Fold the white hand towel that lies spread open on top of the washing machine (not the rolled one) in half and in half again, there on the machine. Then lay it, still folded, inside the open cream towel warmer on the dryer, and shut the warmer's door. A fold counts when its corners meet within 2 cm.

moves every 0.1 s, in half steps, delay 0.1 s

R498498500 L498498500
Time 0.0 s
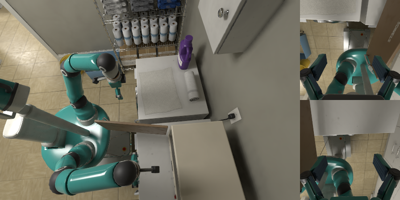C566 R468676242500600500507500400096e403646234 L446665339500600500506500400096e385640360

R498492500 L498492500
R500478500e500482500 L500478500e500482500
R500464500e500462500 L500464500e498462502
R498452500e500454500 L498452500e500454500
R498444500e504460502 L496444500e504458496
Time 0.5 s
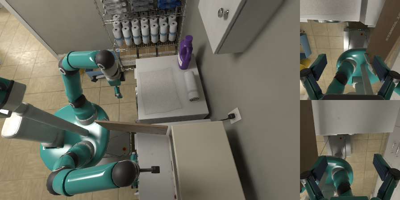C566 R469670242500600500507500400096e403642234 L446660339500600500506500400096e386636360

R500446500e506460504 L498446500e504460496
R500454500e502460500 L500454500e502460498
R498460500e498458498 L500460500e500460500
R498466500e494458496 L498466500e496458504
R498478500e492464493 L498480500e492466505
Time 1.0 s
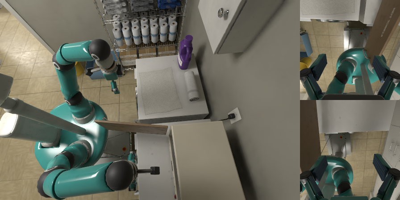C566 R468658242500600500507500400096e404631235 L446647339500600500506500400096e386625359

hold
hold
L500496500
hold
R498496500500500500494 L498496500500500500497
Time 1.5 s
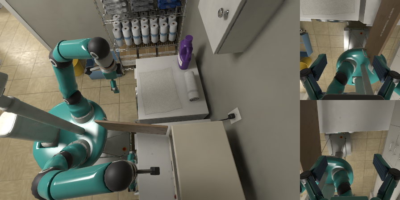C566 R468656242500600500507500400096e403626234 L446646339500600500507500400096e385621360

R496502526500498498500 L501512518500506498500
R493510568502496494488 L509538547498514496494
R487512599503496490500 L511554567498520496500
R487512607505494488486 L511556571498522496497
R487514601505494490500 L511556567498522496500
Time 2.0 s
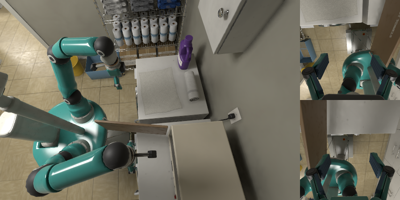C566 R467659257505600501510501400082e400624236 L448655350502600499495499400088e382620365

R489514597505494490493 L512556565498520496497
R489514601505494490500 L511556567498520494500
R487514605505494490493 L511556569498522494497
R487516603505494490500 L511556569500522494500
R489516599507494490491 L513556567500520496496
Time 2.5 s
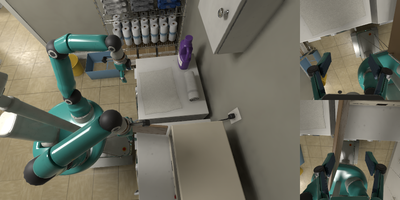C566 R465664285514599505516503401066e397622244 L452672368506600495475497403081e377621373

R489522597507496490500 L513556567498520496500
R489530597505496490500 L513556567498522496497
R491550580503494492500 L511556567500522494500
R493572550502496494500 L511556567500520494497
R495582516 L512556565498520496500
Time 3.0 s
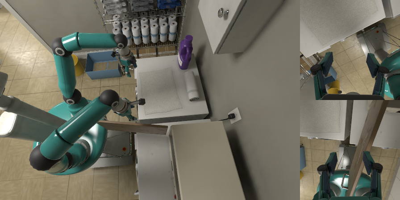C566 R462674310521597509520504402058e398622254 L456688387509599492456497410072e380624379

R497578492 L514556565498522496497
R495554480 L513556567500522494500
R492524471 L511556569500520494497
R490504469 L511556567498520494500
R492500469 L511556567498522496496
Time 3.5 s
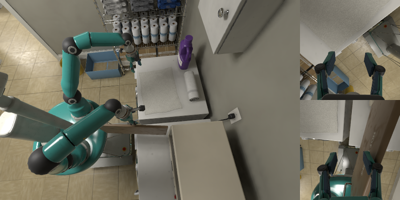C566 R461689306522597509521505402058e398622252 L460704405511599488439497421065e387631387

R500506498502490498500 L512560565500522496500
R513516541502474496500 L512562563500522494497
R519524567502464496500 L512564559498522494500
R523530572502462496500 L512568555498522496500
R524536564502462496500 L509568543498520496500
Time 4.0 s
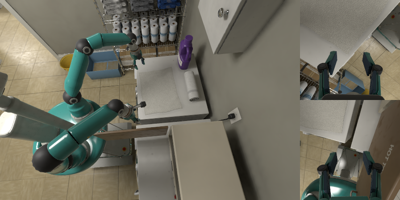C566 R464694314522596516540506408058e400623253 L464722422512598484423499436058e396643396

R523542552502462496500 L506566530498520496500
R523548544502462498500 L503568518498520496500
R523554538500462498500 L502570506500518498500
R526560534500462498500 L502572498500518498500
R526560532500462498500 L501572492498518498500
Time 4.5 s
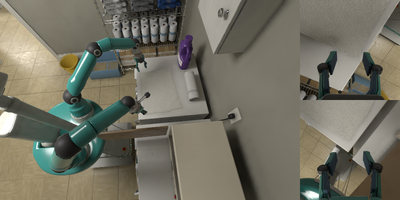C566 R471708327517596523570505429058e411631264 L466742428511597480413500451058e403656403

R524560532498462498500 L498552494498514498500
R524562532498462498500 L498520498
R522566530500464498500
R518572529498464498500
R512578527498466498500
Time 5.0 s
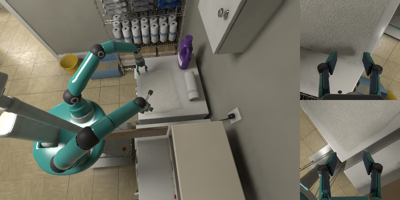C566 R478726335509596526590504457058e422644273 L466751427510597478409500459058e406662405

R506582524498470496500
R501584520498474496500
R495584516498476496500
R493562512498484496500 L498498500
R496526504
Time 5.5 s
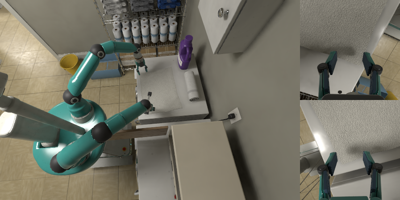C566 R479749341504597525598500483058e430659281 L466751427510597478409500459058e405662405

hold
hold
hold
hold
hold
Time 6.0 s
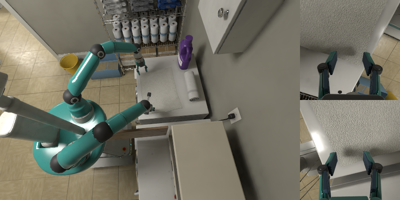C566 R479751341505597525599500484058e430661282 L466751427510597478409500459058e405662405

R498494500 L498494500
hold
hold
R498500500 L498500500
R496512500 L498512498
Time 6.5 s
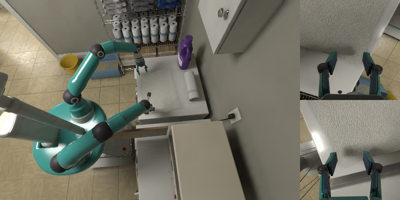C566 R479751341505597525599500483058e430660282 L466751427510597478409500459058e405662405

R494526498 L496526494
R496532498 L496532496
R498528500 L498528498
R498516500 L498516500
R500504500500500500490 L500502500500500500490
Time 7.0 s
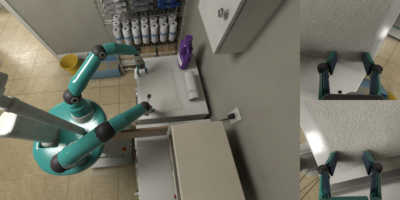C566 R478758341505597525599500483058e432663283 L465758426510597478409500459058e406665406

R502500500500500500490 L502502500500500500490
R504500500500500500490 L504502502500500500490
R504498498 L504500502500500500490
R504500498500500502490 L504502502500500500490
R506500500500500502490 L504502502500500500490
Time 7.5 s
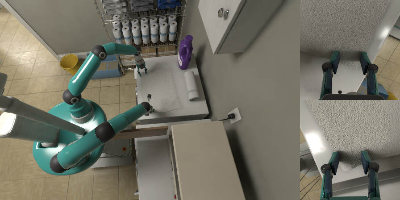C566 R479757341505597526599500483047e432664283 L466757427511597478409501458044e407665406

R506500498500500500490 L506502502500500500490
R506500498500498500490 L508502505500500500490
R506500498500498500490 L506502504500500500490
R506500496498500500490 L506502504500500500490
R506500496498500500490 L506500504500500500490
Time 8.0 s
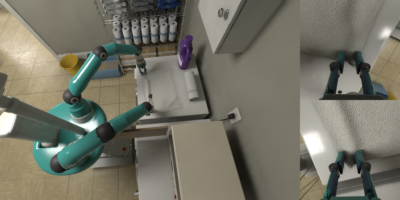C566 R481757341505596526599500484023e432665283 L468757427510597478409500458021e408667406

R504498496500500500490 L506500506500500500491
R504498496500500502492 L504498506502500500493
R502496498498500500494 L500500504502500500494
R500498498498500500500 L498502504502500500495
L498502504
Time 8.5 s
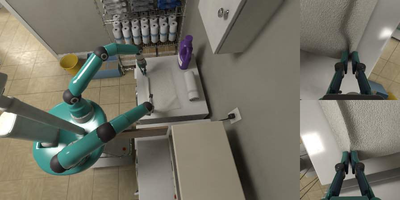C566 R481756341505596526599500484005e433666283 L469756427510597477409500458007e409668406

hold
R500494496 L500502504
R494478496498500500490 L496484504
R488458497 L490464503502502498500
R470442496502506498500 L478446502504504498500
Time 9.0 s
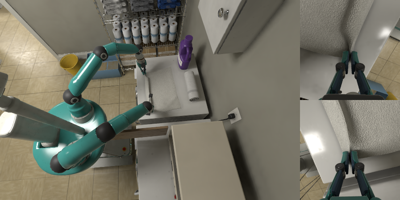C566 R481754341505596526599500483004e432664282 L468754427510597477409499459004e408667406

R452434497504514496500 L466434502504506498500
R444430498504516494500 L458428503506506498500
R444432498504516494500 L456428503506506498490
R444432498506516494500 L458430503506508498500
R444432498506518496500 L460432501506508498500
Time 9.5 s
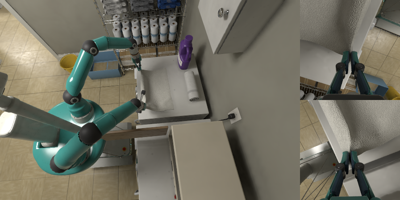C566 R468737341513595529596496471004e422646278 L459737427511598481407503464004e399652403

R444432498506518496500 L460430501504508498500
R448436498504516494500 L462434501504508500500
R468458500502510496500 L474458500
R488484499 L490484501502502500500
hold
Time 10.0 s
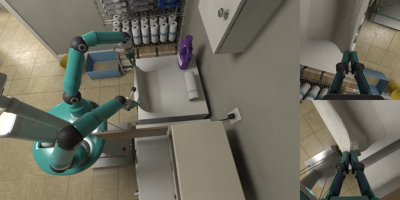C566 R457723341521593532591494459004e410633272 L450723427510598484405505469003e389641399

hold
R498498498500500500500
hold
hold
hold
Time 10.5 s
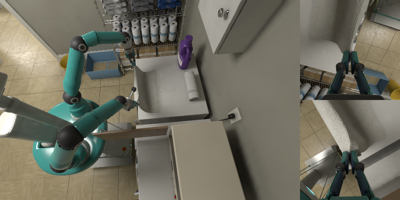C566 R457723341520593532591494460004e410633272 L451724428510598484405505469003e389641399

hold
hold
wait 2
R504512500498496494500 L516512503500502498500
R514528501495490488500 L536530506500504494500
R542552503493488483500 L557554510500504494500
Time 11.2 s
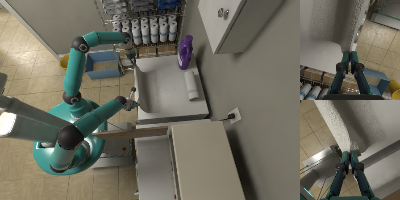C566 R457726341522592532592491462004e410633273 L453726428511598483405506470003e390642400

R568570505495490484500 L573570511500504494500
R578576503495490484500 L580576509501504492500
R578572501493488483500 L576572509501504492500
R568564501495492488500 L566564509502502494500
R558556502497496492500 L558554506502500494500
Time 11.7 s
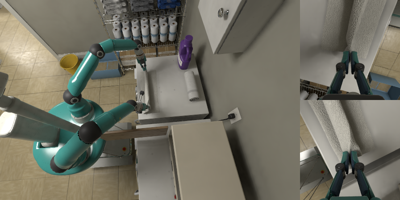C566 R476744342531590530593477473004e422646279 L472745430515597481404510473003e405660404

R544540501 L544538505502500496500
R530524498498498498513 L528524504502500498514
R520508499 L518512503
R518500499498500498531 L516504503502500498532
R518494499500500498500 L518496503
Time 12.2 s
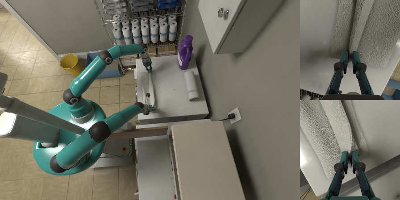C566 R485753343532590529593475474012e428657282 L482753430517597482404512473015e414674404

R516492501 L516492501500500500500
R512486503 L512486501
R510476501 L510476499502498498500
R513450491 L515450493507490486500
R513424481500502500500 L515428483512480477508
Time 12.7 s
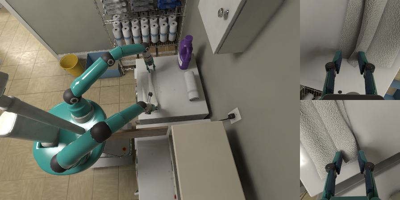C566 R489749343532590529593475474035e429658281 L486749430519597484405514472036e416677402

R500404474502512506500 L498444466505468482500
R482396473505524512500 L481480451495460492517
R476396472507530515500 L474502444488456497500
R476396472507530515500 L472502442486454499516
R476394468507530517500 L472500442486454499500
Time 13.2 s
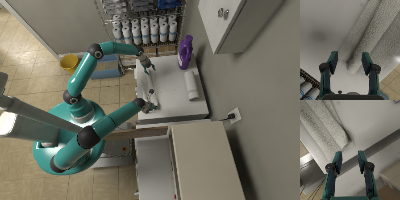C566 R487723336530591528589484457035e422644274 L484742419533594492422522442055e407654399

R474394468507532517500 L472502444488456499512
R474396466505532516500 L472502444488456501500
R475398462505532516500 L472502444486454499512
R471402452503534514500 L472502444486454499500
R470408442501536512500 L472502444486454499512
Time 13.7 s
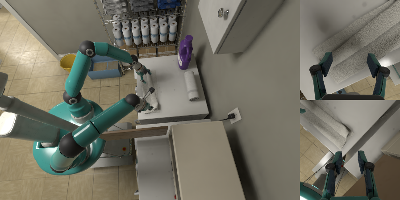C566 R480695326525594525574499432035e413633265 L476743404536593496454514412079e401644394

R469416432501536512500 L472502444486454499500
R469424424499536512500 L472502444486454499512
R469436422497536510500 L474502446488456499500
R469442422495534508510 L475502448488458499500
R474450416495534508500 L483500463490470499500
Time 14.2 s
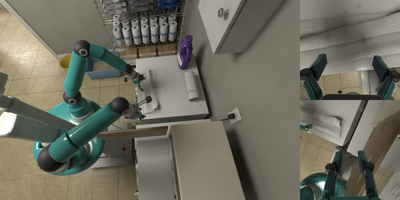C566 R472675307523596518547505412035e403625254 L468744389538593501494503400096e397638389

R480458404495534510530 L493498485496486500500
R491472397495534508500 L498500498
R501486394496534506500 L498500500
R504496418496524506500
R501498462498510504500
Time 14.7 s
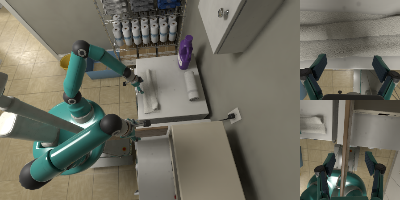C566 R468667281521598508518504402065e395621242 L467744386538592502504500400096e397636387

hold
hold
L504500500
L526512504
L546526507
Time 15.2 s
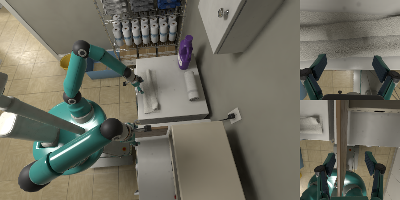C566 R468667278520598507516504401065e395621240 L468745386538592502504500400096e397636387

L538536507
L518540503
L502542502
L502538502500500500500
L522522502
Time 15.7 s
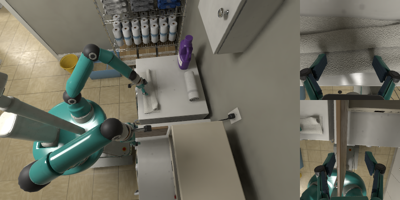C566 R468667278520598507516504401066e395621240 L474756387538593502504500400096e407645388

L542504503
L552494504
L556490504
L560486504
L560484504
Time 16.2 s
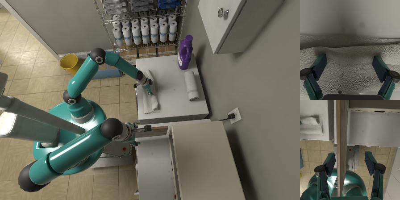C566 R468667278520598507516504401065e395621240 L487757387537593502504500400096e413651387

L558478504
L552466504
L528438502
L500418494500500500490
L478438464502498504494
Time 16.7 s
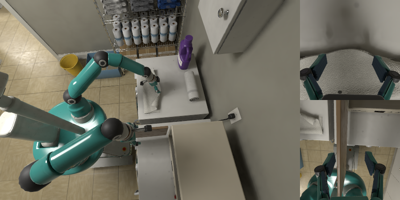C566 R469667278519598507516504401065e395621240 L499747388537593502504500400096e418654384

L466480434505498508487
L466502417505498512500
L468504416505498512486
L466502415505498512500
L464502417505498512492
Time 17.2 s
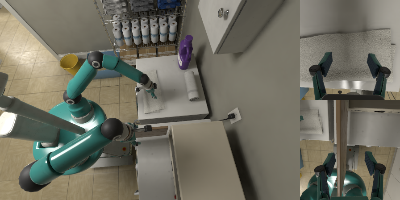C566 R469667278519598507516504401065e395621240 L490743369529596506506505400075e415645375

L464502417505498512500
L466502417505500514491
L466502415505500514500
L467502422505498512500
L479500452
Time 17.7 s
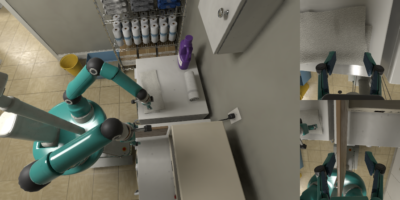C566 R469667278520598507516504401065e395621240 L481743346517598512506511401061e417643363

hold
L498498502
hold
L500496498498496500497
L506502496496474502500
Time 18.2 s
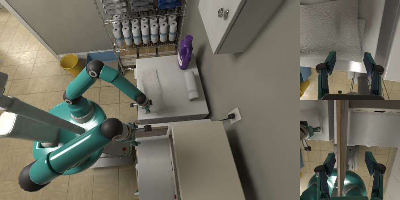C566 R469667278520598507516504401065e395621240 L479744343515598513507512401061e418643359

L514508495494452504497
L519512493494442504500
L517512491494440504500
L515512491492440503500
L517512491492442503496
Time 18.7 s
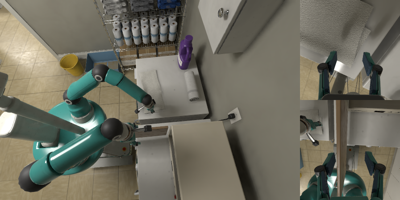C566 R469667278520598507516504401065e395621240 L483747341506599512551508414058e423648356

L517512491494442504500
L517512491494440504497
L517512491492440503500
L517512493492442503500
L515516493494450504500
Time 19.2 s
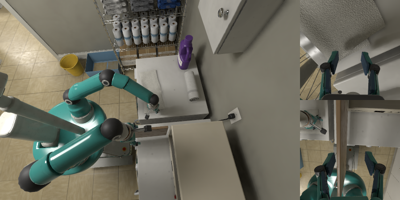C566 R469667278520598507516504401065e395621240 L488751338496600506589506455051e429657354

L511520493496460502500
L506524496498478500500
L502524500498492500500
L498514500
L498502500
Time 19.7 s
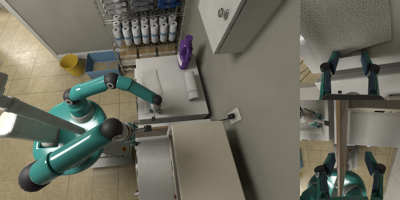C566 R469667278520598507516504401065e395621240 L490757337493600501597507478051e433664354

L498498500500502500497
L498500500500502500508
hold
hold
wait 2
L496500498500492498507
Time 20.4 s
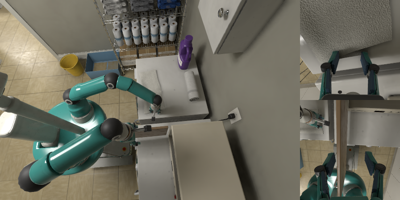C566 R468667278520598507516504401065e395621240 L490757337493600502597507477049e433665354

L492502497500484498514
L490502497500484498500
L488500497500486498507
L488502495498486498500
L490502495498488498500
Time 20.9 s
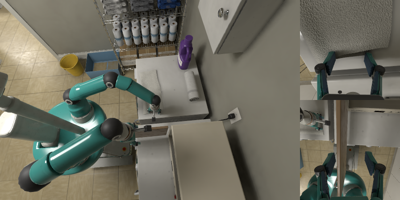C566 R469667278520598507516504401065e395621240 L488758337495600501599505489068e432663354

hold
L498498498500498500500
hold
hold
L496502500500498498507
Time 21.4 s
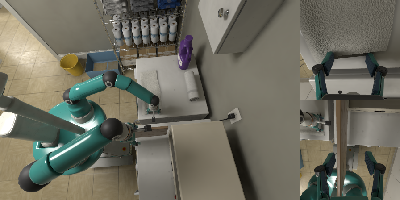C566 R469667278520598507516504401065e395621240 L487758336495600500600505494070e431662355

L492502499500496498514
L490504499
L490504499500498500513
L490502499500496498500
L492498499
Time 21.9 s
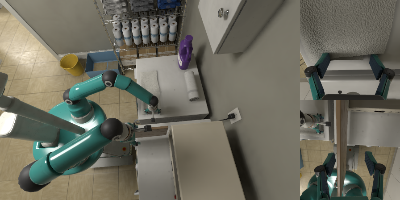C566 R469667278520598507516504401065e395621240 L486759336496600500600504496089e431661355

L494486500
L498474500500504500494
L496472502504526498500
L492476505506552498491
L489476507508562499500
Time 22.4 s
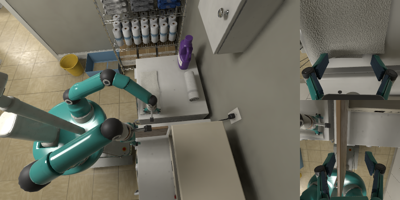C566 R469667278520598507516504401065e395621240 L484756336497600502599503490088e429658355

L489476507508564499495
L490478505508564499500
L492480505508564499495
L491478507508564497500
L491478507510564497495
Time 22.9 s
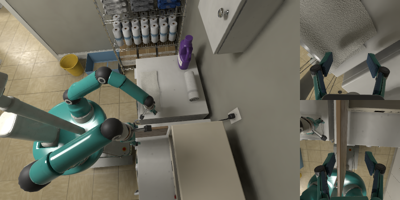C566 R469667278520598507516504401065e395621240 L482750338502600509576504435072e425652355

L489478507510564499500
L490478505508564499495
L492478505508564499500
L492480505508560499500
L494486504504536498500
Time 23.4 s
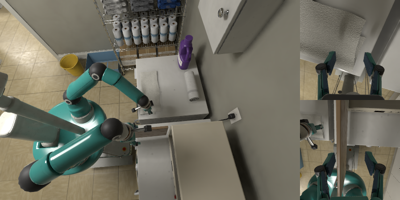C566 R469667278520598507516504401065e395621240 L480745340512598513525510404062e420645357

hold
hold
hold
L510504497500526504500
L522512496499552510500
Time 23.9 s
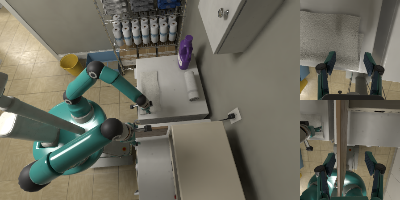C566 R469667278520598507516504401065e395621240 L479744340515598513509512401062e418643357

L528516496499560510500
L528514494497560510500
L526512494497560510500
L524512494497560510500
L526514494497560510500
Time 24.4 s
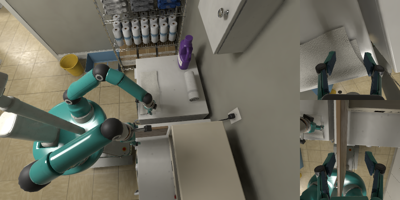C566 R469667278520598507516504401065e395621240 L486748339510599505457509410062e424650357

L526514496499560510503
L526514496499560510500
L524514494497558510500
L522518496497552508500
L518524497500542506500
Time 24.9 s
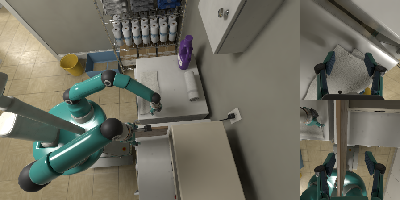C566 R469667278520598507516504401065e395621240 L493752337501600500415501447065e431661355

L510526497500524504500
L502524498500508500494
L502512502500498498500
L504500502500496500488
L506496500500494500500
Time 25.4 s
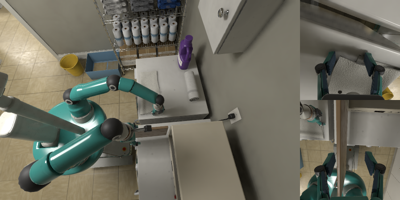C566 R469667278520598507516504401065e395621240 L496758337498600499406498465060e435669353

L506498500500494500490
L508498503500494500490
L508498503500492500490
L506498502500492500500
L506498500500492498500
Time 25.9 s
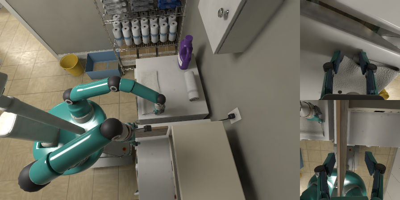C566 R468667278520598507516504401065e395621240 L498758337497600499408497460039e435671352

L504498500500494498500
hold
hold
L508500503
L514496505
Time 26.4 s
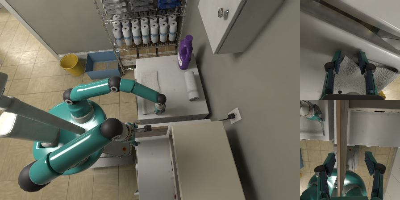C566 R468667278520598507516504401065e395621240 L499758337497600499410497456039e436672352

L510480501
L502466500500494500514
L485468513500470498500
L472484530500446498527
L467494540500434498500
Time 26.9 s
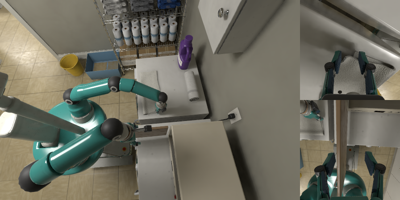C566 R469667278520598507516504401065e395621240 L500753338498600499415497448039e435670353

L467496540500432496530
L467494538500432496500
L465494538500432498517
L465496540500432498500
L467498540502434498514
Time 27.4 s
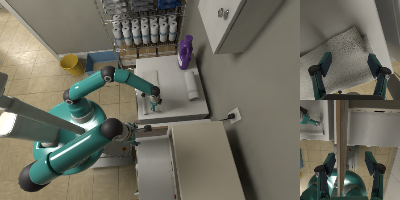C566 R469667278520598507516504401066e395621240 L491752349502600498462499407082e429659363

L470508532502444498500
L470522522500458498500
L469528510500476500500
L468526502
L462514497
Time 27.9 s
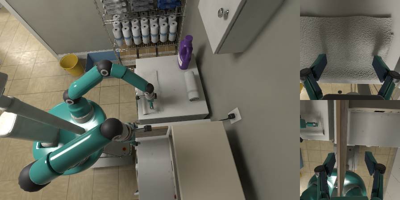C566 R469667278520598507516504401065e395621240 L483757357504600500507500400096e425655369

L454502495
L452496495
L456496495
L474498498
L490498499
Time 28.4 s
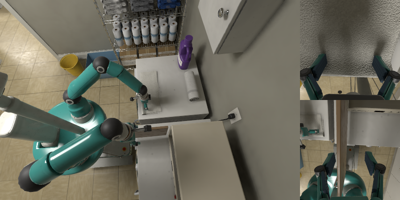C566 R468667278520598507516504401066e395621240 L472759356504600500507500400096e421650371

hold
hold
R498498534498480498484
R495498568498460494467
R496498584498454494500
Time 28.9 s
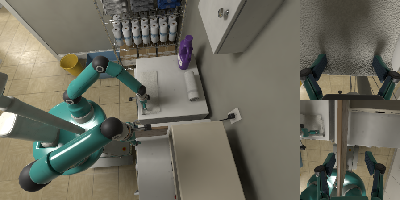C566 R469667281520598508522503402065e395621241 L471759356504600501507500400096e420649371

R496498582498454494460
R497502576498454494460
R499508574498452494460
R503520570496452494467
R506532565495454492500
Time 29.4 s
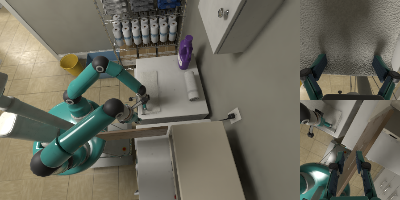C566 R468669303520597514562499421019e400623251 L471759356504600500507500400096e420649371

R510548557493456489500
R515564549491456487500
R519578541491456487500
R522588534489458487500
R524592530489460485500
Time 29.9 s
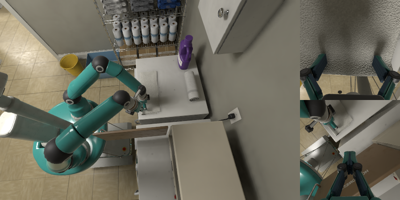C566 R472684318522596516588487455000e406627261 L471759356504600500507500400096e420649371

R524594530489462485500
R524594530489462485500
R524594528489462487500
R522594526491468489500
R521594521493476491500
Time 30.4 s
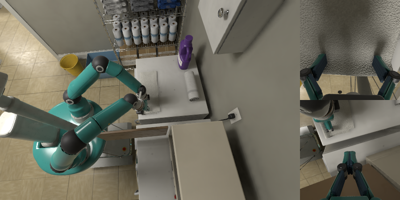C566 R479710326528595514596472492000e414635269 L471759356504600500507500400096e420649371

R519596517494486494500
R517598515496492498500
R517600513496498502500
R515598511
R511588509498502500500
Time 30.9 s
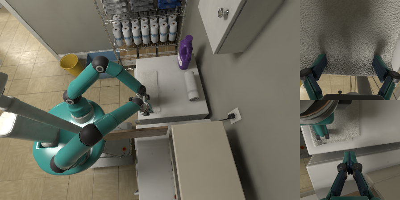C566 R485738331529595512595470507000e424649278 L471759356504600500507500400096e420649371

R510572507498502500500
R504552502
R502532500
R498514500
hold
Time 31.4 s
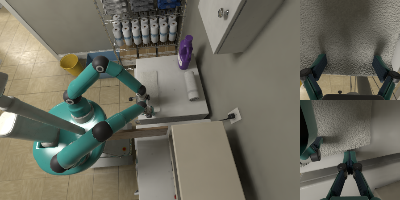C566 R487756333529595511595471507000e430660283 L471759356503600500507500400096e420649371

R498498500
hold
hold
R498500502
R500502502
R502502502 L492490499
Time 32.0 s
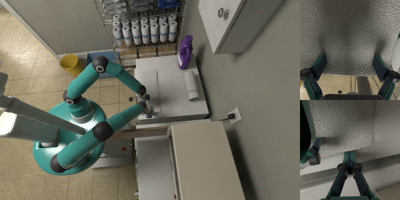C566 R487757333529595511595470507000e430661283 L471759356503600500507500400096e420649371

R504500502 L486484499
R506500502 L486484499
R506500502 L488488499
R506500502 L488492499
R506500500 L486498497
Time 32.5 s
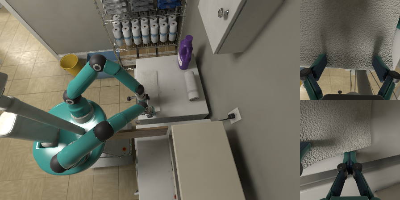C566 R488758334529595511595470507000e431662283 L468756356504600500507500400096e418647371

R506500500 L486502497
R506500500 L484506499
R504500500 L484508501
L484508499
L488508499
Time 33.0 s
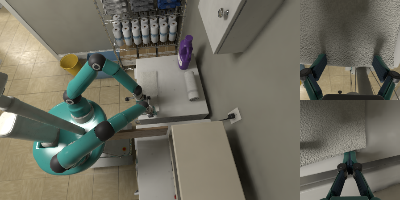C566 R490758334529595511595470507000e431663284 L464758356504600500507500400096e417646372

L492506499
L494502500
hold
hold
L500498500
R500494500 L500496500
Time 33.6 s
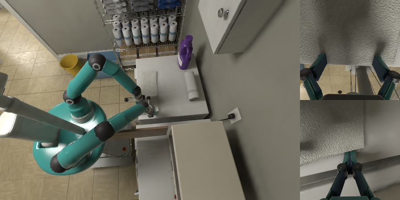C566 R490758334529595511595470506000e431663284 L462759355504600500507500400096e417646372

R498468496 L500484500
R494436494 L500470502
R487408491502498498500 L498464502
R479396489502498498500 L496466502
R477392486504500498500 L498466502
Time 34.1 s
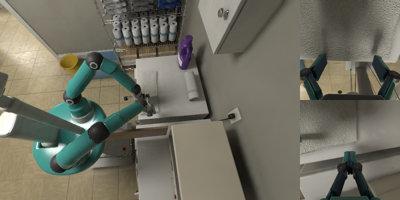C566 R488743332530595512595469507000e428655281 L462754356504600500507500400096e415643372

R477394484504502498500 L500468502
R475394482504508500500 L502474502
R473396478506516504500 L502482500
R474398472509526509500 L502486500
R474398466511534511500 L504488500
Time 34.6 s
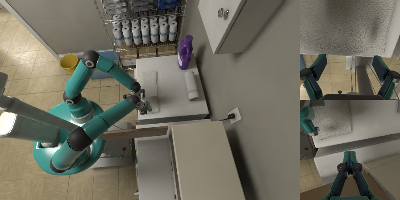C566 R482715327530594514595470497000e417638271 L463747356503600500507500400096e411640372

R474400464511540513500 L504488500
R473404462511544513500 L504486498500500500492
R473406460511546515500 L511486493
R473406460513546515500 L517486483500500498486
R475408460513546513500 L520490475504500496500
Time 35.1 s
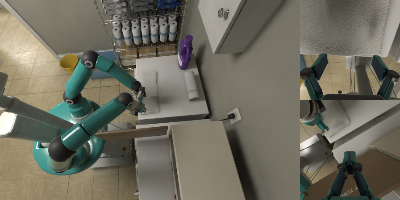C566 R474688317525596514589483458000e407628261 L465744355504600500507500400089e411639371

R477414456511546513510 L520494471506500494491
R479428450509546513508 L520498469509500493500
R486444443509546511527 L522498467509500493492
R490462435507546511500 L524498468509498493500
R495474427505548508540 L522498469509498493492
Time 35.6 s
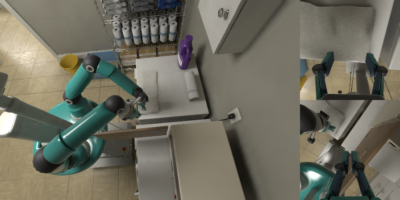C566 R469669304522597515564498423010e400623253 L471744347509599507507506400069e414640365

R497486424501548508500 L522496469509500493500
R499494420502548506538 L520496471509500493500
R502498418502548506500 L511498481504500494500
R501498422502544506500
R499498454500526504500
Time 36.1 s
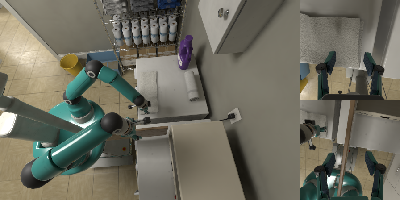C566 R469667282520598508523504403066e396621242 L476744340515598513509512401062e417641358

R499496486
hold
R500498502500500500500
R498498500 L500500500
L506520500
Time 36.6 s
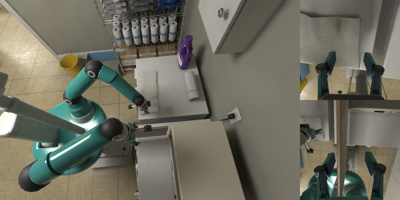C566 R469667278520598507516504401066e395621240 L476744340515598513509512401062e417641358

L510540503
L514550503
L514550503
L506542500
L500530500
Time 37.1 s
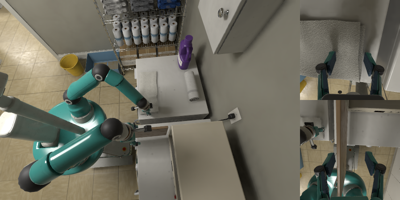C566 R469667278520598507516504401066e395621240 L479756341514598513509512401062e423648357

L500514500
L498506504502500500490
L497504508504498500490
L497500512508498501490
L497500516510500503500
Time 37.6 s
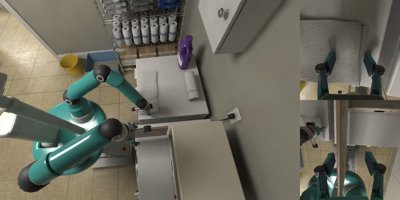C566 R468667278520598507516504401066e395621240 L479758341515598513509512401062e424650357

L497500520512500503490
L497500518512498501490
L497498518510498501490
L497498518510498501460
L497498516510498501460
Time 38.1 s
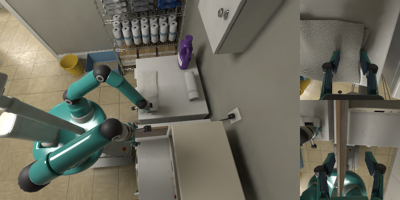C566 R468667278520598507516504401066e395621240 L479757345514597520510519402045e424650357

L497498514510500501460
L499498512510500501460
L500496506506498500490
L498494500502500500490
L498494500502500500492
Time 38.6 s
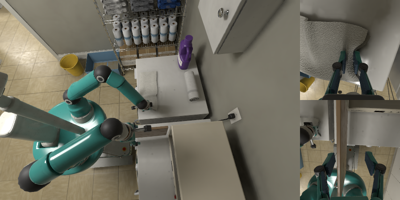C566 R468667278520598507516504401066e395621240 L479756347514595526511525404018e425651356

L500492502500500500490
L500494502500500500492
L498496500500500500493
L498496498500500500493
L500496500500500500493
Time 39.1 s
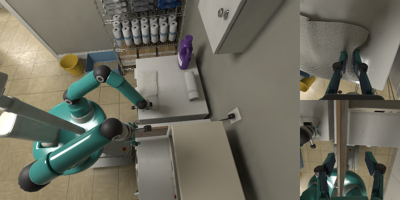C566 R468667278520598507516504401066e395621240 L478756347513595527511526404014e424650356

L500498500500500500493
L498498500500500500493
L498498500500500500493
hold
hold
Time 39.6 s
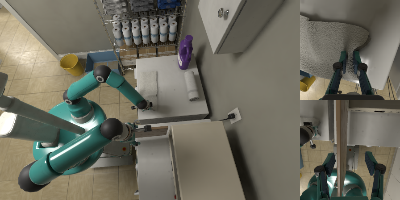C566 R468667278520598507516504401066e395621240 L478755347513595527511526404013e424650356

hold
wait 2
L500472500
L500444498
L501418480
L504404464498500500500
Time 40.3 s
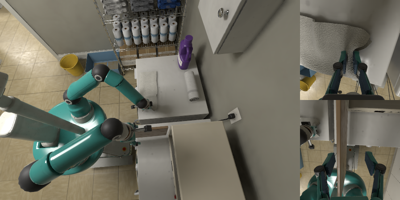C566 R469667278520598507516504401066e395621240 L479750347513595527511526404013e422647356

L509398457
L509398455498500502500
L509396455
L509396457
L507398456500500502500
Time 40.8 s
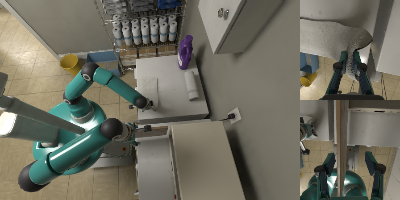C566 R468667278520598507516504401066e395621240 L481723336513596526510525404013e414638351

L507406458498500502500
L504442474
L503480492
hold
hold
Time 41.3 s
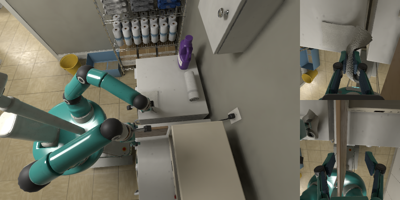C566 R468667278520598507516504401066e395621240 L482704328512596525510524403013e412636346

L498498500
hold
hold
hold
hold
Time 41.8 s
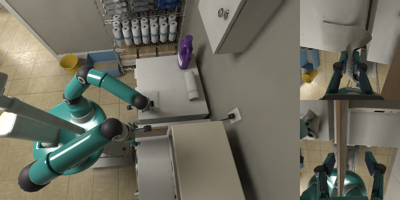C566 R468667278520598507516504401066e395621240 L482705328512596525510524403013e412636346

hold
hold
hold
hold
hold
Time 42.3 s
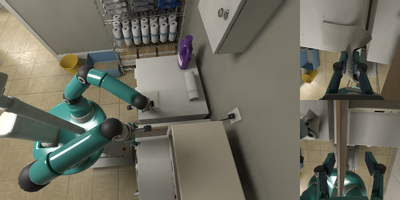C566 R468667278520598507516504401066e395621240 L482705328512596525510524403013e412636346

hold
L498528524490502499500
L497560548478504500500
L494572562472504500500
L494568562472504500500
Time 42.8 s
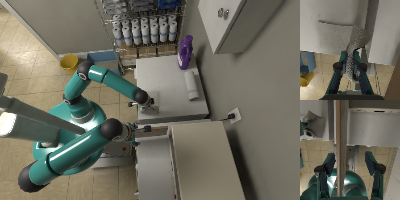C566 R468667278520598507516504401066e395621240 L482714335512598515508514401013e412636351

L492566560474506500500
L494564562474506500500
L493564566472504500500
L493562568472504500500
L493560568472504500500
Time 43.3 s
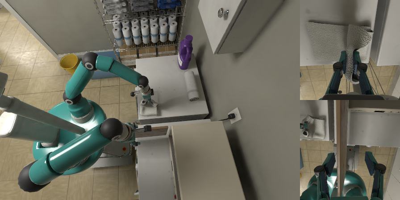C566 R468667278520598507516504401066e395621240 L481732352511599489504488401013e412639368

L493558568472506500500
L493558568476506498500
L494556564480504501500
L495532540488502499500
L497508514
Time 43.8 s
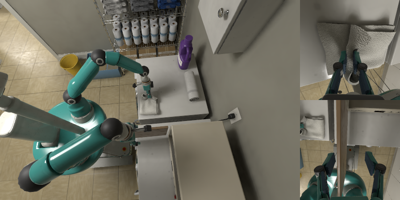C566 R468667278520598507516504401066e395621240 L480749370509594466500466406013e415651384

hold
hold
hold
L500498500
L500474494
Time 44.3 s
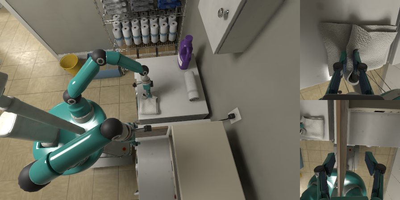C566 R469667278520598507516504401066e395621240 L480749370510594466500466406013e415652386

L501434484
L500402478500500502500
L500392476
L499418486
L500466502
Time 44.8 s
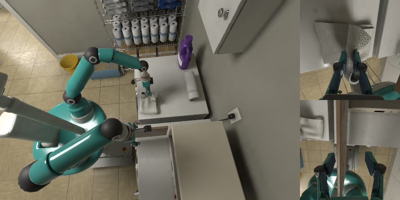C566 R468667278520598507516504401066e395621240 L480729366510594466500466406013e410644382

L499514518
L498548532
L498564534
L498572532
L498572526
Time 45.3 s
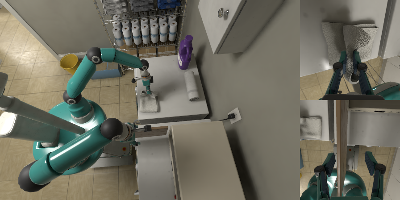C566 R468667278520598507516504401066e395621240 L480738372509593466500465406013e411647384

L498568522
L499550514
L498522506
hold
hold
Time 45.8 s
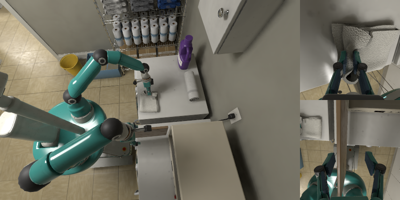C566 R468667278520598507516504401066e395621240 L480751376509594466500466406013e416655388

hold
hold
L499500512
L498502524500500498511
L496502526
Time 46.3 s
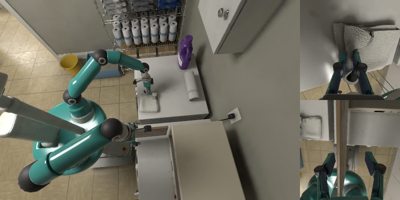C566 R468667278520598507516504401066e395621240 L480751378509594466500466406013e416655388

L496498522500500500525
L498496522
L498494526
L498494534
L497490540
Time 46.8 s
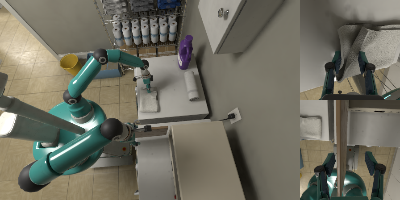C566 R468667278520598507516504401066e395621240 L479751385510594466500466406038e415657391

L497482538
L498470532502500500503
L497446514506498500500
L494426498512498499518
L489436485524496498500
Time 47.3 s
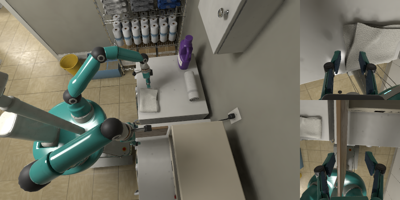C566 R469667278520598507516504401066e395621240 L479742392510594469501469405043e412655393

L483458479534492498523
L484472475538490499500
L486474477536492496500
L491482485524496498500
hold
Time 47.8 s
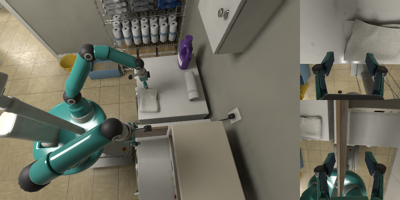C566 R468667278520598507516504401066e395621240 L475732386514599499506498400070e405640384

hold
hold
L500526502488500501490
L502552502478502504480
L504564506476502506500
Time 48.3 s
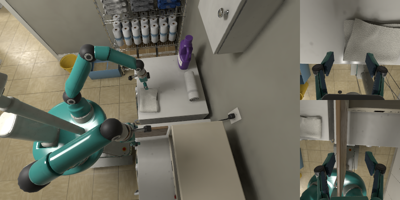C566 R468667278520598507516504401066e395621240 L475736386513599495507495400070e405640384

L506562506476502504470
L504560504476502504500
L502556502476502504500
L500548502486502503500
L500534502
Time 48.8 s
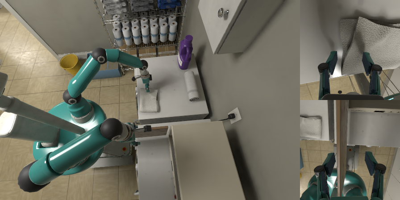C566 R468667278520598507516504401066e395621240 L477753388507596473505473404050e414655391

L500514498
L498502498500500498490
L498500494496500500500
L499500492492500499490
L499498492490500499490
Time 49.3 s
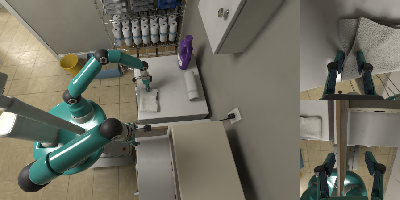C566 R468667278520598507516504401066e395621240 L477756387507595471505471405029e415658392

L499494492490500499490
L499494492492500499490
L501496492492500499492
L500496494490500499494
L500496498492502499500
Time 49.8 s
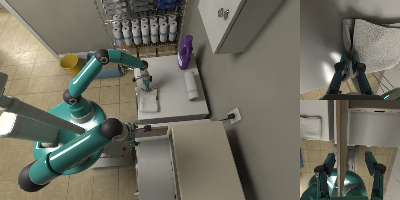C566 R468667278520598507516504401066e395621240 L477756385508592463505462407007e415660393

L498496498496500500500
L498494498498500500500
L498492498
L498492498
hold
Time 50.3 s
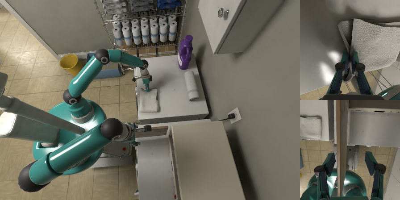C566 R468667278520598507516504401066e395621240 L477755384507591460504459409006e415660394

L500496500
hold
hold
L499464486504500498500
L500430472510500499500
L501416462514498499500
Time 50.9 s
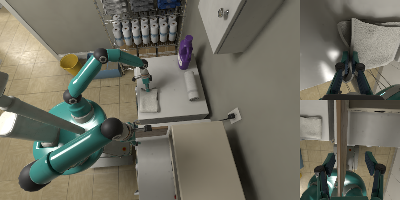C566 R469667279520598507516504401066e395621240 L477750383508592462504461408006e414658393

L501418458514498499500
L501418452514500501500
L502418444514500501500
L502418436514500501500
L503420432516498501500
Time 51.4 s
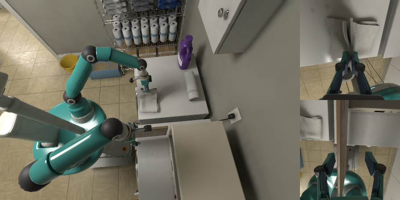C566 R469667278520598507516504401066e395621240 L477728369509596475505475403006e408642382

L505426428518498503500
L503432422518500503500
L504440416520500501500
L504450412520498501500
L504462406520498501500
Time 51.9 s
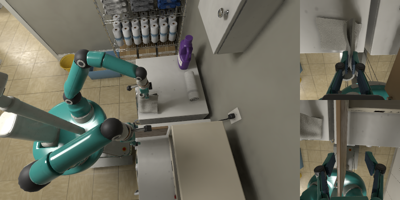C566 R468667278520598507516504401066e395621240 L478710348508599493506492401006e405633368

L506478414520498501500
L502514468
L496550530500500500490
L493566566490502499500
L495564570484502499500
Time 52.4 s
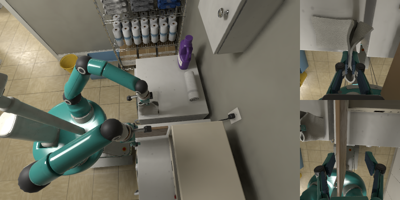C566 R468667278520598507516504401066e395621240 L479713340507600502507501400006e409634359

L495562566482502499500
L495560566480502497500
L493560568476502496500
L493560568476500498500
L496560564476500498500
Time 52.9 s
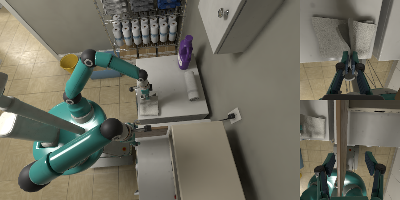C566 R468667278520598507516504401066e395621240 L478731358508598483505482402005e410639373

L496558560478502496500
L496556558482502497500
L496552552488500497500
L495546540494500500500
L496538530
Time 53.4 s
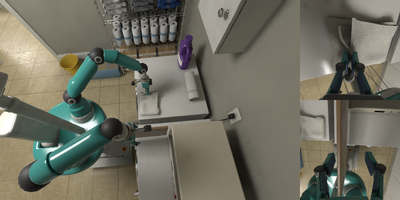C566 R468667278520598507516504401066e395621240 L477747374509594467504466406005e413650386

L499520518
hold
hold
L498496500
L498498500498500500500
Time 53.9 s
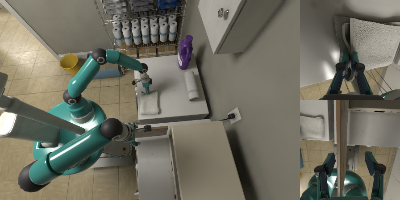C566 R468667278520598507516504401066e395621240 L477751377509594467504467406005e414654389

L498498502
L499498508
L501496516
L501498518
L501500516502500500517
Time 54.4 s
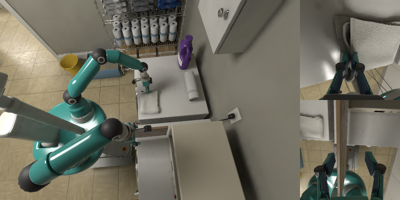C566 R468667278520598507516504401066e395621240 L478751379509594466504466406005e414654390

L499502516512500501500
L497504516522498502529
L497504518528498502500
L496504524530498502500
L498502532526498502500
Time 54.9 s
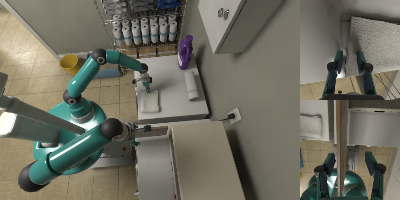C566 R468667278520598507516504401066e395621240 L477753384508598483506482402034e415654388

L497498538518498501500
L496482536512500501500
L496464526510500501500
L497438512
L496422502504500498518
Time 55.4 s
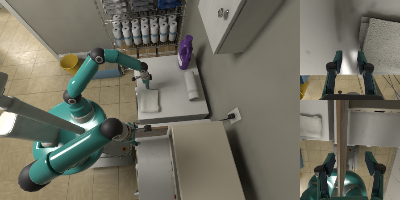C566 R468667278520598507516504401066e395621240 L477748392507600497507496400034e413651387

L494432496504500496500
L493452489502500494536
L491464485502500494500
L493468483505500492500
L497478488
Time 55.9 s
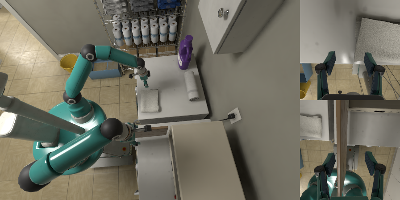C566 R469667278520598507516504401066e395621240 L475734390512599500507499400069e406642385

hold
L498498500
hold
L502502498
L527528486494500506500
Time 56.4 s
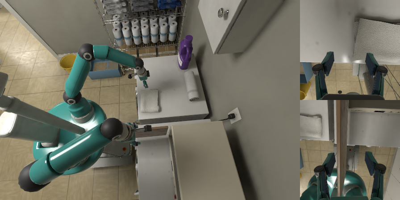C566 R469667278520598507516504401066e395621240 L475732389514599501507500400070e404640384

L552558471485500511503
L567572464483500513500
R501500508 L564570466483500513500
R497496546506500502500 L548562473485500509500
R494496586510500503497 L531552482490498505500
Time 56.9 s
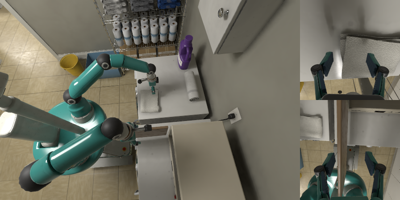C566 R469667280520598508516505401066e395621240 L489749381503599488507488401073e421657382

R493500606512500505500 L517542491
R495506608514500505496 L506534496
R499520600512500503500 L501516488
R504536594510500503500 L499504480500500498490
R510556583508502503500 L499498488498502500490
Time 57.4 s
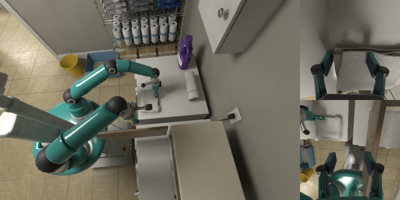C566 R469671308516597517515515402062e402624253 L493758378502599485508485402073e428668380

R515574569 L498496502498504500490
R516586555502502500500 L497496508496504500500
R517590547502504500500 L495496510496504500490
R519592543500504500500 L495498512496504500490
R519594541 L497494510496504500492
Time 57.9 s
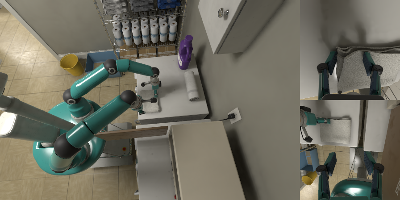C566 R473693325515597520512518402062e410631264 L493757378501598481505481402055e427669381

R519592541500502502500 L497484508
R517592541 L496468506
R515592537500504500500 L487440511502500500500
R512590533 L473420518504500498510
R508586527 L456422527513498493500
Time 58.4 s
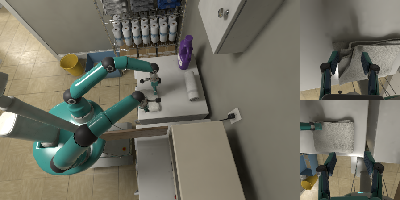C566 R479719336514597518510517402062e420642276 L491748381501598480504480402051e425665382

R505584518 L442434532521496487519
R501584514 L433444536525494486500
R501576512 L433452536525494486500
R499546508 L458470523517496491500
R500514502 L485488507
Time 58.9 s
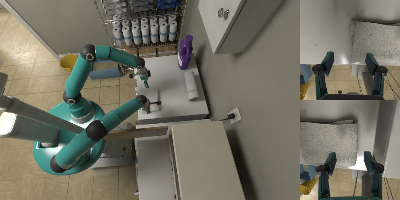C566 R480742341514597518510517402062e426654283 L475732390514599499507499400070e406641384

hold
hold
L511514489502516504497
L522528477503534508494
L530536472503540508500
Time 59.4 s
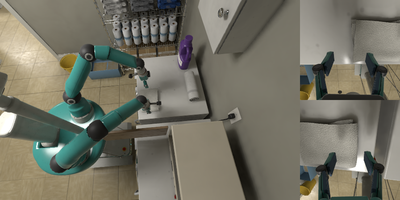C566 R480742341514597518510517402062e427655283 L477734389512599500499501400069e405641384

L530534472501540508495
L528534474501538508500
L528534474502538506500
L528534474502540506500
L528532474501538508496
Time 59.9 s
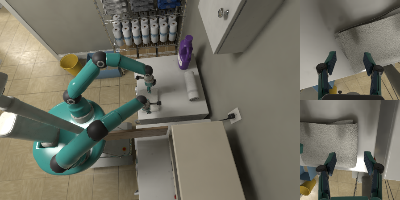C566 R480742341514597518510517402062e426655283 L485745381504600499462501408060e418651380

L521534479502528506500
L513534487502518502500
L504532494502510500500
L500528496
L501514492
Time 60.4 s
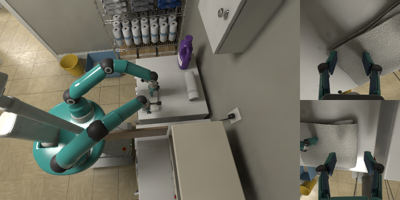C566 R480742341514597518510517402062e426655283 L489754377500600500444500417057e426661377

L499504484
L499502480
L499504480
L499504486
hold
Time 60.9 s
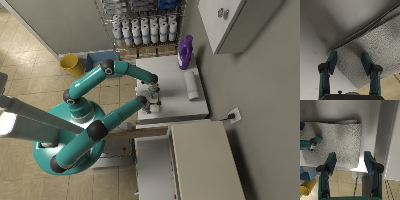C566 R480742341514597518510517402062e426655283 L489755374501600501444501417056e426661375

hold
L498502498
R500500500502500500489
R502514496508498499500
R507528492516498497477
R509536493520498497500
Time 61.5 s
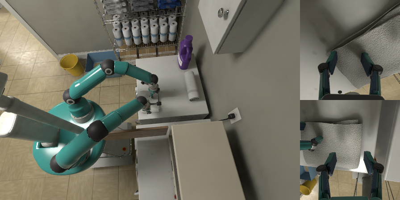C566 R480744340515597521510520402057e427655282 L489755374501600501444501417056e427661375

R509536493520496497500
R505536492
R503532492504500498508
R500520504496502500500
R499506516492502499515
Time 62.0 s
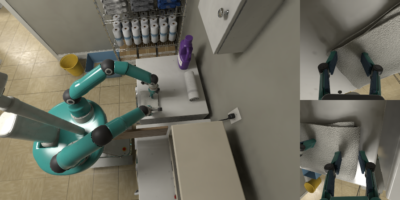C566 R482754338516593533513532406039e431658277 L489755373501600501444501417056e427661375

R496500524490502499500
R496502522488502499500
R499506516486502499500
R500508506486502497500
R498504502492502497500
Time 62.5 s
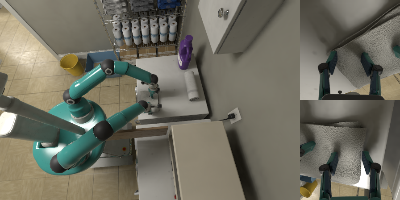C566 R482756343517596524511522403054e430662285 L489755373501600501444501417056e427661375

hold
hold
R500500504504500500490
R499498508508498501490
R497498508512496503490
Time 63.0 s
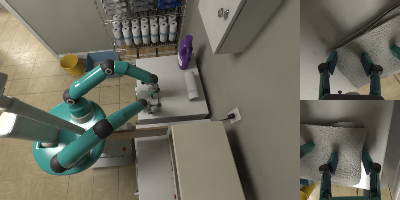C566 R482757344518596521510520403054e430663286 L489755373501600501444501417056e427661375

R497498508516496503500
R497498508518496501490
R497500508520496501490
R499500508518496501490
R500498506514498501490
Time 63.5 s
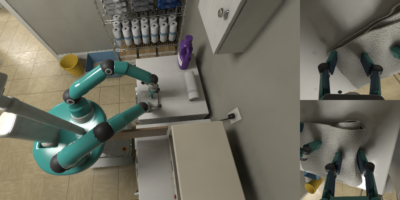C566 R481756346516592535513534407035e431662282 L489755373501600501444501417056e427661375

R497498508508498501490
R498498506504498502490
R498498504502500502490
R498498502502500500490
R498496502500500500492
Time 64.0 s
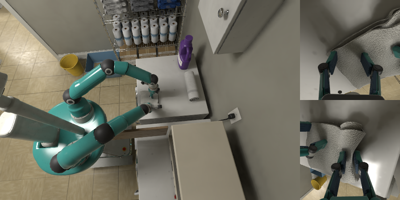C566 R481755347515589542514540410017e432661280 L489755373501600501444501417056e427661375

R498496502500500500493
R500498502500500500493
R500498500500500500493
hold
hold
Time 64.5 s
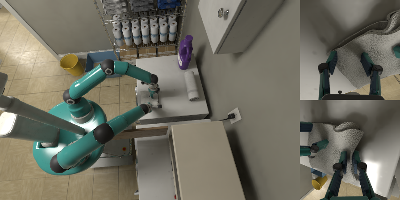C566 R481754347515589543514541410013e431661280 L489755373501600501444501417056e427661375

L498484498
R498498502 L496466504
R498486502 L490448525
R498472504 L485434549498498500500
R497452508 L478432563498494500500
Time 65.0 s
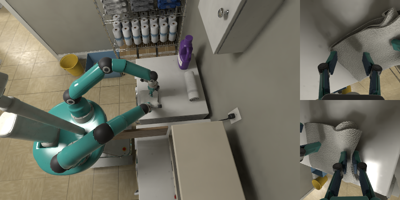C566 R481753348515589542514541410012e431660280 L488747377500600500444500417057e424658376

R497434510 L472436562500490498506
R498418504502500498500 L464440558498480494500
R498408500502502494500 L456446553499472492510
R494404498502502494500 L455452547499468492500
R494404498502502494500 L457458543499468492505
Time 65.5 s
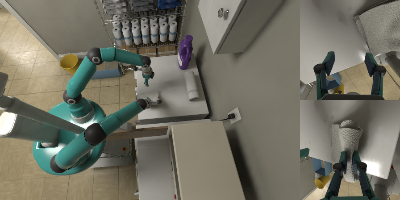C566 R481733349518588543514541410012e426651278 L480732393505600499460501409067e412647383

R496404498504502494500 L457462541498468494500
R496410500504502494500 L459462539496468494504
R498444500 L457462541497468492500
R498480500 L457462541499468492505
L459462541499468492500
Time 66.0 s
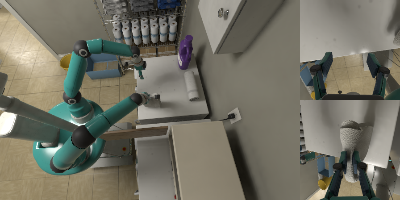C566 R480713348522587545514543411012e419641274 L468722405513599500489501401077e398637388

L463464538499470492500
L476476522498482496500
L489490507500494500500
hold
hold
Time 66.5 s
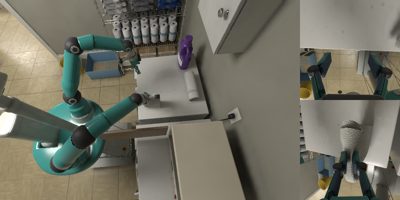C566 R480713348522587545514543411012e419641274 L462716411518598501507500400080e388633389

hold
hold
hold
hold
hold
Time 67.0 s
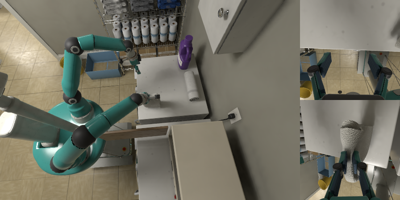C566 R480713348522587545514543411012e419641274 L462716411517598501507500400080e388633389

hold
hold
hold
hold
hold
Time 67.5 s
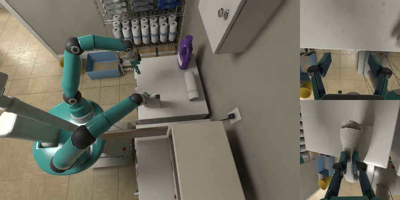C566 R480713348522587545514543411012e419641274 L462716411517598501507500400080e389633389

hold
hold
hold
hold
hold
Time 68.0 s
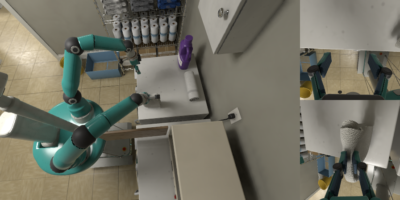C566 R480713348522587545514543411012e419641274 L462716411517598501507500400080e389633389

hold
hold
hold
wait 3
R497454492504508500500
R493410481508514503500
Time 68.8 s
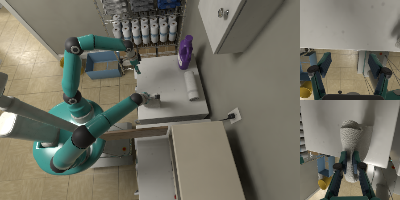C566 R480713348522587545513543411012e419641274 L462716411517598501507500400080e389633389

R488390475510516505500
R488394475510516505500
R492396477510514505500
R494398478510512505500
R492396477510512505500
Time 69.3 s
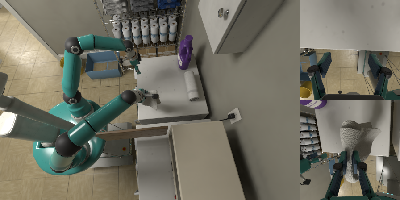C566 R478684342526583549500551414012e410631266 L462716411517598501507500400080e389633389

R490396477510512505500
R490396477510510505500
R492396475510508505500
R492398473510508503500
R492400469510510503500
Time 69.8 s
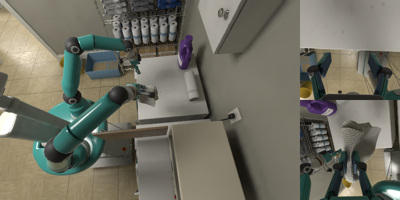C566 R475656335527580554490558419012e405627261 L462716411517598501507500400080e389633389

R495406458512512503500
R498414444512516503500
R503432426514520501500
R508450410516524499500
R509470402516528499500
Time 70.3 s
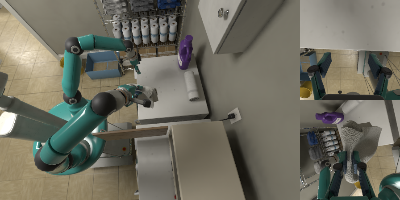C566 R475635320534574558478566428012e401624254 L462716411517598501507500400080e389633389

R511484399514530499500
R513494397514532497500
R513498397514532497500
R513500395514532495500
R513500395512532495500
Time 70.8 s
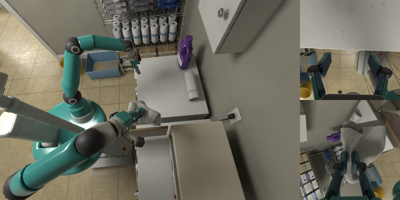C566 R478632292553564556463576447012e387619234 L462716411517598501507500400080e389633389

R513500397512532495500
R515502397513534493500
R515510397515536489500
R515522399515538487500
R512538407515540483500
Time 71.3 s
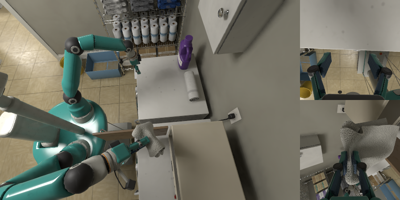C566 R482635263573553544456585470011e372619223 L462716411517598501507500400080e389633389

R514554417515540479500
R513570433512538475500
R512582449510534473500
R508592464508530472500
R506600476506526472500
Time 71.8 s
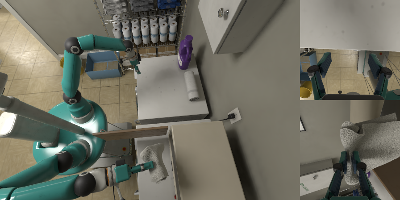C566 R485653245593530520470595494011e362620220 L462716411517598501507500400080e389633389

R505602486504524470500
R504600496504522470500
R504600500502520472500
R506598500502520472500
R516592499500520470500
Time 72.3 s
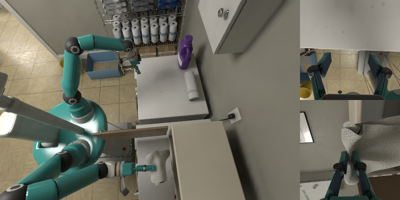C566 R486682242600506501494600500011e382622222 L462716411517598501507500400080e388633389

R530584500500518470500
R558562504500514472500
R576536507500508478500
R552514506499504488500
R516498501
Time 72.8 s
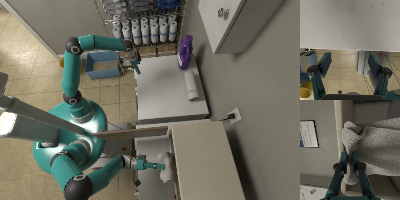C566 R500700243598484489516599499011e421642226 L463716411517598501507500400080e388633389

hold
hold
R500496500
hold
hold
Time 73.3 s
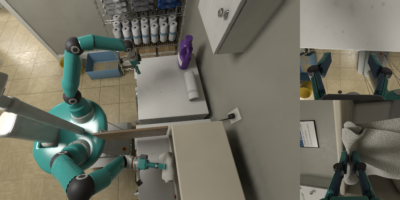C566 R500700243598483489517599498011e423644227 L462716411517598501507500400080e389633389

hold
hold
hold
hold
hold
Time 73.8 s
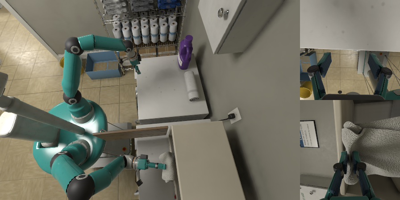C566 R500700243598483489517599498011e423644227 L462716411517598501507500400080e389633389

hold
hold
hold
hold
hold
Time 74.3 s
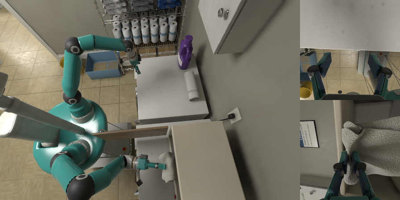C566 R500699243598483489517599498011e423644227 L462716411517598501507500400080e389633389

hold
hold
hold
hold
hold
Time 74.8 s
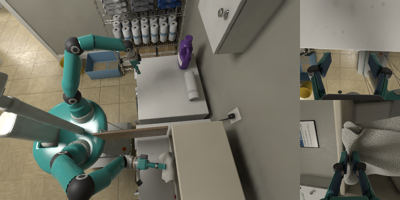C566 R500699243598483489517599498011e423644227 L462716411517598501507500400080e389633389

hold
hold
hold
hold
hold
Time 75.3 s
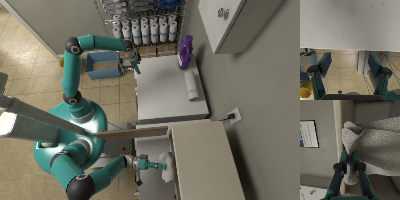C566 R500699243598483489517599498011e423644227 L462716411517598501507500400080e389633389

hold
hold
hold
hold
hold
hold
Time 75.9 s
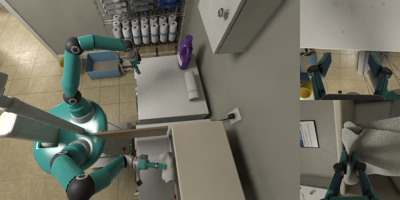C566 R500699243598483489517599498011e423644227 L462716411517598501507500400080e389633389

hold
hold
hold
hold
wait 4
R538492505499502490500
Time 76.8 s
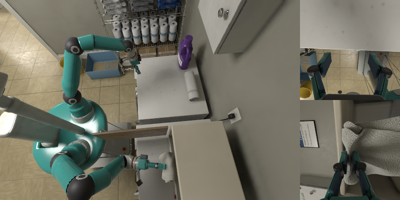C566 R500699243598483489517599498011e423644227 L462716411517598501507500400080e389633389

R576490509497502486500
R593494512499500490500
R593496512
R593496512500498498500
R594496510
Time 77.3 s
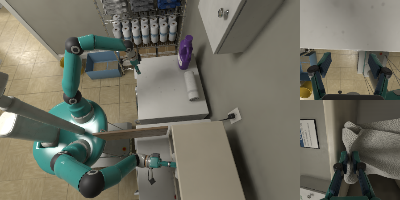C566 R519699245596476488524597497010e430652231 L463716411517598501507500400080e388633389

R596496511500498500500
R596498511500498500500
R594498510500498500500
R594496510500498500500
R591496512500498500500
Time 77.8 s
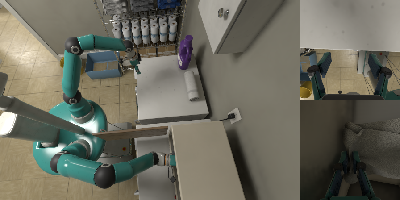C566 R546698247596475489525597497010e439665236 L462716411517598501507500400080e388633389

R587498512500498500500
R568498509500498500500
R546498505
R534496504
R530498504500498500500
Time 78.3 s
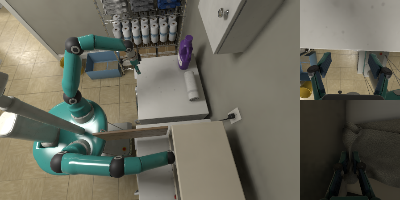C566 R567698249596475491524597498010e445684244 L462716411517598501507500400080e388633389

R516504503499496508500
R500510500501494518500
R492510499502492522500
R488510501502492522500
R492506501501494516500
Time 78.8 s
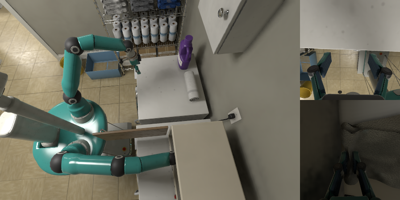C566 R570700249599485494515599499010e445684244 L462716411517598501507500400080e389633389

R496502500
hold
hold
hold
R498496500500500502500
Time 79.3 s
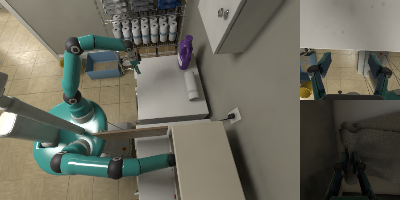C566 R569702249600492497508600500010e444680242 L462716411517598501507500400080e389633389

hold
hold
hold
hold
hold
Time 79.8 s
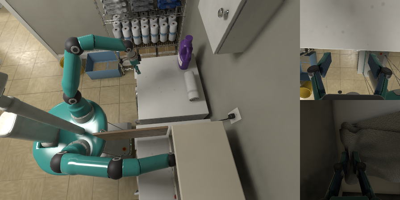C566 R569702249600493497507600500010e444679242 L462716411517598501507500400080e389633389

hold
hold
hold
R480494499
R460494495500502498500
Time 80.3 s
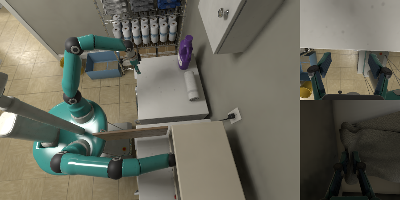C566 R569702249600493497507600500010e444679242 L462716411517598501507500400080e389633389

R450492495
R452494495500502498500
R470494498
hold
hold
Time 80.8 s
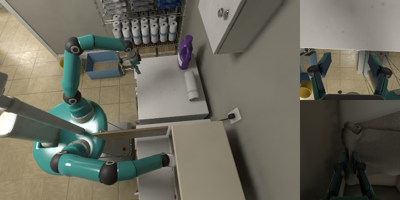C566 R558701249600492496508600500010e440668238 L462716411517598501507500400080e389633389

hold
hold
hold
hold
hold
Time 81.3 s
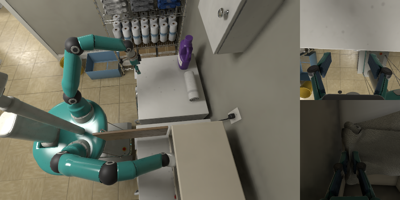C566 R559701249600492496508600500010e440668238 L462716411517598501507500400080e389633389

hold
hold
hold
hold
hold
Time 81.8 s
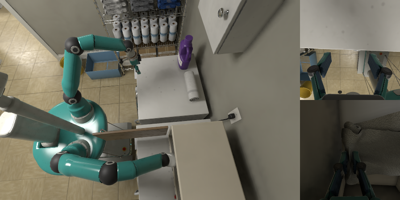C566 R559701249600492496508600500010e440668238 L462716411517598501507500400080e389633389

hold
hold
hold
hold
hold
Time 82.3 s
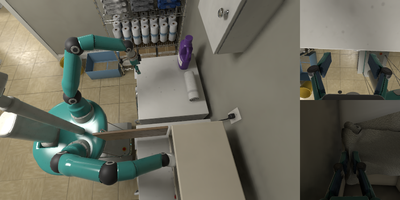C566 R559701249600492496508600500010e440668238 L462716411517598501507500400080e389633389

hold
hold
hold
R478498498
R456498497
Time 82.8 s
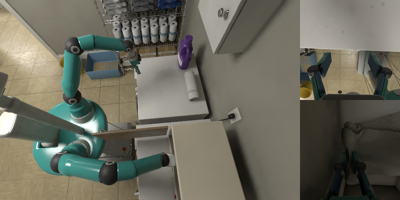C566 R559701249600492496508600500010e440668238 L462716411517598501507500400080e389633389

R448496494
R448496496500500502500
R450498497
R454498497500500502500
R470498498
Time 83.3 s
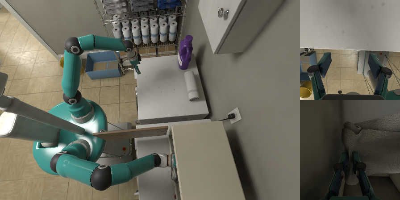C566 R546701248600493496507600500010e435659234 L462716411517599501507500400080e389633389

hold
hold
hold
hold
hold
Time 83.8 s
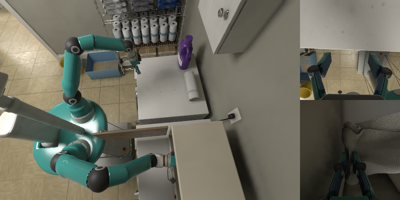C566 R542701248600493496507600500010e434657233 L462716411517598501507500400080e389633389

hold
hold
hold
hold
hold
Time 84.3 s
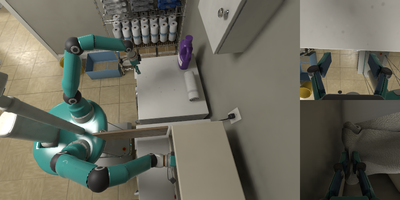C566 R542701248600493496507600500010e434657233 L462716411517598501507500400080e389633389

hold
hold
hold
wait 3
R454494495500500502500
R410492492
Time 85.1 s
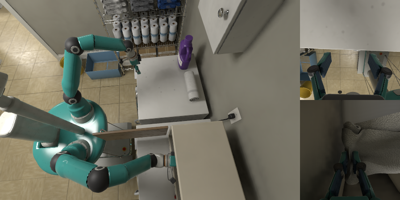C566 R542701248600493496507600500010e434657233 L462716411517598501507500400080e389633389

R393490489500500504500
R395492489500500504500
R397494489500500504500
R397494489500500504500
R397492489500502504500
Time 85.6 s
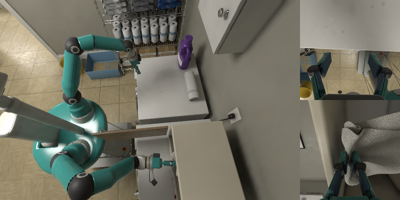C566 R516700246600496496504600500010e422643228 L462716411517599501507500400080e389633389

R396486491502500504500
R406468492501496508500
R420444493499494512500
R444420498499490516500
R468402502499486520500
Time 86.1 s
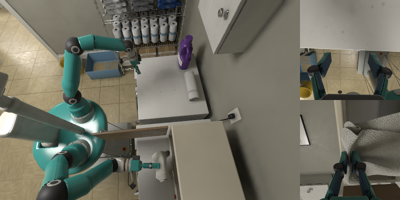C566 R490693244600503498497600500010e403629223 L462716411517599501507500400080e389633389

R484394501499482520500
R490392501499482520500
R492394501499482520500
R490394503496482522500 L498498500500502498500
R490394503495482522500 L490502495506514494500
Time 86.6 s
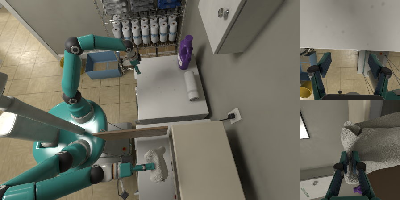C566 R485666244597520513480598498010e368620221 L462716411517598501507500400080e389633389

R489394509497480520500 L482504493513526493500
R487396519495478520500 L479506491515530491500
R486400529493476522500 L479506491515532489503
R483410549493470522500 L481506491515532489503
R479422569491466521500 L481506491515532491500
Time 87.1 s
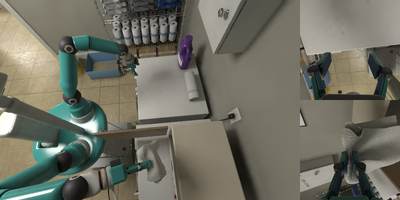C566 R483638248587540529463592487010e361620220 L458718409525596507485511402080e382629387

R478440585491464519500 L479508491515532491500
R479458597491464517500 L479508491515530491500
R479478605491464515500 L481506491515530489500
R479490607491466513495 L481506491515532489500
R481496607491468511500 L479506491515532491500
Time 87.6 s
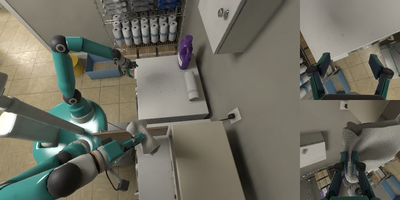C566 R477623270566557549454582466009e375619225 L453720407537592511459527413083e374625385

R479498607489470509500 L479506491515532491503
R479498607489472509500 L479506491515530491500
R479498605489474507500 L479508491515530491500
R483506595494478506500 L481506491515528491500
R486514585496482504500 L485506491513526491500
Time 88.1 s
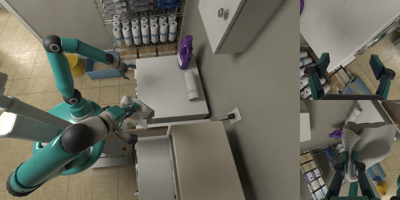C566 R472623299546568558458574447008e390620239 L447723404549587511439543433086e368623384

R488520583498482502500 L487504491511522493500
R488524589498482500500 L490500495506516496500
R489522579498484500500 L494498500
R491512543
R497500510500496500500
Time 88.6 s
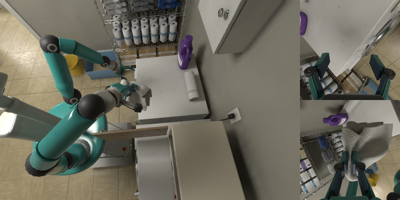C566 R469629323534571562466571438008e397622252 L444724403555583509431551448086e365623383

hold
R498496498
hold
hold
hold
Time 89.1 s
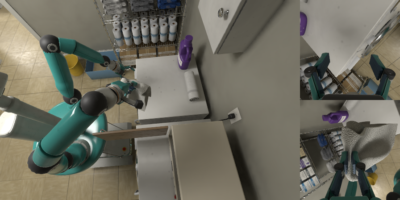C566 R469629325533571563467571438008e397622252 L444724403555583509431551448086e365623384

hold
hold
hold
hold
hold
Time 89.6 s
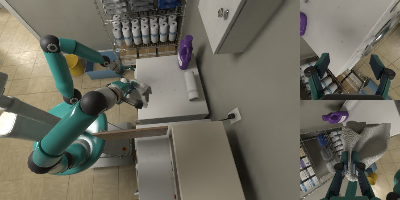C566 R469629324533570563467571438008e397622252 L444724403555583509431551448086e365623384

hold
hold
hold
hold
hold
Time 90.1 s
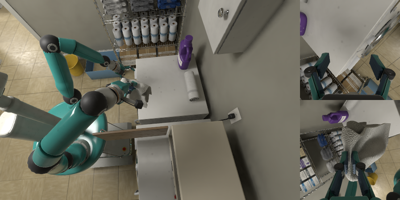C566 R469629324533570563467571438008e397622252 L444724403555583509431551448086e365623384

hold
hold
hold
hold
hold
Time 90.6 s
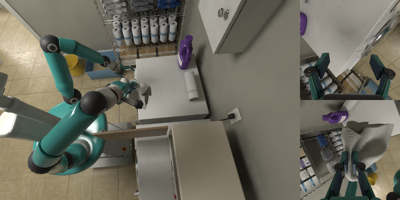C566 R469629324533570563467571438008e397622252 L444724403555583509431551448086e365623384

hold
hold
hold
hold
hold
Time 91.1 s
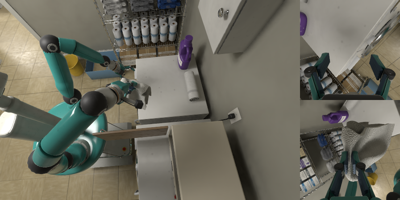C566 R469629324533570563467571438008e397622252 L444724403555583509431551448086e365623384

hold
hold
hold
hold
hold
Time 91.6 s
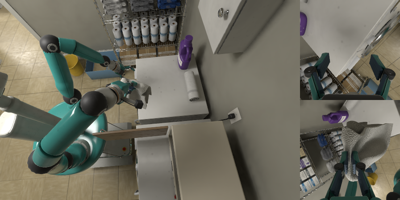C566 R469629324533570563467571438008e397622252 L444724403555583509431551448086e365623384

hold
hold
hold
hold
hold
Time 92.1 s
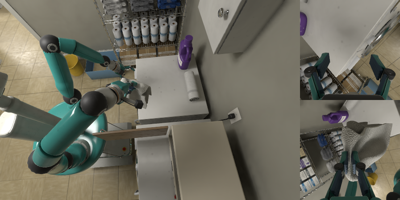C566 R469629324533570563467571438008e397622252 L444724403555583509431551448086e365623384

hold
hold
hold
hold
hold
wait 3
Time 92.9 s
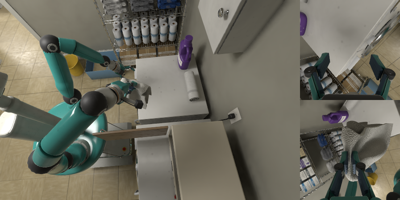C566 R469629324533570563467571438008e397622252 L444724403555583509431551448086e365623384

hold
hold
R495520540500490500500
R491544580502480498500
R489560596502476498500
R490564588504476498500
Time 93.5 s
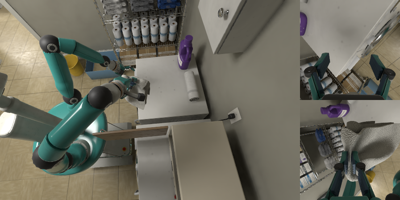C566 R468636335528570566473571435008e399623256 L444724403555583509431551448086e365623384

R489572575506478498500
R489580565508478499500
R492586560510478499500
R492592556512480499500
R492592552512480497500
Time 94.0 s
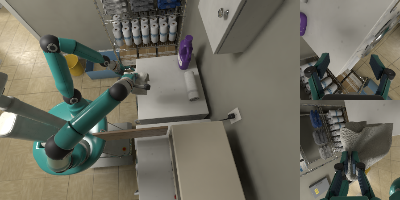C566 R466658355514565574487576436008e405627263 L444724403555583508431551448086e365623384

R493592548510480497500
R493594550510480499500
R493594550510480499500
R495594550510480499500
R495586546510480499500
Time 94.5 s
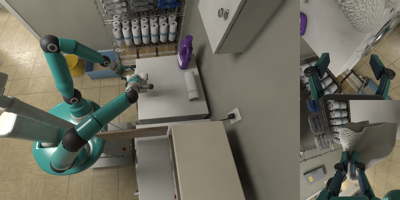C566 R464684369500558581499581442008e413635271 L444724403555583508431551448086e365623384

R494552528508488499500
hold
hold
hold
R500498502
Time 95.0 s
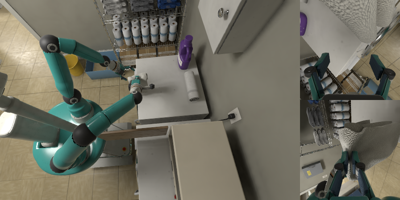C566 R464694374494555584504584446008e419642276 L444724403555583509431551448086e365623384

hold
hold
hold
hold
hold
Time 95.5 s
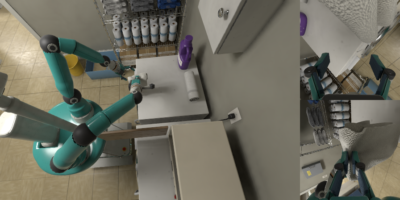C566 R464694374494555584504584445008e419642276 L444724403555583508431551448086e365623384

hold
hold
hold
hold
hold
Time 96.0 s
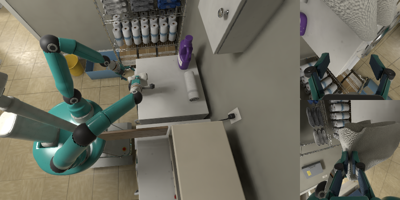C566 R464694374494555584504584445008e419642276 L444724403555583508431551448086e365623384

hold
hold
hold
hold
hold
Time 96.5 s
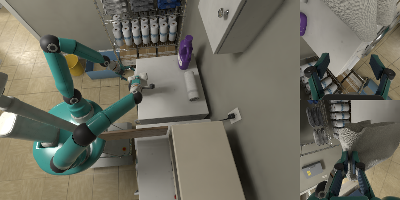C566 R464694374494555584504584445008e419642276 L444724403555583508431551448086e365623384

hold
hold
hold
hold
R505486486498486476500 L495486490494500506497
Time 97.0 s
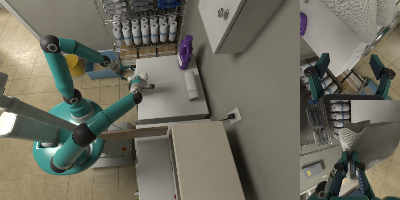C566 R464694374494555584504584445008e419642276 L444724403555583508431551448086e365623384

R510474475493474453500 L492476477485502507493
R512468469492470445500 L490470473481504507500
R512470471490470445500 L492470471478504504490
R512472471488470445500 L494472474476504502500
R512472471486470447500 L494472474476504500496
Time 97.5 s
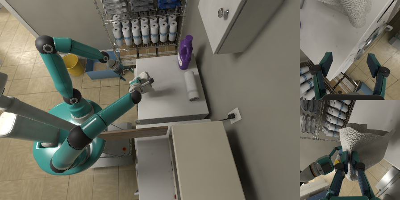C566 R467688367500562578550568446007e417638273 L442718397550586494427538443075e362622381

R512472471486468447500 L494472474474504498500
R512472473486468447500 L496472472472504498497
R512472473483470449500 L502470474470506496500
R512472471481470451500 L504470474470506494496
R514470469481468451500 L506472472468506492500
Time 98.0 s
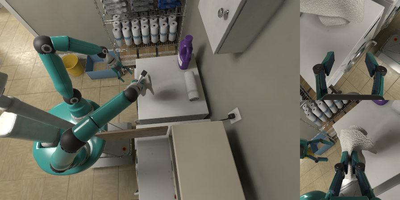C566 R470681359511571570588526460007e412634270 L442711390551581470425524438067e360621381

R514470469479468450500 L508472472467506490497
R514470471479468452500 L512470475467506488500
R512472473477468454500 L514470475465506486500
R512472471475470454500 L516472475463506483500
R512470471475470454500 L518472475463506481500
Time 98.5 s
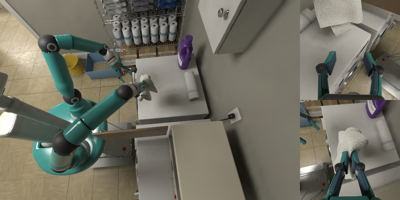C566 R474674351525576560597478489007e408630267 L445703382556561444424512436061e363623384

R512472471473470456500 L518472475463506479500
R514470471471470456500 L518472475461506479500
R514470471471470458500 L518472477459504477500
R514470471469470460500 L517472479459502477500
R512472471467470460500 L518472477460502475500
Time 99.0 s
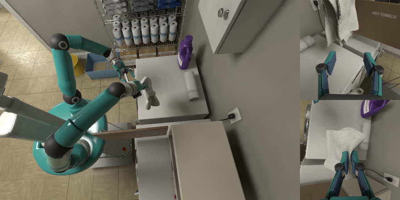C566 R478666343541578548578443526006e404627264 L450696376561526425422504437061e371628392

R512472473469472462500 L515474479462500475500
R507482482480484477500 L509482489475500484500
R500492494 L500492496490500495500
hold
hold
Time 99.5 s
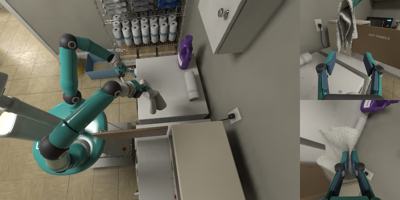C566 R480662338550576541559435548006e401625263 L453692372563500422422500437061e378634397

hold
hold
hold
hold
hold
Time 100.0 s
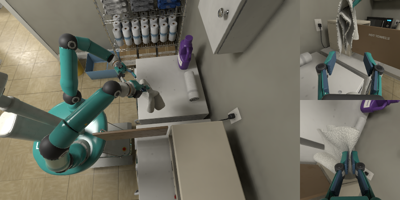C566 R480662338550576541559435548006e401625263 L452692372563500422422499437061e378634397

hold
hold
hold
hold
hold
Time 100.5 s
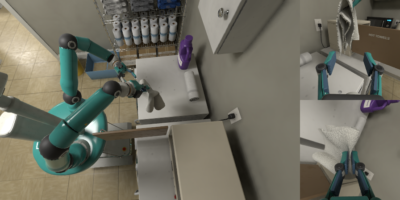C566 R480662338550576541559435548006e401625263 L452692372563501422422499437061e378634397

hold
hold
hold
hold
hold
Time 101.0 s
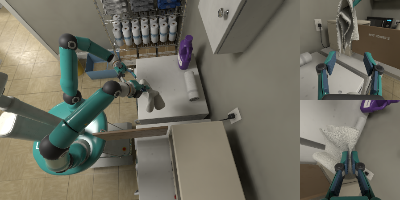C566 R480662338550576541559435548006e401625263 L452692372563501422422499437061e378634397

hold
hold
hold
hold
hold
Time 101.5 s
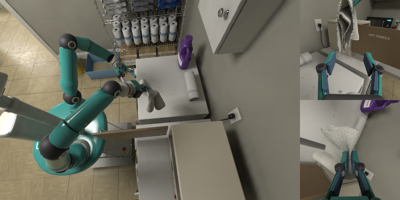C566 R480662338550576541559435548006e401625263 L452692372563501422422499437061e378634397

hold
hold
hold
hold
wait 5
L522512467500500500483
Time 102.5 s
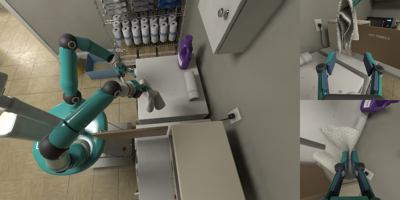C566 R480662338550576541559435548006e401625263 L452692372563501422422499437061e378634397

L547526435500500500468
L557530422
L555528424500500500466
L549516433
R498496500 L542504445
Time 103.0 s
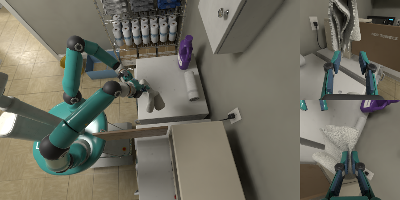C566 R480662338550576540560435548006e401625263 L464698357562500422422499438034e388638396

L531498460
L520498473
L515498481
L513496483500500500488
L509496491
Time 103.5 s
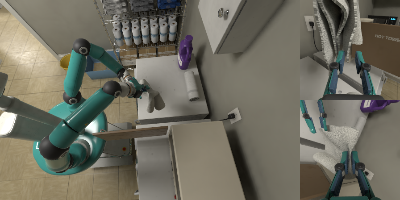C566 R480662338550576541559435548006e401625263 L471699346562500422422499438024e395639392

L504498498502500500476
hold
hold
hold
hold
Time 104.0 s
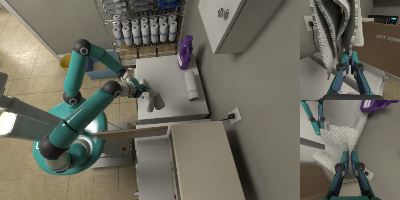C566 R480662338550576541559435548006e401625263 L473699345562501422422500438002e396639392

hold
hold
hold
hold
hold
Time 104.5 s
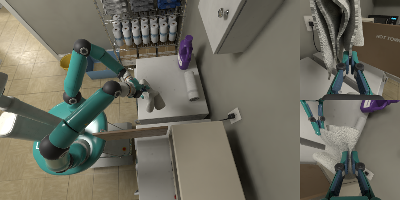C566 R480662338550576541559435548006e401625263 L473699345562501422422500438002e396639392

hold
hold
hold
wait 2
R498496500 L500492502502500498500
R498486502502498496500 L499468516518508495500
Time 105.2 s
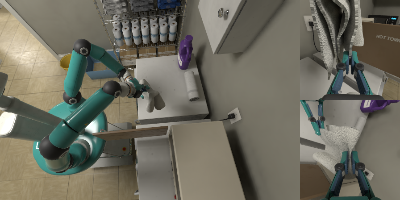C566 R480662338550576541560435548006e401625263 L473699345562501422422500438002e396639392

R498474502507496492500 L498444532539518493500
R496466502507496490500 L495432540551518493500
R498466502507498490500 L497432540553512492500
R500470506509498491500 L499432538553508492500
R500470506509496491500 L503430538553506492500
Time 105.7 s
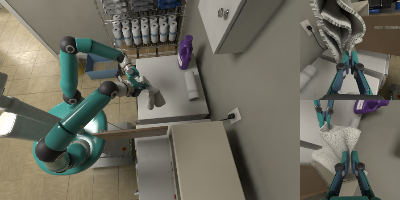C566 R480656339554570546554429545006e399624261 L473684354554528420416527453002e384630388

R500468504509496491500 L504428534555502490500
R498468502509498491500 L504428530553498490500
R498468504509498491500 L506426528549494489500
R498468504509498491500 L508424527547490487500
R500470504507498492500 L510422523545488483500
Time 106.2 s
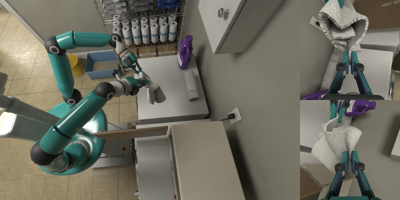C566 R480648340559562552547421541006e397622259 L475665363559557442421554472002e372623381

R500468504509498491500 L513420519541488483500
R498468504509498491500 L513420517537488481500
R498470504509498491500 L513420515536486478500
R500468504509498491500 L513420515532486478500
R500468502509498491500 L515418513530486476500
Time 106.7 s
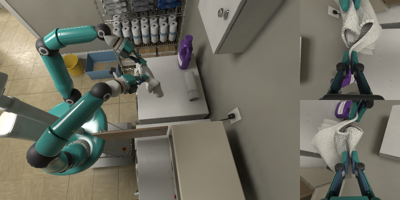C566 R480640341562553558539415536006e395621257 L478644368575560472435575486002e364620377

R500468502507498490500 L515418513526484474500
R500470504507498490500 L515418513524484472500
R498468504509498491500 L513416515524486470500
R498470504507498492514 L511422513522488471500
R498480500504498496500 L508450507513492483500
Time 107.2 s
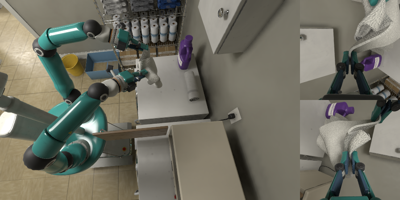C566 R480632342565544562532410530006e394621255 L483622372590543496457590498002e362619376

R498492498502498498534
R498496496 L500498500500500498500
R493494491500500500534
R469482462
R443472430500500500513 L498498500
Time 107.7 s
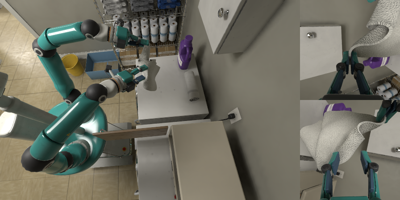C566 R479630341565542563530409530054e393620254 L483618372592538500462592500002e362619375

R432478413
R437492420
R463500453
R489502487
hold
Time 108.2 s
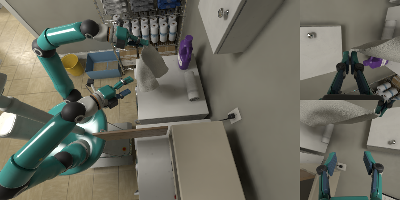C566 R465627323565542563530409529060e379617236 L483618372592538500462592500002e362619375

hold
hold
hold
hold
hold
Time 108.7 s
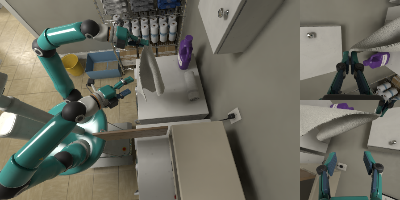C566 R465627323565542563530409529060e379617236 L483618372592538500462592500002e362619375

hold
hold
hold
hold
hold
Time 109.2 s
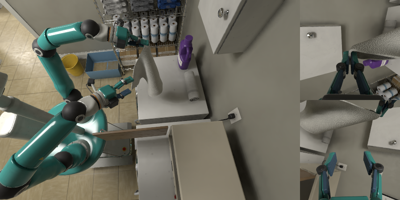C566 R465627324565542563530409530060e379617236 L483618372592538500462592500002e362619375

hold
hold
hold
hold
hold
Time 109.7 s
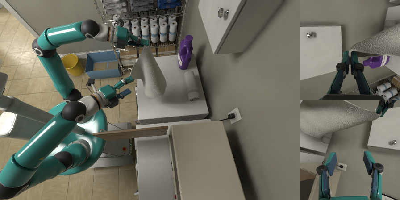C566 R465627324565542563530409530060e379617236 L483618372592538500462592500002e362619375

hold
hold
hold
hold
hold
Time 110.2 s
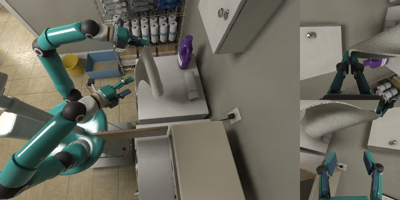C566 R465627324565542563530409530060e379617236 L483618372592538500462592500002e362619375

hold
hold
hold
hold
hold
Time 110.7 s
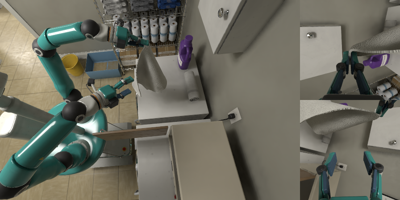C566 R465627324565542563530409530060e379617236 L483618372592538500462592500002e362619375

hold
hold
hold
hold
hold
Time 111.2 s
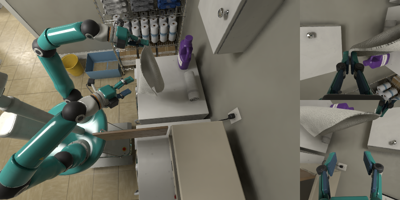C566 R465627324565542563530409530060e379617236 L483618372592538500462592500002e362619375

hold
hold
hold
hold
hold
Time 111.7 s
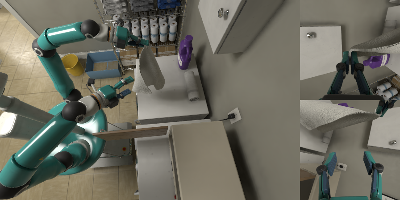C566 R465627324565542563530409530060e379617236 L483618372592538500462592500002e362619375

hold
hold
hold
hold
hold
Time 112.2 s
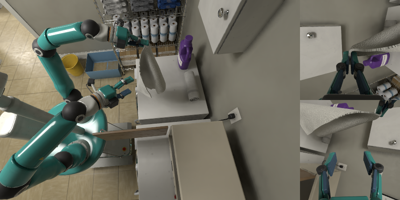C566 R465627324565542563530409530060e379617236 L483618372592538500462592500002e362619375

hold
hold
hold
hold
hold
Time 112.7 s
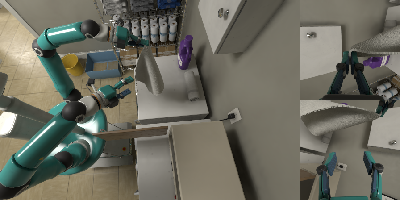C566 R465627324565542563530409530060e379617236 L483618372592538500462592500002e362619375

hold
hold
hold
hold
hold
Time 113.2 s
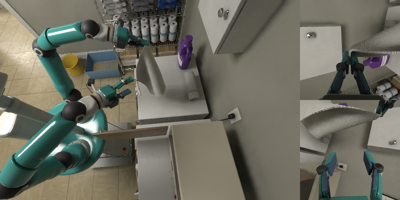C566 R465627324565542563530409530060e379617236 L483618372592538500462592500002e362619375

hold
hold
hold
hold
hold
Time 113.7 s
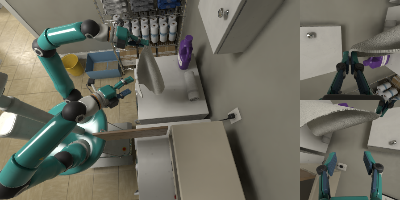C566 R465627324565542563530409530060e379617236 L483618372592538500462592500002e362619375

hold
hold
hold
hold
hold
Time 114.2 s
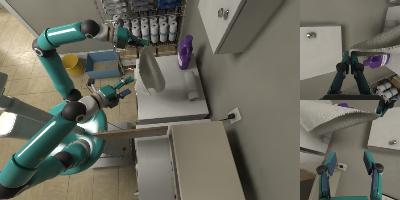C566 R465627324565542563530409530060e379617236 L483618372592538500462592500002e362619375

hold
hold
hold
hold
hold
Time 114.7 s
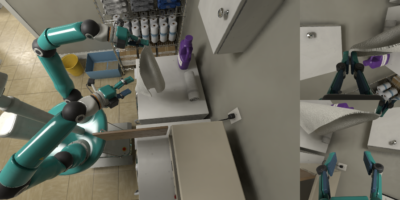C566 R465627324565542563530409530060e379617236 L483618372592538500462592500002e362619375

hold
hold
hold
hold
hold
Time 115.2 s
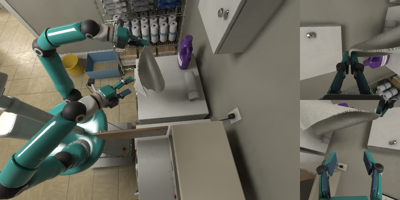C566 R465627324565542563530409530060e379617236 L483618372592538500462592500002e362619375

hold
hold
hold
hold
hold
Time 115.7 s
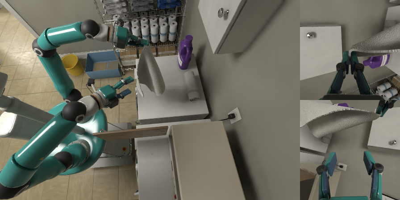C566 R465627324565542563530409530060e379617236 L483618372592538500462592500002e362619375

hold
hold
hold
hold
hold
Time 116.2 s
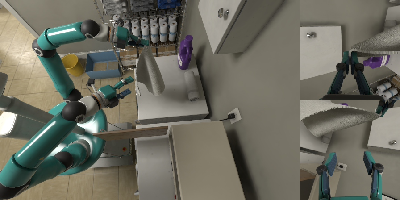C566 R465627324565542563530409530060e379617236 L483618372592538500462592500002e362619375

hold
hold
hold
hold
hold
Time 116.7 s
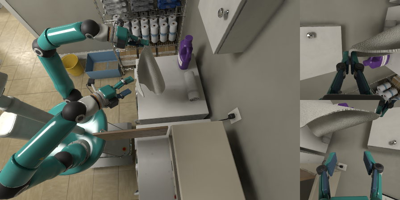C566 R465627324565542563530409530060e379617236 L483618372592538500462592500002e362619375

hold
hold
hold
hold
hold
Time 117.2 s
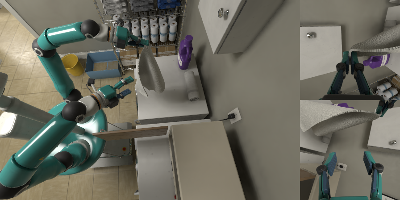C566 R465627324565542563530409530060e379617236 L483618372592538500462592500002e362619375

hold
hold
hold
hold
hold
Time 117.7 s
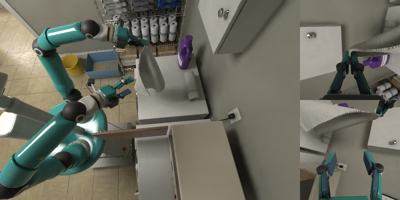C566 R465627324565542563530409530060e379617236 L483618372592538500462592500002e362619375

hold
hold
hold
hold
hold
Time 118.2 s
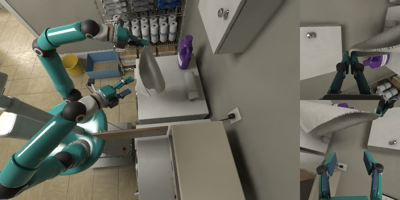C566 R465627324565542563530409530060e379617236 L483618372592538500462592500002e362619375

hold
hold
hold
hold
hold
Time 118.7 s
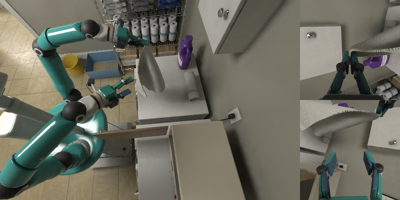C566 R465627324565542563530409530060e379617236 L483618372592538500462592500002e362619375

hold
hold
hold
hold
hold
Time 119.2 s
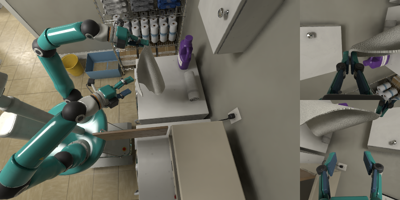C566 R465627324565542563530409530060e379617236 L483618372592538500462592500002e362619375

hold
hold
hold
hold
hold
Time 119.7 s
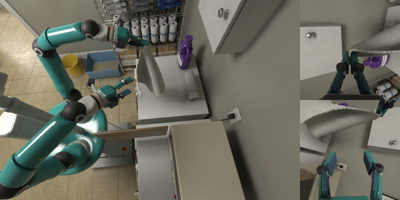C566 R465627324565542563530409530060e379617236 L483618372592538500462592500002e362619375

hold
hold
hold
hold
hold
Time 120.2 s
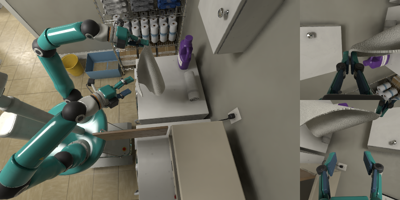C566 R465627324565542563530409530060e379617236 L483618372592538500462592500002e362619375

hold
hold
hold
hold
hold
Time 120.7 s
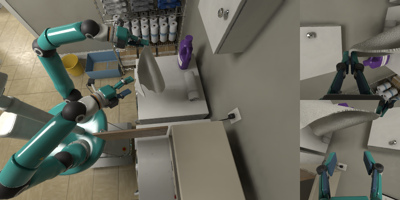C566 R465627324565542563530409530060e379617236 L483618372592538500462592500002e362619375

hold
hold
hold
hold
hold
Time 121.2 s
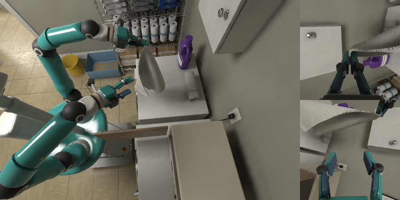C566 R465627324565542563530409530060e379617236 L483618372592538500462592500002e362619375

hold
hold
hold
hold
hold
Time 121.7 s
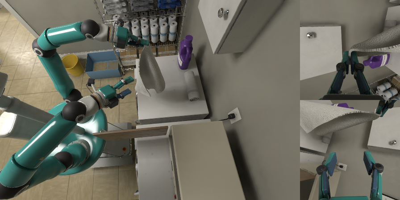C566 R465627324565542563530409530060e379617236 L483618372592538500462592500002e362619375

hold
R496524504501500510503 L506504500499504508500
R493552508504500522505 L512512499497508514500
R495564510506500528500 L518514495495510516500
R495564510506500528500 L518514495497512516500
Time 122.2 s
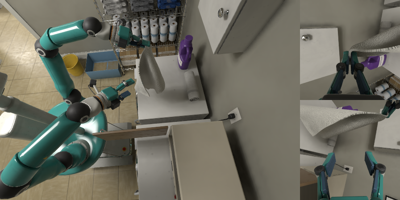C566 R464635325560548564540413527065e379617236 L485620372589544496456590501002e365619375

R493562508506502526500 L514514497497514514500
R493562510506502526505 L512514497495514512500
R493564510504502528500 L512514497495514512500
R493564510504504528500 L512516497495516512500
R493562510506504528500 L510518497493518510500
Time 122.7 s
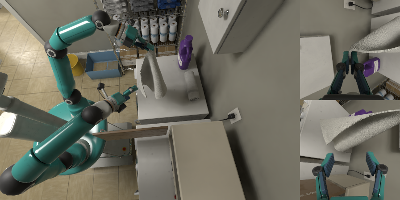C566 R463653327548558566562425522070e383618238 L489625371582555483445583504002e375621375

R493562510506504528505 L508518499493520510500
R493560510506506530500 L506518498493522508500
R495562510506506530500 L506520496493522508500
R495562512506506528500 L504520496494522506500
R497560512504508528505 L502520496492524503500
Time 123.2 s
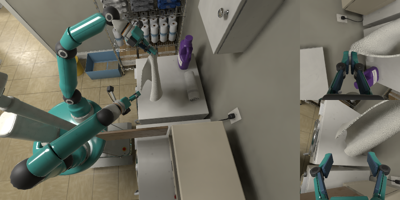C566 R462671330534565568582444513075e390619242 L492631370572559464440579510002e385625376

R497560514504508528500 L500520498490526501500
R497560516506510528500 L500520498490526501500
R501560518506510526500 L500520498490526499500
R501558518506510526500 L498520496490526497500
R503558520506510526500 L498520498488528495500
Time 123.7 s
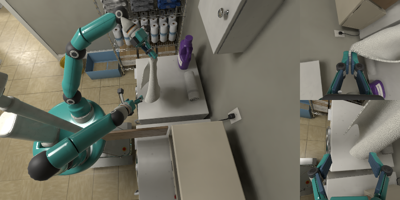C566 R462688335522568569594467503080e399623247 L492637369560555443443580517002e393630380

R502558522506512526500 L498520498486528493500
R504558522504512526500 L498520498487528491500
R504556522504512524500 L498518496485528489500
R504556522506512524500 L498518496483528487500
R505552520506512522500 L498516498485526485500
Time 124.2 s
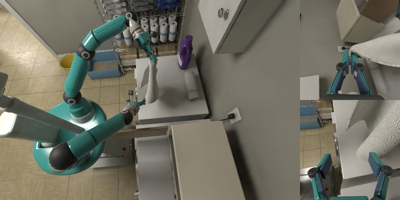C566 R463705341513569571599491491080e409629255 L492643369547542422455587520002e402638385

R503530514503508514500 L498508500491516489500
R500508504
hold
hold
hold
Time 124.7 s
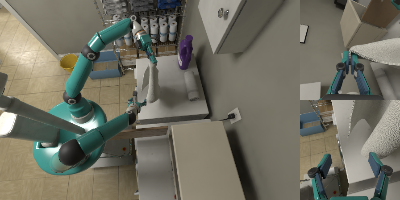C566 R464711343510568572599500486080e415633258 L492645368541535416462590519002e406643387

hold
hold
hold
hold
hold
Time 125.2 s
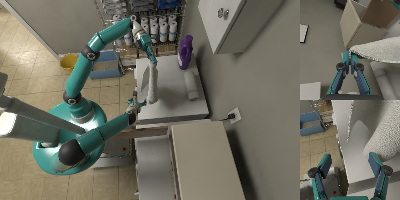C566 R464711343510568572599500486080e414633258 L492645369541535416462590519002e406643387

hold
hold
hold
hold
hold
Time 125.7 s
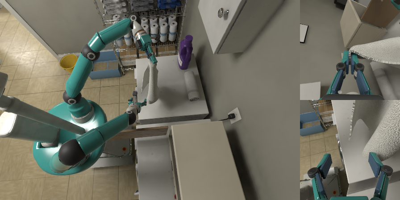C566 R464711343510568572599500486080e414633258 L492645369541535416461590519002e406643387

hold
hold
hold
hold
hold
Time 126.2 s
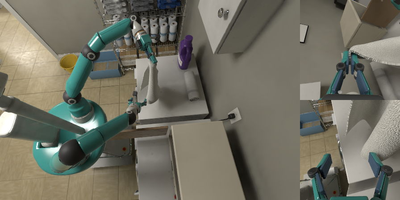C566 R464711343510568572599500486080e414633258 L492645369541535416461590519002e406643387

hold
hold
hold
hold
hold
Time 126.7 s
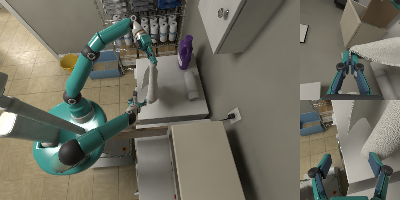C566 R464711343510568572599500486080e414633258 L492645369541535416461590519002e406643387

hold
hold
hold
hold
hold
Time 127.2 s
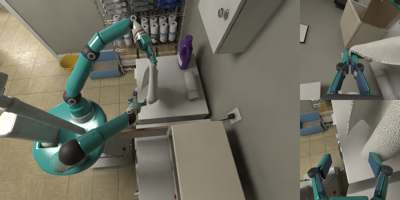C566 R464711343510568572599500486080e414633258 L492645369541535416461590519002e406643387

hold
hold
hold
hold
hold
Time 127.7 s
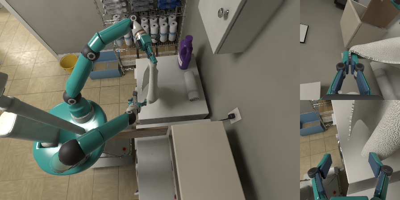C566 R464711343510568572599500486080e414633258 L492645369541535416461590519002e406643387

hold
hold
hold
hold
hold
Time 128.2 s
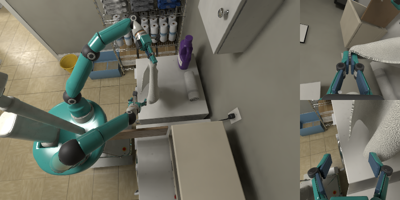C566 R464711343510568572599500486080e414633258 L492645369541535416461590519002e406643387

hold
hold
hold
hold
hold
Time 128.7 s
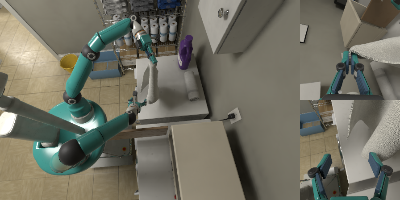C566 R464711343510568572599500486080e414633258 L492645369541535416461590519002e406643387

hold
hold
hold
hold
hold
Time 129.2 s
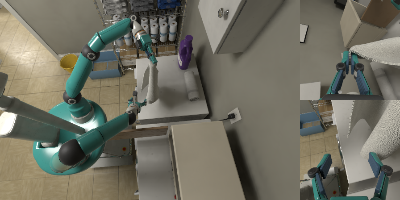C566 R464711343510568572599500486080e414633258 L492645369541535416461590519002e406643387

hold
hold
hold
hold
hold
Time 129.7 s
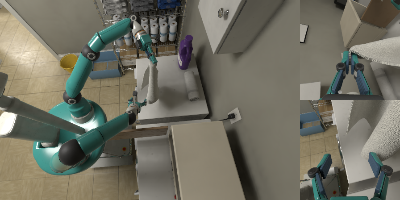C566 R464711343510568572599500486080e414633258 L492645369541535416461590519002e406643387

hold
hold
hold
hold
hold
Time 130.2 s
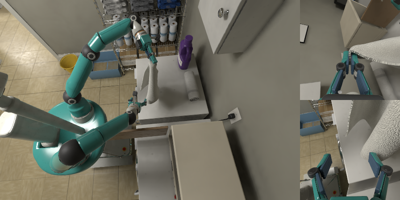C566 R464711343510568572599500486080e414633258 L492645369541535416461590519002e406643387

hold
hold
hold
hold
hold
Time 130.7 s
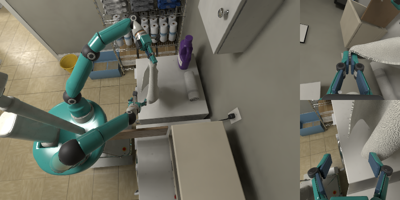C566 R464711343510568572599500486080e414633258 L492645369541535416461590519002e406643387

hold
hold
hold
hold
hold
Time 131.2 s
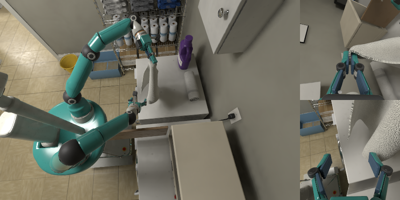C566 R464711343510568572599500486080e414633258 L492645369541535416461590519002e406643387

hold
hold
hold
R500510530508502499488
R500522558516504497476
R501530570518504497500
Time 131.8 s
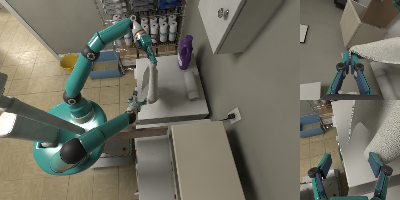C566 R464712347511565575599500485078e415634260 L492645368541535416462590519002e406643387

R501530566518504497472
R504530558
R507528551504502498492
R505524540
R504520530
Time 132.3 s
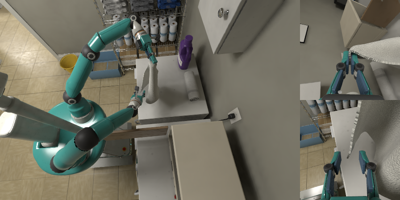C566 R466721363514558581599500483040e421642272 L492645369541535416461590519002e406643387

R501508516
R500500506
hold
R498498500500500500487
hold
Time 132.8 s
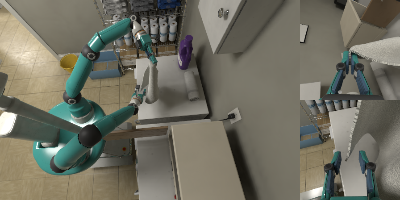C566 R467724366514557581599500483040e423646275 L492645369541535416461590519002e406643387

hold
R498496500
hold
hold
R498496500500500500486
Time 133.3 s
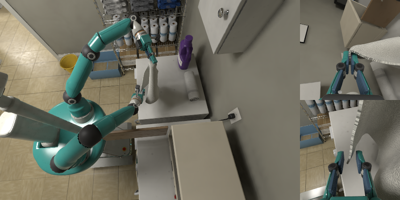C566 R467724366514557581599500483027e423645275 L492645369541535416461590519002e406643387

hold
hold
hold
R500498500500500500494
R500498500500500500494
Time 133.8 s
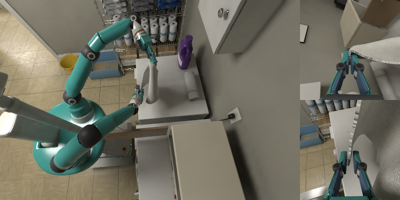C566 R466723366514557581599500483011e423645275 L492645369541535416461590519002e406643387

hold
R498498500500500500495
hold
hold
hold
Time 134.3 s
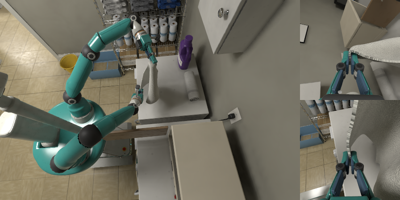C566 R467724366514557581599500483003e423646275 L492645369541535416461590519002e406643387

hold
hold
R497478492502500504500 L488504525505488508500
R495458484503500510500 L478512551509476517500
R491452481501498512500 L470512562511472517500
R491454481499498512500 L472512560513472515500
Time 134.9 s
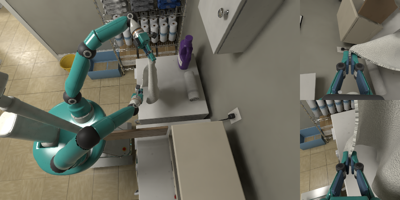C566 R466718364511557581598505483003e422643273 L490647376547542422453586517002e401640388

R497454482499500510500 L476514560515474513500
R497456482499500510500 L476514560515474513500
R493456481497500510500 L472514560513472513500
R491454481495500510500 L470514558513472513500
R491454481493500508500 L466516556513474513500
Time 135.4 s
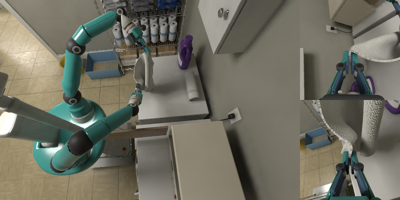C566 R465707359506559581598514483003e418638267 L483652393559556442439578514002e389634389

R493456481493502508500 L466520554513476513500
R491458479491502507500 L462522552513476513500
R487458479490502505500 L461522549513476513500
R487456479490504503500 L457522547513478513500
R488458477488506503500 L457524543513478513500
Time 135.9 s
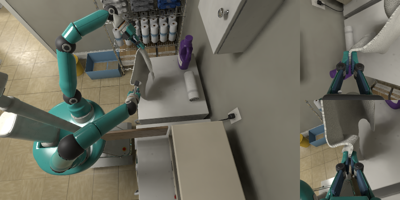C566 R462695354504565576596518480003e413632263 L474658407563569464428569507002e379628388

R488460477486508503500 L455526541513478513500
R488460477486508503500 L453526539513480513500
R486460475486510501500 L451526537513482513500
R484460475486510501500 L449528537513482513500
R484460475486512499500 L450528535513482511500
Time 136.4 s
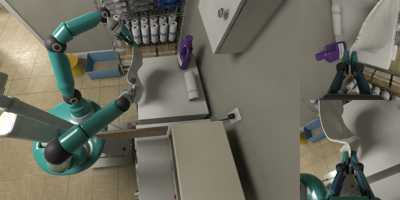C566 R459685347508575566594517470003e405627259 L461666418560579485420560501002e369625385

R486460475486514497500 L450528535513482511500
R486462475486516497500 L450528535513482511500
R488464477486516495500 L454526531511484511500
R491476487 L471516518507490509500
R496490496
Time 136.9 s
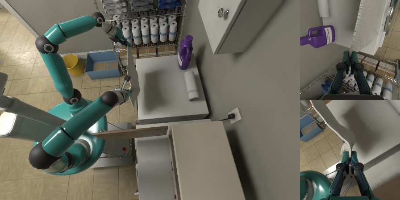C566 R455675341518582555590510457003e397622256 L449674428553585503415553495002e362622382

hold
R500498500500502500500 L502498500
hold
hold
hold
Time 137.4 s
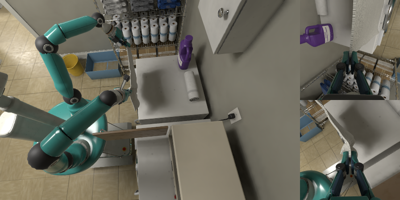C566 R455675341518582554589509456003e396622256 L449674428552585504415552495002e361622382

hold
hold
hold
hold
hold
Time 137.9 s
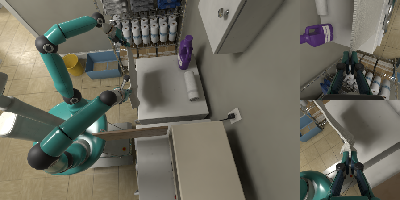C566 R455675341518582555589509456003e396622256 L449674428552585504415552495002e361622382

R500498500
hold
hold
hold
hold
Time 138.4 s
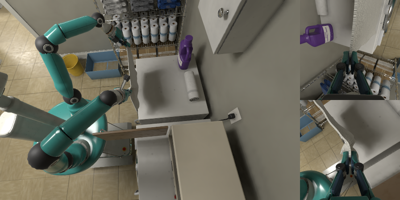C566 R455675341518582555589510456003e396622256 L449674428552585504415552495002e361622382

hold
hold
hold
hold
hold
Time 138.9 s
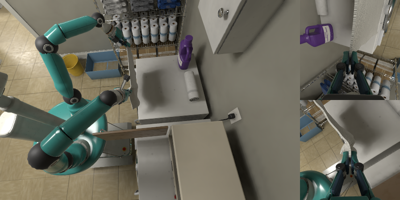C566 R455675341518582555589510456003e396622256 L449674428552585504415552495002e361622382

hold
hold
hold
hold
hold
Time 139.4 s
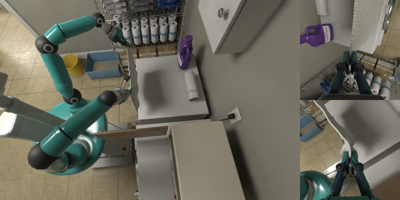C566 R455675341518582555589510456003e396622256 L449674428552585504415552495002e361622382

hold
hold
hold
hold
hold
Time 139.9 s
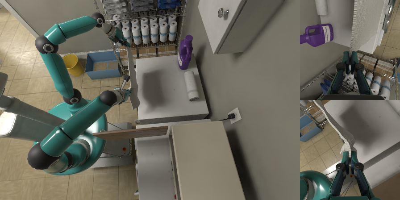C566 R455675341518582555589510456003e396622256 L449674428552585504415552495002e361622382

hold
hold
hold
hold
hold
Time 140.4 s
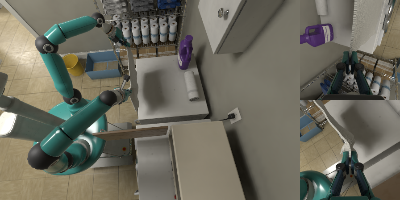C566 R455675341518582555589510456003e396622256 L449674428552585504415552495002e361622382

hold
hold
hold
hold
hold
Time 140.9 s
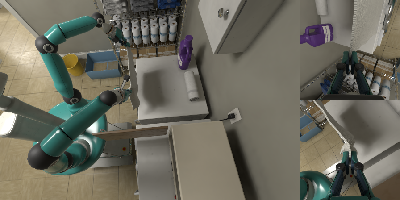C566 R455675341518582555589510456003e396622256 L449674428552585504415552495002e361622382

hold
hold
hold
hold
hold
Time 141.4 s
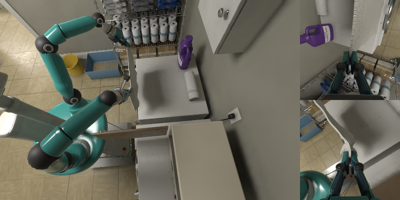C566 R455675341518582555589510456003e396622256 L449674428552585504415552495002e361622382

hold
hold
hold
hold
hold
hold
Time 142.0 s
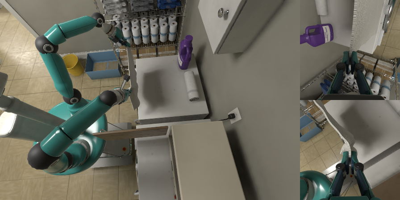C566 R455675341518582555589510456003e396622256 L449674428552585504415552495002e361622382

R474514498498500500500 L474514500
R452532497496500502500 L452530501500500502500
R448542494494500502500 L446542498
R458548495494500502500 L456550497500500504500
R476562496494500502500 L476562498
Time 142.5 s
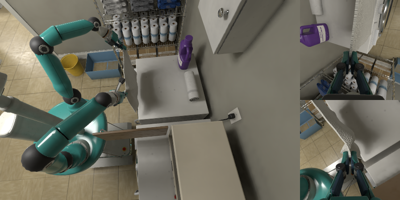C566 R446683340517584552589509456003e393620254 L440682428552585504415552495002e357620379

R494568500 L494568500
R522560502496500500500 L522560502500500504500
R548544503 L546544503
R570528507498500498500 L568530507
R580518505498500498500 L580520507500498502500
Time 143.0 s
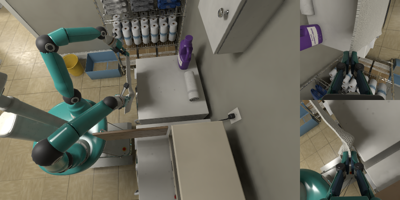C566 R451698340517586549590508456003e398623258 L445697428549587503413549495002e361622383

R582516506498500496500 L582516508
R580520507 L580518505500500502500
R576528507498502494500 L576528505
R572538505499502492500 L570538507
R566546505499500492500 L564548506500500500500
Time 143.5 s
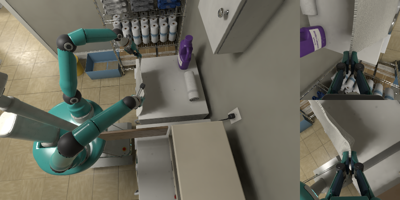C566 R473705342519586547590504456003e412632265 L467705430547588503412547494002e379630391

R562552506496500494500 L562552504500500502500
R560554506497502492500 L560554504
R556552504499502492500 L556552506
R534530502 L532530504500498500500
L508506501
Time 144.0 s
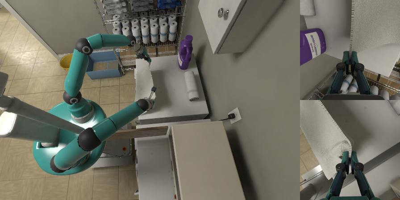C566 R490720343524586546590499456003e423645272 L483719431546589503411546494002e395642397

R496494498 L496494498
hold
hold
hold
hold
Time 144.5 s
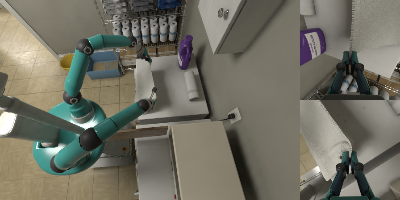C566 R490720343524586546590498456003e424646272 L483720431546589503412546494002e396643397

hold
hold
hold
hold
R506496502 L528496502
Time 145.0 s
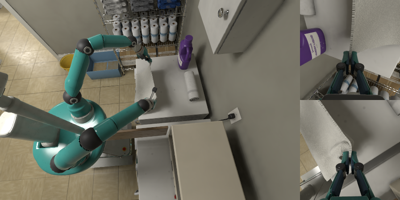C566 R490720343524586546590498456003e424646272 L483720431546589503412546494002e396643397

R514494503 L556496502
R518498503 L566500503
R514498501 L558500502
R504496500 L534496500
R496496500 L504496500502500498500
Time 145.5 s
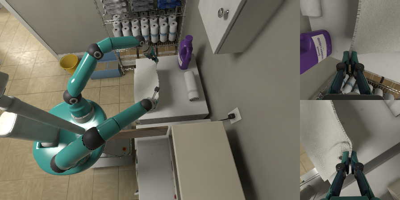C566 R493720344524586546590498456003e426648273 L497720431546589503411546494002e407652397

R484500499498500502500 L464498502508496497500
R474506498498500504500 L430502499512492495500
R458520495498500506500 L414516496515490491500
R444540492495500508500 L410540496515490489500
R438556492495500510500 L412560494511492487500
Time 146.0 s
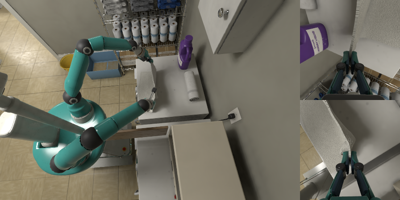C566 R486724343521587544590501456003e425647273 L483723431551585515415552493002e397643396

R436564494493500510500 L416566494505492484500
R434564491493500510500 L422564495501492482500
R434562491493500512500 L428562493498492478500
R438558494493498510500 L436560496494490474500
R442554494493498508500 L444556496490490473500
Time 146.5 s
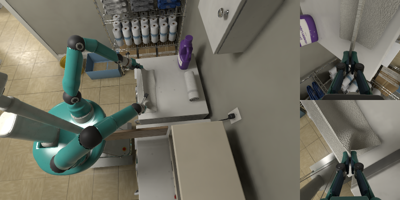C566 R469741341512591539590507456003e424646274 L462741430563574521426566488002e386639399

R460538495496500506500 L460538495491492479500
R482514499498500504500 L482514497
R496500498
L500496500500500500500
hold
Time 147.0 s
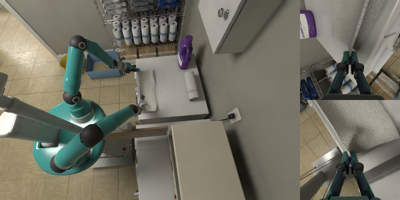C566 R462748341509593537590509457003e424647276 L455748429571568521435574482002e384644405

hold
R502492500 L504492502
R524470504502502498500 L530466504
R548446507504502496500 L558436504500500502500
R564430506507500492500 L572422503
R570428507509500491500 L576420505
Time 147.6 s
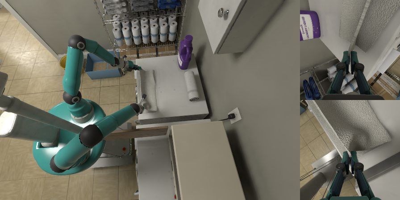C566 R468742341510592538589508456003e424647275 L462741430570568520434573482002e385641402

R570432509509502489500 L582426506500496500500
R566442509507502488500 L586436508500492500500
R550464505505500490500 L584458508498492502500
R532486504502500494500 L574484507498492504500
R510506503 L542514507500498500500
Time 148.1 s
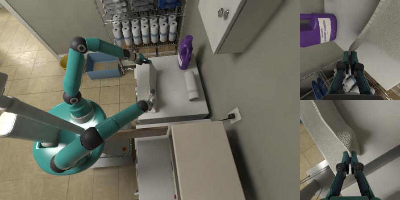C566 R485727343518588544590503456003e425647273 L484724431568570523434572479002e392640396

R486522499498500502500 L508536503502506496500
R458540495496500506500 L468552500503512492500
R438554494495500508500 L440562498503514490500
R430562491493500508500 L424568495503512490500
R432562491493500510500 L420568495503510490500
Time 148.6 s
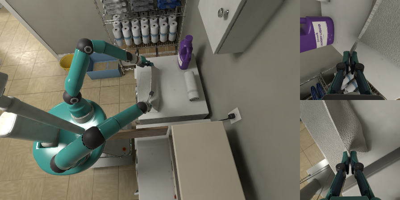C566 R479736342516589542590505456003e426648274 L484735431571567519435574483002e395645400

R436558492493500510500 L422562495501506492500
R444548492493500510500 L430552493501504492500
R464526496 L456528495
R488506499498500502500
L500498500
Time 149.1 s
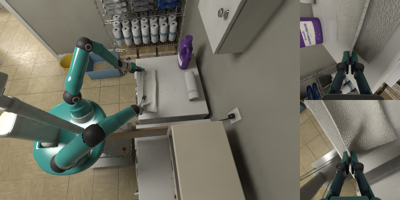C566 R465750341509592537589509456003e425649276 L466750430577562516440579488002e390650408

hold
hold
R498496500
R496502498 L492504499500502500500
R492514499 L482514501500506500500
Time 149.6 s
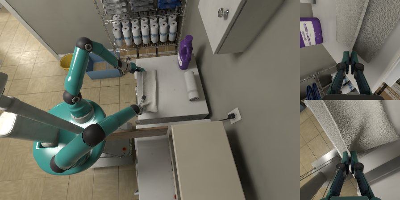C566 R464750341509593536589509456003e425649277 L466750430577562516439578488002e390650408

R490520499 L474520500500508500500
R492520499 L474520500
R492512499500500500513 L482512499500504500510
R486504499 L490500499500502500507
R482496501500500500531 L492490501500500500519
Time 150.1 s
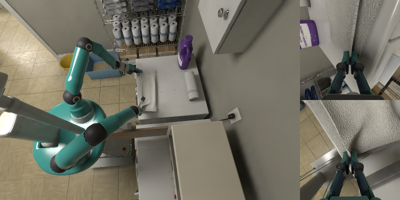C566 R462755341509593536589509456003e426651278 L460755430577562512438578491005e388653411

R480492503 L490486499
R484488501500500500521 L488486499500500500516
R486484499 L482486499
R492464497500502500500 L472480496500500500504
R497438490500506498500 L462468495
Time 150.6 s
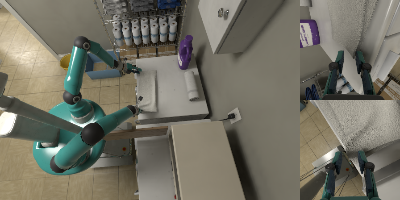C566 R458752341509593536589509456036e424648278 L457752430577562512438578491028e386650410

R503414482500510498500 L460448493498496504506
R513402481500514500500 L468426492495486516500
R515422485500512500500 L481432491497484520500
R509462493500506500500 L492464493
hold
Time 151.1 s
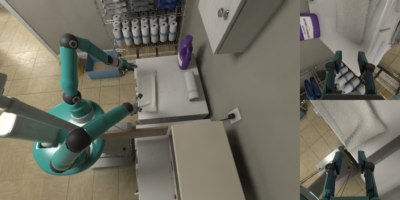C566 R460732337513592536585508448036e416637270 L449738428570569518432572484036e377636401

hold
hold
hold
R503454484498508500500 L516490473484488503495
R508412470496514500500 L530486448466478506490
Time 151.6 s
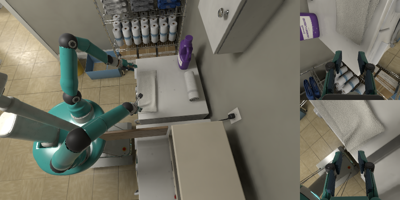C566 R460731337513593535584508447036e416637270 L449738428569570517432571482036e376636400

R508392464496516498500 L535480434461474507500
R506394464496518498500 L532482436463472508486
R506396464496518500500 L530488436465470508500
R509398461496520500500 L529492434467468510495
R511400453496522500500 L525496430467468512500
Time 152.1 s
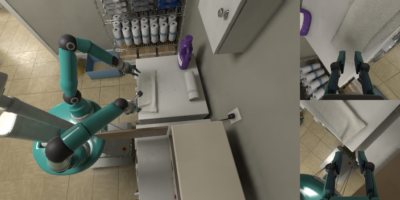C566 R463703327519594529575505434036e406627260 L458734411560580509438553442019e380632393

R510404445494526502500 L521502427469468514495
R510412437494530506500 L515508427473468516500
R513420431495534508500 L513514427475466516497
R515428425495536508500 L511516429479464517500
R513436421495536508503 L507518428481462519500
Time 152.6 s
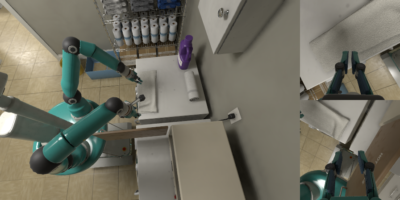C566 R466679310523595520553505415036e399623252 L463736391545589503455526415007e387631388

R512446417495536508500 L507520430485462519500
R510456412495536508514 L505524432489462519500
R511472404495536508500 L505528434493460520500
R509488404495534508500 L502534438495458520500
R504496438496522504500 L502538440501456518500
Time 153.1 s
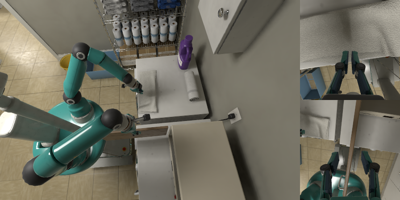C566 R468668286521597509522505402050e396622244 L464744373526596507486511402007e399634380

R499498480 L500540442503460516500
L500538444501476510500
L498534444
L496518442500498500500
L496504440
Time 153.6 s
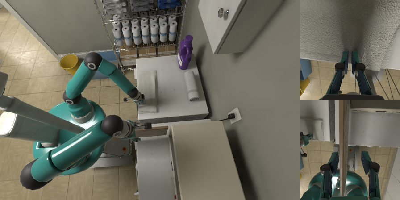C566 R469668281520598506515503401050e395621241 L464754357514598513508512401007e414641370

L498498440
L500498444
L499496450
L503490460500500500519
L512472471
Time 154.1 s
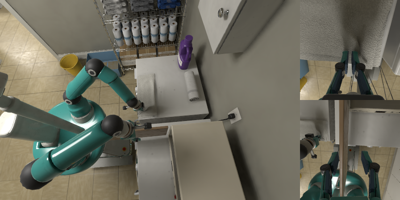C566 R469668281520598506516503401050e395622241 L464754342514598514509513401007e417642360

L521456483498500500540
L534460508498502500540
L540474527500502500540
L531482522500500500529
L515484509
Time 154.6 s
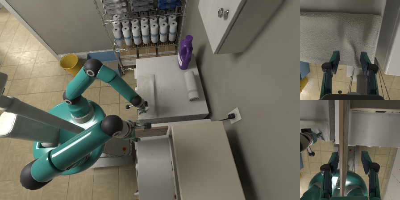C566 R469668281520598506516503401050e395621241 L472746342514598513508512401053e416641359

L506488500
hold
hold
hold
L504516478498500500500
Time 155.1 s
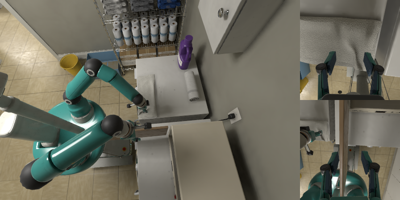C566 R469668281520598506516503401050e395621241 L473745342514598513508512401061e416641359

L509534457494500500500
L512542449494502500500
L511540453494502498500
L506534472
L501528492
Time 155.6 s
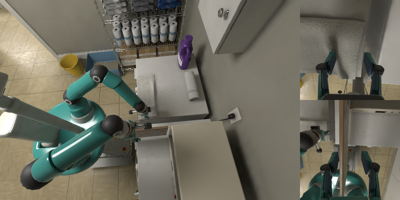C566 R469668281520598506516503401050e395622241 L476754332514599509508508401062e422646354

L497516512
L496504524
L496502530504498500497
L496504526510498501500
L497506516
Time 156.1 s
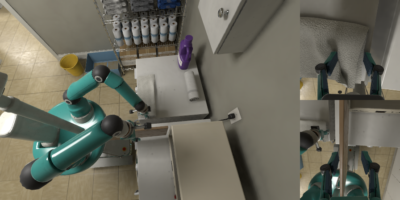C566 R469668281520598506516503401050e395621241 L475758336515598511508510401061e423649355

L497506510504500502490
L497504512506500502490
L497504516508498501490
L497504516510498501490
L495502518510498501490
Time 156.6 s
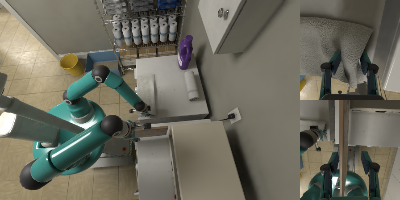C566 R468668281520598506516503401050e395621241 L475757338514598515509514401044e423649355

L497502518510498503490
L497500520510500503490
L497500518510500501490
L497498516510498501490
L497496512508498501490
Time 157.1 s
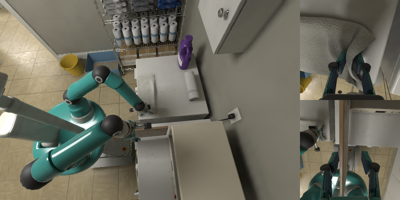C566 R469668281520598506516503401050e395622241 L475757342513596523510522403021e424649355

L497496510508500501490
L498496506506500500492
L498496504502500500493
L498496504500500500495
L498492506500500500495
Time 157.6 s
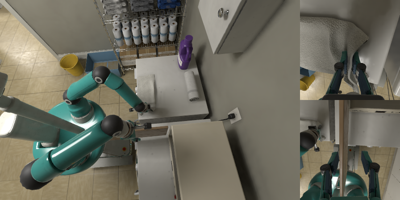C566 R469668281520598506516503401050e395622241 L475756343513595527510526404009e424649354

L499476512
L499460520
L497468516
hold
hold
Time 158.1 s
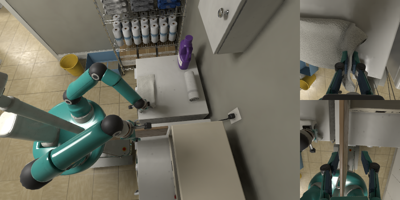C566 R469668281520598506516503401050e395622241 L474750347513595527510526404007e421645356

hold
hold
hold
hold
L499466510498500502500
L500430524496500504500
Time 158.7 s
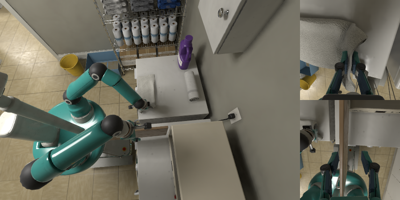C566 R469668281520598506516503401050e395622241 L474749347512596527510526404007e421645356

L499406542490500501500
L498398556484502499500
L499394568478500498500
L499396576474500498500
L500404582470502498500
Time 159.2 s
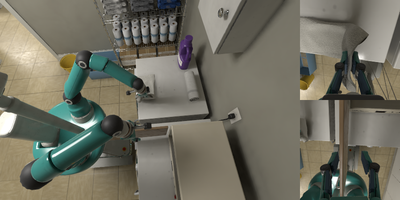C566 R469668281520598506516503401050e396622241 L475723361513598513510512401007e407634367

L500418590468504498500
L497464600466502498500
L497516608464502496500
L497556608464502496500
L497578602464500496500
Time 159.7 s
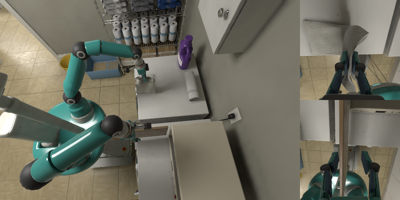C566 R469668281520598506516503401050e395621241 L475714388515597482508480402007e398635383

L498590594464500494500
L496596588464500494500
L497598578466502494500
L498592562470504494500
L498556534482502497500
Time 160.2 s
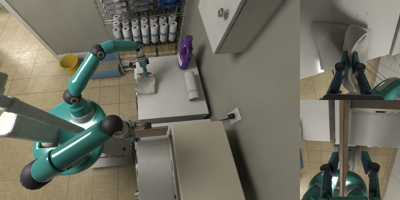C566 R469668281520598506516503401050e395621241 L475740412518585451505449414007e407660403

L497518510
L498496498500500498500
hold
hold
hold
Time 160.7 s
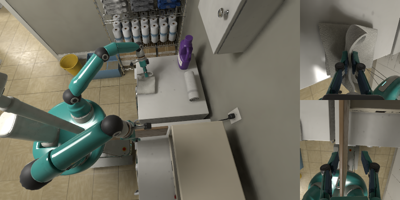C566 R469668281520598506516503401050e395621241 L475745414519582447504445417007e409670407

hold
L500448472506498498500
L500400442514498495500
L500380416522500498500
L499390400526500502500
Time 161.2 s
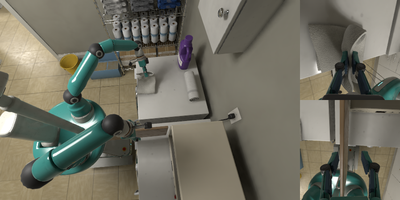C566 R469668281520598506516503401050e396622242 L475732406521586453504451413007e405658402

L502404390530500504500
L504422384534500506500
L504456388532498504500
L503490398528498502500
L502522416520500503500
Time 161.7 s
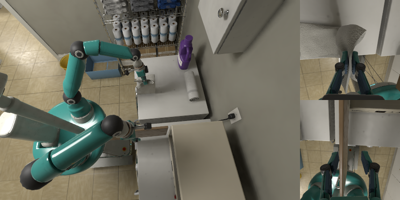C566 R469668281520598506515503401050e396622242 L475713376519596480506479402007e397634383

L502536440
R500498500 L500512494486500499500
L497480550464502496500
L492486586450506495500
L493512598446508494500
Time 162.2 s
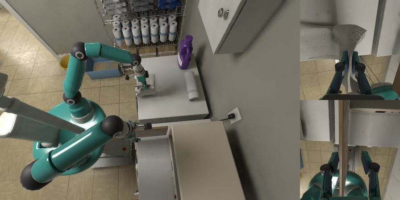C566 R469668281520598506516503401050e395622241 L475715373519594470504469405007e398634381

L499544598446506492500
L499566598449504490500
L495580598456502493500
L493584596466502494500
L496582586480500497500
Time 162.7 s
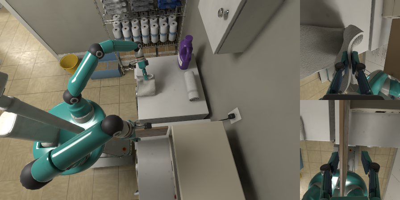C566 R469668281520598506516503401050e395621241 L475731400521570432498431428007e406658402

L497576576
L496562562504500500500
L497546548508498501500
L498522526
hold
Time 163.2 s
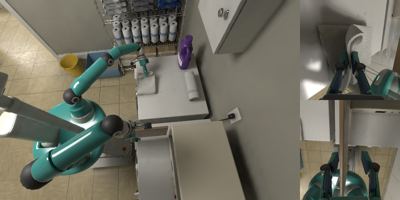C566 R469668281520598506516503401050e395621241 L474748417521568430497429430007e411688411

hold
hold
hold
hold
hold
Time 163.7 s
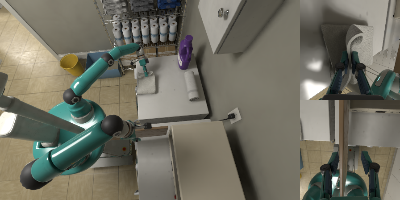C566 R469668281520598506516503401050e395622241 L474748417522568430498429430007e411689411

hold
L499508508502500500500
L499518516504500500500
L499522516504500500500
L499516512504498500500
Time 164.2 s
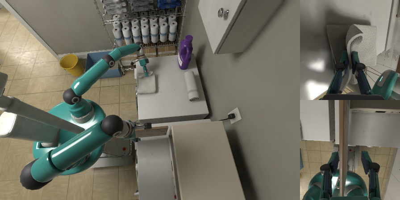C566 R469668281520598506516503401050e395622241 L475751420522570432498431428007e411692411

L498508506
L498500504
hold
hold
L501472482504500502500
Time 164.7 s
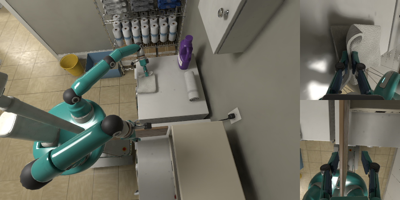C566 R469668281520598506516503401050e395622241 L475753421522571433498431427007e412695411

L502446464506500502500
L501426450508500501500
L501412434512498501500
L501398420516496503500
L501398404520496503500
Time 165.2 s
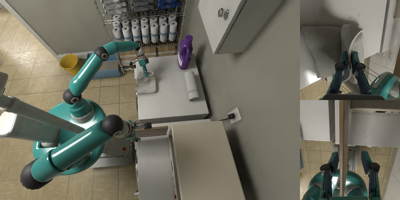C566 R469668281520598506516503401050e396622241 L475736408522576439500437422007e408669407

L503408392522498504500
L503434392520498503500
L503462398518498503500
L502492412514498503500
L502510436508498503500
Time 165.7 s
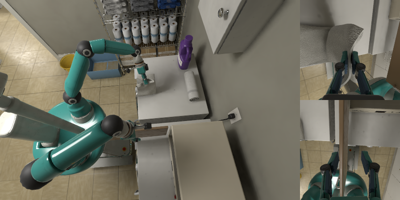C566 R469668281520598506516503401050e396622241 L476719380522586454504453412007e400641390

L498508494494500500500
L496500554478500496500
L494512588468500494500
L493536596466502494500
L496560594470500494500
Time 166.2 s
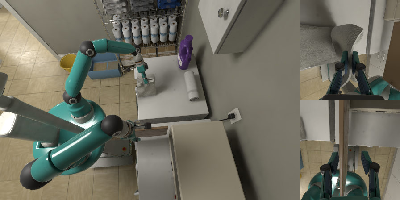C566 R469668281520598506516503401050e395621241 L475723388523579443503440420007e401644394

L496574592476498494500
L494578584486498497500
L493578572494496500500
L494570554500496500500
L497558542504498500500
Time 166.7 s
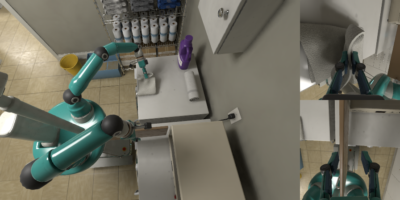C566 R469668281520598506516503401050e395621241 L475743410526569432503429430007e407671409

L500546532506498500500
L498534522
L499516512504500500500
L500504504502500500500
hold
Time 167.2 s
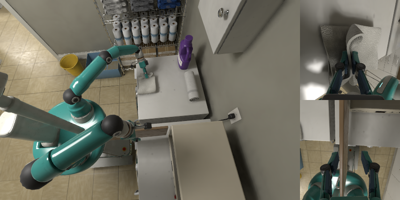C566 R469668281520598506516503401050e395622241 L475753417526571435503432427007e409683411

hold
hold
L498494504500500500505
L498492506500500500513
L497494510
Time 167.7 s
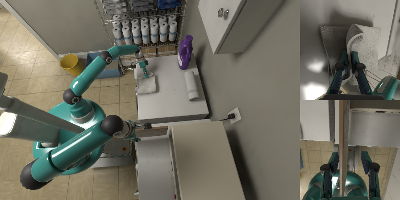C566 R469668281520598506516503401050e396622241 L475753417526571435503432427008e409683411

L497494514
L496494526502500500500
L495494540504498500500
L493494548508498503500
L489490549512498503504
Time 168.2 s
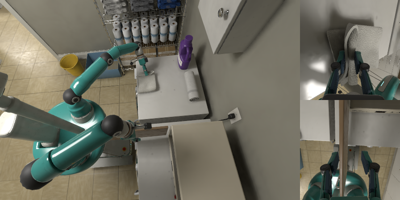C566 R469668281520598506516503401050e395622241 L474752424526573437504433425020e409689412

L485472543520498505500
L480452533528500506520
L471440512530502506500
L460436495530502506500
L455440485530500506516
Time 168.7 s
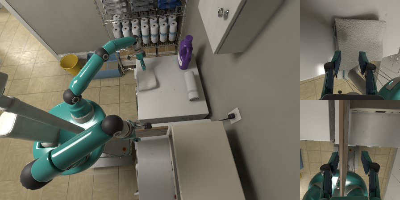C566 R469668281520598506516503401050e396622241 L468742432523586454507451413040e406677412

L454450475532500506500
L460466475528500504500
L479482485516502503500
hold
L500500500
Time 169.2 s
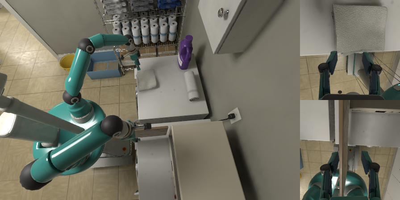C566 R468668281520598506516503401050e396622241 L459732428520594474508472404056e395649404

L498500500498500500500
hold
hold
L502504496512514495491
L505510492525530488481
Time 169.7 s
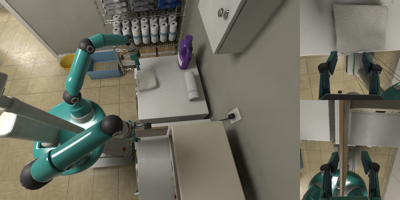C566 R469668281520598506516503401050e395622241 L459733428520594474507472404056e395649404

L505510488531538484500
L503510488531538484480
L503512488529538484500
L505512490529538486488
L505512492531538486500
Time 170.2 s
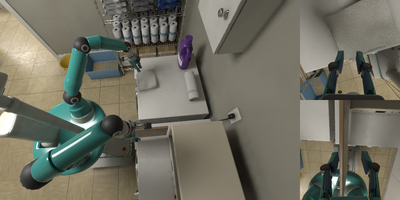C566 R469668281520598506516503401050e396622241 L461737425529596492470501405026e392643400

L503512490531538486487
L503512490529538486500
L503514492529538486487
L503514492529536486500
L503514492529536486500
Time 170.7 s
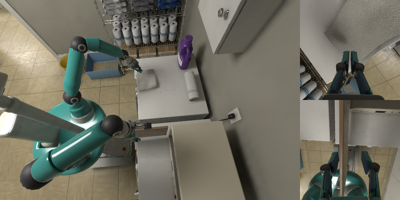C566 R469668281520598506516503401050e396622241 L462742423541591506441532426000e389640398

L502514494529536486500
L502514494529534488500
L503514492529532488500
L505514490529532486500
L503514490529532486500
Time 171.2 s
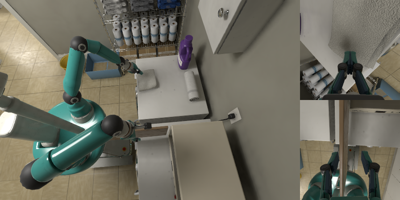C566 R469668281520598506516503401050e396622241 L463746421556582514428556460000e389640399

L503516492527528488500
L500526496517516493500
L498534498
L496526500
L492510499500500498500
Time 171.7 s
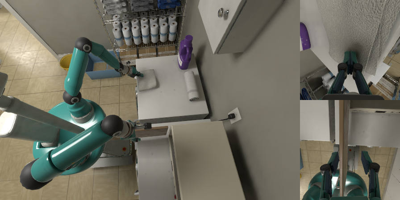C566 R469668281520598506516503401050e395622241 L464753419564575516427566482000e392646402

L480500499
L468498498500500496500
L464498498500500496500
L464498496500500496500
L476494496500500496500
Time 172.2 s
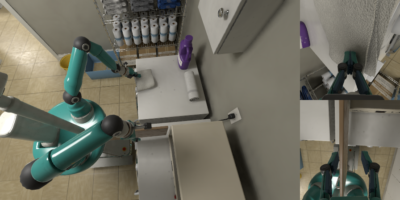C566 R469668281520598506516503401050e396622241 L457754419567573517429569483000e390646404

L486484501500500494510
L479464513503500488500
L464448524505500480524
L448460532508500476500
L437486540508500474513
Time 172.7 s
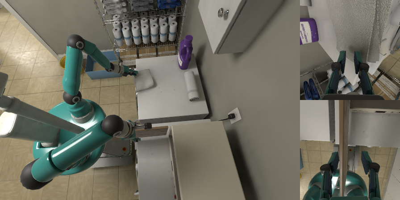C566 R469668281520598506516503401050e396622241 L449746422575564519438577485024e382642404

L439512542506500472500
L449526537506500474500
L470518522505500484500
hold
hold
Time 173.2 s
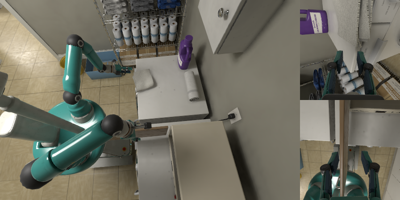C566 R469668281520598506516503401050e396622241 L437749431585548521454588489031e374650414

hold
L510494501487492515503
L518488501472482528505
L522480502468474532500
L522480502468470530507
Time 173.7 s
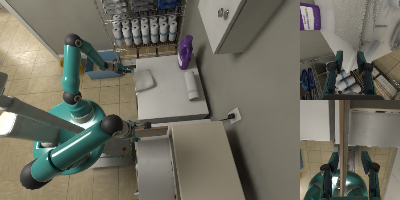C566 R469668281520598506516503401050e395621241 L440748431576561521444579474034e375645410

L522482502468466526500
L522486502466462526500
L522488502466460524500
L524490500464458522505
L524496500464456524500
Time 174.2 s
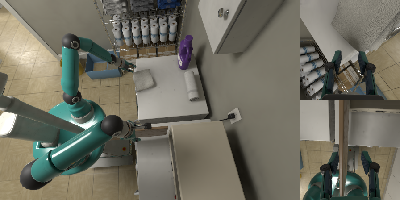C566 R469668281520598506516503401050e395622241 L447744431551584521445550433040e379637400

L524500502462452523500
L524504502462448523500
L526506498460446525500
L526506498460446525500
L526506498460444523500
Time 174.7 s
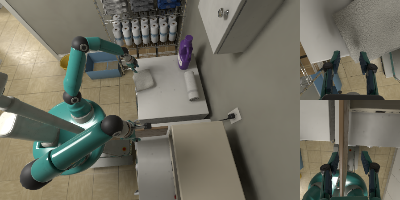C566 R469668281520598506516503401050e395621241 L454745431523597505479510403043e390642400

L524508496458444523500
L522506496460448523500
L514502499475466516500
L506500500
hold
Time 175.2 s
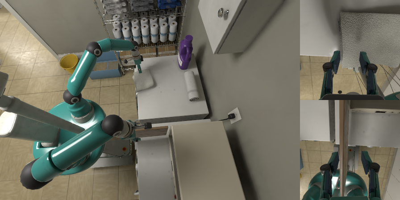C566 R469668281520598506516503401050e395621241 L460747430507598481522480404043e402657405

hold
L498520506
L497542510
L496544506
L498532502
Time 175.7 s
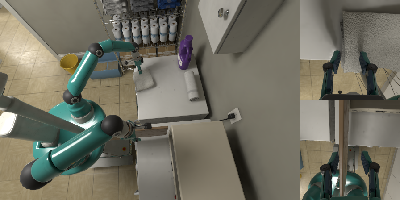C566 R469668281520598506516503401050e395622241 L460753431507598481521480404043e403661406

L498516500
L498502500500500500494
hold
L500500498498500500490
hold
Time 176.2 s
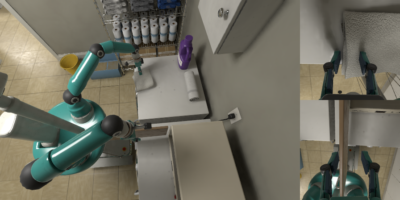C566 R469668281520598506516503401050e395621241 L460756431507598481521480404038e404663407

L498500498500500498490
L500498496502500500490
L500496494506500502490
L501496492514500503500
L501496492520500503490
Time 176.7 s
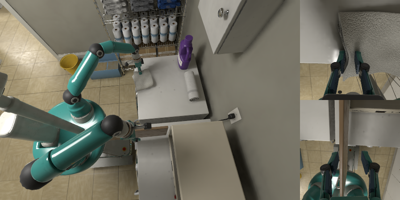C566 R469668281520598506516503401050e395622241 L460755430507598483521482404020e404662407

L503496490514500503500
L501496492506500502492
L501498492500500500494
L503498490496500500500
L503498490496500500500
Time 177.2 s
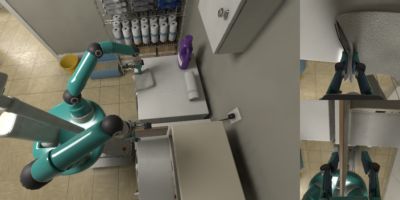C566 R469668281520598506516503401050e396622241 L460754428505599490522489403007e404658404

hold
L500496496
L500492496
L501478492
L503464488
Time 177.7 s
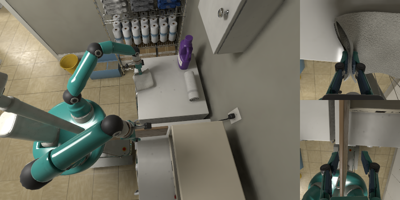C566 R469668281520598506516503401050e396622241 L461753427505599489522488403006e404658404

L503470490
hold
hold
hold
hold
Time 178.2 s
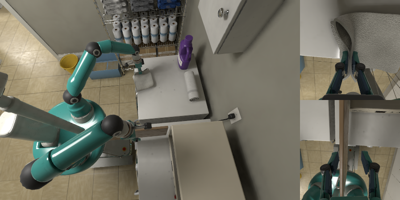C566 R469668281520598506516503401050e396622241 L461749425505599489522488403006e403655402

L495464480497498492500
L495430458491496485500
L504410436479494487500
L516408419469494490500
L524416409467496490500
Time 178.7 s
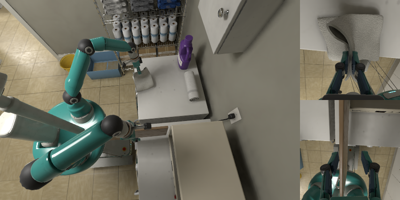C566 R468668281520598506516503401050e396622241 L461734415514597479524476406006e397646399

L525428405469498490500
L525448403474498492500
L527470406482498495500
L526496414488496497500
L520510435
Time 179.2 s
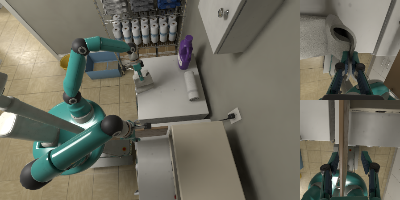C566 R469668281520598506516503401050e396622241 L468721389521589459524455414006e394638392

L503504490488496497500
L485492545480496493500
L472506580477498490500
L470530590475498490500
L470554588477500490500
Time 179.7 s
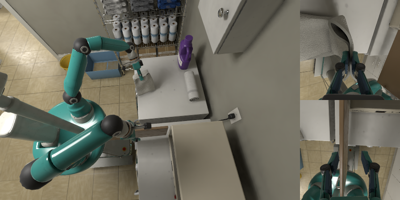C566 R468668281520598506516503401050e395622241 L466723395526581447524442422006e394641396

L472570584482500493500
L473578578488500495500
L475578570494500498500
L478570559
L483558549504500500500
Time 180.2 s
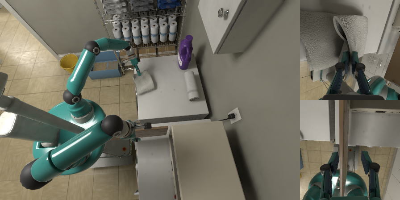C566 R469668281520598506516503401050e395621241 L460743417530572437521431431006e396661411

L485544539
L488532529506500502500
L493516518
hold
L500498500
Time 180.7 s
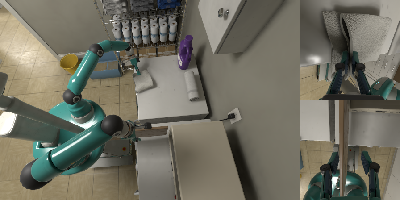C566 R469668281520598506516503401050e395621241 L457753425529574440521434428006e397672416

hold
L500498500500500500508
L500494498
L500490496500500500518
L498490500
L496490504500500500519
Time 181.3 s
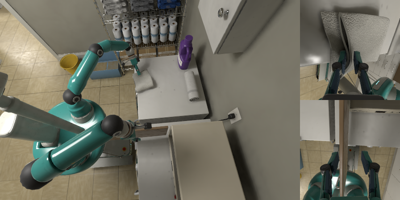C566 R469668281520598506516503401050e396622241 L457752425529575440521434428022e397671416

L493490510
L493490514500500500516
L491490517
L491488519500500500509
L493478518
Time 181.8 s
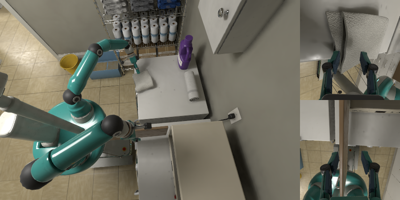C566 R469668281520598506516503401050e396622241 L455750428529575440522434428047e396671417

L493468518502500500504
L492456528514504505500
L492450530527508510500
L495452508537508513500
L499460482539506513500
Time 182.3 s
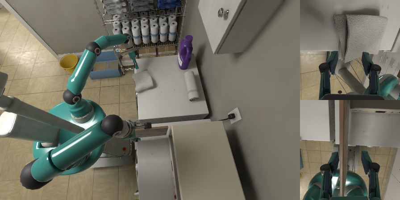C566 R469668281520598506516503401050e396622241 L454740435523584450522446419054e395666415

L499474480526504508500
L498488494510502503503
L500498502
hold
hold
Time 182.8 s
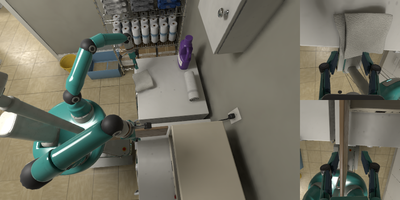C566 R469668281520598506516503401050e395622241 L454736432518591463522460411055e394654409

hold
hold
hold
hold
hold
L551530487521486515507
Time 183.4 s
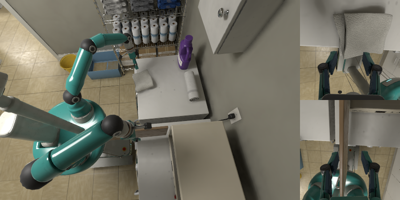C566 R469668281520598506516503401050e395622241 L454736432518591463522460411057e394655409

L598562479538476527500
L602570481529484518500
L571566495512494505500
L532552504
L508536503
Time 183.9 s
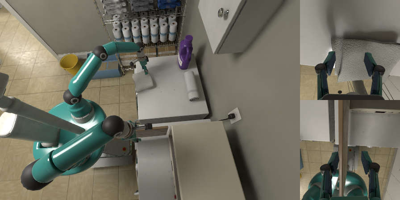C566 R469668281520598506516503401050e395622241 L472750428509598482536480409064e410666404

L502520500
L500510500502500500492
hold
L498500502500500500490
L498498502498500498500
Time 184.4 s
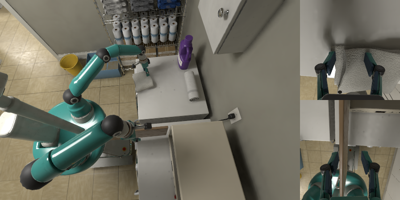C566 R469668281520598506516503401050e396621241 L473756429509598484536481409064e412670404

L498498504496500498500
L496498506494500498490
L495500508494500498490
L495500508494500498500
L496498506494500498497
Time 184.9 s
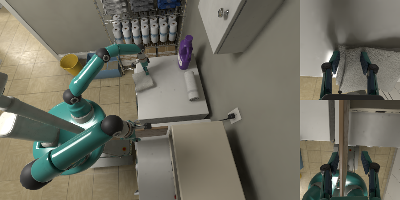C566 R469668281520598506516503401050e396622241 L473755430511597481536478409044e411671405

L498500506
L500500504
L510500505
L520500505502500500500
L528500504
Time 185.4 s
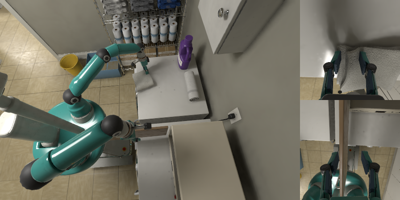C566 R469668281520598506516503401050e395622241 L473755432512597478535475410041e411673406

L530500504
L520500501498500500500
L508496501
L502478500
L498458500498500498512
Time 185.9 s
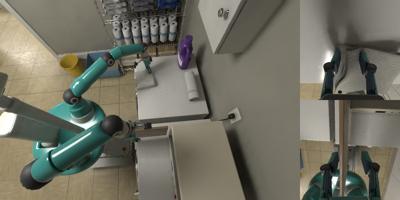C566 R469668281520598506516503401050e395622241 L479755433512597478536476410041e415680405

L474442496502506496500
L447440490504510494500
L431438487505512490512
L421444485501512488500
L423454483497510488500
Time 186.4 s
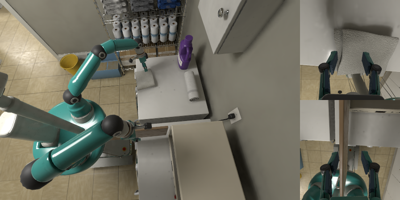C566 R469668281520598506516503401050e396622241 L470742431515597480529476407058e405661405

L453474489
L484492497498502498500
L500500500
hold
L510504501502500504503
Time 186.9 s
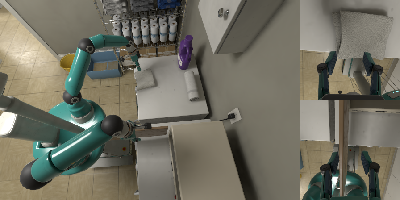C566 R469668281520598506516503401050e396622241 L459736429520595478523473406059e395649404

L550528507509496515500
L589554514514492523500
L593570512511492517500
L574570507
L538556503
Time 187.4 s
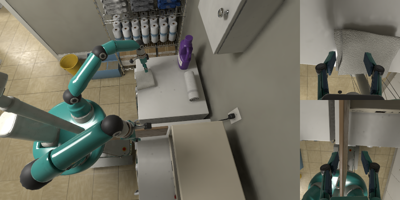C566 R469668281520598506516503401050e395621241 L474746431509598485529483406062e411666403

L510540501
L500522502
L500510502500500498493
L498504502
L498500502500500500490
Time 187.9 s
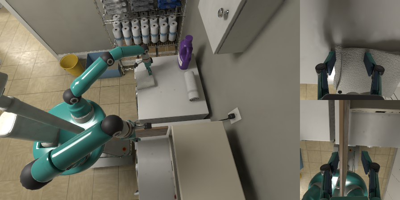C566 R469668281520598506516503401050e395621241 L479756432510598486530483406062e416677403

L498500502498500500490
L498500504496500500490
L496500506496500500500
L496500506496500498491
L495500508494500498500
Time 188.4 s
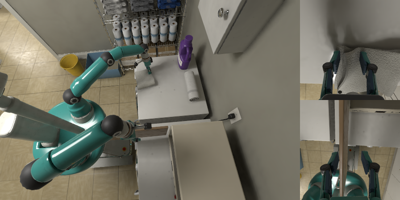C566 R469668281520598506516503401050e396622241 L479756433510598484530482406044e416678404

L495500508492502497500
L497500508492502497500
L498500506494500498500
hold
L498500502496500500500
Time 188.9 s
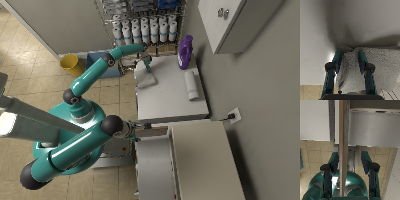C566 R469668281520598506516503401050e395622241 L478755434512597479529476407037e415682405

L498498504486500497500
L498494506478500493500
L496478504484502493500
L496460500494502498515
L488452495502502498500
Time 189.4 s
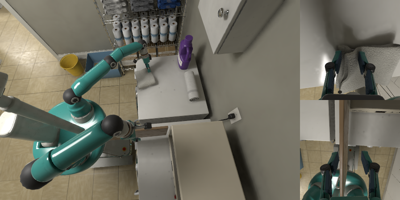C566 R469668281520598506516503401050e395622241 L478754435515594468527465410037e415690407

L479458491508502499500
L471460488510502499500
L471462488510504501500
L463462487510504499508
L443460482506502494500
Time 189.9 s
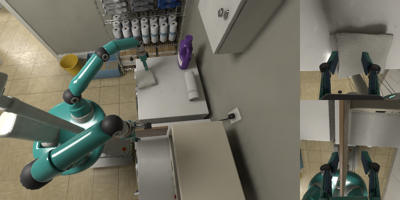C566 R469668281520598506516503401050e396622241 L473743433515595474525471408052e408669406

L429458479505500490500
L451474485
hold
hold
L502500500
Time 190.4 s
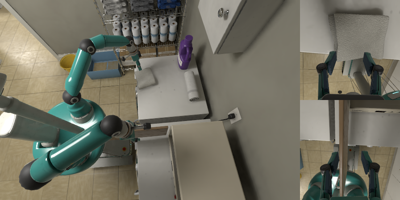C566 R468668281520598506516503401050e396622241 L461736430520595478523474406060e396651404

L500504496506500502500
L505534480529502510500
L514566465549504515500
L518570465538502509500
L512562477516502501500
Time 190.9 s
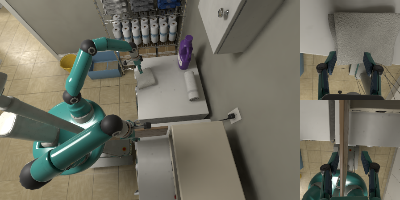C566 R468668281520598506516503401050e395621241 L463744426513599497523493403060e400649400

L501546492
L498530498
L496514498
L490506497
L480502497
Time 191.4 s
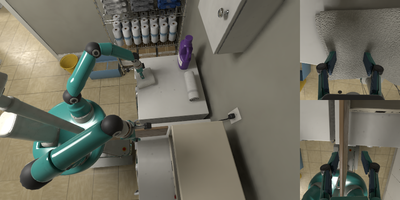C566 R469668281520598506516503401050e395621241 L464755423513599504522501402060e404653400

L472502494
L470502492
L470502492
L478498495
L488490499
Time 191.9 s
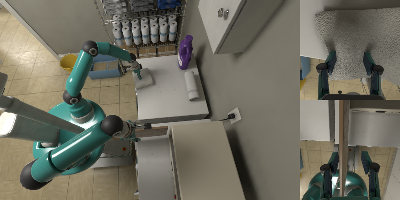C566 R469668281520598506516503401050e396622241 L458755422514599504522501402060e400650400

L490472503
L487454507500502500497
L481458513513524493500
L473474518529550484500
L470484522534560478500
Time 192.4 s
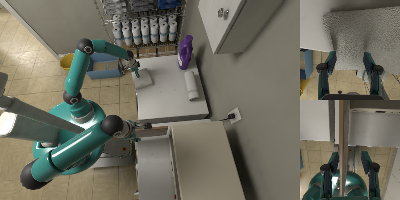C566 R469668281520598506516503401050e396622241 L455748423516599506515504401060e395644399

L471486520534562478500
L471486520532560478500
L471486518530556478497
L469488520530554478500
L469492518528552478500
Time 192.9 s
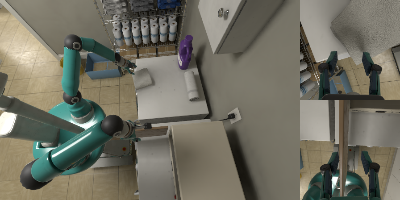C566 R469668281520598506516503401050e396622241 L447745429544588519465536413054e381637399

L469498516524550478500
L469504516524550478500
L471510514522548475500
L473514512520548473497
L475520508520548471500
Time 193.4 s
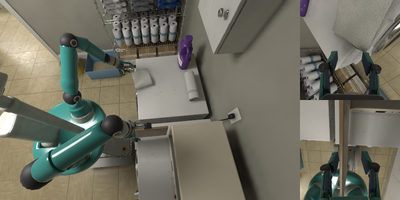C566 R469668281520598506516503401050e396622241 L439745434569572510442563449054e373640405

L478522506520548467500
L482526505521550463500
L486530503521554461500
L488532497523556459500
L490530495525554458500
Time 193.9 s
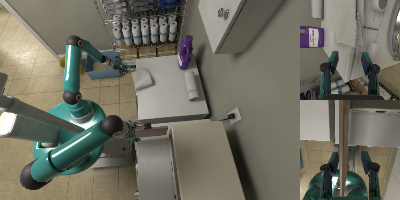C566 R469668281520598506516503401050e395622241 L433752435587547483451587490051e369658421

L494518496516536471500
hold
L500498498500502498500
hold
hold
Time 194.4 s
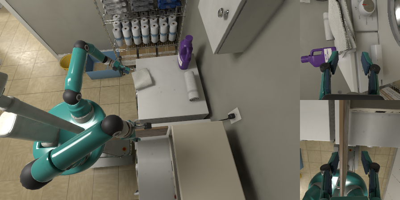C566 R469668281520598506516503401050e395621241 L432757434588531464471595512051e369673427

hold
L500496500
hold
L502496502
hold
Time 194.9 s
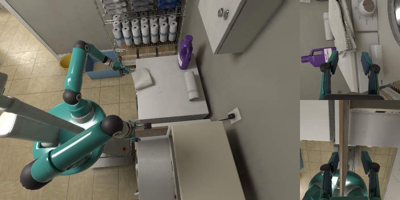C566 R469668281520598506516503401050e395622241 L432757435588531464471595512051e369673427

L500496500
hold
hold
L511510489500500500511
L526520478
L540518475
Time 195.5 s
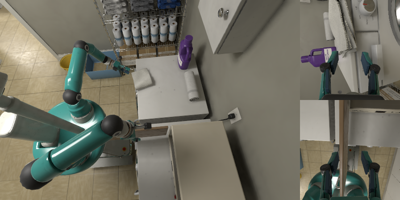C566 R469668281520598506516503401050e396622241 L433757434588531464471595512051e370674427

L546510477
L545502481
L537498485
L521498491
hold
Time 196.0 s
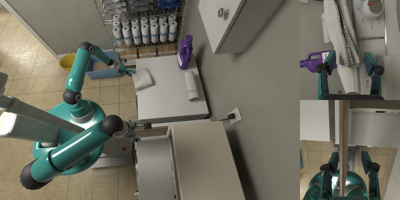C566 R469668281520598506516503401050e395621241 L444760428588531464471595512062e377676426

hold
L498496500500500500486
hold
hold
hold
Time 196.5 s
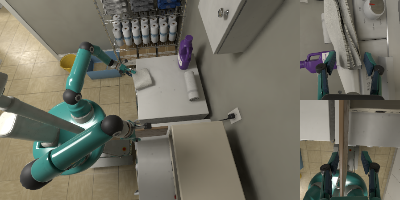C566 R469668281520598506516503401050e395622241 L445760428588532464471595511059e377676426

hold
hold
L498498500500500500484
L498496500
L498494500500500500490
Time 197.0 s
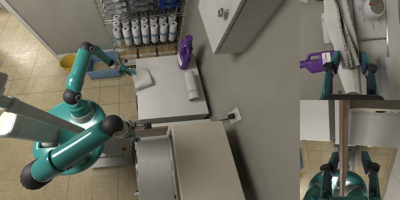C566 R469668281520598506516503401050e396622241 L445760428588532464471595511038e377676426

L498492502500500500490
L498492502500500500490
L498492502500500500490
L498494500500500500490
L498494500500500500490
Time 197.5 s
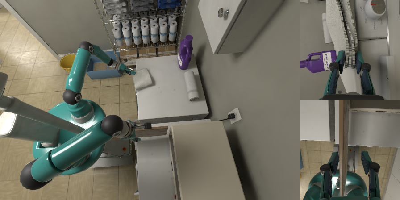C566 R469668281520598506516503401050e396622241 L445759428588532464471595512023e377674426

L498494500500500500490
L500496500500500500490
L500494500502498500490
L502478498505494508493
L502466496509490515494
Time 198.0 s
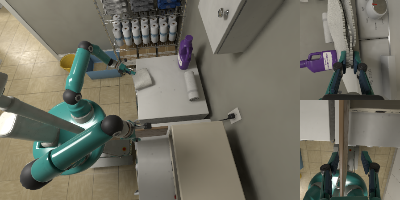C566 R469668281520598506516503401050e395622241 L445758428588533465469594512012e377673425

L500472496507492511494
L498488498502498504495
L500498500500500500495
hold
hold
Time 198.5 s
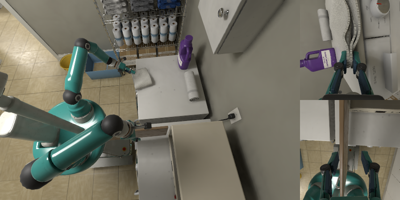C566 R469668281520598506516503401050e396622241 L445754427587540470463592514010e376664422

hold
hold
hold
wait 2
L498498500
hold
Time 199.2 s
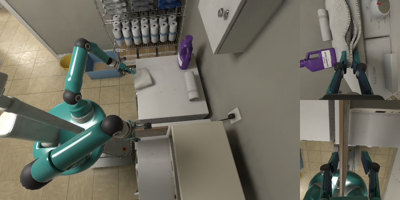C566 R469668281520598506516503401050e395622241 L445754427587540471463592514010e377664422

L498498500
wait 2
L507466492509488517500
R500498506504496500500 L515432483520474533500
R495498538516472497500 L518412471529472540500
R493496576528448494500 L520410465533478540500
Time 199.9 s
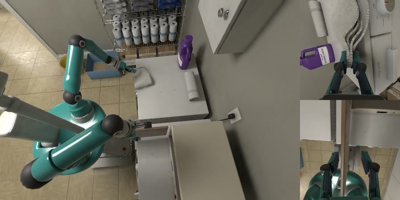C566 R469668282520598510519506402050e396622241 L447745425582555486448583518010e376651415

R491496598535440490500 L525412462533484538500
R491500600537442488500 L529412456534490536500
R491506596535446486500 L534412448540500535500
R492512594533450484500 L536416442544508537500
R492522594533454484500 L536424438536506535500
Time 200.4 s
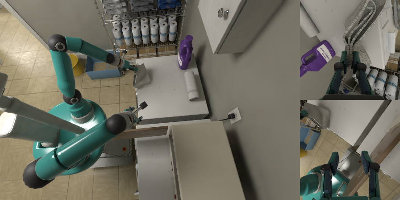C566 R467669308515587548567527431050e397622242 L455721412560578517423552537010e371626388

R494532590531460484500 L537430434526500532500
R494544584527466484500 L539440432514492531500
R493550578525470486500 L539452430504482532500
R493556574523476486500 L535468434494476532500
R495562570521480483500 L530482438486474531500
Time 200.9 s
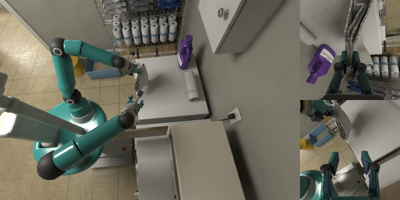C566 R466680331506570571589528464050e404625248 L465704393534589532409521536010e378623379

R495564566515484481500 L524498447484478531500
R496568564511488479500 L517512459486482527500
R496572558508490476500 L510524475491488521500
R498576552504494476500 L505528488497492518500
R499578548498496476500 L502516496499496510500
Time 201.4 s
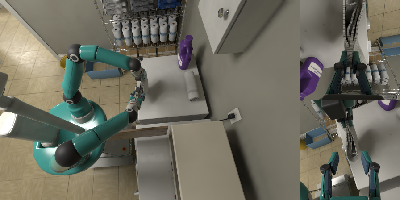C566 R466699348509561579597513479050e412631257 L470707382506597525402501520010e397630374

R499576542494496478500 L500504500500498504500
R498546526495498486500
R497514508
R498498500500500498500
hold
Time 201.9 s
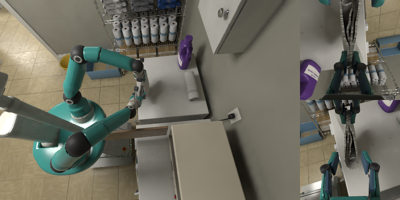C566 R466712355515562577598500481050e417636266 L471709382503597525402498519010e400632373

hold
hold
hold
hold
hold
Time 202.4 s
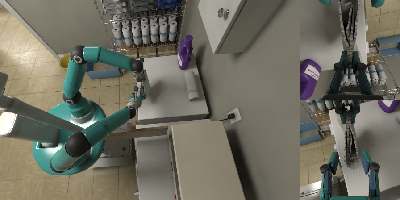C566 R466712355515562577598500481050e417636266 L471709382503597525402498519010e400632373

hold
hold
hold
hold
hold
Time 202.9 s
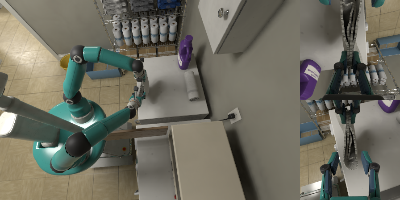C566 R466712355515562577598500481050e417636266 L471709382503597525402498519010e400632373

hold
hold
hold
hold
R500504506500500500512
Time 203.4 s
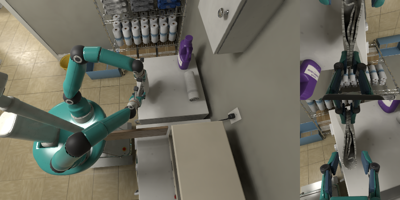C566 R466712355515562577598500481050e417636266 L471709382503597525402498519010e400632373

R499512514500500500526
R499516518
R499518520
R504530536
R508542555
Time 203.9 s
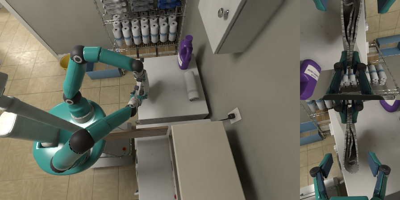C566 R466717360515562577598500481077e419639269 L471709382503597525402498519010e400632373

R510546561
R508538555 L498498500500498502500
R504520530
hold
hold
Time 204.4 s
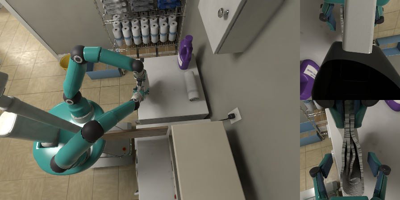C566 R468727372515562577598500481076e423649281 L471709382503597525402498518010e400632373

R500496500502500500477 L498496500
hold
hold
hold
hold
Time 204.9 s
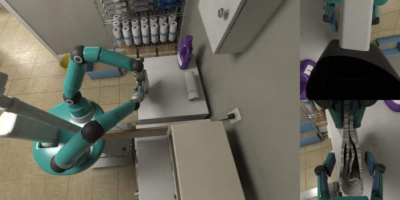C566 R469727372515561578598500481059e423649281 L471709382503597525402498518010e400632373

hold
R498496500500500498478
hold
hold
hold
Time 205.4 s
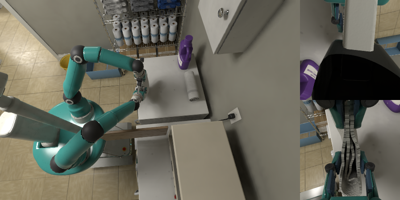C566 R469726372515561578598500481032e423649281 L471709382503597525402498518010e400632373

hold
hold
hold
hold
hold
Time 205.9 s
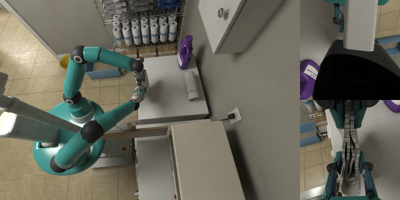C566 R469726372515561578598500481031e423649281 L471709382503597525402498518010e400632373

hold
hold
hold
hold
hold
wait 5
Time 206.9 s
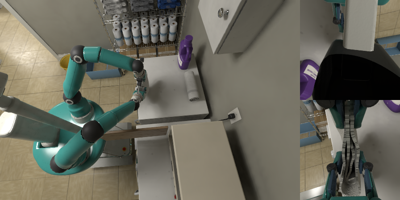C566 R469727372515561578598500481031e423649281 L471709382503597525402498518010e400632373

hold
hold
hold
hold
hold
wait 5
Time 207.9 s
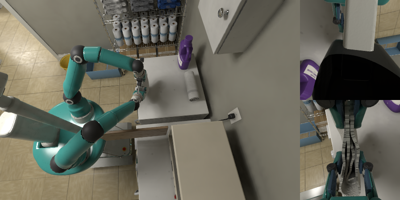C566 R469727372515561578598500481031e423649281 L471709382503597525402498518010e400632373

hold
hold
hold
hold
hold
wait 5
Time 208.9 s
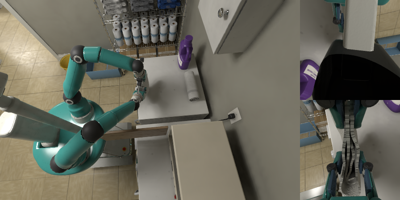C566 R469727372515561578598500481031e423649281 L471709382503597525402498518010e400632373

hold
hold
hold
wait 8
R498498500500500500490
R498498500500500500490
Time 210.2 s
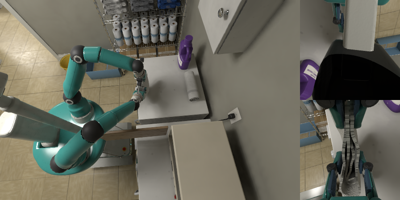C566 R469727372515561578598500481031e423649281 L471709382503597525402498518010e400632373

R500498500500500500490
R500498500500500500490
R498498500500500500490
R498496500500500500490
R498496500500500500494
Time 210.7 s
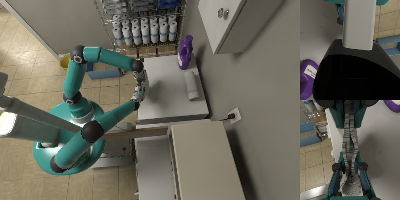C566 R468727372515561578598500481013e423649281 L471709382503597525402498518010e400632373

hold
R500498500500500500494
R500498500500500500494
R498498500500500500494
R498496500500500500495
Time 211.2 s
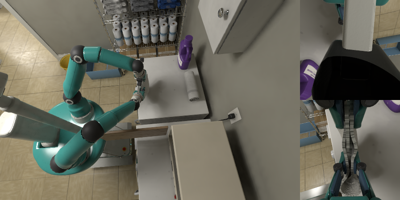C566 R469727372515561578598500481010e423649281 L471709382503597525402498518010e400632373

R498496500500500500495
hold
hold
hold
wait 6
R502482494497490488500 L490482495499490488500
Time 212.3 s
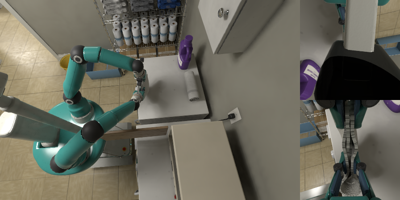C566 R469727372515561578598499481010e423649281 L471709382503597525402498518010e400632373

R509466489494478474500 L483468491496478474500
R509454483493470461500 L475458486493470461500
R511452483493464455500 L473460484493464455500
R513454483491462451500 L473466482491460453500
R515458483491460449500 L473472478489460451500
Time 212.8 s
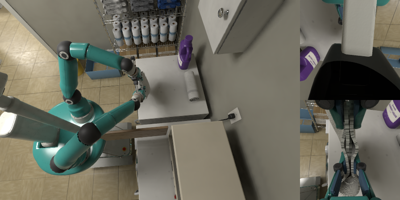C566 R471718369515562577596474502010e422645277 L466701379523594524403524498010e385624375

R513462483491460451500 L474480474491460449500
R511468485491464453500 L474490474493464451516
R507482490494476470500 L483494481494476470500
R502494496499490488500
R500498500
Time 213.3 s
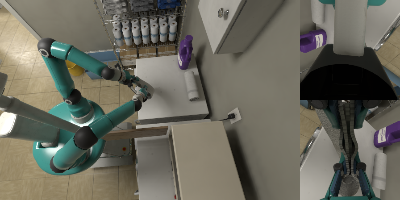C566 R474710365515562577573440534010e421642273 L460698373551581528426558467021e368620375

L500498502500500500517
L496494500
L492490497500500500518
L483472489
R500496498 L471454484500500500504
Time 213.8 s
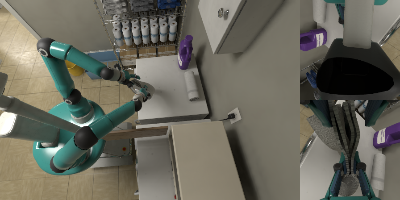C566 R474710365515561577572440534010e421642273 L459697373551581529426559466050e367620375

R499490490498496494500 L464444496
R500482478497492486500 L463446515500500500506
R498464472493504483500 L473460544
R498446470489522483500 L483476567
R494430472487524481500 L484484581500500500505
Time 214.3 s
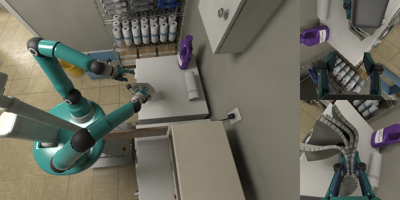C566 R474707361519562576567435536010e418639270 L452685376551581528427559466060e354620377

R492420469485510479500 L484484591
R494414466483498479500 L485482595500498500506
R496414466483494481500 L485482597
R494414468483488481500 L487484579
R492414467483480479500 L491490541
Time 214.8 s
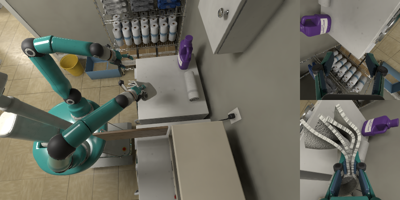C566 R473686352536567565558429540010e405627262 L448681400551581528427558465070e348620376

R492414465485476479500
R494414468485474479500
R496432476487478483500
R497466490
R498490498498496498500
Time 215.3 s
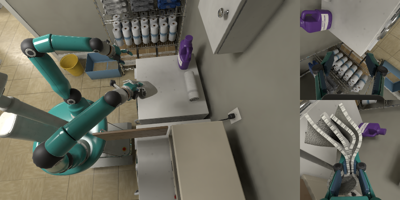C566 R471664343536569563535428559010e399623256 L447680406551581528427558465070e348619375

hold
hold
hold
hold
L500498500
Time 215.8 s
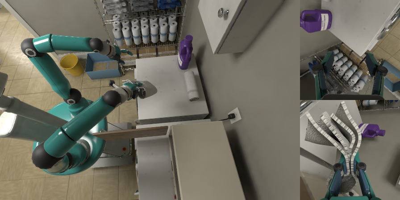C566 R471663343536569563534428560010e399623256 L447680406551581529427558465070e348619375

hold
hold
hold
hold
hold
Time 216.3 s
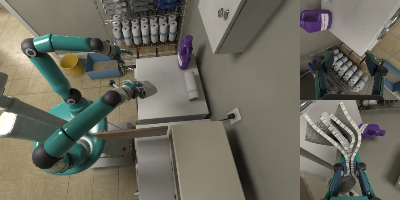C566 R471663343536569563534428560010e399623256 L448680406551581529427558465070e348619375

hold
hold
hold
R502462470502504496500
R506426440506508494500
R507412424508508495500
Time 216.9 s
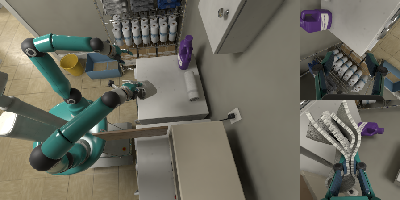C566 R471658339538568563535427558010e398622254 L448680406551581528427558465070e348619375

R509416422508510495500
R511428421508512495500
R514440411509514493500
R513456401509518493500
R513468395509520493500
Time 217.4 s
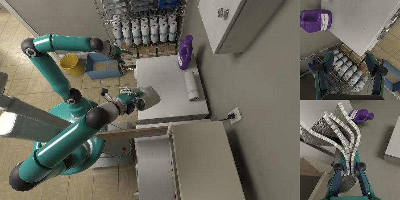C566 R474639316549561563537420548010e389619241 L448680406551581528427558465070e348619375

R515484393507522492500
R515492393507524492500
R516496391507524492500
R516496391507526492500
R516498391507528492500
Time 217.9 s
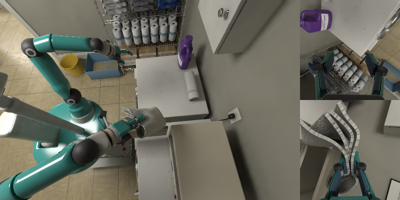C566 R478637286565553555540415535010e377619227 L448680406551581528427558465070e348619375

R516498391507530492500
R518504391507530490500
R517516393507532488500
R517540405507534484500
R516562419507536482500
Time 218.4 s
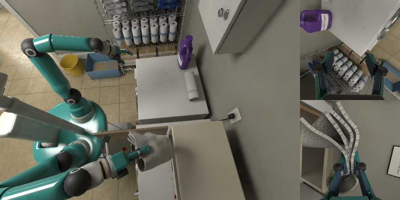C566 R482639257582543537539410518010e365620221 L448680406551581528427558465070e348619375

R514582439507532480500
R511596457507528478500
R510606469505526478500
R507606478505522478500
R507606484503522480500
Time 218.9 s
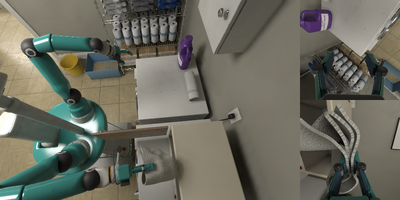C566 R485664243596525515524403505010e364620221 L447680406551581528427558465070e348619375

R507606490503520482500
R506606496503518482500
R506602500501516480500
R518592501499514480500
R534580502499512482500
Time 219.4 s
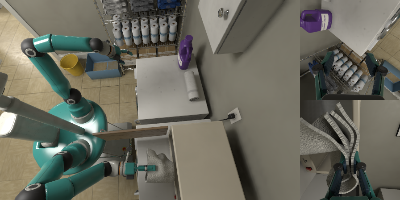C566 R487694242600509499509400500010e393625222 L447680406551581529427559465070e348619375

R554556504501510486500
R564530504501506490500
R542510505500502494500
hold
R498494500
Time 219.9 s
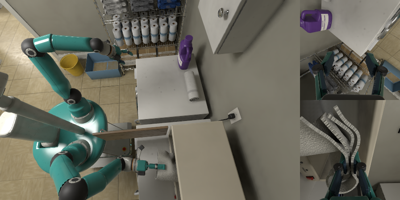C566 R499706242600500493500400500010e418640224 L448680406551581529427558465070e348619375

hold
hold
hold
hold
hold
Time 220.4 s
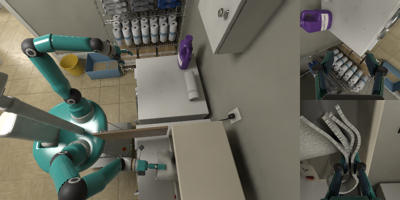C566 R499705242600500493500400500010e418640224 L448680406551581529427558465070e348619375

hold
hold
hold
hold
hold
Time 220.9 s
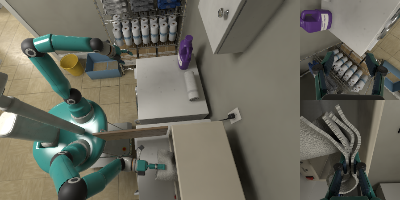C566 R499705242600500493500400500010e418640224 L448680406551581529427558465070e348619375

hold
hold
hold
hold
hold
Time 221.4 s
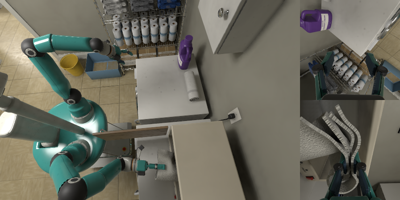C566 R499705242600500493500400500010e418640224 L448680406551581529427558465070e348619375

hold
hold
hold
hold
hold
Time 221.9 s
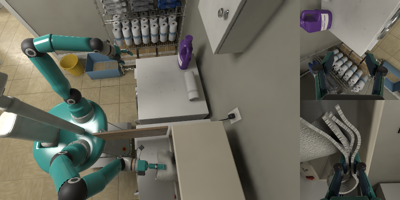C566 R499705242600500493500400500010e418640224 L448680406551581529427558465070e348619375

hold
hold
hold
R509486509499502482500
R523476520500504470500
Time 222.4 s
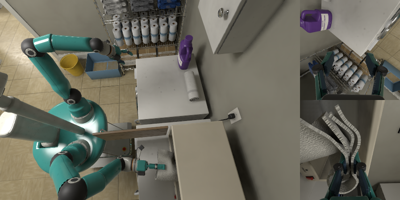C566 R499705242600499493499400500010e418640224 L448680406551581529427558465070e348619375

R542478527500504474500
R558484530499500482500
R568490531499496490500
R572496529500494496500
R574498529500494500500
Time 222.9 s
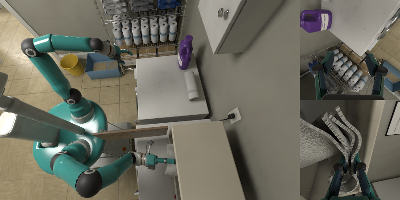C566 R514701250598482493482402501010e428649231 L448680406551581529427558465070e348619375

R574496527500494500500
R573496523
R569496517
R569498515500498500500
R569498515
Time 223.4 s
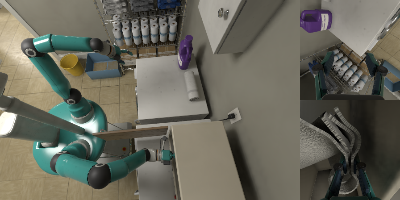C566 R535701256598482496482402501010e434656236 L448680406551581529427558465070e348619375

R569498513500498500500
R563496510500498500500
R538496507
R512496503
hold
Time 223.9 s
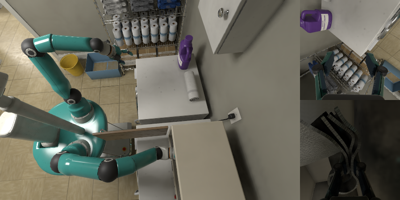C566 R550701258598483497483402500010e440665241 L448680406551581529427558465070e348619375

hold
hold
hold
hold
hold
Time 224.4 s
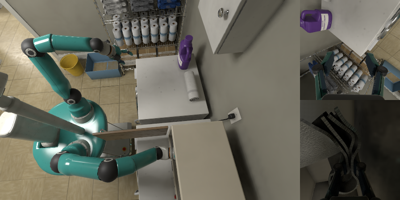C566 R550701258598483497483402500010e440665241 L448680406551581529427558465070e348619375

hold
hold
hold
hold
hold
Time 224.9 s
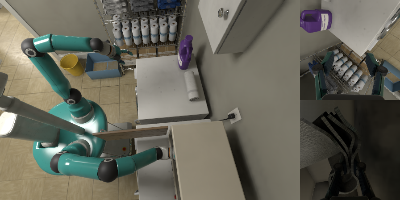C566 R550701258598483497483401500010e440665241 L448680406551581529427558465070e348619375

hold
hold
hold
hold
hold
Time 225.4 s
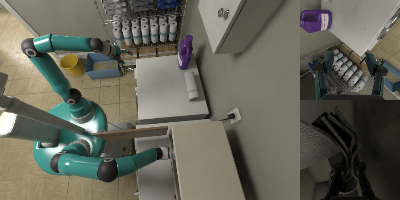C566 R550701258598483497483401500010e440665241 L448680406551581529427558465070e348619375

hold
hold
hold
R491522487499498508500
R484546473501498518500
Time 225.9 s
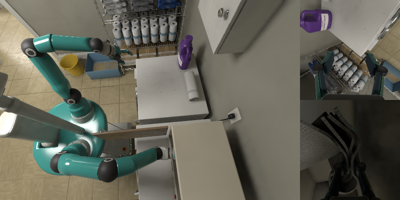C566 R550702258599483498483401500010e440665241 L448680406551581529427558465070e348619375

R477548458500500524500
R471542452500500528500
R469544454500498532500
R473548456500496536500
R479548460499496538500
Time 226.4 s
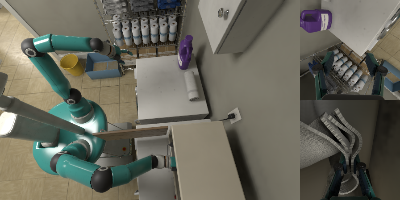C566 R543716247600509499509400500010e436661233 L447680406551581529427558465070e348619375

R482546465500496536500
R487526481500498524500
R494506494
hold
R500498500500500502500
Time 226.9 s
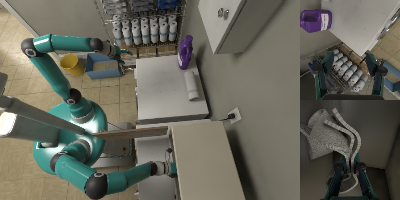C566 R539724241596529501529404500010e433657228 L448680406551581529427558465070e348619375

hold
hold
R498496500500500502500
hold
hold
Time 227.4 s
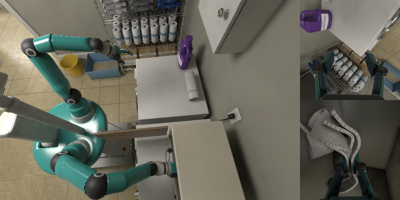C566 R539724241595530501530404500010e433657228 L448680406551581529427558465070e348619375

hold
R500492500500500498500
R500470504499504486500
R497446508500508472500
R489432511500508464500
R479430511501508462500
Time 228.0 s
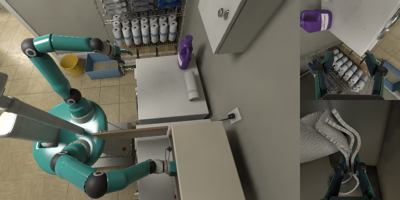C566 R539716242599516498516401500010e432656229 L448680406551581529427558465070e348619375

R459434509498508464500
R437442506498506470500
R416460500
R400478495500500496500
R394488493502500504500
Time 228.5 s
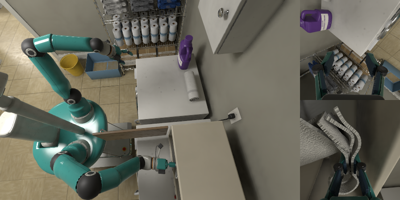C566 R523703244600494493494400501010e428649229 L448680406551581529427558465070e348619375

R394492491501498508500
R396486491499498508500
R400474491499496510500
R420448493501492514500
R440422496501488518500
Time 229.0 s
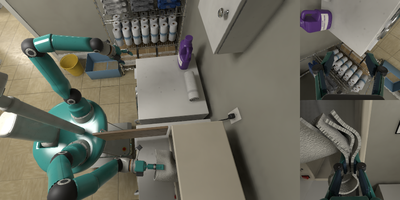C566 R495698242600503496503400500010e412635224 L448680406551581529427558465070e348619375

R460406499501486520500
R474398502499484520500
R482396505499482520500
R483394509498480522500
R485394513496480522500
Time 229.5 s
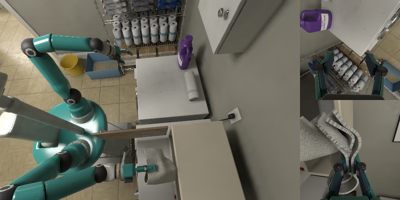C566 R487672243598519510519402502010e375620221 L447680406551581529427558465070e348619375

R485396519496478522500
R486400529495476522500
R487404539495472522500
R490416559493470522500
R490432582493466520500
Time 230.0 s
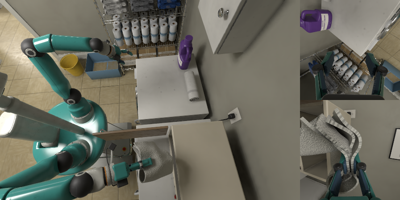C566 R483644250588538529536408512010e361620220 L447680406551581529427558465070e348619375

R493458598493468516500
R495478606493468514500
R496492610493470512500
R498500610495472510500
R498502610495474508500
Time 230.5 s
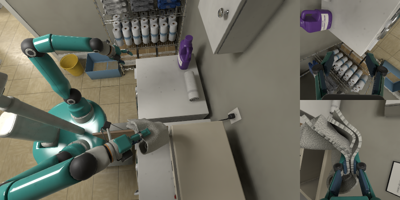C566 R482636277571551549542414529010e373619224 L447680406551581529427559465070e348619375

R497500608494476506500
R497500608494476506500
R497502608493478508500
R501510606493480508500
R505522603494482506500
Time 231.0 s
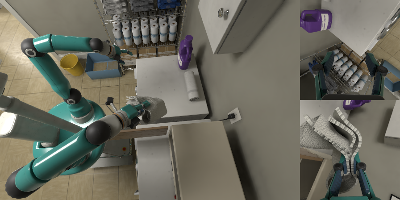C566 R482637307555559559540419543010e388620236 L447680406551581529427559465070e348619375

R509536597494484504500
R512548589494488504500
R516562581494490504500
R521570574494492504500
R521574568496494504500
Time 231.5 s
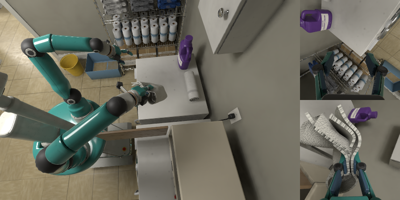C566 R487651332545565561538424552010e402624253 L447680406551581529427559465070e348619375

R522576566496494504500 L500498498500500498518
R520578563494494504500 L505502484500494496500
R518582559494496504500 L510506469503490492500
R517578549494496502500 L513510461503488490500
R513572539 L513512461501490488500
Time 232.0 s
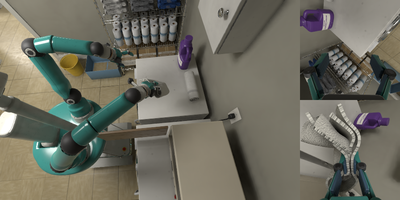C566 R493673349539569560539428557010e413634267 L449681401553578532431562462088e348620376

R510570531496498502500 L515512459499492484500
R508572527 L515512457497494482500
R508572525496498502500 L515512455495494484500
R506574524496498502500 L515512455493496483500
R506572524496498502500 L517514453491498481500
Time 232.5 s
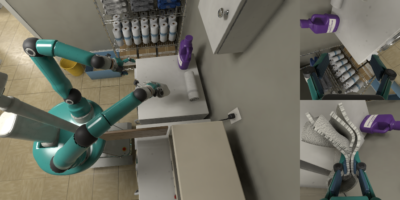C566 R496694357537572559539430560010e420643275 L453685389561571535444570456088e350620376

R504566522 L517514451489498481500
R503540512 L518516449487500483500
R500512502498500500500 L518516447487500483500
L516516445485502485500
L518518445481502487500
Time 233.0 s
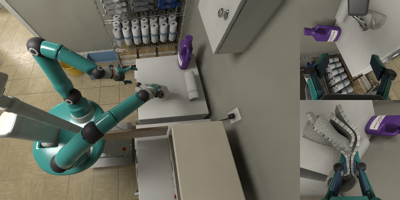C566 R497706361537573558539431561010e424649280 L458690376572564528456573448088e354620377

L520518445479504487500
L518518447479504489500
L508510466486502493500
hold
L498496500
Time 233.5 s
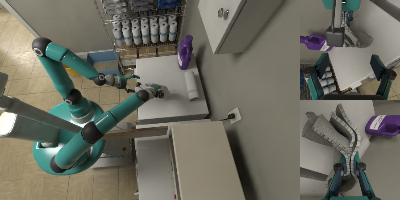C566 R497705361537573558539431562010e424649280 L462695364578560517461568438088e361619376

hold
hold
hold
hold
hold
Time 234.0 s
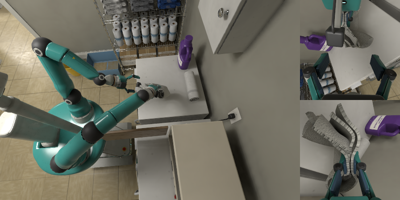C566 R497705361537573558539431562010e424649280 L462695364578560517460568438088e361619376

hold
hold
hold
hold
hold
L526522500500500500504
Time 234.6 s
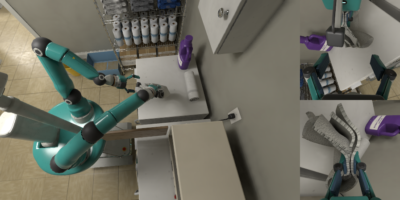C566 R497705361537573558539431562010e424649280 L462695364578560517460568438088e361619376

L552544504
L562552506
L558546508
L543534509
L530522506
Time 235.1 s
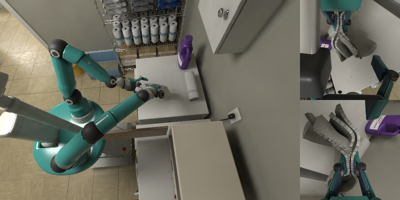C566 R497706361537573558539431562010e424649280 L476706365578561517460568438092e378622375

L516512503
hold
hold
L498496500500500500478
hold
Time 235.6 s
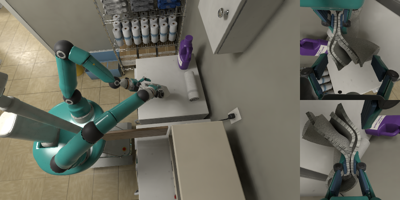C566 R497705361537573558539431562010e424649280 L479709366578560517460568438092e384624375

hold
hold
hold
hold
L498496500500500500478
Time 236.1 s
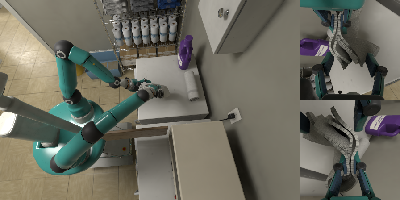C566 R497705361537573558539431562010e424649280 L479709366578561517460568438070e384624375

L500496502
L500494502500500500460
L500492504500500500460
L502492504500500500490
L502492504500500500490
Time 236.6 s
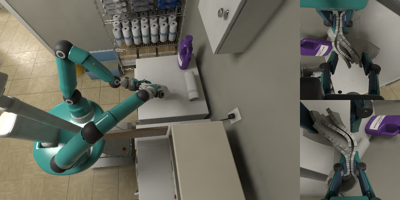C566 R497705361537573558539431562010e424649280 L479708366578561517460568438046e384624375

L502494504500500500490
L500494504500500498490
L500494504500500498490
L500494502500500500490
L500496500500500500490
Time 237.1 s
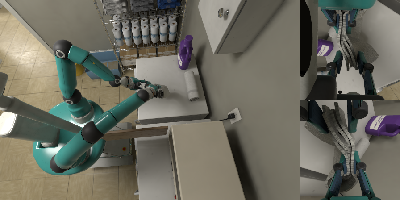C566 R497705361537573558539431562010e424649280 L480707367578560517461568438032e383624375

L498496498500500500490
L498498500500500500490
L498498500500500500490
L498498500500500500490
L498498500500500500492
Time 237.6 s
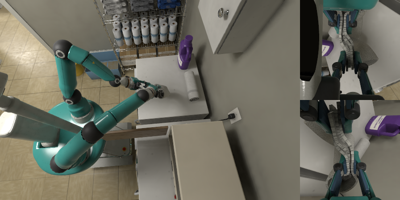C566 R497706361536573558539432562010e424649280 L480707367578560517461568438014e383624375

L498498500500500500493
L498498500500500500494
L498498498500500500494
L498498498500500500495
hold
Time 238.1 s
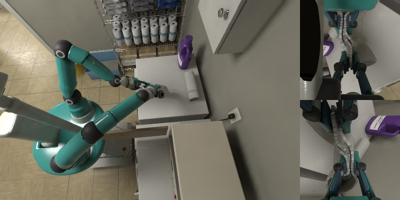C566 R497706361536573558539432562010e424649280 L480707367578560517461568438010e383624375

hold
hold
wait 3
R498496500500502502500 L496496502500502502500
R492496499503508510500 L492492505505506510500
R484498499509514517500 L485488509509512519500
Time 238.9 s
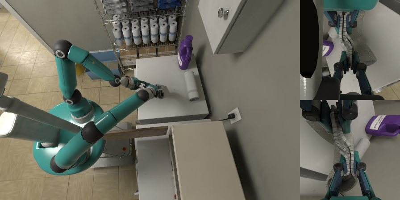C566 R497706361536573558540432561010e424649280 L480707368578561516459568439010e383624375

R480498499511516521500 L483484509512518523500
R478498498512518525500 L485482509512520523500
R478500498514520527500 L485484509512520525500
R478504498514522527500 L487486509514522525500
R478504500514522527500 L487488509516522527500
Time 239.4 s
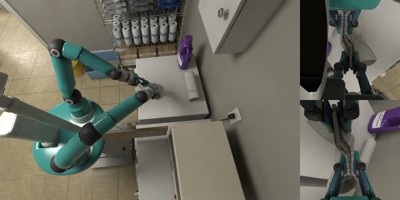C566 R492706361531573561563436545010e423647278 L476703370566574512437564455010e378622376

R474506502516524529500 L487488511516524529500
R470514504520528535500 L487492511520530535500
R465520508521532540500 L487496515523534542500
R465526512523534542500 L487500515523536544500
R463530515523534542500 L489508517523536544500
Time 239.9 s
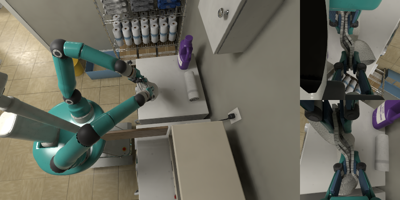C566 R484710363525570566588454515010e422645276 L473701374543589513412545485010e380623376

R465534516523534542500 L493514518523534542500
R467536518521530538500 L495518516521532538500
R469536518520528535500 L495522516520530535500
R473532518518526531500 L495522514518526531500
R477526514514520525500 L497518510514520525500
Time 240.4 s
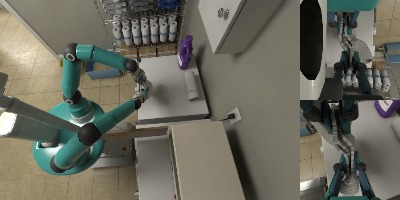C566 R475720368522564574598488482010e422646278 L472706378515596523402511519010e393628374

R483518509509514519500 L498514506511514517500
R492506503505508510500 L498506504505508508500
L498498502502504504512
L502496498
L508498497502500500516
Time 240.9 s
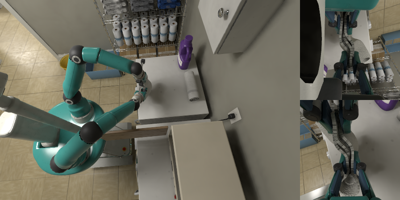C566 R473724369522562575596499473010e423647279 L472709380507596528404499528010e399631372

R500498500 L510498497
L508498497500500500500
L504496498
hold
R498496500502502502500
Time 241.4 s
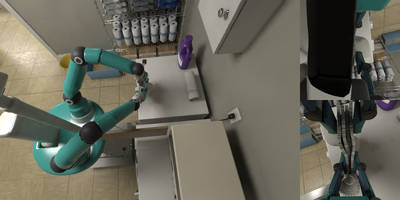C566 R473724369522562575596499473010e423647279 L474709379507596528404499528026e401632371

hold
hold
hold
hold
hold
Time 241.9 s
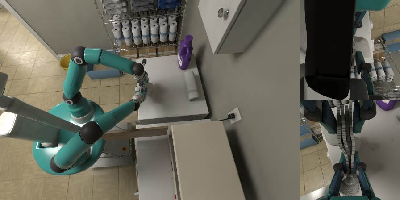C566 R473724369522562576596500472010e423647279 L474709379507596528404499528026e401632371

hold
hold
hold
hold
hold
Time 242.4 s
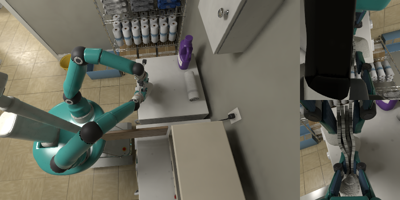C566 R473724369522562576596500472010e423647279 L474709379507596528404499528026e401632371

hold
hold
hold
hold
hold
hold
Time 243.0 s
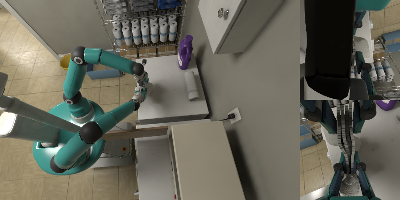C566 R473724369522562576596500472010e423647279 L474709379507596528404499528026e401632371

L505504516
L510510531500500500490
L508510527500500500490
L503502512500500500490
L498498504500500500491
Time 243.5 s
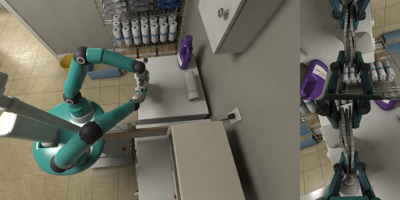C566 R473724369522562576596500472010e423647279 L476711383507596528404499528017e403634373

L498496502500500498492
L498496502500500498494
L498496502500500500494
L498496500500500500495
L498496500502500500495
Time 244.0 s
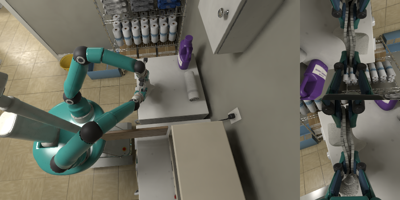C566 R473724370522562576596500472010e423647279 L476711384508596528404500528010e403633373

hold
R500498498500500498510
R500498498500500498505 L498496500
R498496498500500500525 L496494498
L494490494
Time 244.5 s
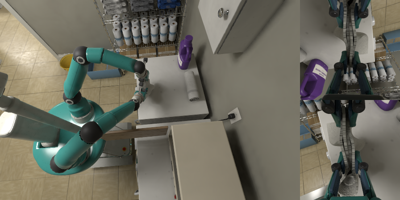C566 R473724369522562575596499472020e423647279 L476711384508596529404500528010e403633373

R498496500502500500540 L495488490
R498494496 L495486488
R497488490500500500536 L495484488
R490470469 L495480490
R483454449500500500514 L494476494
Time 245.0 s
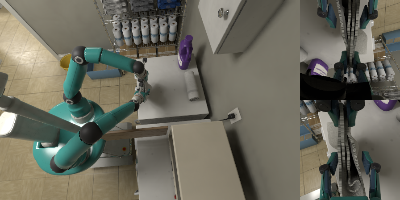C566 R473723368522561576596500473060e422646278 L475708382508596529404500528010e401632372

R482440439 L494472498
R482436437 L494472502500496500500
R484448447 L496480502500482502500
R489468457502502500500 L500492498500466502500
R492478463502504500500 L504498494500446500500
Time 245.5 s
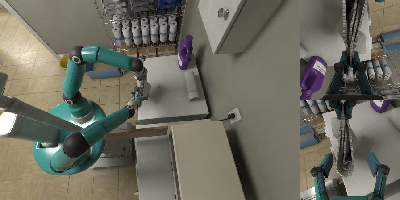C566 R468709353522561576596499472074e415634264 L474702381506596529403499522010e400631372

R492480463502504500500 L504498494500432500500
R490478463502502500500 L502498496502420500500
R490478465502502498500 L502498496502412500500
R495486480 L504498496502406500500
L504498496502402500500
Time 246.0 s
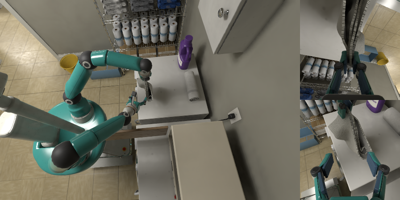C566 R466704343525559577595499469074e410629255 L475702380487595527409499459009e411638369

L504500496502402502500
L502498496502402502500
L500498496502402502500
L500498498502400502500
L500498500500400504500
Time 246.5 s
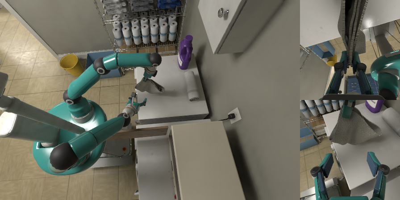C566 R466704342525559577595499469074e410629255 L476702378469595507477500403010e422651369

L500498498500402504500
L500498498500404504500
L498496498500408502500
R498500506 L496500498498416502500
R499504510 L496504498498424502500
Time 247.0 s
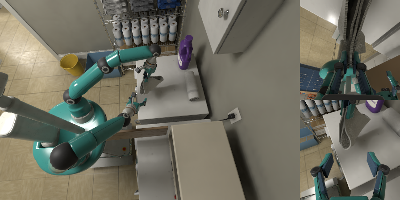C566 R466704343525559577595499469074e410629255 L477703378472594479562501422009e423655376

R501506514 L498510498498438500500
R501506514 L500512498498454500500
R501506512 L498512500498468500500
R501506512 L498512500500478500500
R501506514 L498508500
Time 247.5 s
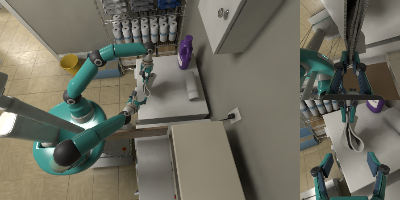C566 R467706346525559577595499469074e412631258 L476706378485593465593501463009e415648381

R501506512 L498504500
R501502508 L500500500500498500500
hold
L498498500
hold
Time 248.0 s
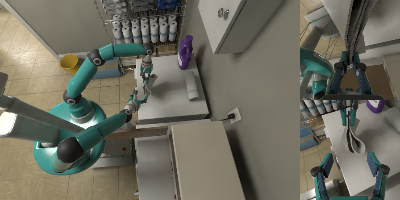C566 R467708349525559577595499469074e413632260 L476708377487593465594501467009e414648382

hold
R498498500
hold
hold
R508508523506498500510
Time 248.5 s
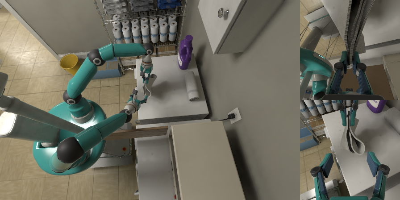C566 R467708349525559577595499469074e413632260 L476708378487593465594501467009e414648382

R517518547510496499516
R520526556508496497500
R518524553506496496500
R515522547504498498500
R511520543
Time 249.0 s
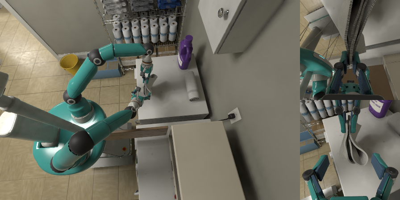C566 R471713359524554581596500472090e419639268 L476708378487593465594501467009e414648382

R511522543502500500500
R511524541
R511524541
R509520539500500498477
R504510522
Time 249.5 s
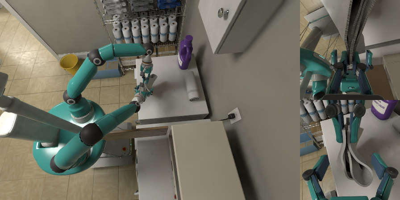C566 R475720371523553581596500473090e424648278 L476708377487593465594501467009e414648382

R502500504500500500460
R498494498502500500461
R498494498500500500460
R498496498500500500464
R498496498500500500490
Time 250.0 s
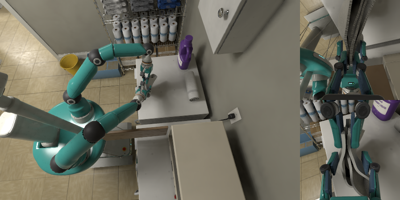C566 R476722374523553582596500473044e424650280 L476708377487593465594501467009e414648382

R498496496500500500490
R498496498500500500490
R498496498500500500490
R498498500500500500490
R500498500500500498490
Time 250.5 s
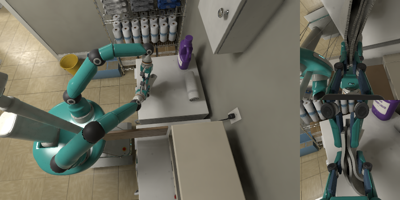C566 R475722373523553582596500473024e424650280 L476708378487593465594501467009e414648382

R500496500500500498493
R498496500500502500490
R498496498500502500493
R500496498500500500494
R500498500500500500494
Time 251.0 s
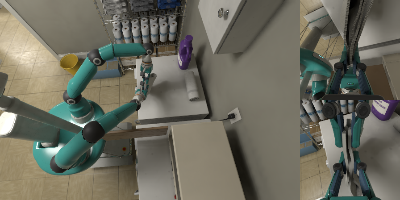C566 R475722373524553581596500472012e424650280 L476708377487593465595501467010e414648382

R500498500500500500494
hold
hold
hold
hold
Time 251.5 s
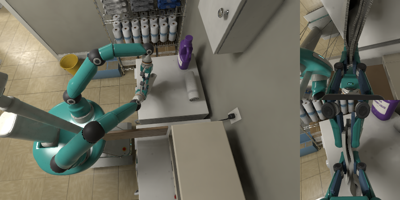C566 R475722373524553581596500472011e424650280 L476708377487593465595501467010e414648382

hold
hold
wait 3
R501476492495494488500 L492478495495494490500
R503458484490488477500 L489460489490488477500
R501452480488486475500 L485454487488484473500
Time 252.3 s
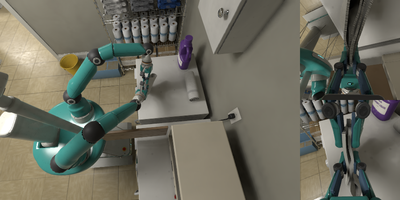C566 R476720373524554581596497474011e423649279 L476707377490592463595498469010e412646382

R501458480488486473500 L485460487488484475500
R505464482486484473500 L489466489488486475500
R507464482486484475500 L491470487488486475500
R505464482486484475500 L489470487486484473500
R503466480486484475500 L487472485486484473500
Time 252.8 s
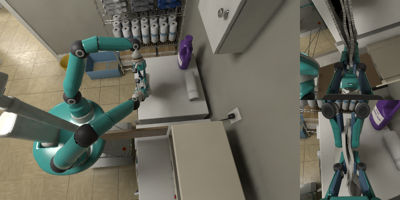C566 R477710368526558578595472489011e420642275 L474698373517587453595473484010e395633384

R503466482488484475500 L487474485486484475500
R503468482488484475500 L489476485486484477500
R505468482486484475500 L491478483486484477500
R503470482486482475500 L489478481488484475500
R503470482486482475500 L489478481488484475500
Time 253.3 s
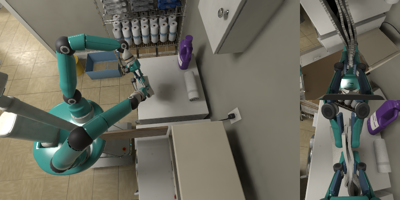C566 R478702363528561574587452507011e417638271 L471692369543573447587451503010e380626384

R503470480486482475500 L491480481486484477500
R505470482486482477500 L491482481486482477500
R505470482486482477500 L491482481486482477500
R503470482486482477500 L491482479486482477500
R503472482485482479500 L493484479485484479512
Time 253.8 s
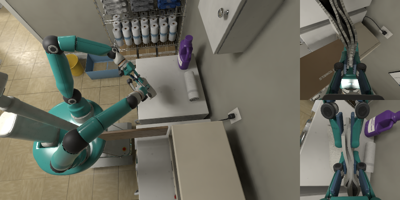C566 R479695358530565570572437528011e414634268 L469687364565555447573436523010e368622382

R503482490491488487500 L495490488491490487500
hold
hold
R498498500
hold
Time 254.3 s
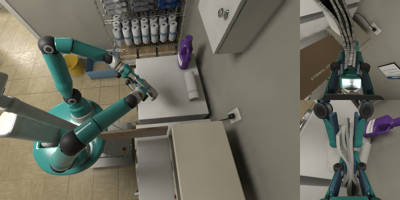C566 R480692356530567568564433538011e413633267 L468686362574544449564431533022e365622380

L498496500500500500522
L496496502
L492492505500500500528
L475484516
L460476525500500500511
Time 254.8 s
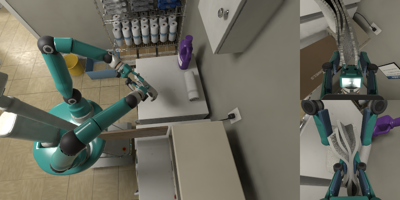C566 R480692356530567568564433538010e413633267 L468685362574544449565431533052e364621380

L452470535
L449468541500500500509
L449468545
L451470541
L468480526
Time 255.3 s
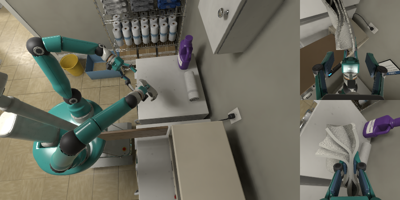C566 R479692356530567568564433538010e413633267 L455678372574544449564431534069e353619376

hold
hold
hold
hold
hold
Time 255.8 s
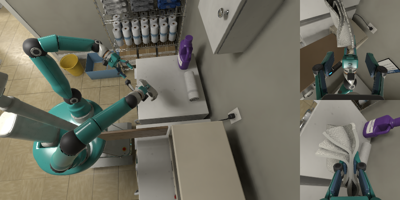C566 R480692356530567568564433538010e413633267 L452676375574544449564431534069e351619375

hold
hold
hold
hold
hold
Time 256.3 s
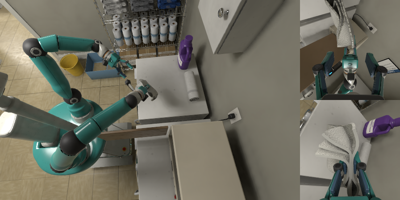C566 R479692356530567568564433538010e413633267 L451676375574544449564431534069e351619375

hold
hold
hold
hold
hold
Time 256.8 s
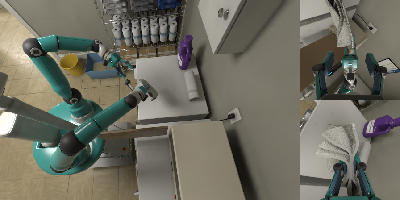C566 R479692356530567568564433538010e413633267 L451676375574544449564431534069e351619375

hold
hold
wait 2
R496458476500502496500
R491420453
R490402441500504496500
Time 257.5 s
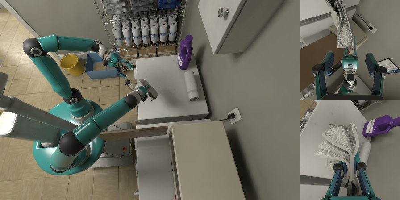C566 R479689354531566568563432537010e411632265 L452676376574544449564431534069e351619375

R492406443500504494500
R492408445500506494500
R492408445502506496500
R492404445502506496500
R494406443500508494500
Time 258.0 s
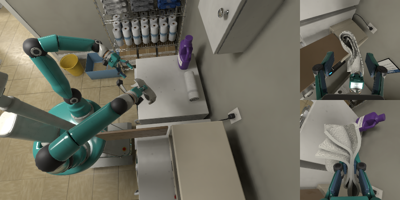C566 R477664338537564567562429533010e400623252 L452676376574544449564431534069e351619375

R494412437502510494500
R497420430502512494500
R500432418503516492500
R502446408505518492500
R507464400505518492500
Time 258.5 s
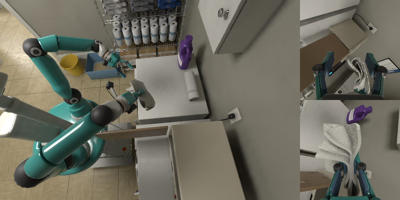C566 R475642320547561564562426526010e390620242 L451676375574544449564431534069e351619375

R511478397505518490500
R513490395505520490500
R511496395503520490500
R511496395503522490500
R513496393503524490500
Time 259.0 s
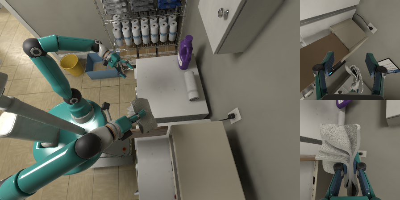C566 R478637291562554556559420512010e378619228 L451676375574544449564431534069e351619375

R513496393501524488500
R513500393499524488500
R513512395501528486500
R513528401501530482500
R512552417501530480500
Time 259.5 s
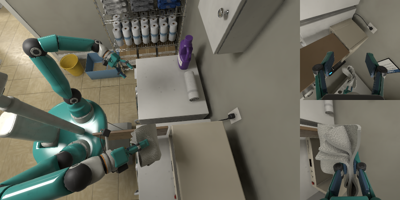C566 R481638262579546541551414499010e366620221 L451676375574544449564431534069e351619375

R512574435500530478500
R513590453500528476500
R510598469500524476500
R509604479498522476500
R507604484496520476500
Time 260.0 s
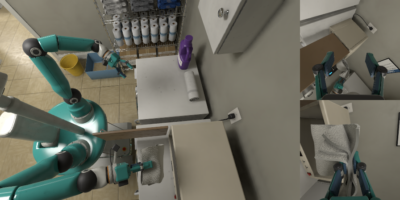C566 R484658246594528519531406489010e362620221 L451676375574544449564431534069e351619375

R507604490494518476500
R506602494492518473500
R508600499490518473500
R512594499488518473500
R526578500488518473500
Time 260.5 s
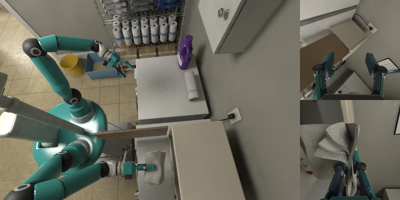C566 R486688243600508502508401492010e391624222 L451676375574544449564431534069e351619375

R534556502488514473500
R524528502491508483500
R506506500
R498494500500502496500
L496496500
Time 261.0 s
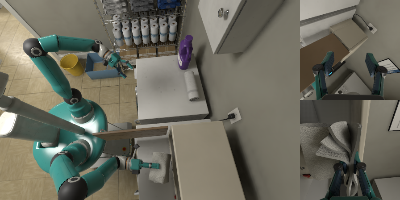C566 R492701243599492492492400501010e417639225 L452676375574544449564431534069e351619375

hold
hold
hold
hold
hold
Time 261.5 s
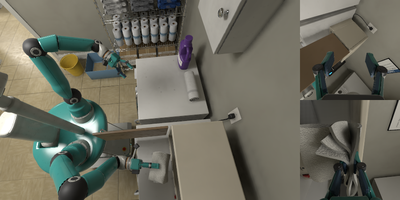C566 R492701244599491491491400500010e418640225 L451676375574544449564431534069e351619374

hold
hold
hold
hold
hold
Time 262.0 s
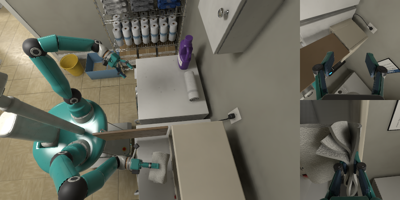C566 R492701244599491491491400500010e418640225 L451676375574544449564431534069e351619374

R498498500498500498500
hold
hold
hold
hold
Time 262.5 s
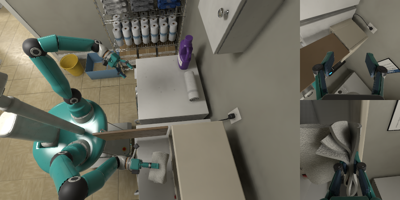C566 R491701244599491491491400501010e418640225 L451676375574544449564431534069e351619374

hold
hold
hold
hold
hold
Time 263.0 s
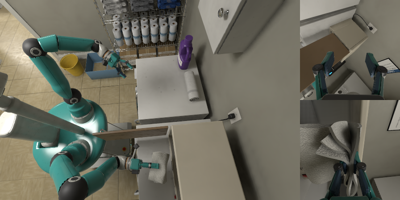C566 R491701244599491491491400501010e418640225 L451676375574544449564431534069e351619374

hold
hold
hold
hold
hold
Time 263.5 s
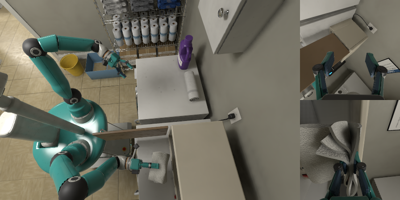C566 R491701244599491491491400501010e418640225 L451676375574544449564431534069e351619374

R538496503
R578496505500498498500
R594498508
R592500510500496500500
R590498510
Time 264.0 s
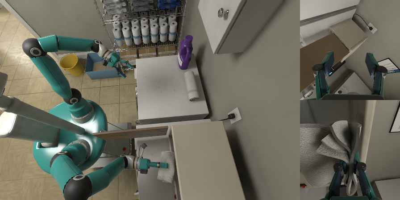C566 R505701244599490492490400501010e422643227 L451676375574544449564431534069e351619374

R590498508
R590498508498498500500
R592498510
R592498510500498500500
R590498508
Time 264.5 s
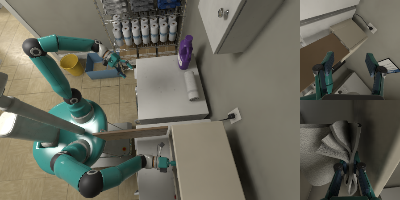C566 R530702246599491494491400501010e430652231 L451676375574544449564431534069e351619374

R590498508
R586502508500498500500
R564518504499496508500
R536536498499496516500
R505548492499496520500
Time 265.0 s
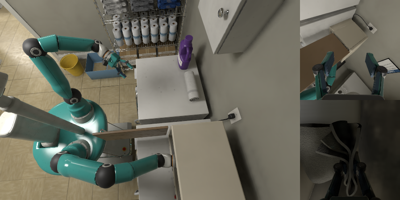C566 R554704248600494496494400500010e439665236 L452676375574544449564431534069e351619374

R483554489500496524500
R469554486500494528500
R463550483498494532500
R461548483498494532500
R463544483500496530500
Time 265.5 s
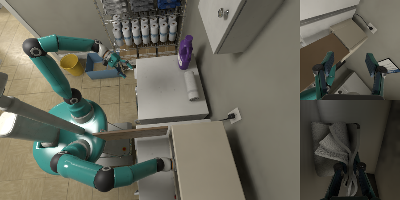C566 R550718245599517500517401501010e437664232 L451676375574544449564431534069e351619374

R477526490501498520500
R492508495
hold
hold
hold
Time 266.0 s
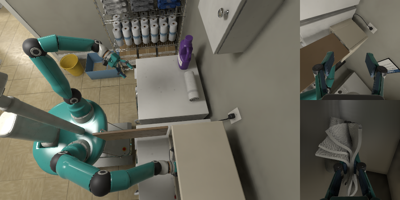C566 R545725242595530502530405501010e435661229 L451676375574544449564431534069e351619374

R498496500500500502500
R490496499
R468496492500502500500
R449494486500504496500
R443494484500504496500
R453496489500504498500
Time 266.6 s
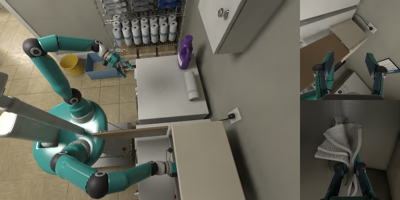C566 R539724241596529501529404500010e433657227 L451676375574544449564431534069e351619374

R474496494
hold
hold
hold
hold
hold
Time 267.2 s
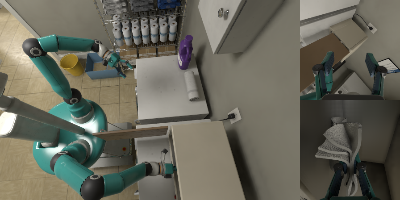C566 R532724239596528499528404500010e430654226 L451676375574544449564431534069e351619374

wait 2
R494518498500500504500
R488536495499502508500
R491542489501502508500
R499536482501502510500
R506532466499504512500
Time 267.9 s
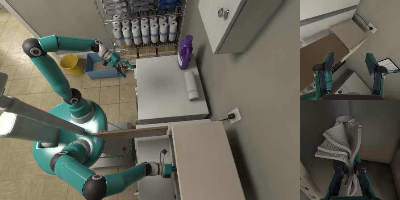C566 R531731238595531499531405499010e432657225 L451676375574544449564431534069e351619374

R509526457499506510500
R504516468
hold
hold
hold
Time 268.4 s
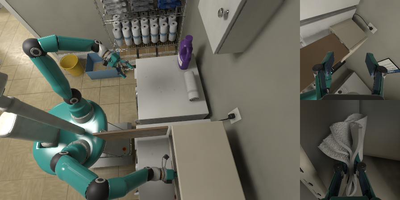C566 R532737231593537496537407498010e433660222 L451676375574544449564431534069e351619374

hold
R514498499
R526498500
R528498500500498504500
R524498500500496506515
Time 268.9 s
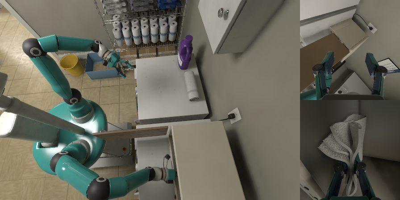C566 R535737231593537496537407498010e434662223 L451676375574544449564431534069e351619374

R518490499499496508500
R512484501501496510535
R510478501501494512500
R510480501499492516526
R506486500499490516500
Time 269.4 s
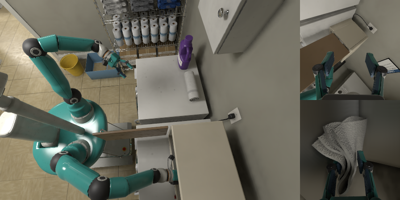C566 R540735231590544500544410500038e434662224 L451676375574544449564431534069e351619374

R494492502499492514500
R478496498499494512500
R468496502499496510500
R476498500500498506500
hold
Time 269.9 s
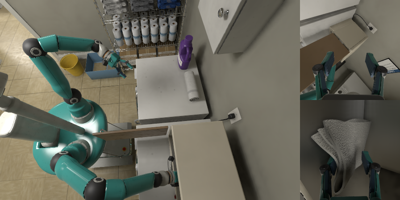C566 R537733231583555505555416504052e431658223 L451676375574544449564431534069e351619374

hold
R500498500
hold
hold
R480496501500500502500
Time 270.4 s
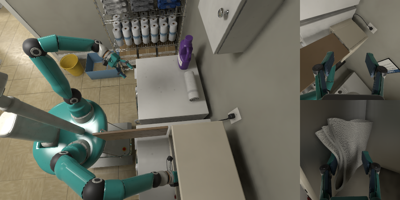C566 R536733231583556506556417504052e431657223 L451676375574544449564431534069e351619374

R462498501500500504500
R452494501500498504500
R450488501500498504500
R452474499
R454462499500498502500
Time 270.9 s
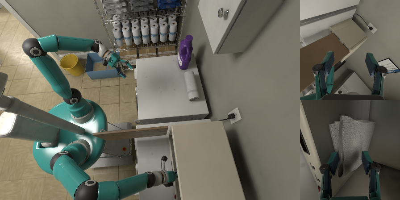C566 R527732232581558506558419505052e426651221 L451676375574544449564431534069e351619374

R456452503500498500500
R457446507500498498500
R457442509500498496500
R461444511500496496500
R475464508
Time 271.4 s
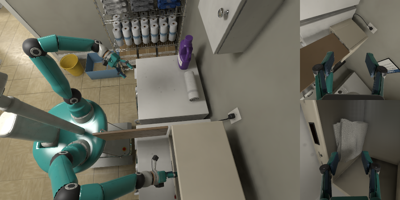C566 R515720233582557507557418505052e414639220 L451676375574544449564431534069e351619374

hold
hold
R502498500500500498500
hold
hold
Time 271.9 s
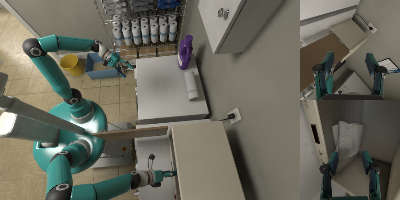C566 R512715234583556508555417506052e410636220 L451676375574544449564431534069e351619374

R505488456500508502509
R512478413500514504518
R513472393500516504500
R511474403500514504500
R506482440500508504500
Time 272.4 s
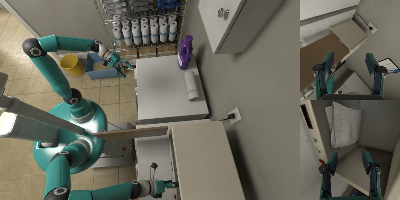C566 R514712219582557502557418502058e408636217 L451676375574544449564431534069e351619374

hold
hold
hold
hold
hold
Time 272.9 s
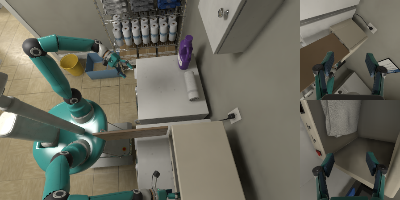C566 R514710211581559499559419500070e407636215 L451676375574544449564431534069e351619374

R499526516501504492492
R498556532501506486484
R497568540501506484500
R499564538499506482478
R500562532499506480500
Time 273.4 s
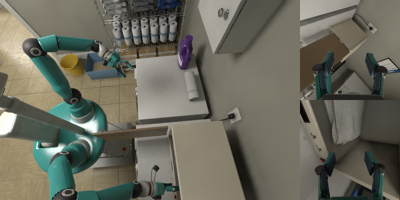C566 R515722218586551495551414497059e412640215 L451676375574544449564431534069e351619374

R500556526499508480500
R501534514499506488500
hold
R498496500
hold
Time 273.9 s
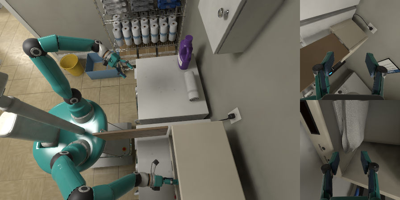C566 R515731222591541491540409496048e422649217 L451676375574544449564431534069e351619374

R502494496500498500500
R522478471500492502500
R544460449500488502500
R563462452500492502500
R574476473
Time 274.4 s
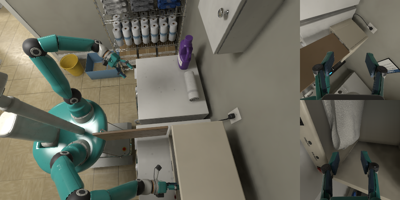C566 R521726215591541496541409498048e420648214 L451676375574544449564431534069e351619374

R573492491
R560504498
R534520500
R510530501
R498532500
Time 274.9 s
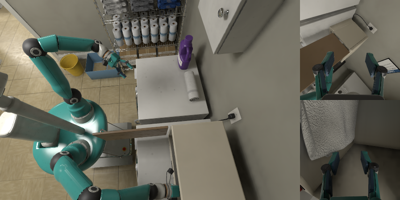C566 R536728213591542497542409499048e427657215 L451676375574544449564431534069e351619374

R496526502
R496514502
R494504502
R482500501
R472500500
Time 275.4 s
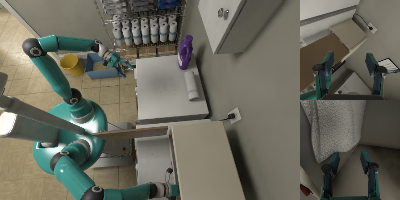C566 R535733213591542497542409499048e429660215 L451676375574544449564431534069e351619374

R466498500
R468498500
R480498501
R492498499
hold
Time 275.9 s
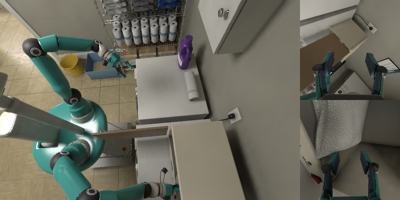C566 R528733213591542496542409499048e426656213 L451676375574544449564431534069e351619374

hold
R500474498
R496452498
R473450510
R448468529
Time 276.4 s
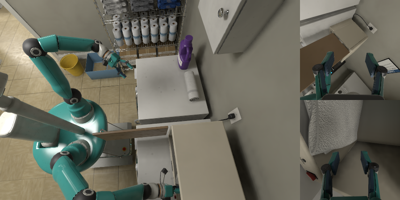C566 R527727213591542496542409499048e424653214 L451676375574544449564431534069e351619374

R443488540
R451506543
R472508526
R491502509
hold
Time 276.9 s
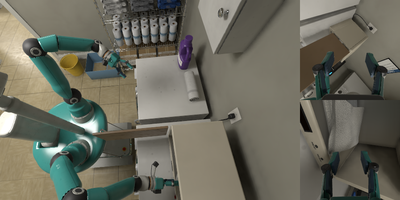C566 R516726222591542496542409499048e419645216 L451676375574544449564431534069e351619374

hold
R536482535
R572472567
R585476580
R577490571
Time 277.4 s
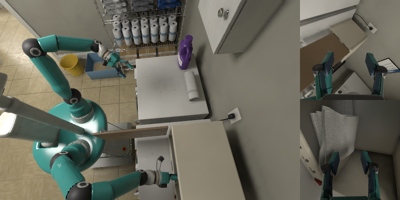C566 R526723231591542497542409499048e422647220 L451676375574544449564431534069e351619374

R555508552
R532524532
R515532515
R504530504
R500524500
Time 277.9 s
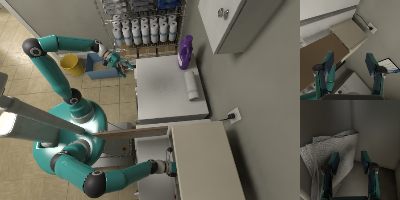C566 R537728241591542496542409499048e432655229 L451676375574544449564431534069e351619374

R498516500
R496508500
R492502499
R480500497
R472498496
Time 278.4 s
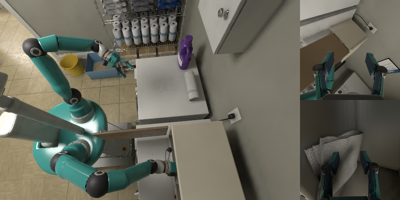C566 R536731241591542497542409499048e433657229 L451676375574544449564431534069e351619374

R478498498
hold
hold
hold
R476498496
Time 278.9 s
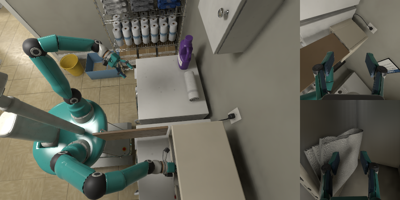C566 R533731240591542497542409499048e432655228 L451676375574544449564431534069e351619374

R452498493
R444498492
R450494495
R470476496
R482460495
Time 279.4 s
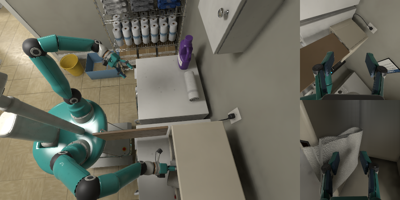C566 R521731239591542497542409499048e427650225 L451676375574544449564431534069e351619374

R457466487
R421486479500500500506
R412516474500500494500
R423544477499500488500
R451562487501500488500
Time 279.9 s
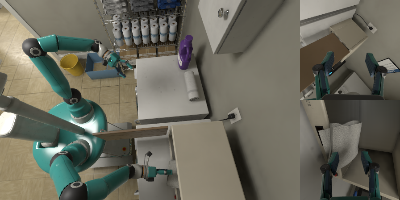C566 R505728234592539496539408499054e419643221 L451676375574544449564431534069e351619375

R474564492501500490500
R488542497
hold
hold
hold
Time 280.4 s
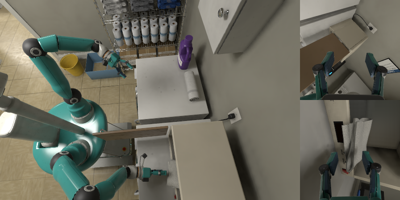C566 R500739233594534497534406499054e425653217 L451676375574544449564431534069e351619374

R528510498501500492508
R554520498499500486510
R560516500499500488500
R556504500501500492500
R544498501
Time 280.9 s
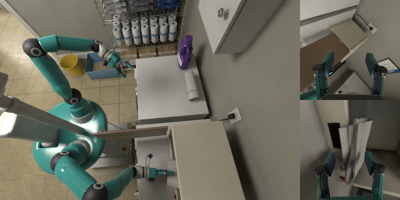C566 R511743233596527496527404499064e430660217 L452676375574544449564431534069e351619374

R530496500500500500482
R512490499
R496486500500500500464
R490484501
R492486501500500500460
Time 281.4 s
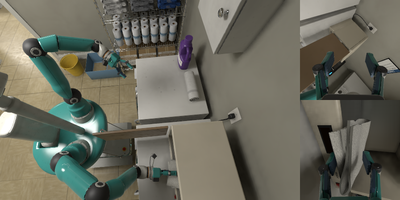C566 R515741233596526496526403499050e432662219 L451676375574544449564431534069e351619374

R496490500500500498464
R500490500500500496468
hold
R502492500
R500494500500500500500
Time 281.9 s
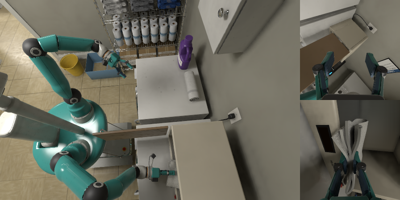C566 R514740233597526496526403499010e431660219 L451676375574544449564431534069e351619374

R500494500
hold
R498496500
hold
hold
R500464502501502492500
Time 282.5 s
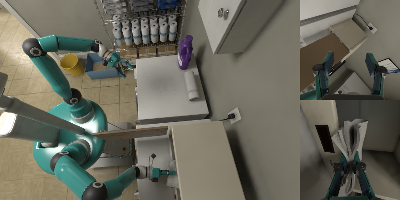C566 R514739233596526496526403499010e431659219 L451676375574544449564431534069e351619374

R502432506499506486500
R503420508499508484500
R505420508499508482500
R509418511498506478500
R515416515498504476500
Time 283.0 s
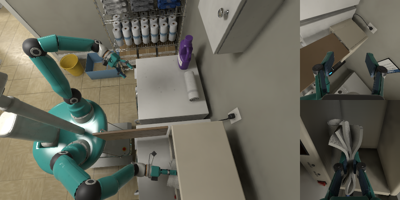C566 R515722234599514491514401499010e427652222 L451676375574544449564431534069e351619374

R521416517498502474500
R529422518498500476500
R549442519499498480500
R567462519499496486500
R577482517
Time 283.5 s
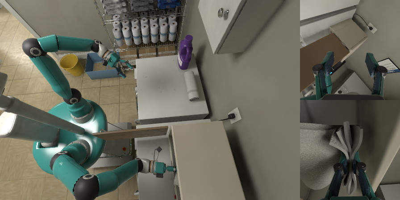C566 R525703239599494490494400500010e427649227 L451676375574544449564431534069e351619374

R579492515500498496500 L500498500
R579496515500498496500
R573496515500496498500
R545498509
hold
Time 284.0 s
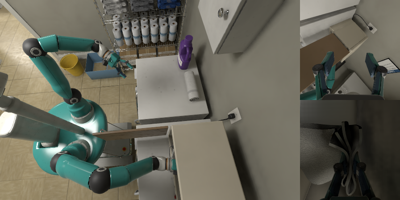C566 R546701243599491493491400501010e435659232 L452676375574544449564431534069e351619374

hold
hold
hold
hold
hold
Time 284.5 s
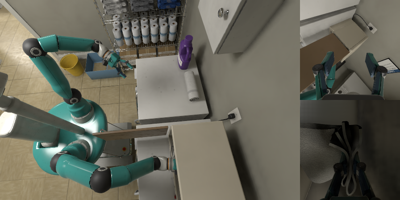C566 R547702243599492493492400500010e435660232 L451676375574544449564431534069e351619375

hold
hold
hold
hold
hold
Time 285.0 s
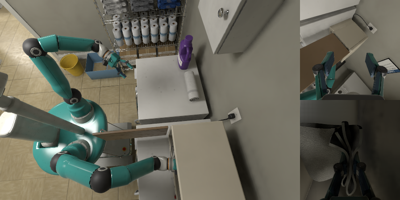C566 R547702243599492493492400500010e435660232 L451676375574544449564431534069e351619375

R500496500500500496500
hold
hold
hold
hold
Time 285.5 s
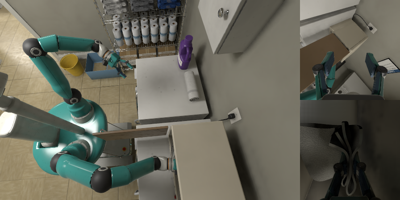C566 R547702243599491493491400500010e436660233 L451676375574544449564431534069e351619375

hold
hold
hold
hold
hold
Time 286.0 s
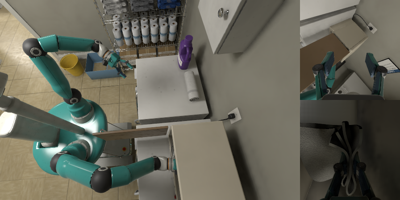C566 R547702243599491493491400500010e436660233 L451676375574544449564431534069e351619375

hold
hold
hold
hold
hold
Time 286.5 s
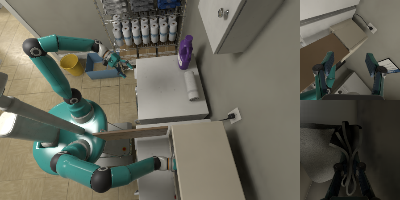C566 R547702243599491493491400500010e436660233 L451676375574544449564431534069e351619375

hold
hold
hold
hold
hold
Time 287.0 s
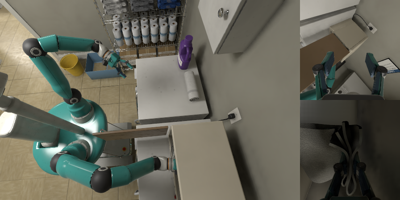C566 R547702243599491493491400500010e436660233 L451676375574544449564431534069e351619375

hold
hold
hold
hold
hold
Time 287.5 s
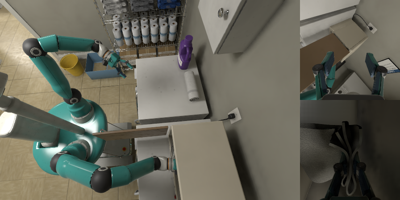C566 R547702243599491493491400500010e436660233 L451676375574544449564431534069e351619375

R528496504
R558498506
R570500509
R568498509500498500500
R568496509
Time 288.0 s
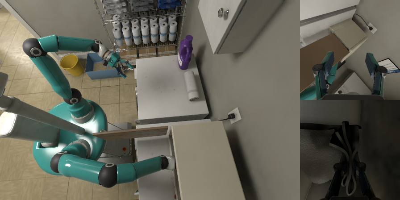C566 R559702244599491493491400500010e440668236 L452676375574544449564431534069e351619374

R560500506
R522520504500500500500
R482540499500500502500
R454546493500500506500
R442544492499500510500
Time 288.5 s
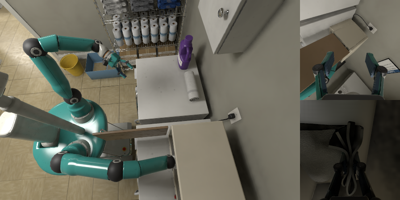C566 R565708245600493494493400500010e444680240 L452676375574544449564431534069e351619375

R438544492501500512500
R439546490501500514500
R439546488501500516500
R439546490501498516500
R441546490501498518500
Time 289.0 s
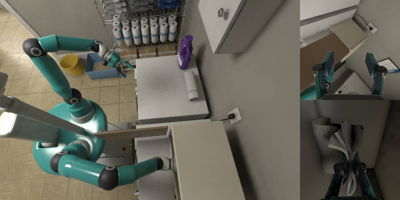C566 R549721243600506494506400500010e440669233 L451676375574544449564431534069e351619375

R443546488501498520500
R445542486501500518500
R447538484501500518500
R447536482501500518500
R451532483499500516500
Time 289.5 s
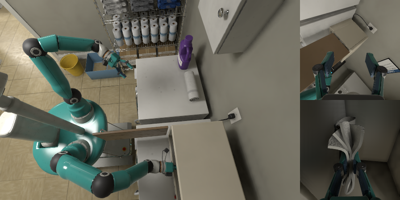C566 R533733239598521495521402499010e436664227 L451676375574544449564431534069e351619375

R469518490
R490504495
hold
hold
R498496500502500502500
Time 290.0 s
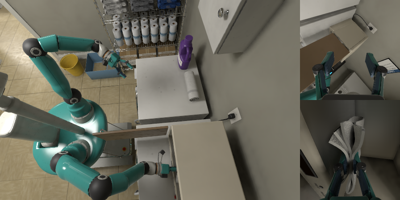C566 R528737238596526495526403499010e434662225 L451676375574544449564431534069e351619375

hold
R500498500500500504500
R500498500
hold
hold
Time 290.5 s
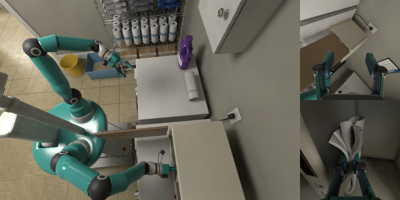C566 R528737237596527495527404499010e434661225 L451676375574544449564431534069e351619375

hold
R514500499499498508500
R528500498501494516516
R526492500501492518500
R516482499499492520536
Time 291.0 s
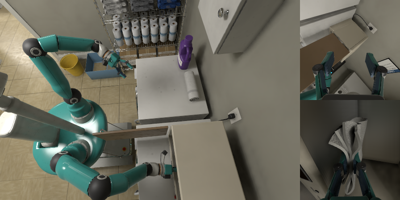C566 R532737237594534498534406499012e434661225 L451676375574544449564431534069e351619375

R512478501498490522500
R512480501498488522528
R504488500498488522500
R492492499499490520500
R476494500499492516500
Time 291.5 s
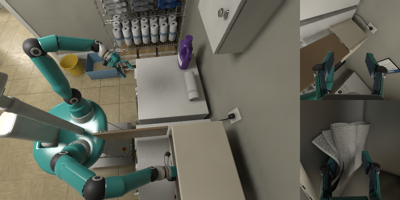C566 R535733237585552507552414504052e431657225 L451676375574544449564431534069e351619375

R462496501499494514500
R452494501499496510500
R448490498500498506500
R449476484500502502500
R452464469500504500504
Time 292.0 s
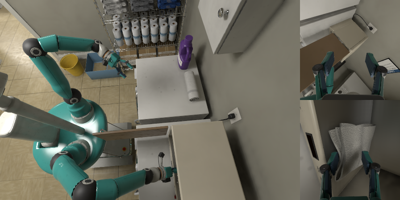C566 R523732237580560509559420507052e425649223 L451676375574544449564431534069e351619375

R461454455500506498500
R469450448500508498511
R480448440500510500500
R489446431500512500509
R493444429500510500500
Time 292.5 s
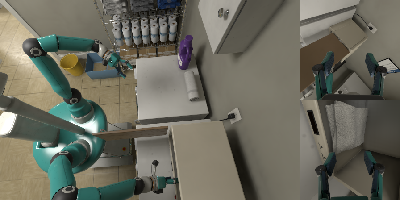C566 R515719224581559503559419503064e413639218 L451676375574544449564431534069e351619375

R493448433500510500500
R495466460
R497488486
hold
hold
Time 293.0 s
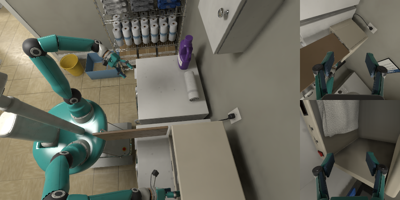C566 R513711213581559499559419499070e407636215 L451676375574544449564431534069e351619375

R489494515540526501500
R478492533578550503500
R475490540590558504500
R479492541592560504500
R483494539594560506500
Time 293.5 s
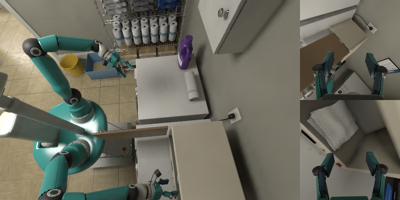C566 R509710219581559502548437439070e404633216 L451676375574544449564431534069e351619375

R485496539592560508500
R489496541592560508500
R493496544592560508500
R495500542592558510500
R499502542591558512500
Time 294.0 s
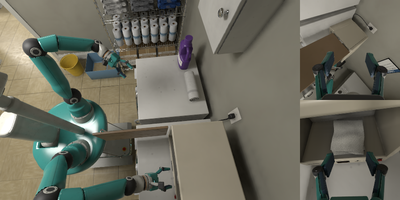C566 R507709230580559508499515401070e403631219 L451676375574544449564431534069e351619375

R505504542591560514500
R507504543591560514500
R509504543591560516500
R509504539583556516500
R506502524551534510500
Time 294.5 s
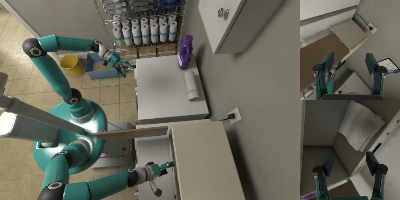C566 R509711241579559514450577460070e406632221 L451676375574544449564431534069e351619374

R501500510520512503500
hold
hold
R509506519513510493490
R522516536525522488480
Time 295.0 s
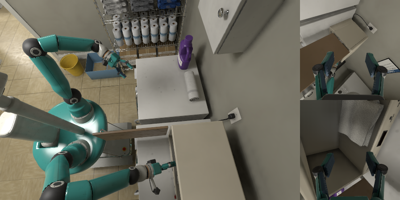C566 R509712244580558515445581479070e408633222 L451676375574544449564431534069e351619375

R527522542531528486500
R527522540531528486475
R526532536535524484500
R524542530539522481491
R524550526542522479500
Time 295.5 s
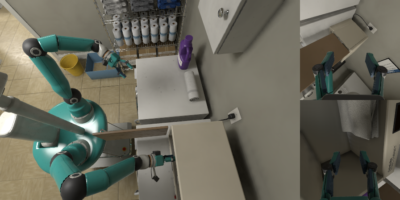C566 R517720254590542510456588518042e419640228 L451676376574544449564431534069e351619374

R524548524540522479497
R525538516531518482500
R526528506523514486500
R526524500521512489500
R526524500519512491500
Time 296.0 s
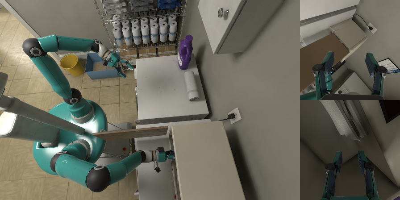C566 R524731258597524504477583550036e433656234 L451676375574544449564431534069e351619374

R520520497513508493500
R514514495504502496497
R507504492500500500497
R500498496500500500497
R498496500500500500497
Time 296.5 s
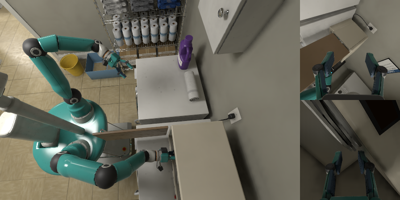C566 R529736257598520502482580557034e438664235 L451676375574544449564431534069e351619375

hold
hold
hold
R502500496514502501500
R503502492528506502500
R503502490524506502500
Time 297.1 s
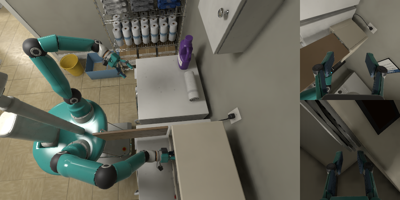C566 R529736257598521502483576563033e438664235 L451676376574544449564431534069e351619375

R501502490514504499500
R499500484
R499498480502500500500
R499496486
hold
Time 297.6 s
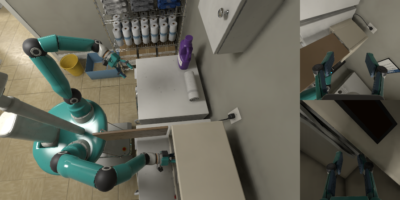C566 R529737253598521502484569571033e438664233 L451676375574544449564431534069e351619375

R500498500
R500498500
hold
R498498500500500500487
R498500506
R495504510500500500476
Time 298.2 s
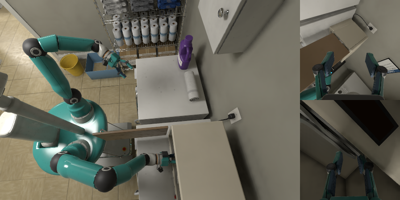C566 R529737253598521502484569570031e438664232 L451676375574544449564431534069e351619375

R495506510
R495506510
hold
hold
hold
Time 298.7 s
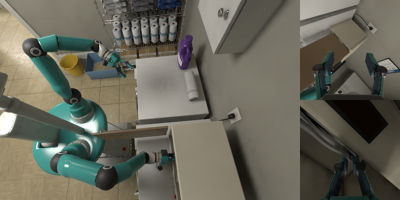C566 R529738255598520501485569570009e439665234 L451676375574544449564431534069e351619375

R498502502500500500495
R498502502500500500495
R498500502500498502495
hold
hold
R498506502502500502500
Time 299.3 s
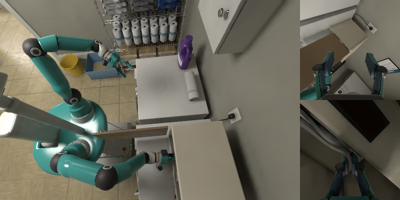C566 R529738255598520502485570570005e438665234 L451676375574544449564431534069e351619375

hold
R498504502
hold
hold
R498488500490498501500
R498472500480496501500
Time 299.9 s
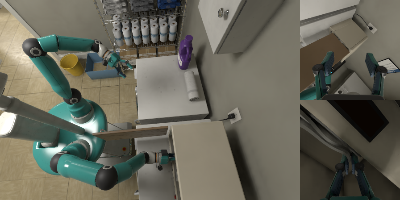C566 R529737255598520502485570570005e439665234 L451676375574544449564431534069e351619375

R496462500472494500500
R492462499468492500500
R488478499476494498500
R488494499486498499500
hold
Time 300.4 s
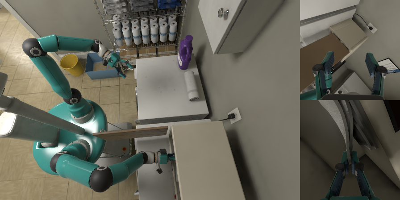C566 R527731255598521502481584551005e435659233 L451676375574544449564431534069e351619375

hold
hold
hold
R496508502510502501500
R494520504522504500500
R496524506524504500500
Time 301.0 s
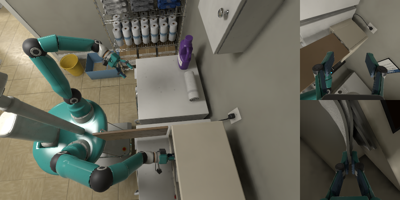C566 R526732255598521502481583553005e435659233 L451676375574544449564431534069e351619375

R498522504522504502511
R498508500516504501500
R500496494508502501527
R503488490
R503486492502500500516
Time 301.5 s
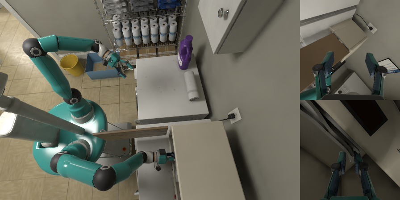C566 R526736255598521502483573566024e437663233 L451676375574544449564431534069e351619375

R502488506
R499488520498500500505
R486474523492498505500
R471456516483494513504
R452440499465484520500
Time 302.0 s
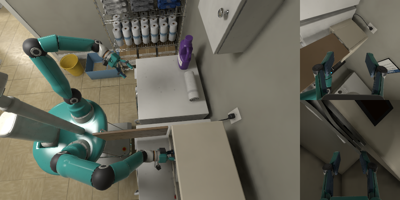C566 R525732258597522502482574565044e435659235 L452676375574544449564431534069e351619375

R441440484452476523500
R459460487467482516500
hold
R500500500498498502500
hold
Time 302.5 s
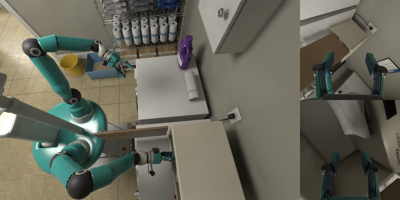C566 R515721256593537506464584540048e423643231 L451676375574544449564431534069e351619375

hold
R498496500
hold
R502498500
hold
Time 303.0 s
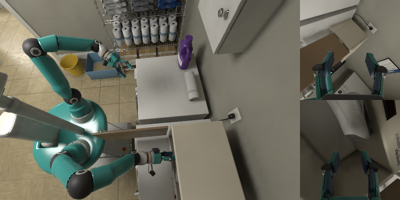C566 R515722256593537507463584540048e423643231 L451676375574544449564431534069e351619374

R500496500
hold
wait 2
R497496480486494503500
R495496458470486504500
R494494447466484506500
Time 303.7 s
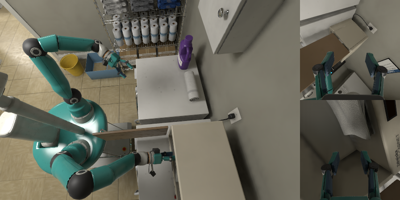C566 R516722255592539507462585535048e422642230 L451676376574544449564431534069e351619375

R493494449466484506500
R495494452464484506500
R495496456468486506500
R496496472480492505500
hold
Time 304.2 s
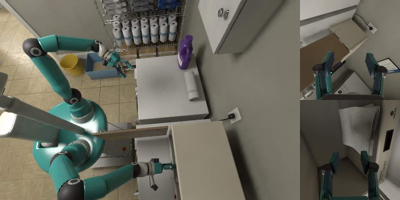C566 R514721242589546506454589500048e417640223 L451676375574544449564431534069e351619375

hold
hold
R543496489500504494500
R588498478501506488500
R604506475
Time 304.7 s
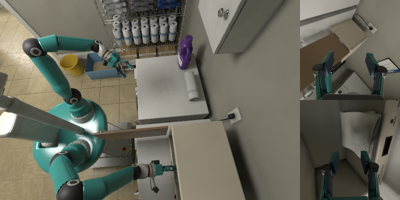C566 R517720239589545505455589497048e418641223 L451676375574544449564431534069e351619375

R596510477500502498500
R577514483
R557522490
R532530494
R512532497
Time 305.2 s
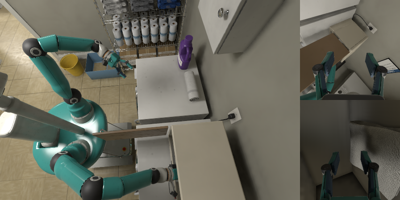C566 R541724234590543503458591498048e431656225 L451676375574544449564431534069e351619374

R502524498
R498518500
R500508500
R506502500
R522500502
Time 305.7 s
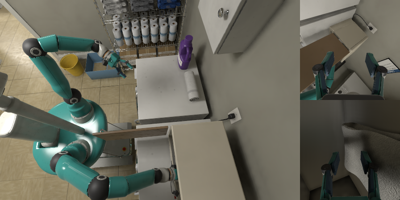C566 R543731234591542503458591498048e434661225 L451676375574544449564431534069e351619375

R534496504
R522478504
R498458504
R457448513
R424454527
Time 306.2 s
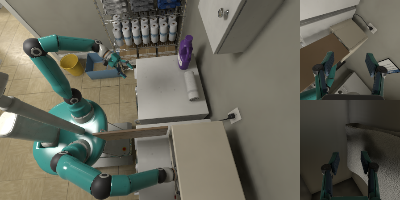C566 R547727234591542503458591498048e435662226 L452676375574545449565431534069e351619375

R409460534500500504500
R407468538499500512512
R411464540499492516500
R417460538499484518522
R416470532499482518500
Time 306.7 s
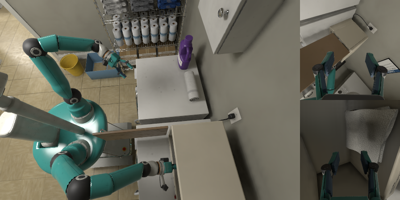C566 R525717244587548505452588497048e421642226 L452676375574544449564431534069e351619375

R420484527499482516500
R449494515
R484498505500496504500
R500500502
hold
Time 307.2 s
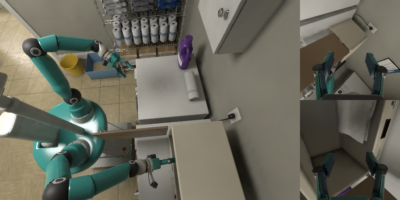C566 R509713249581557514444582490070e410633225 L451676375574544449564431534069e351619375

R492494501500498500489
R465470508496490502500
R439444514494480504477
R425430517492474505500
R423432517490474505471
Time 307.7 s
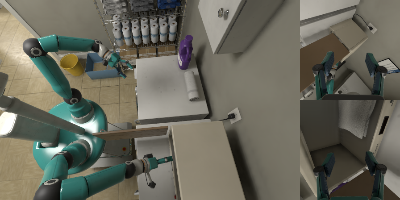C566 R503707251579559519443581484064e402629224 L452676375574544449565431534069e351619375

R425434519488476503500
R426434525486474501486
R426434531484472499500
R425434535484472499486
R427436541484470497500
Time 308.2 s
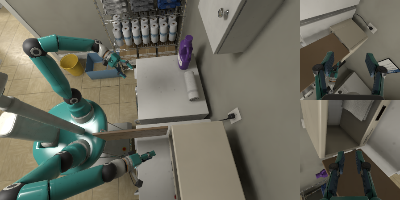C566 R482690257572563529449576461025e379621222 L451676375574544449564431534069e351619375

R429440547482468497489
R430442551480468495500
R432446557478466495490
R439454570476462496500
R448464581474460496500
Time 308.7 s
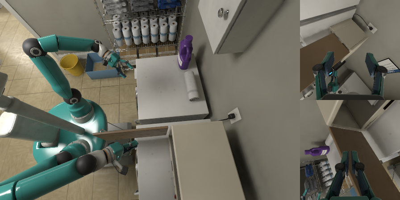C566 R463674270565567537467569435002e362620220 L451676375574544449564431534069e351619375

R458480589472460498500
R467492596470462500500
R475500601466464502500
R479508597462466501500
R485534573458472505500
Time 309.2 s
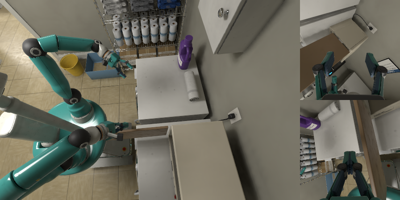C566 R453670294552577537494546412000e370619225 L451676375574544449564431534069e351619374

R489562543453480509500
R494582504451490513500
R498582468451496513500
R503550428469498508500
R505516398
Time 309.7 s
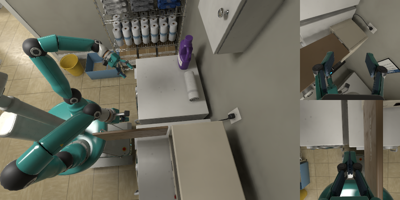C566 R451687302539592507507504400000e385618242 L451676376574544449564431534069e351619374

R508498388
R513496393
R527496402
R537498404
R546498407
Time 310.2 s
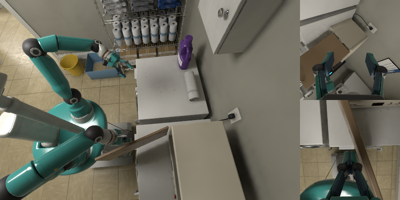C566 R454689274537593503508501400000e377618229 L451676376574544449564431534069e351619375

R554496411
R562496418
R569496425
R577496431
R582498437
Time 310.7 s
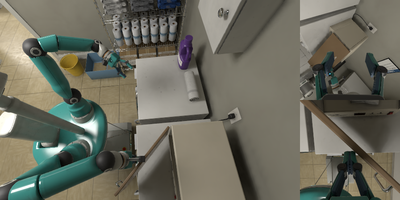C566 R469689250537593504508501400000e381620225 L451676376574544449564431534069e351619374

R590498446
R591498454
R587498466
R576496477
R567496487
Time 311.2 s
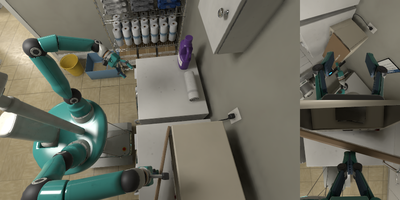C566 R493689236537593503508501400000e400627226 L451676375574544449564431534069e351619374

R559496492
R549498493
R538498497
R524498498
R514496499
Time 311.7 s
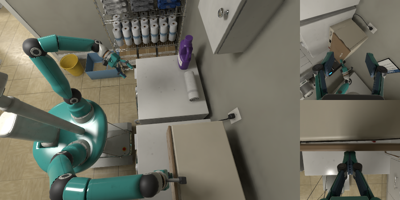C566 R508689233537593503507500400000e414635228 L451676375574544449564431534069e351619374

hold
hold
hold
R472488498500502498503
R440478496500502498521
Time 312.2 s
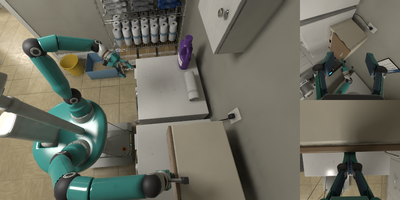C566 R509689233537593503508500400000e416637229 L451676375574544449564431534069e351619375

R426472495
R432470493500500500540
R440472494500498500531
R444472494500500502539
R442470496500500502500
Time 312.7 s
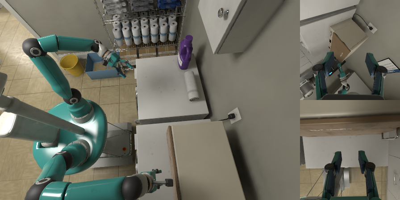C566 R492683231538592503507500400045e398626225 L451676375574544449564431534069e351619375

R444470496
R466480498
hold
hold
hold
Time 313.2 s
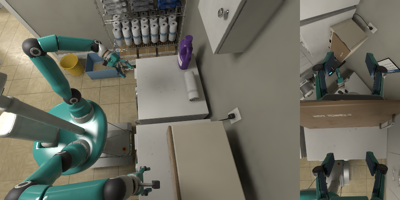C566 R482678231538593503507500400070e388623224 L451676375574544449564431534069e351619375

hold
hold
hold
hold
hold
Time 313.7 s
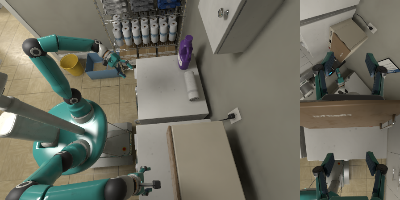C566 R482678231537593503507500400070e389623224 L451676375574544449564431534069e351619374

hold
hold
hold
hold
hold
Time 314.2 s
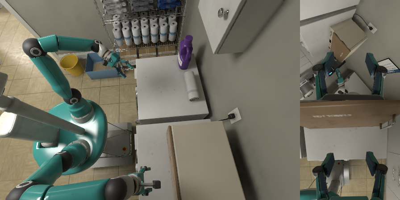C566 R482678231537593503507500400070e389623224 L451676375574544449564431534069e351619374

hold
hold
hold
hold
hold
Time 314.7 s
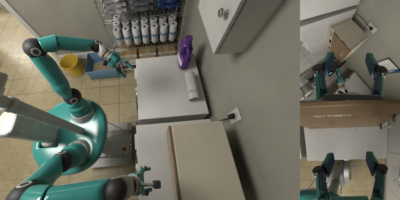C566 R482678231537593503507500400070e389623224 L451676375574544449564431534069e351619375

done
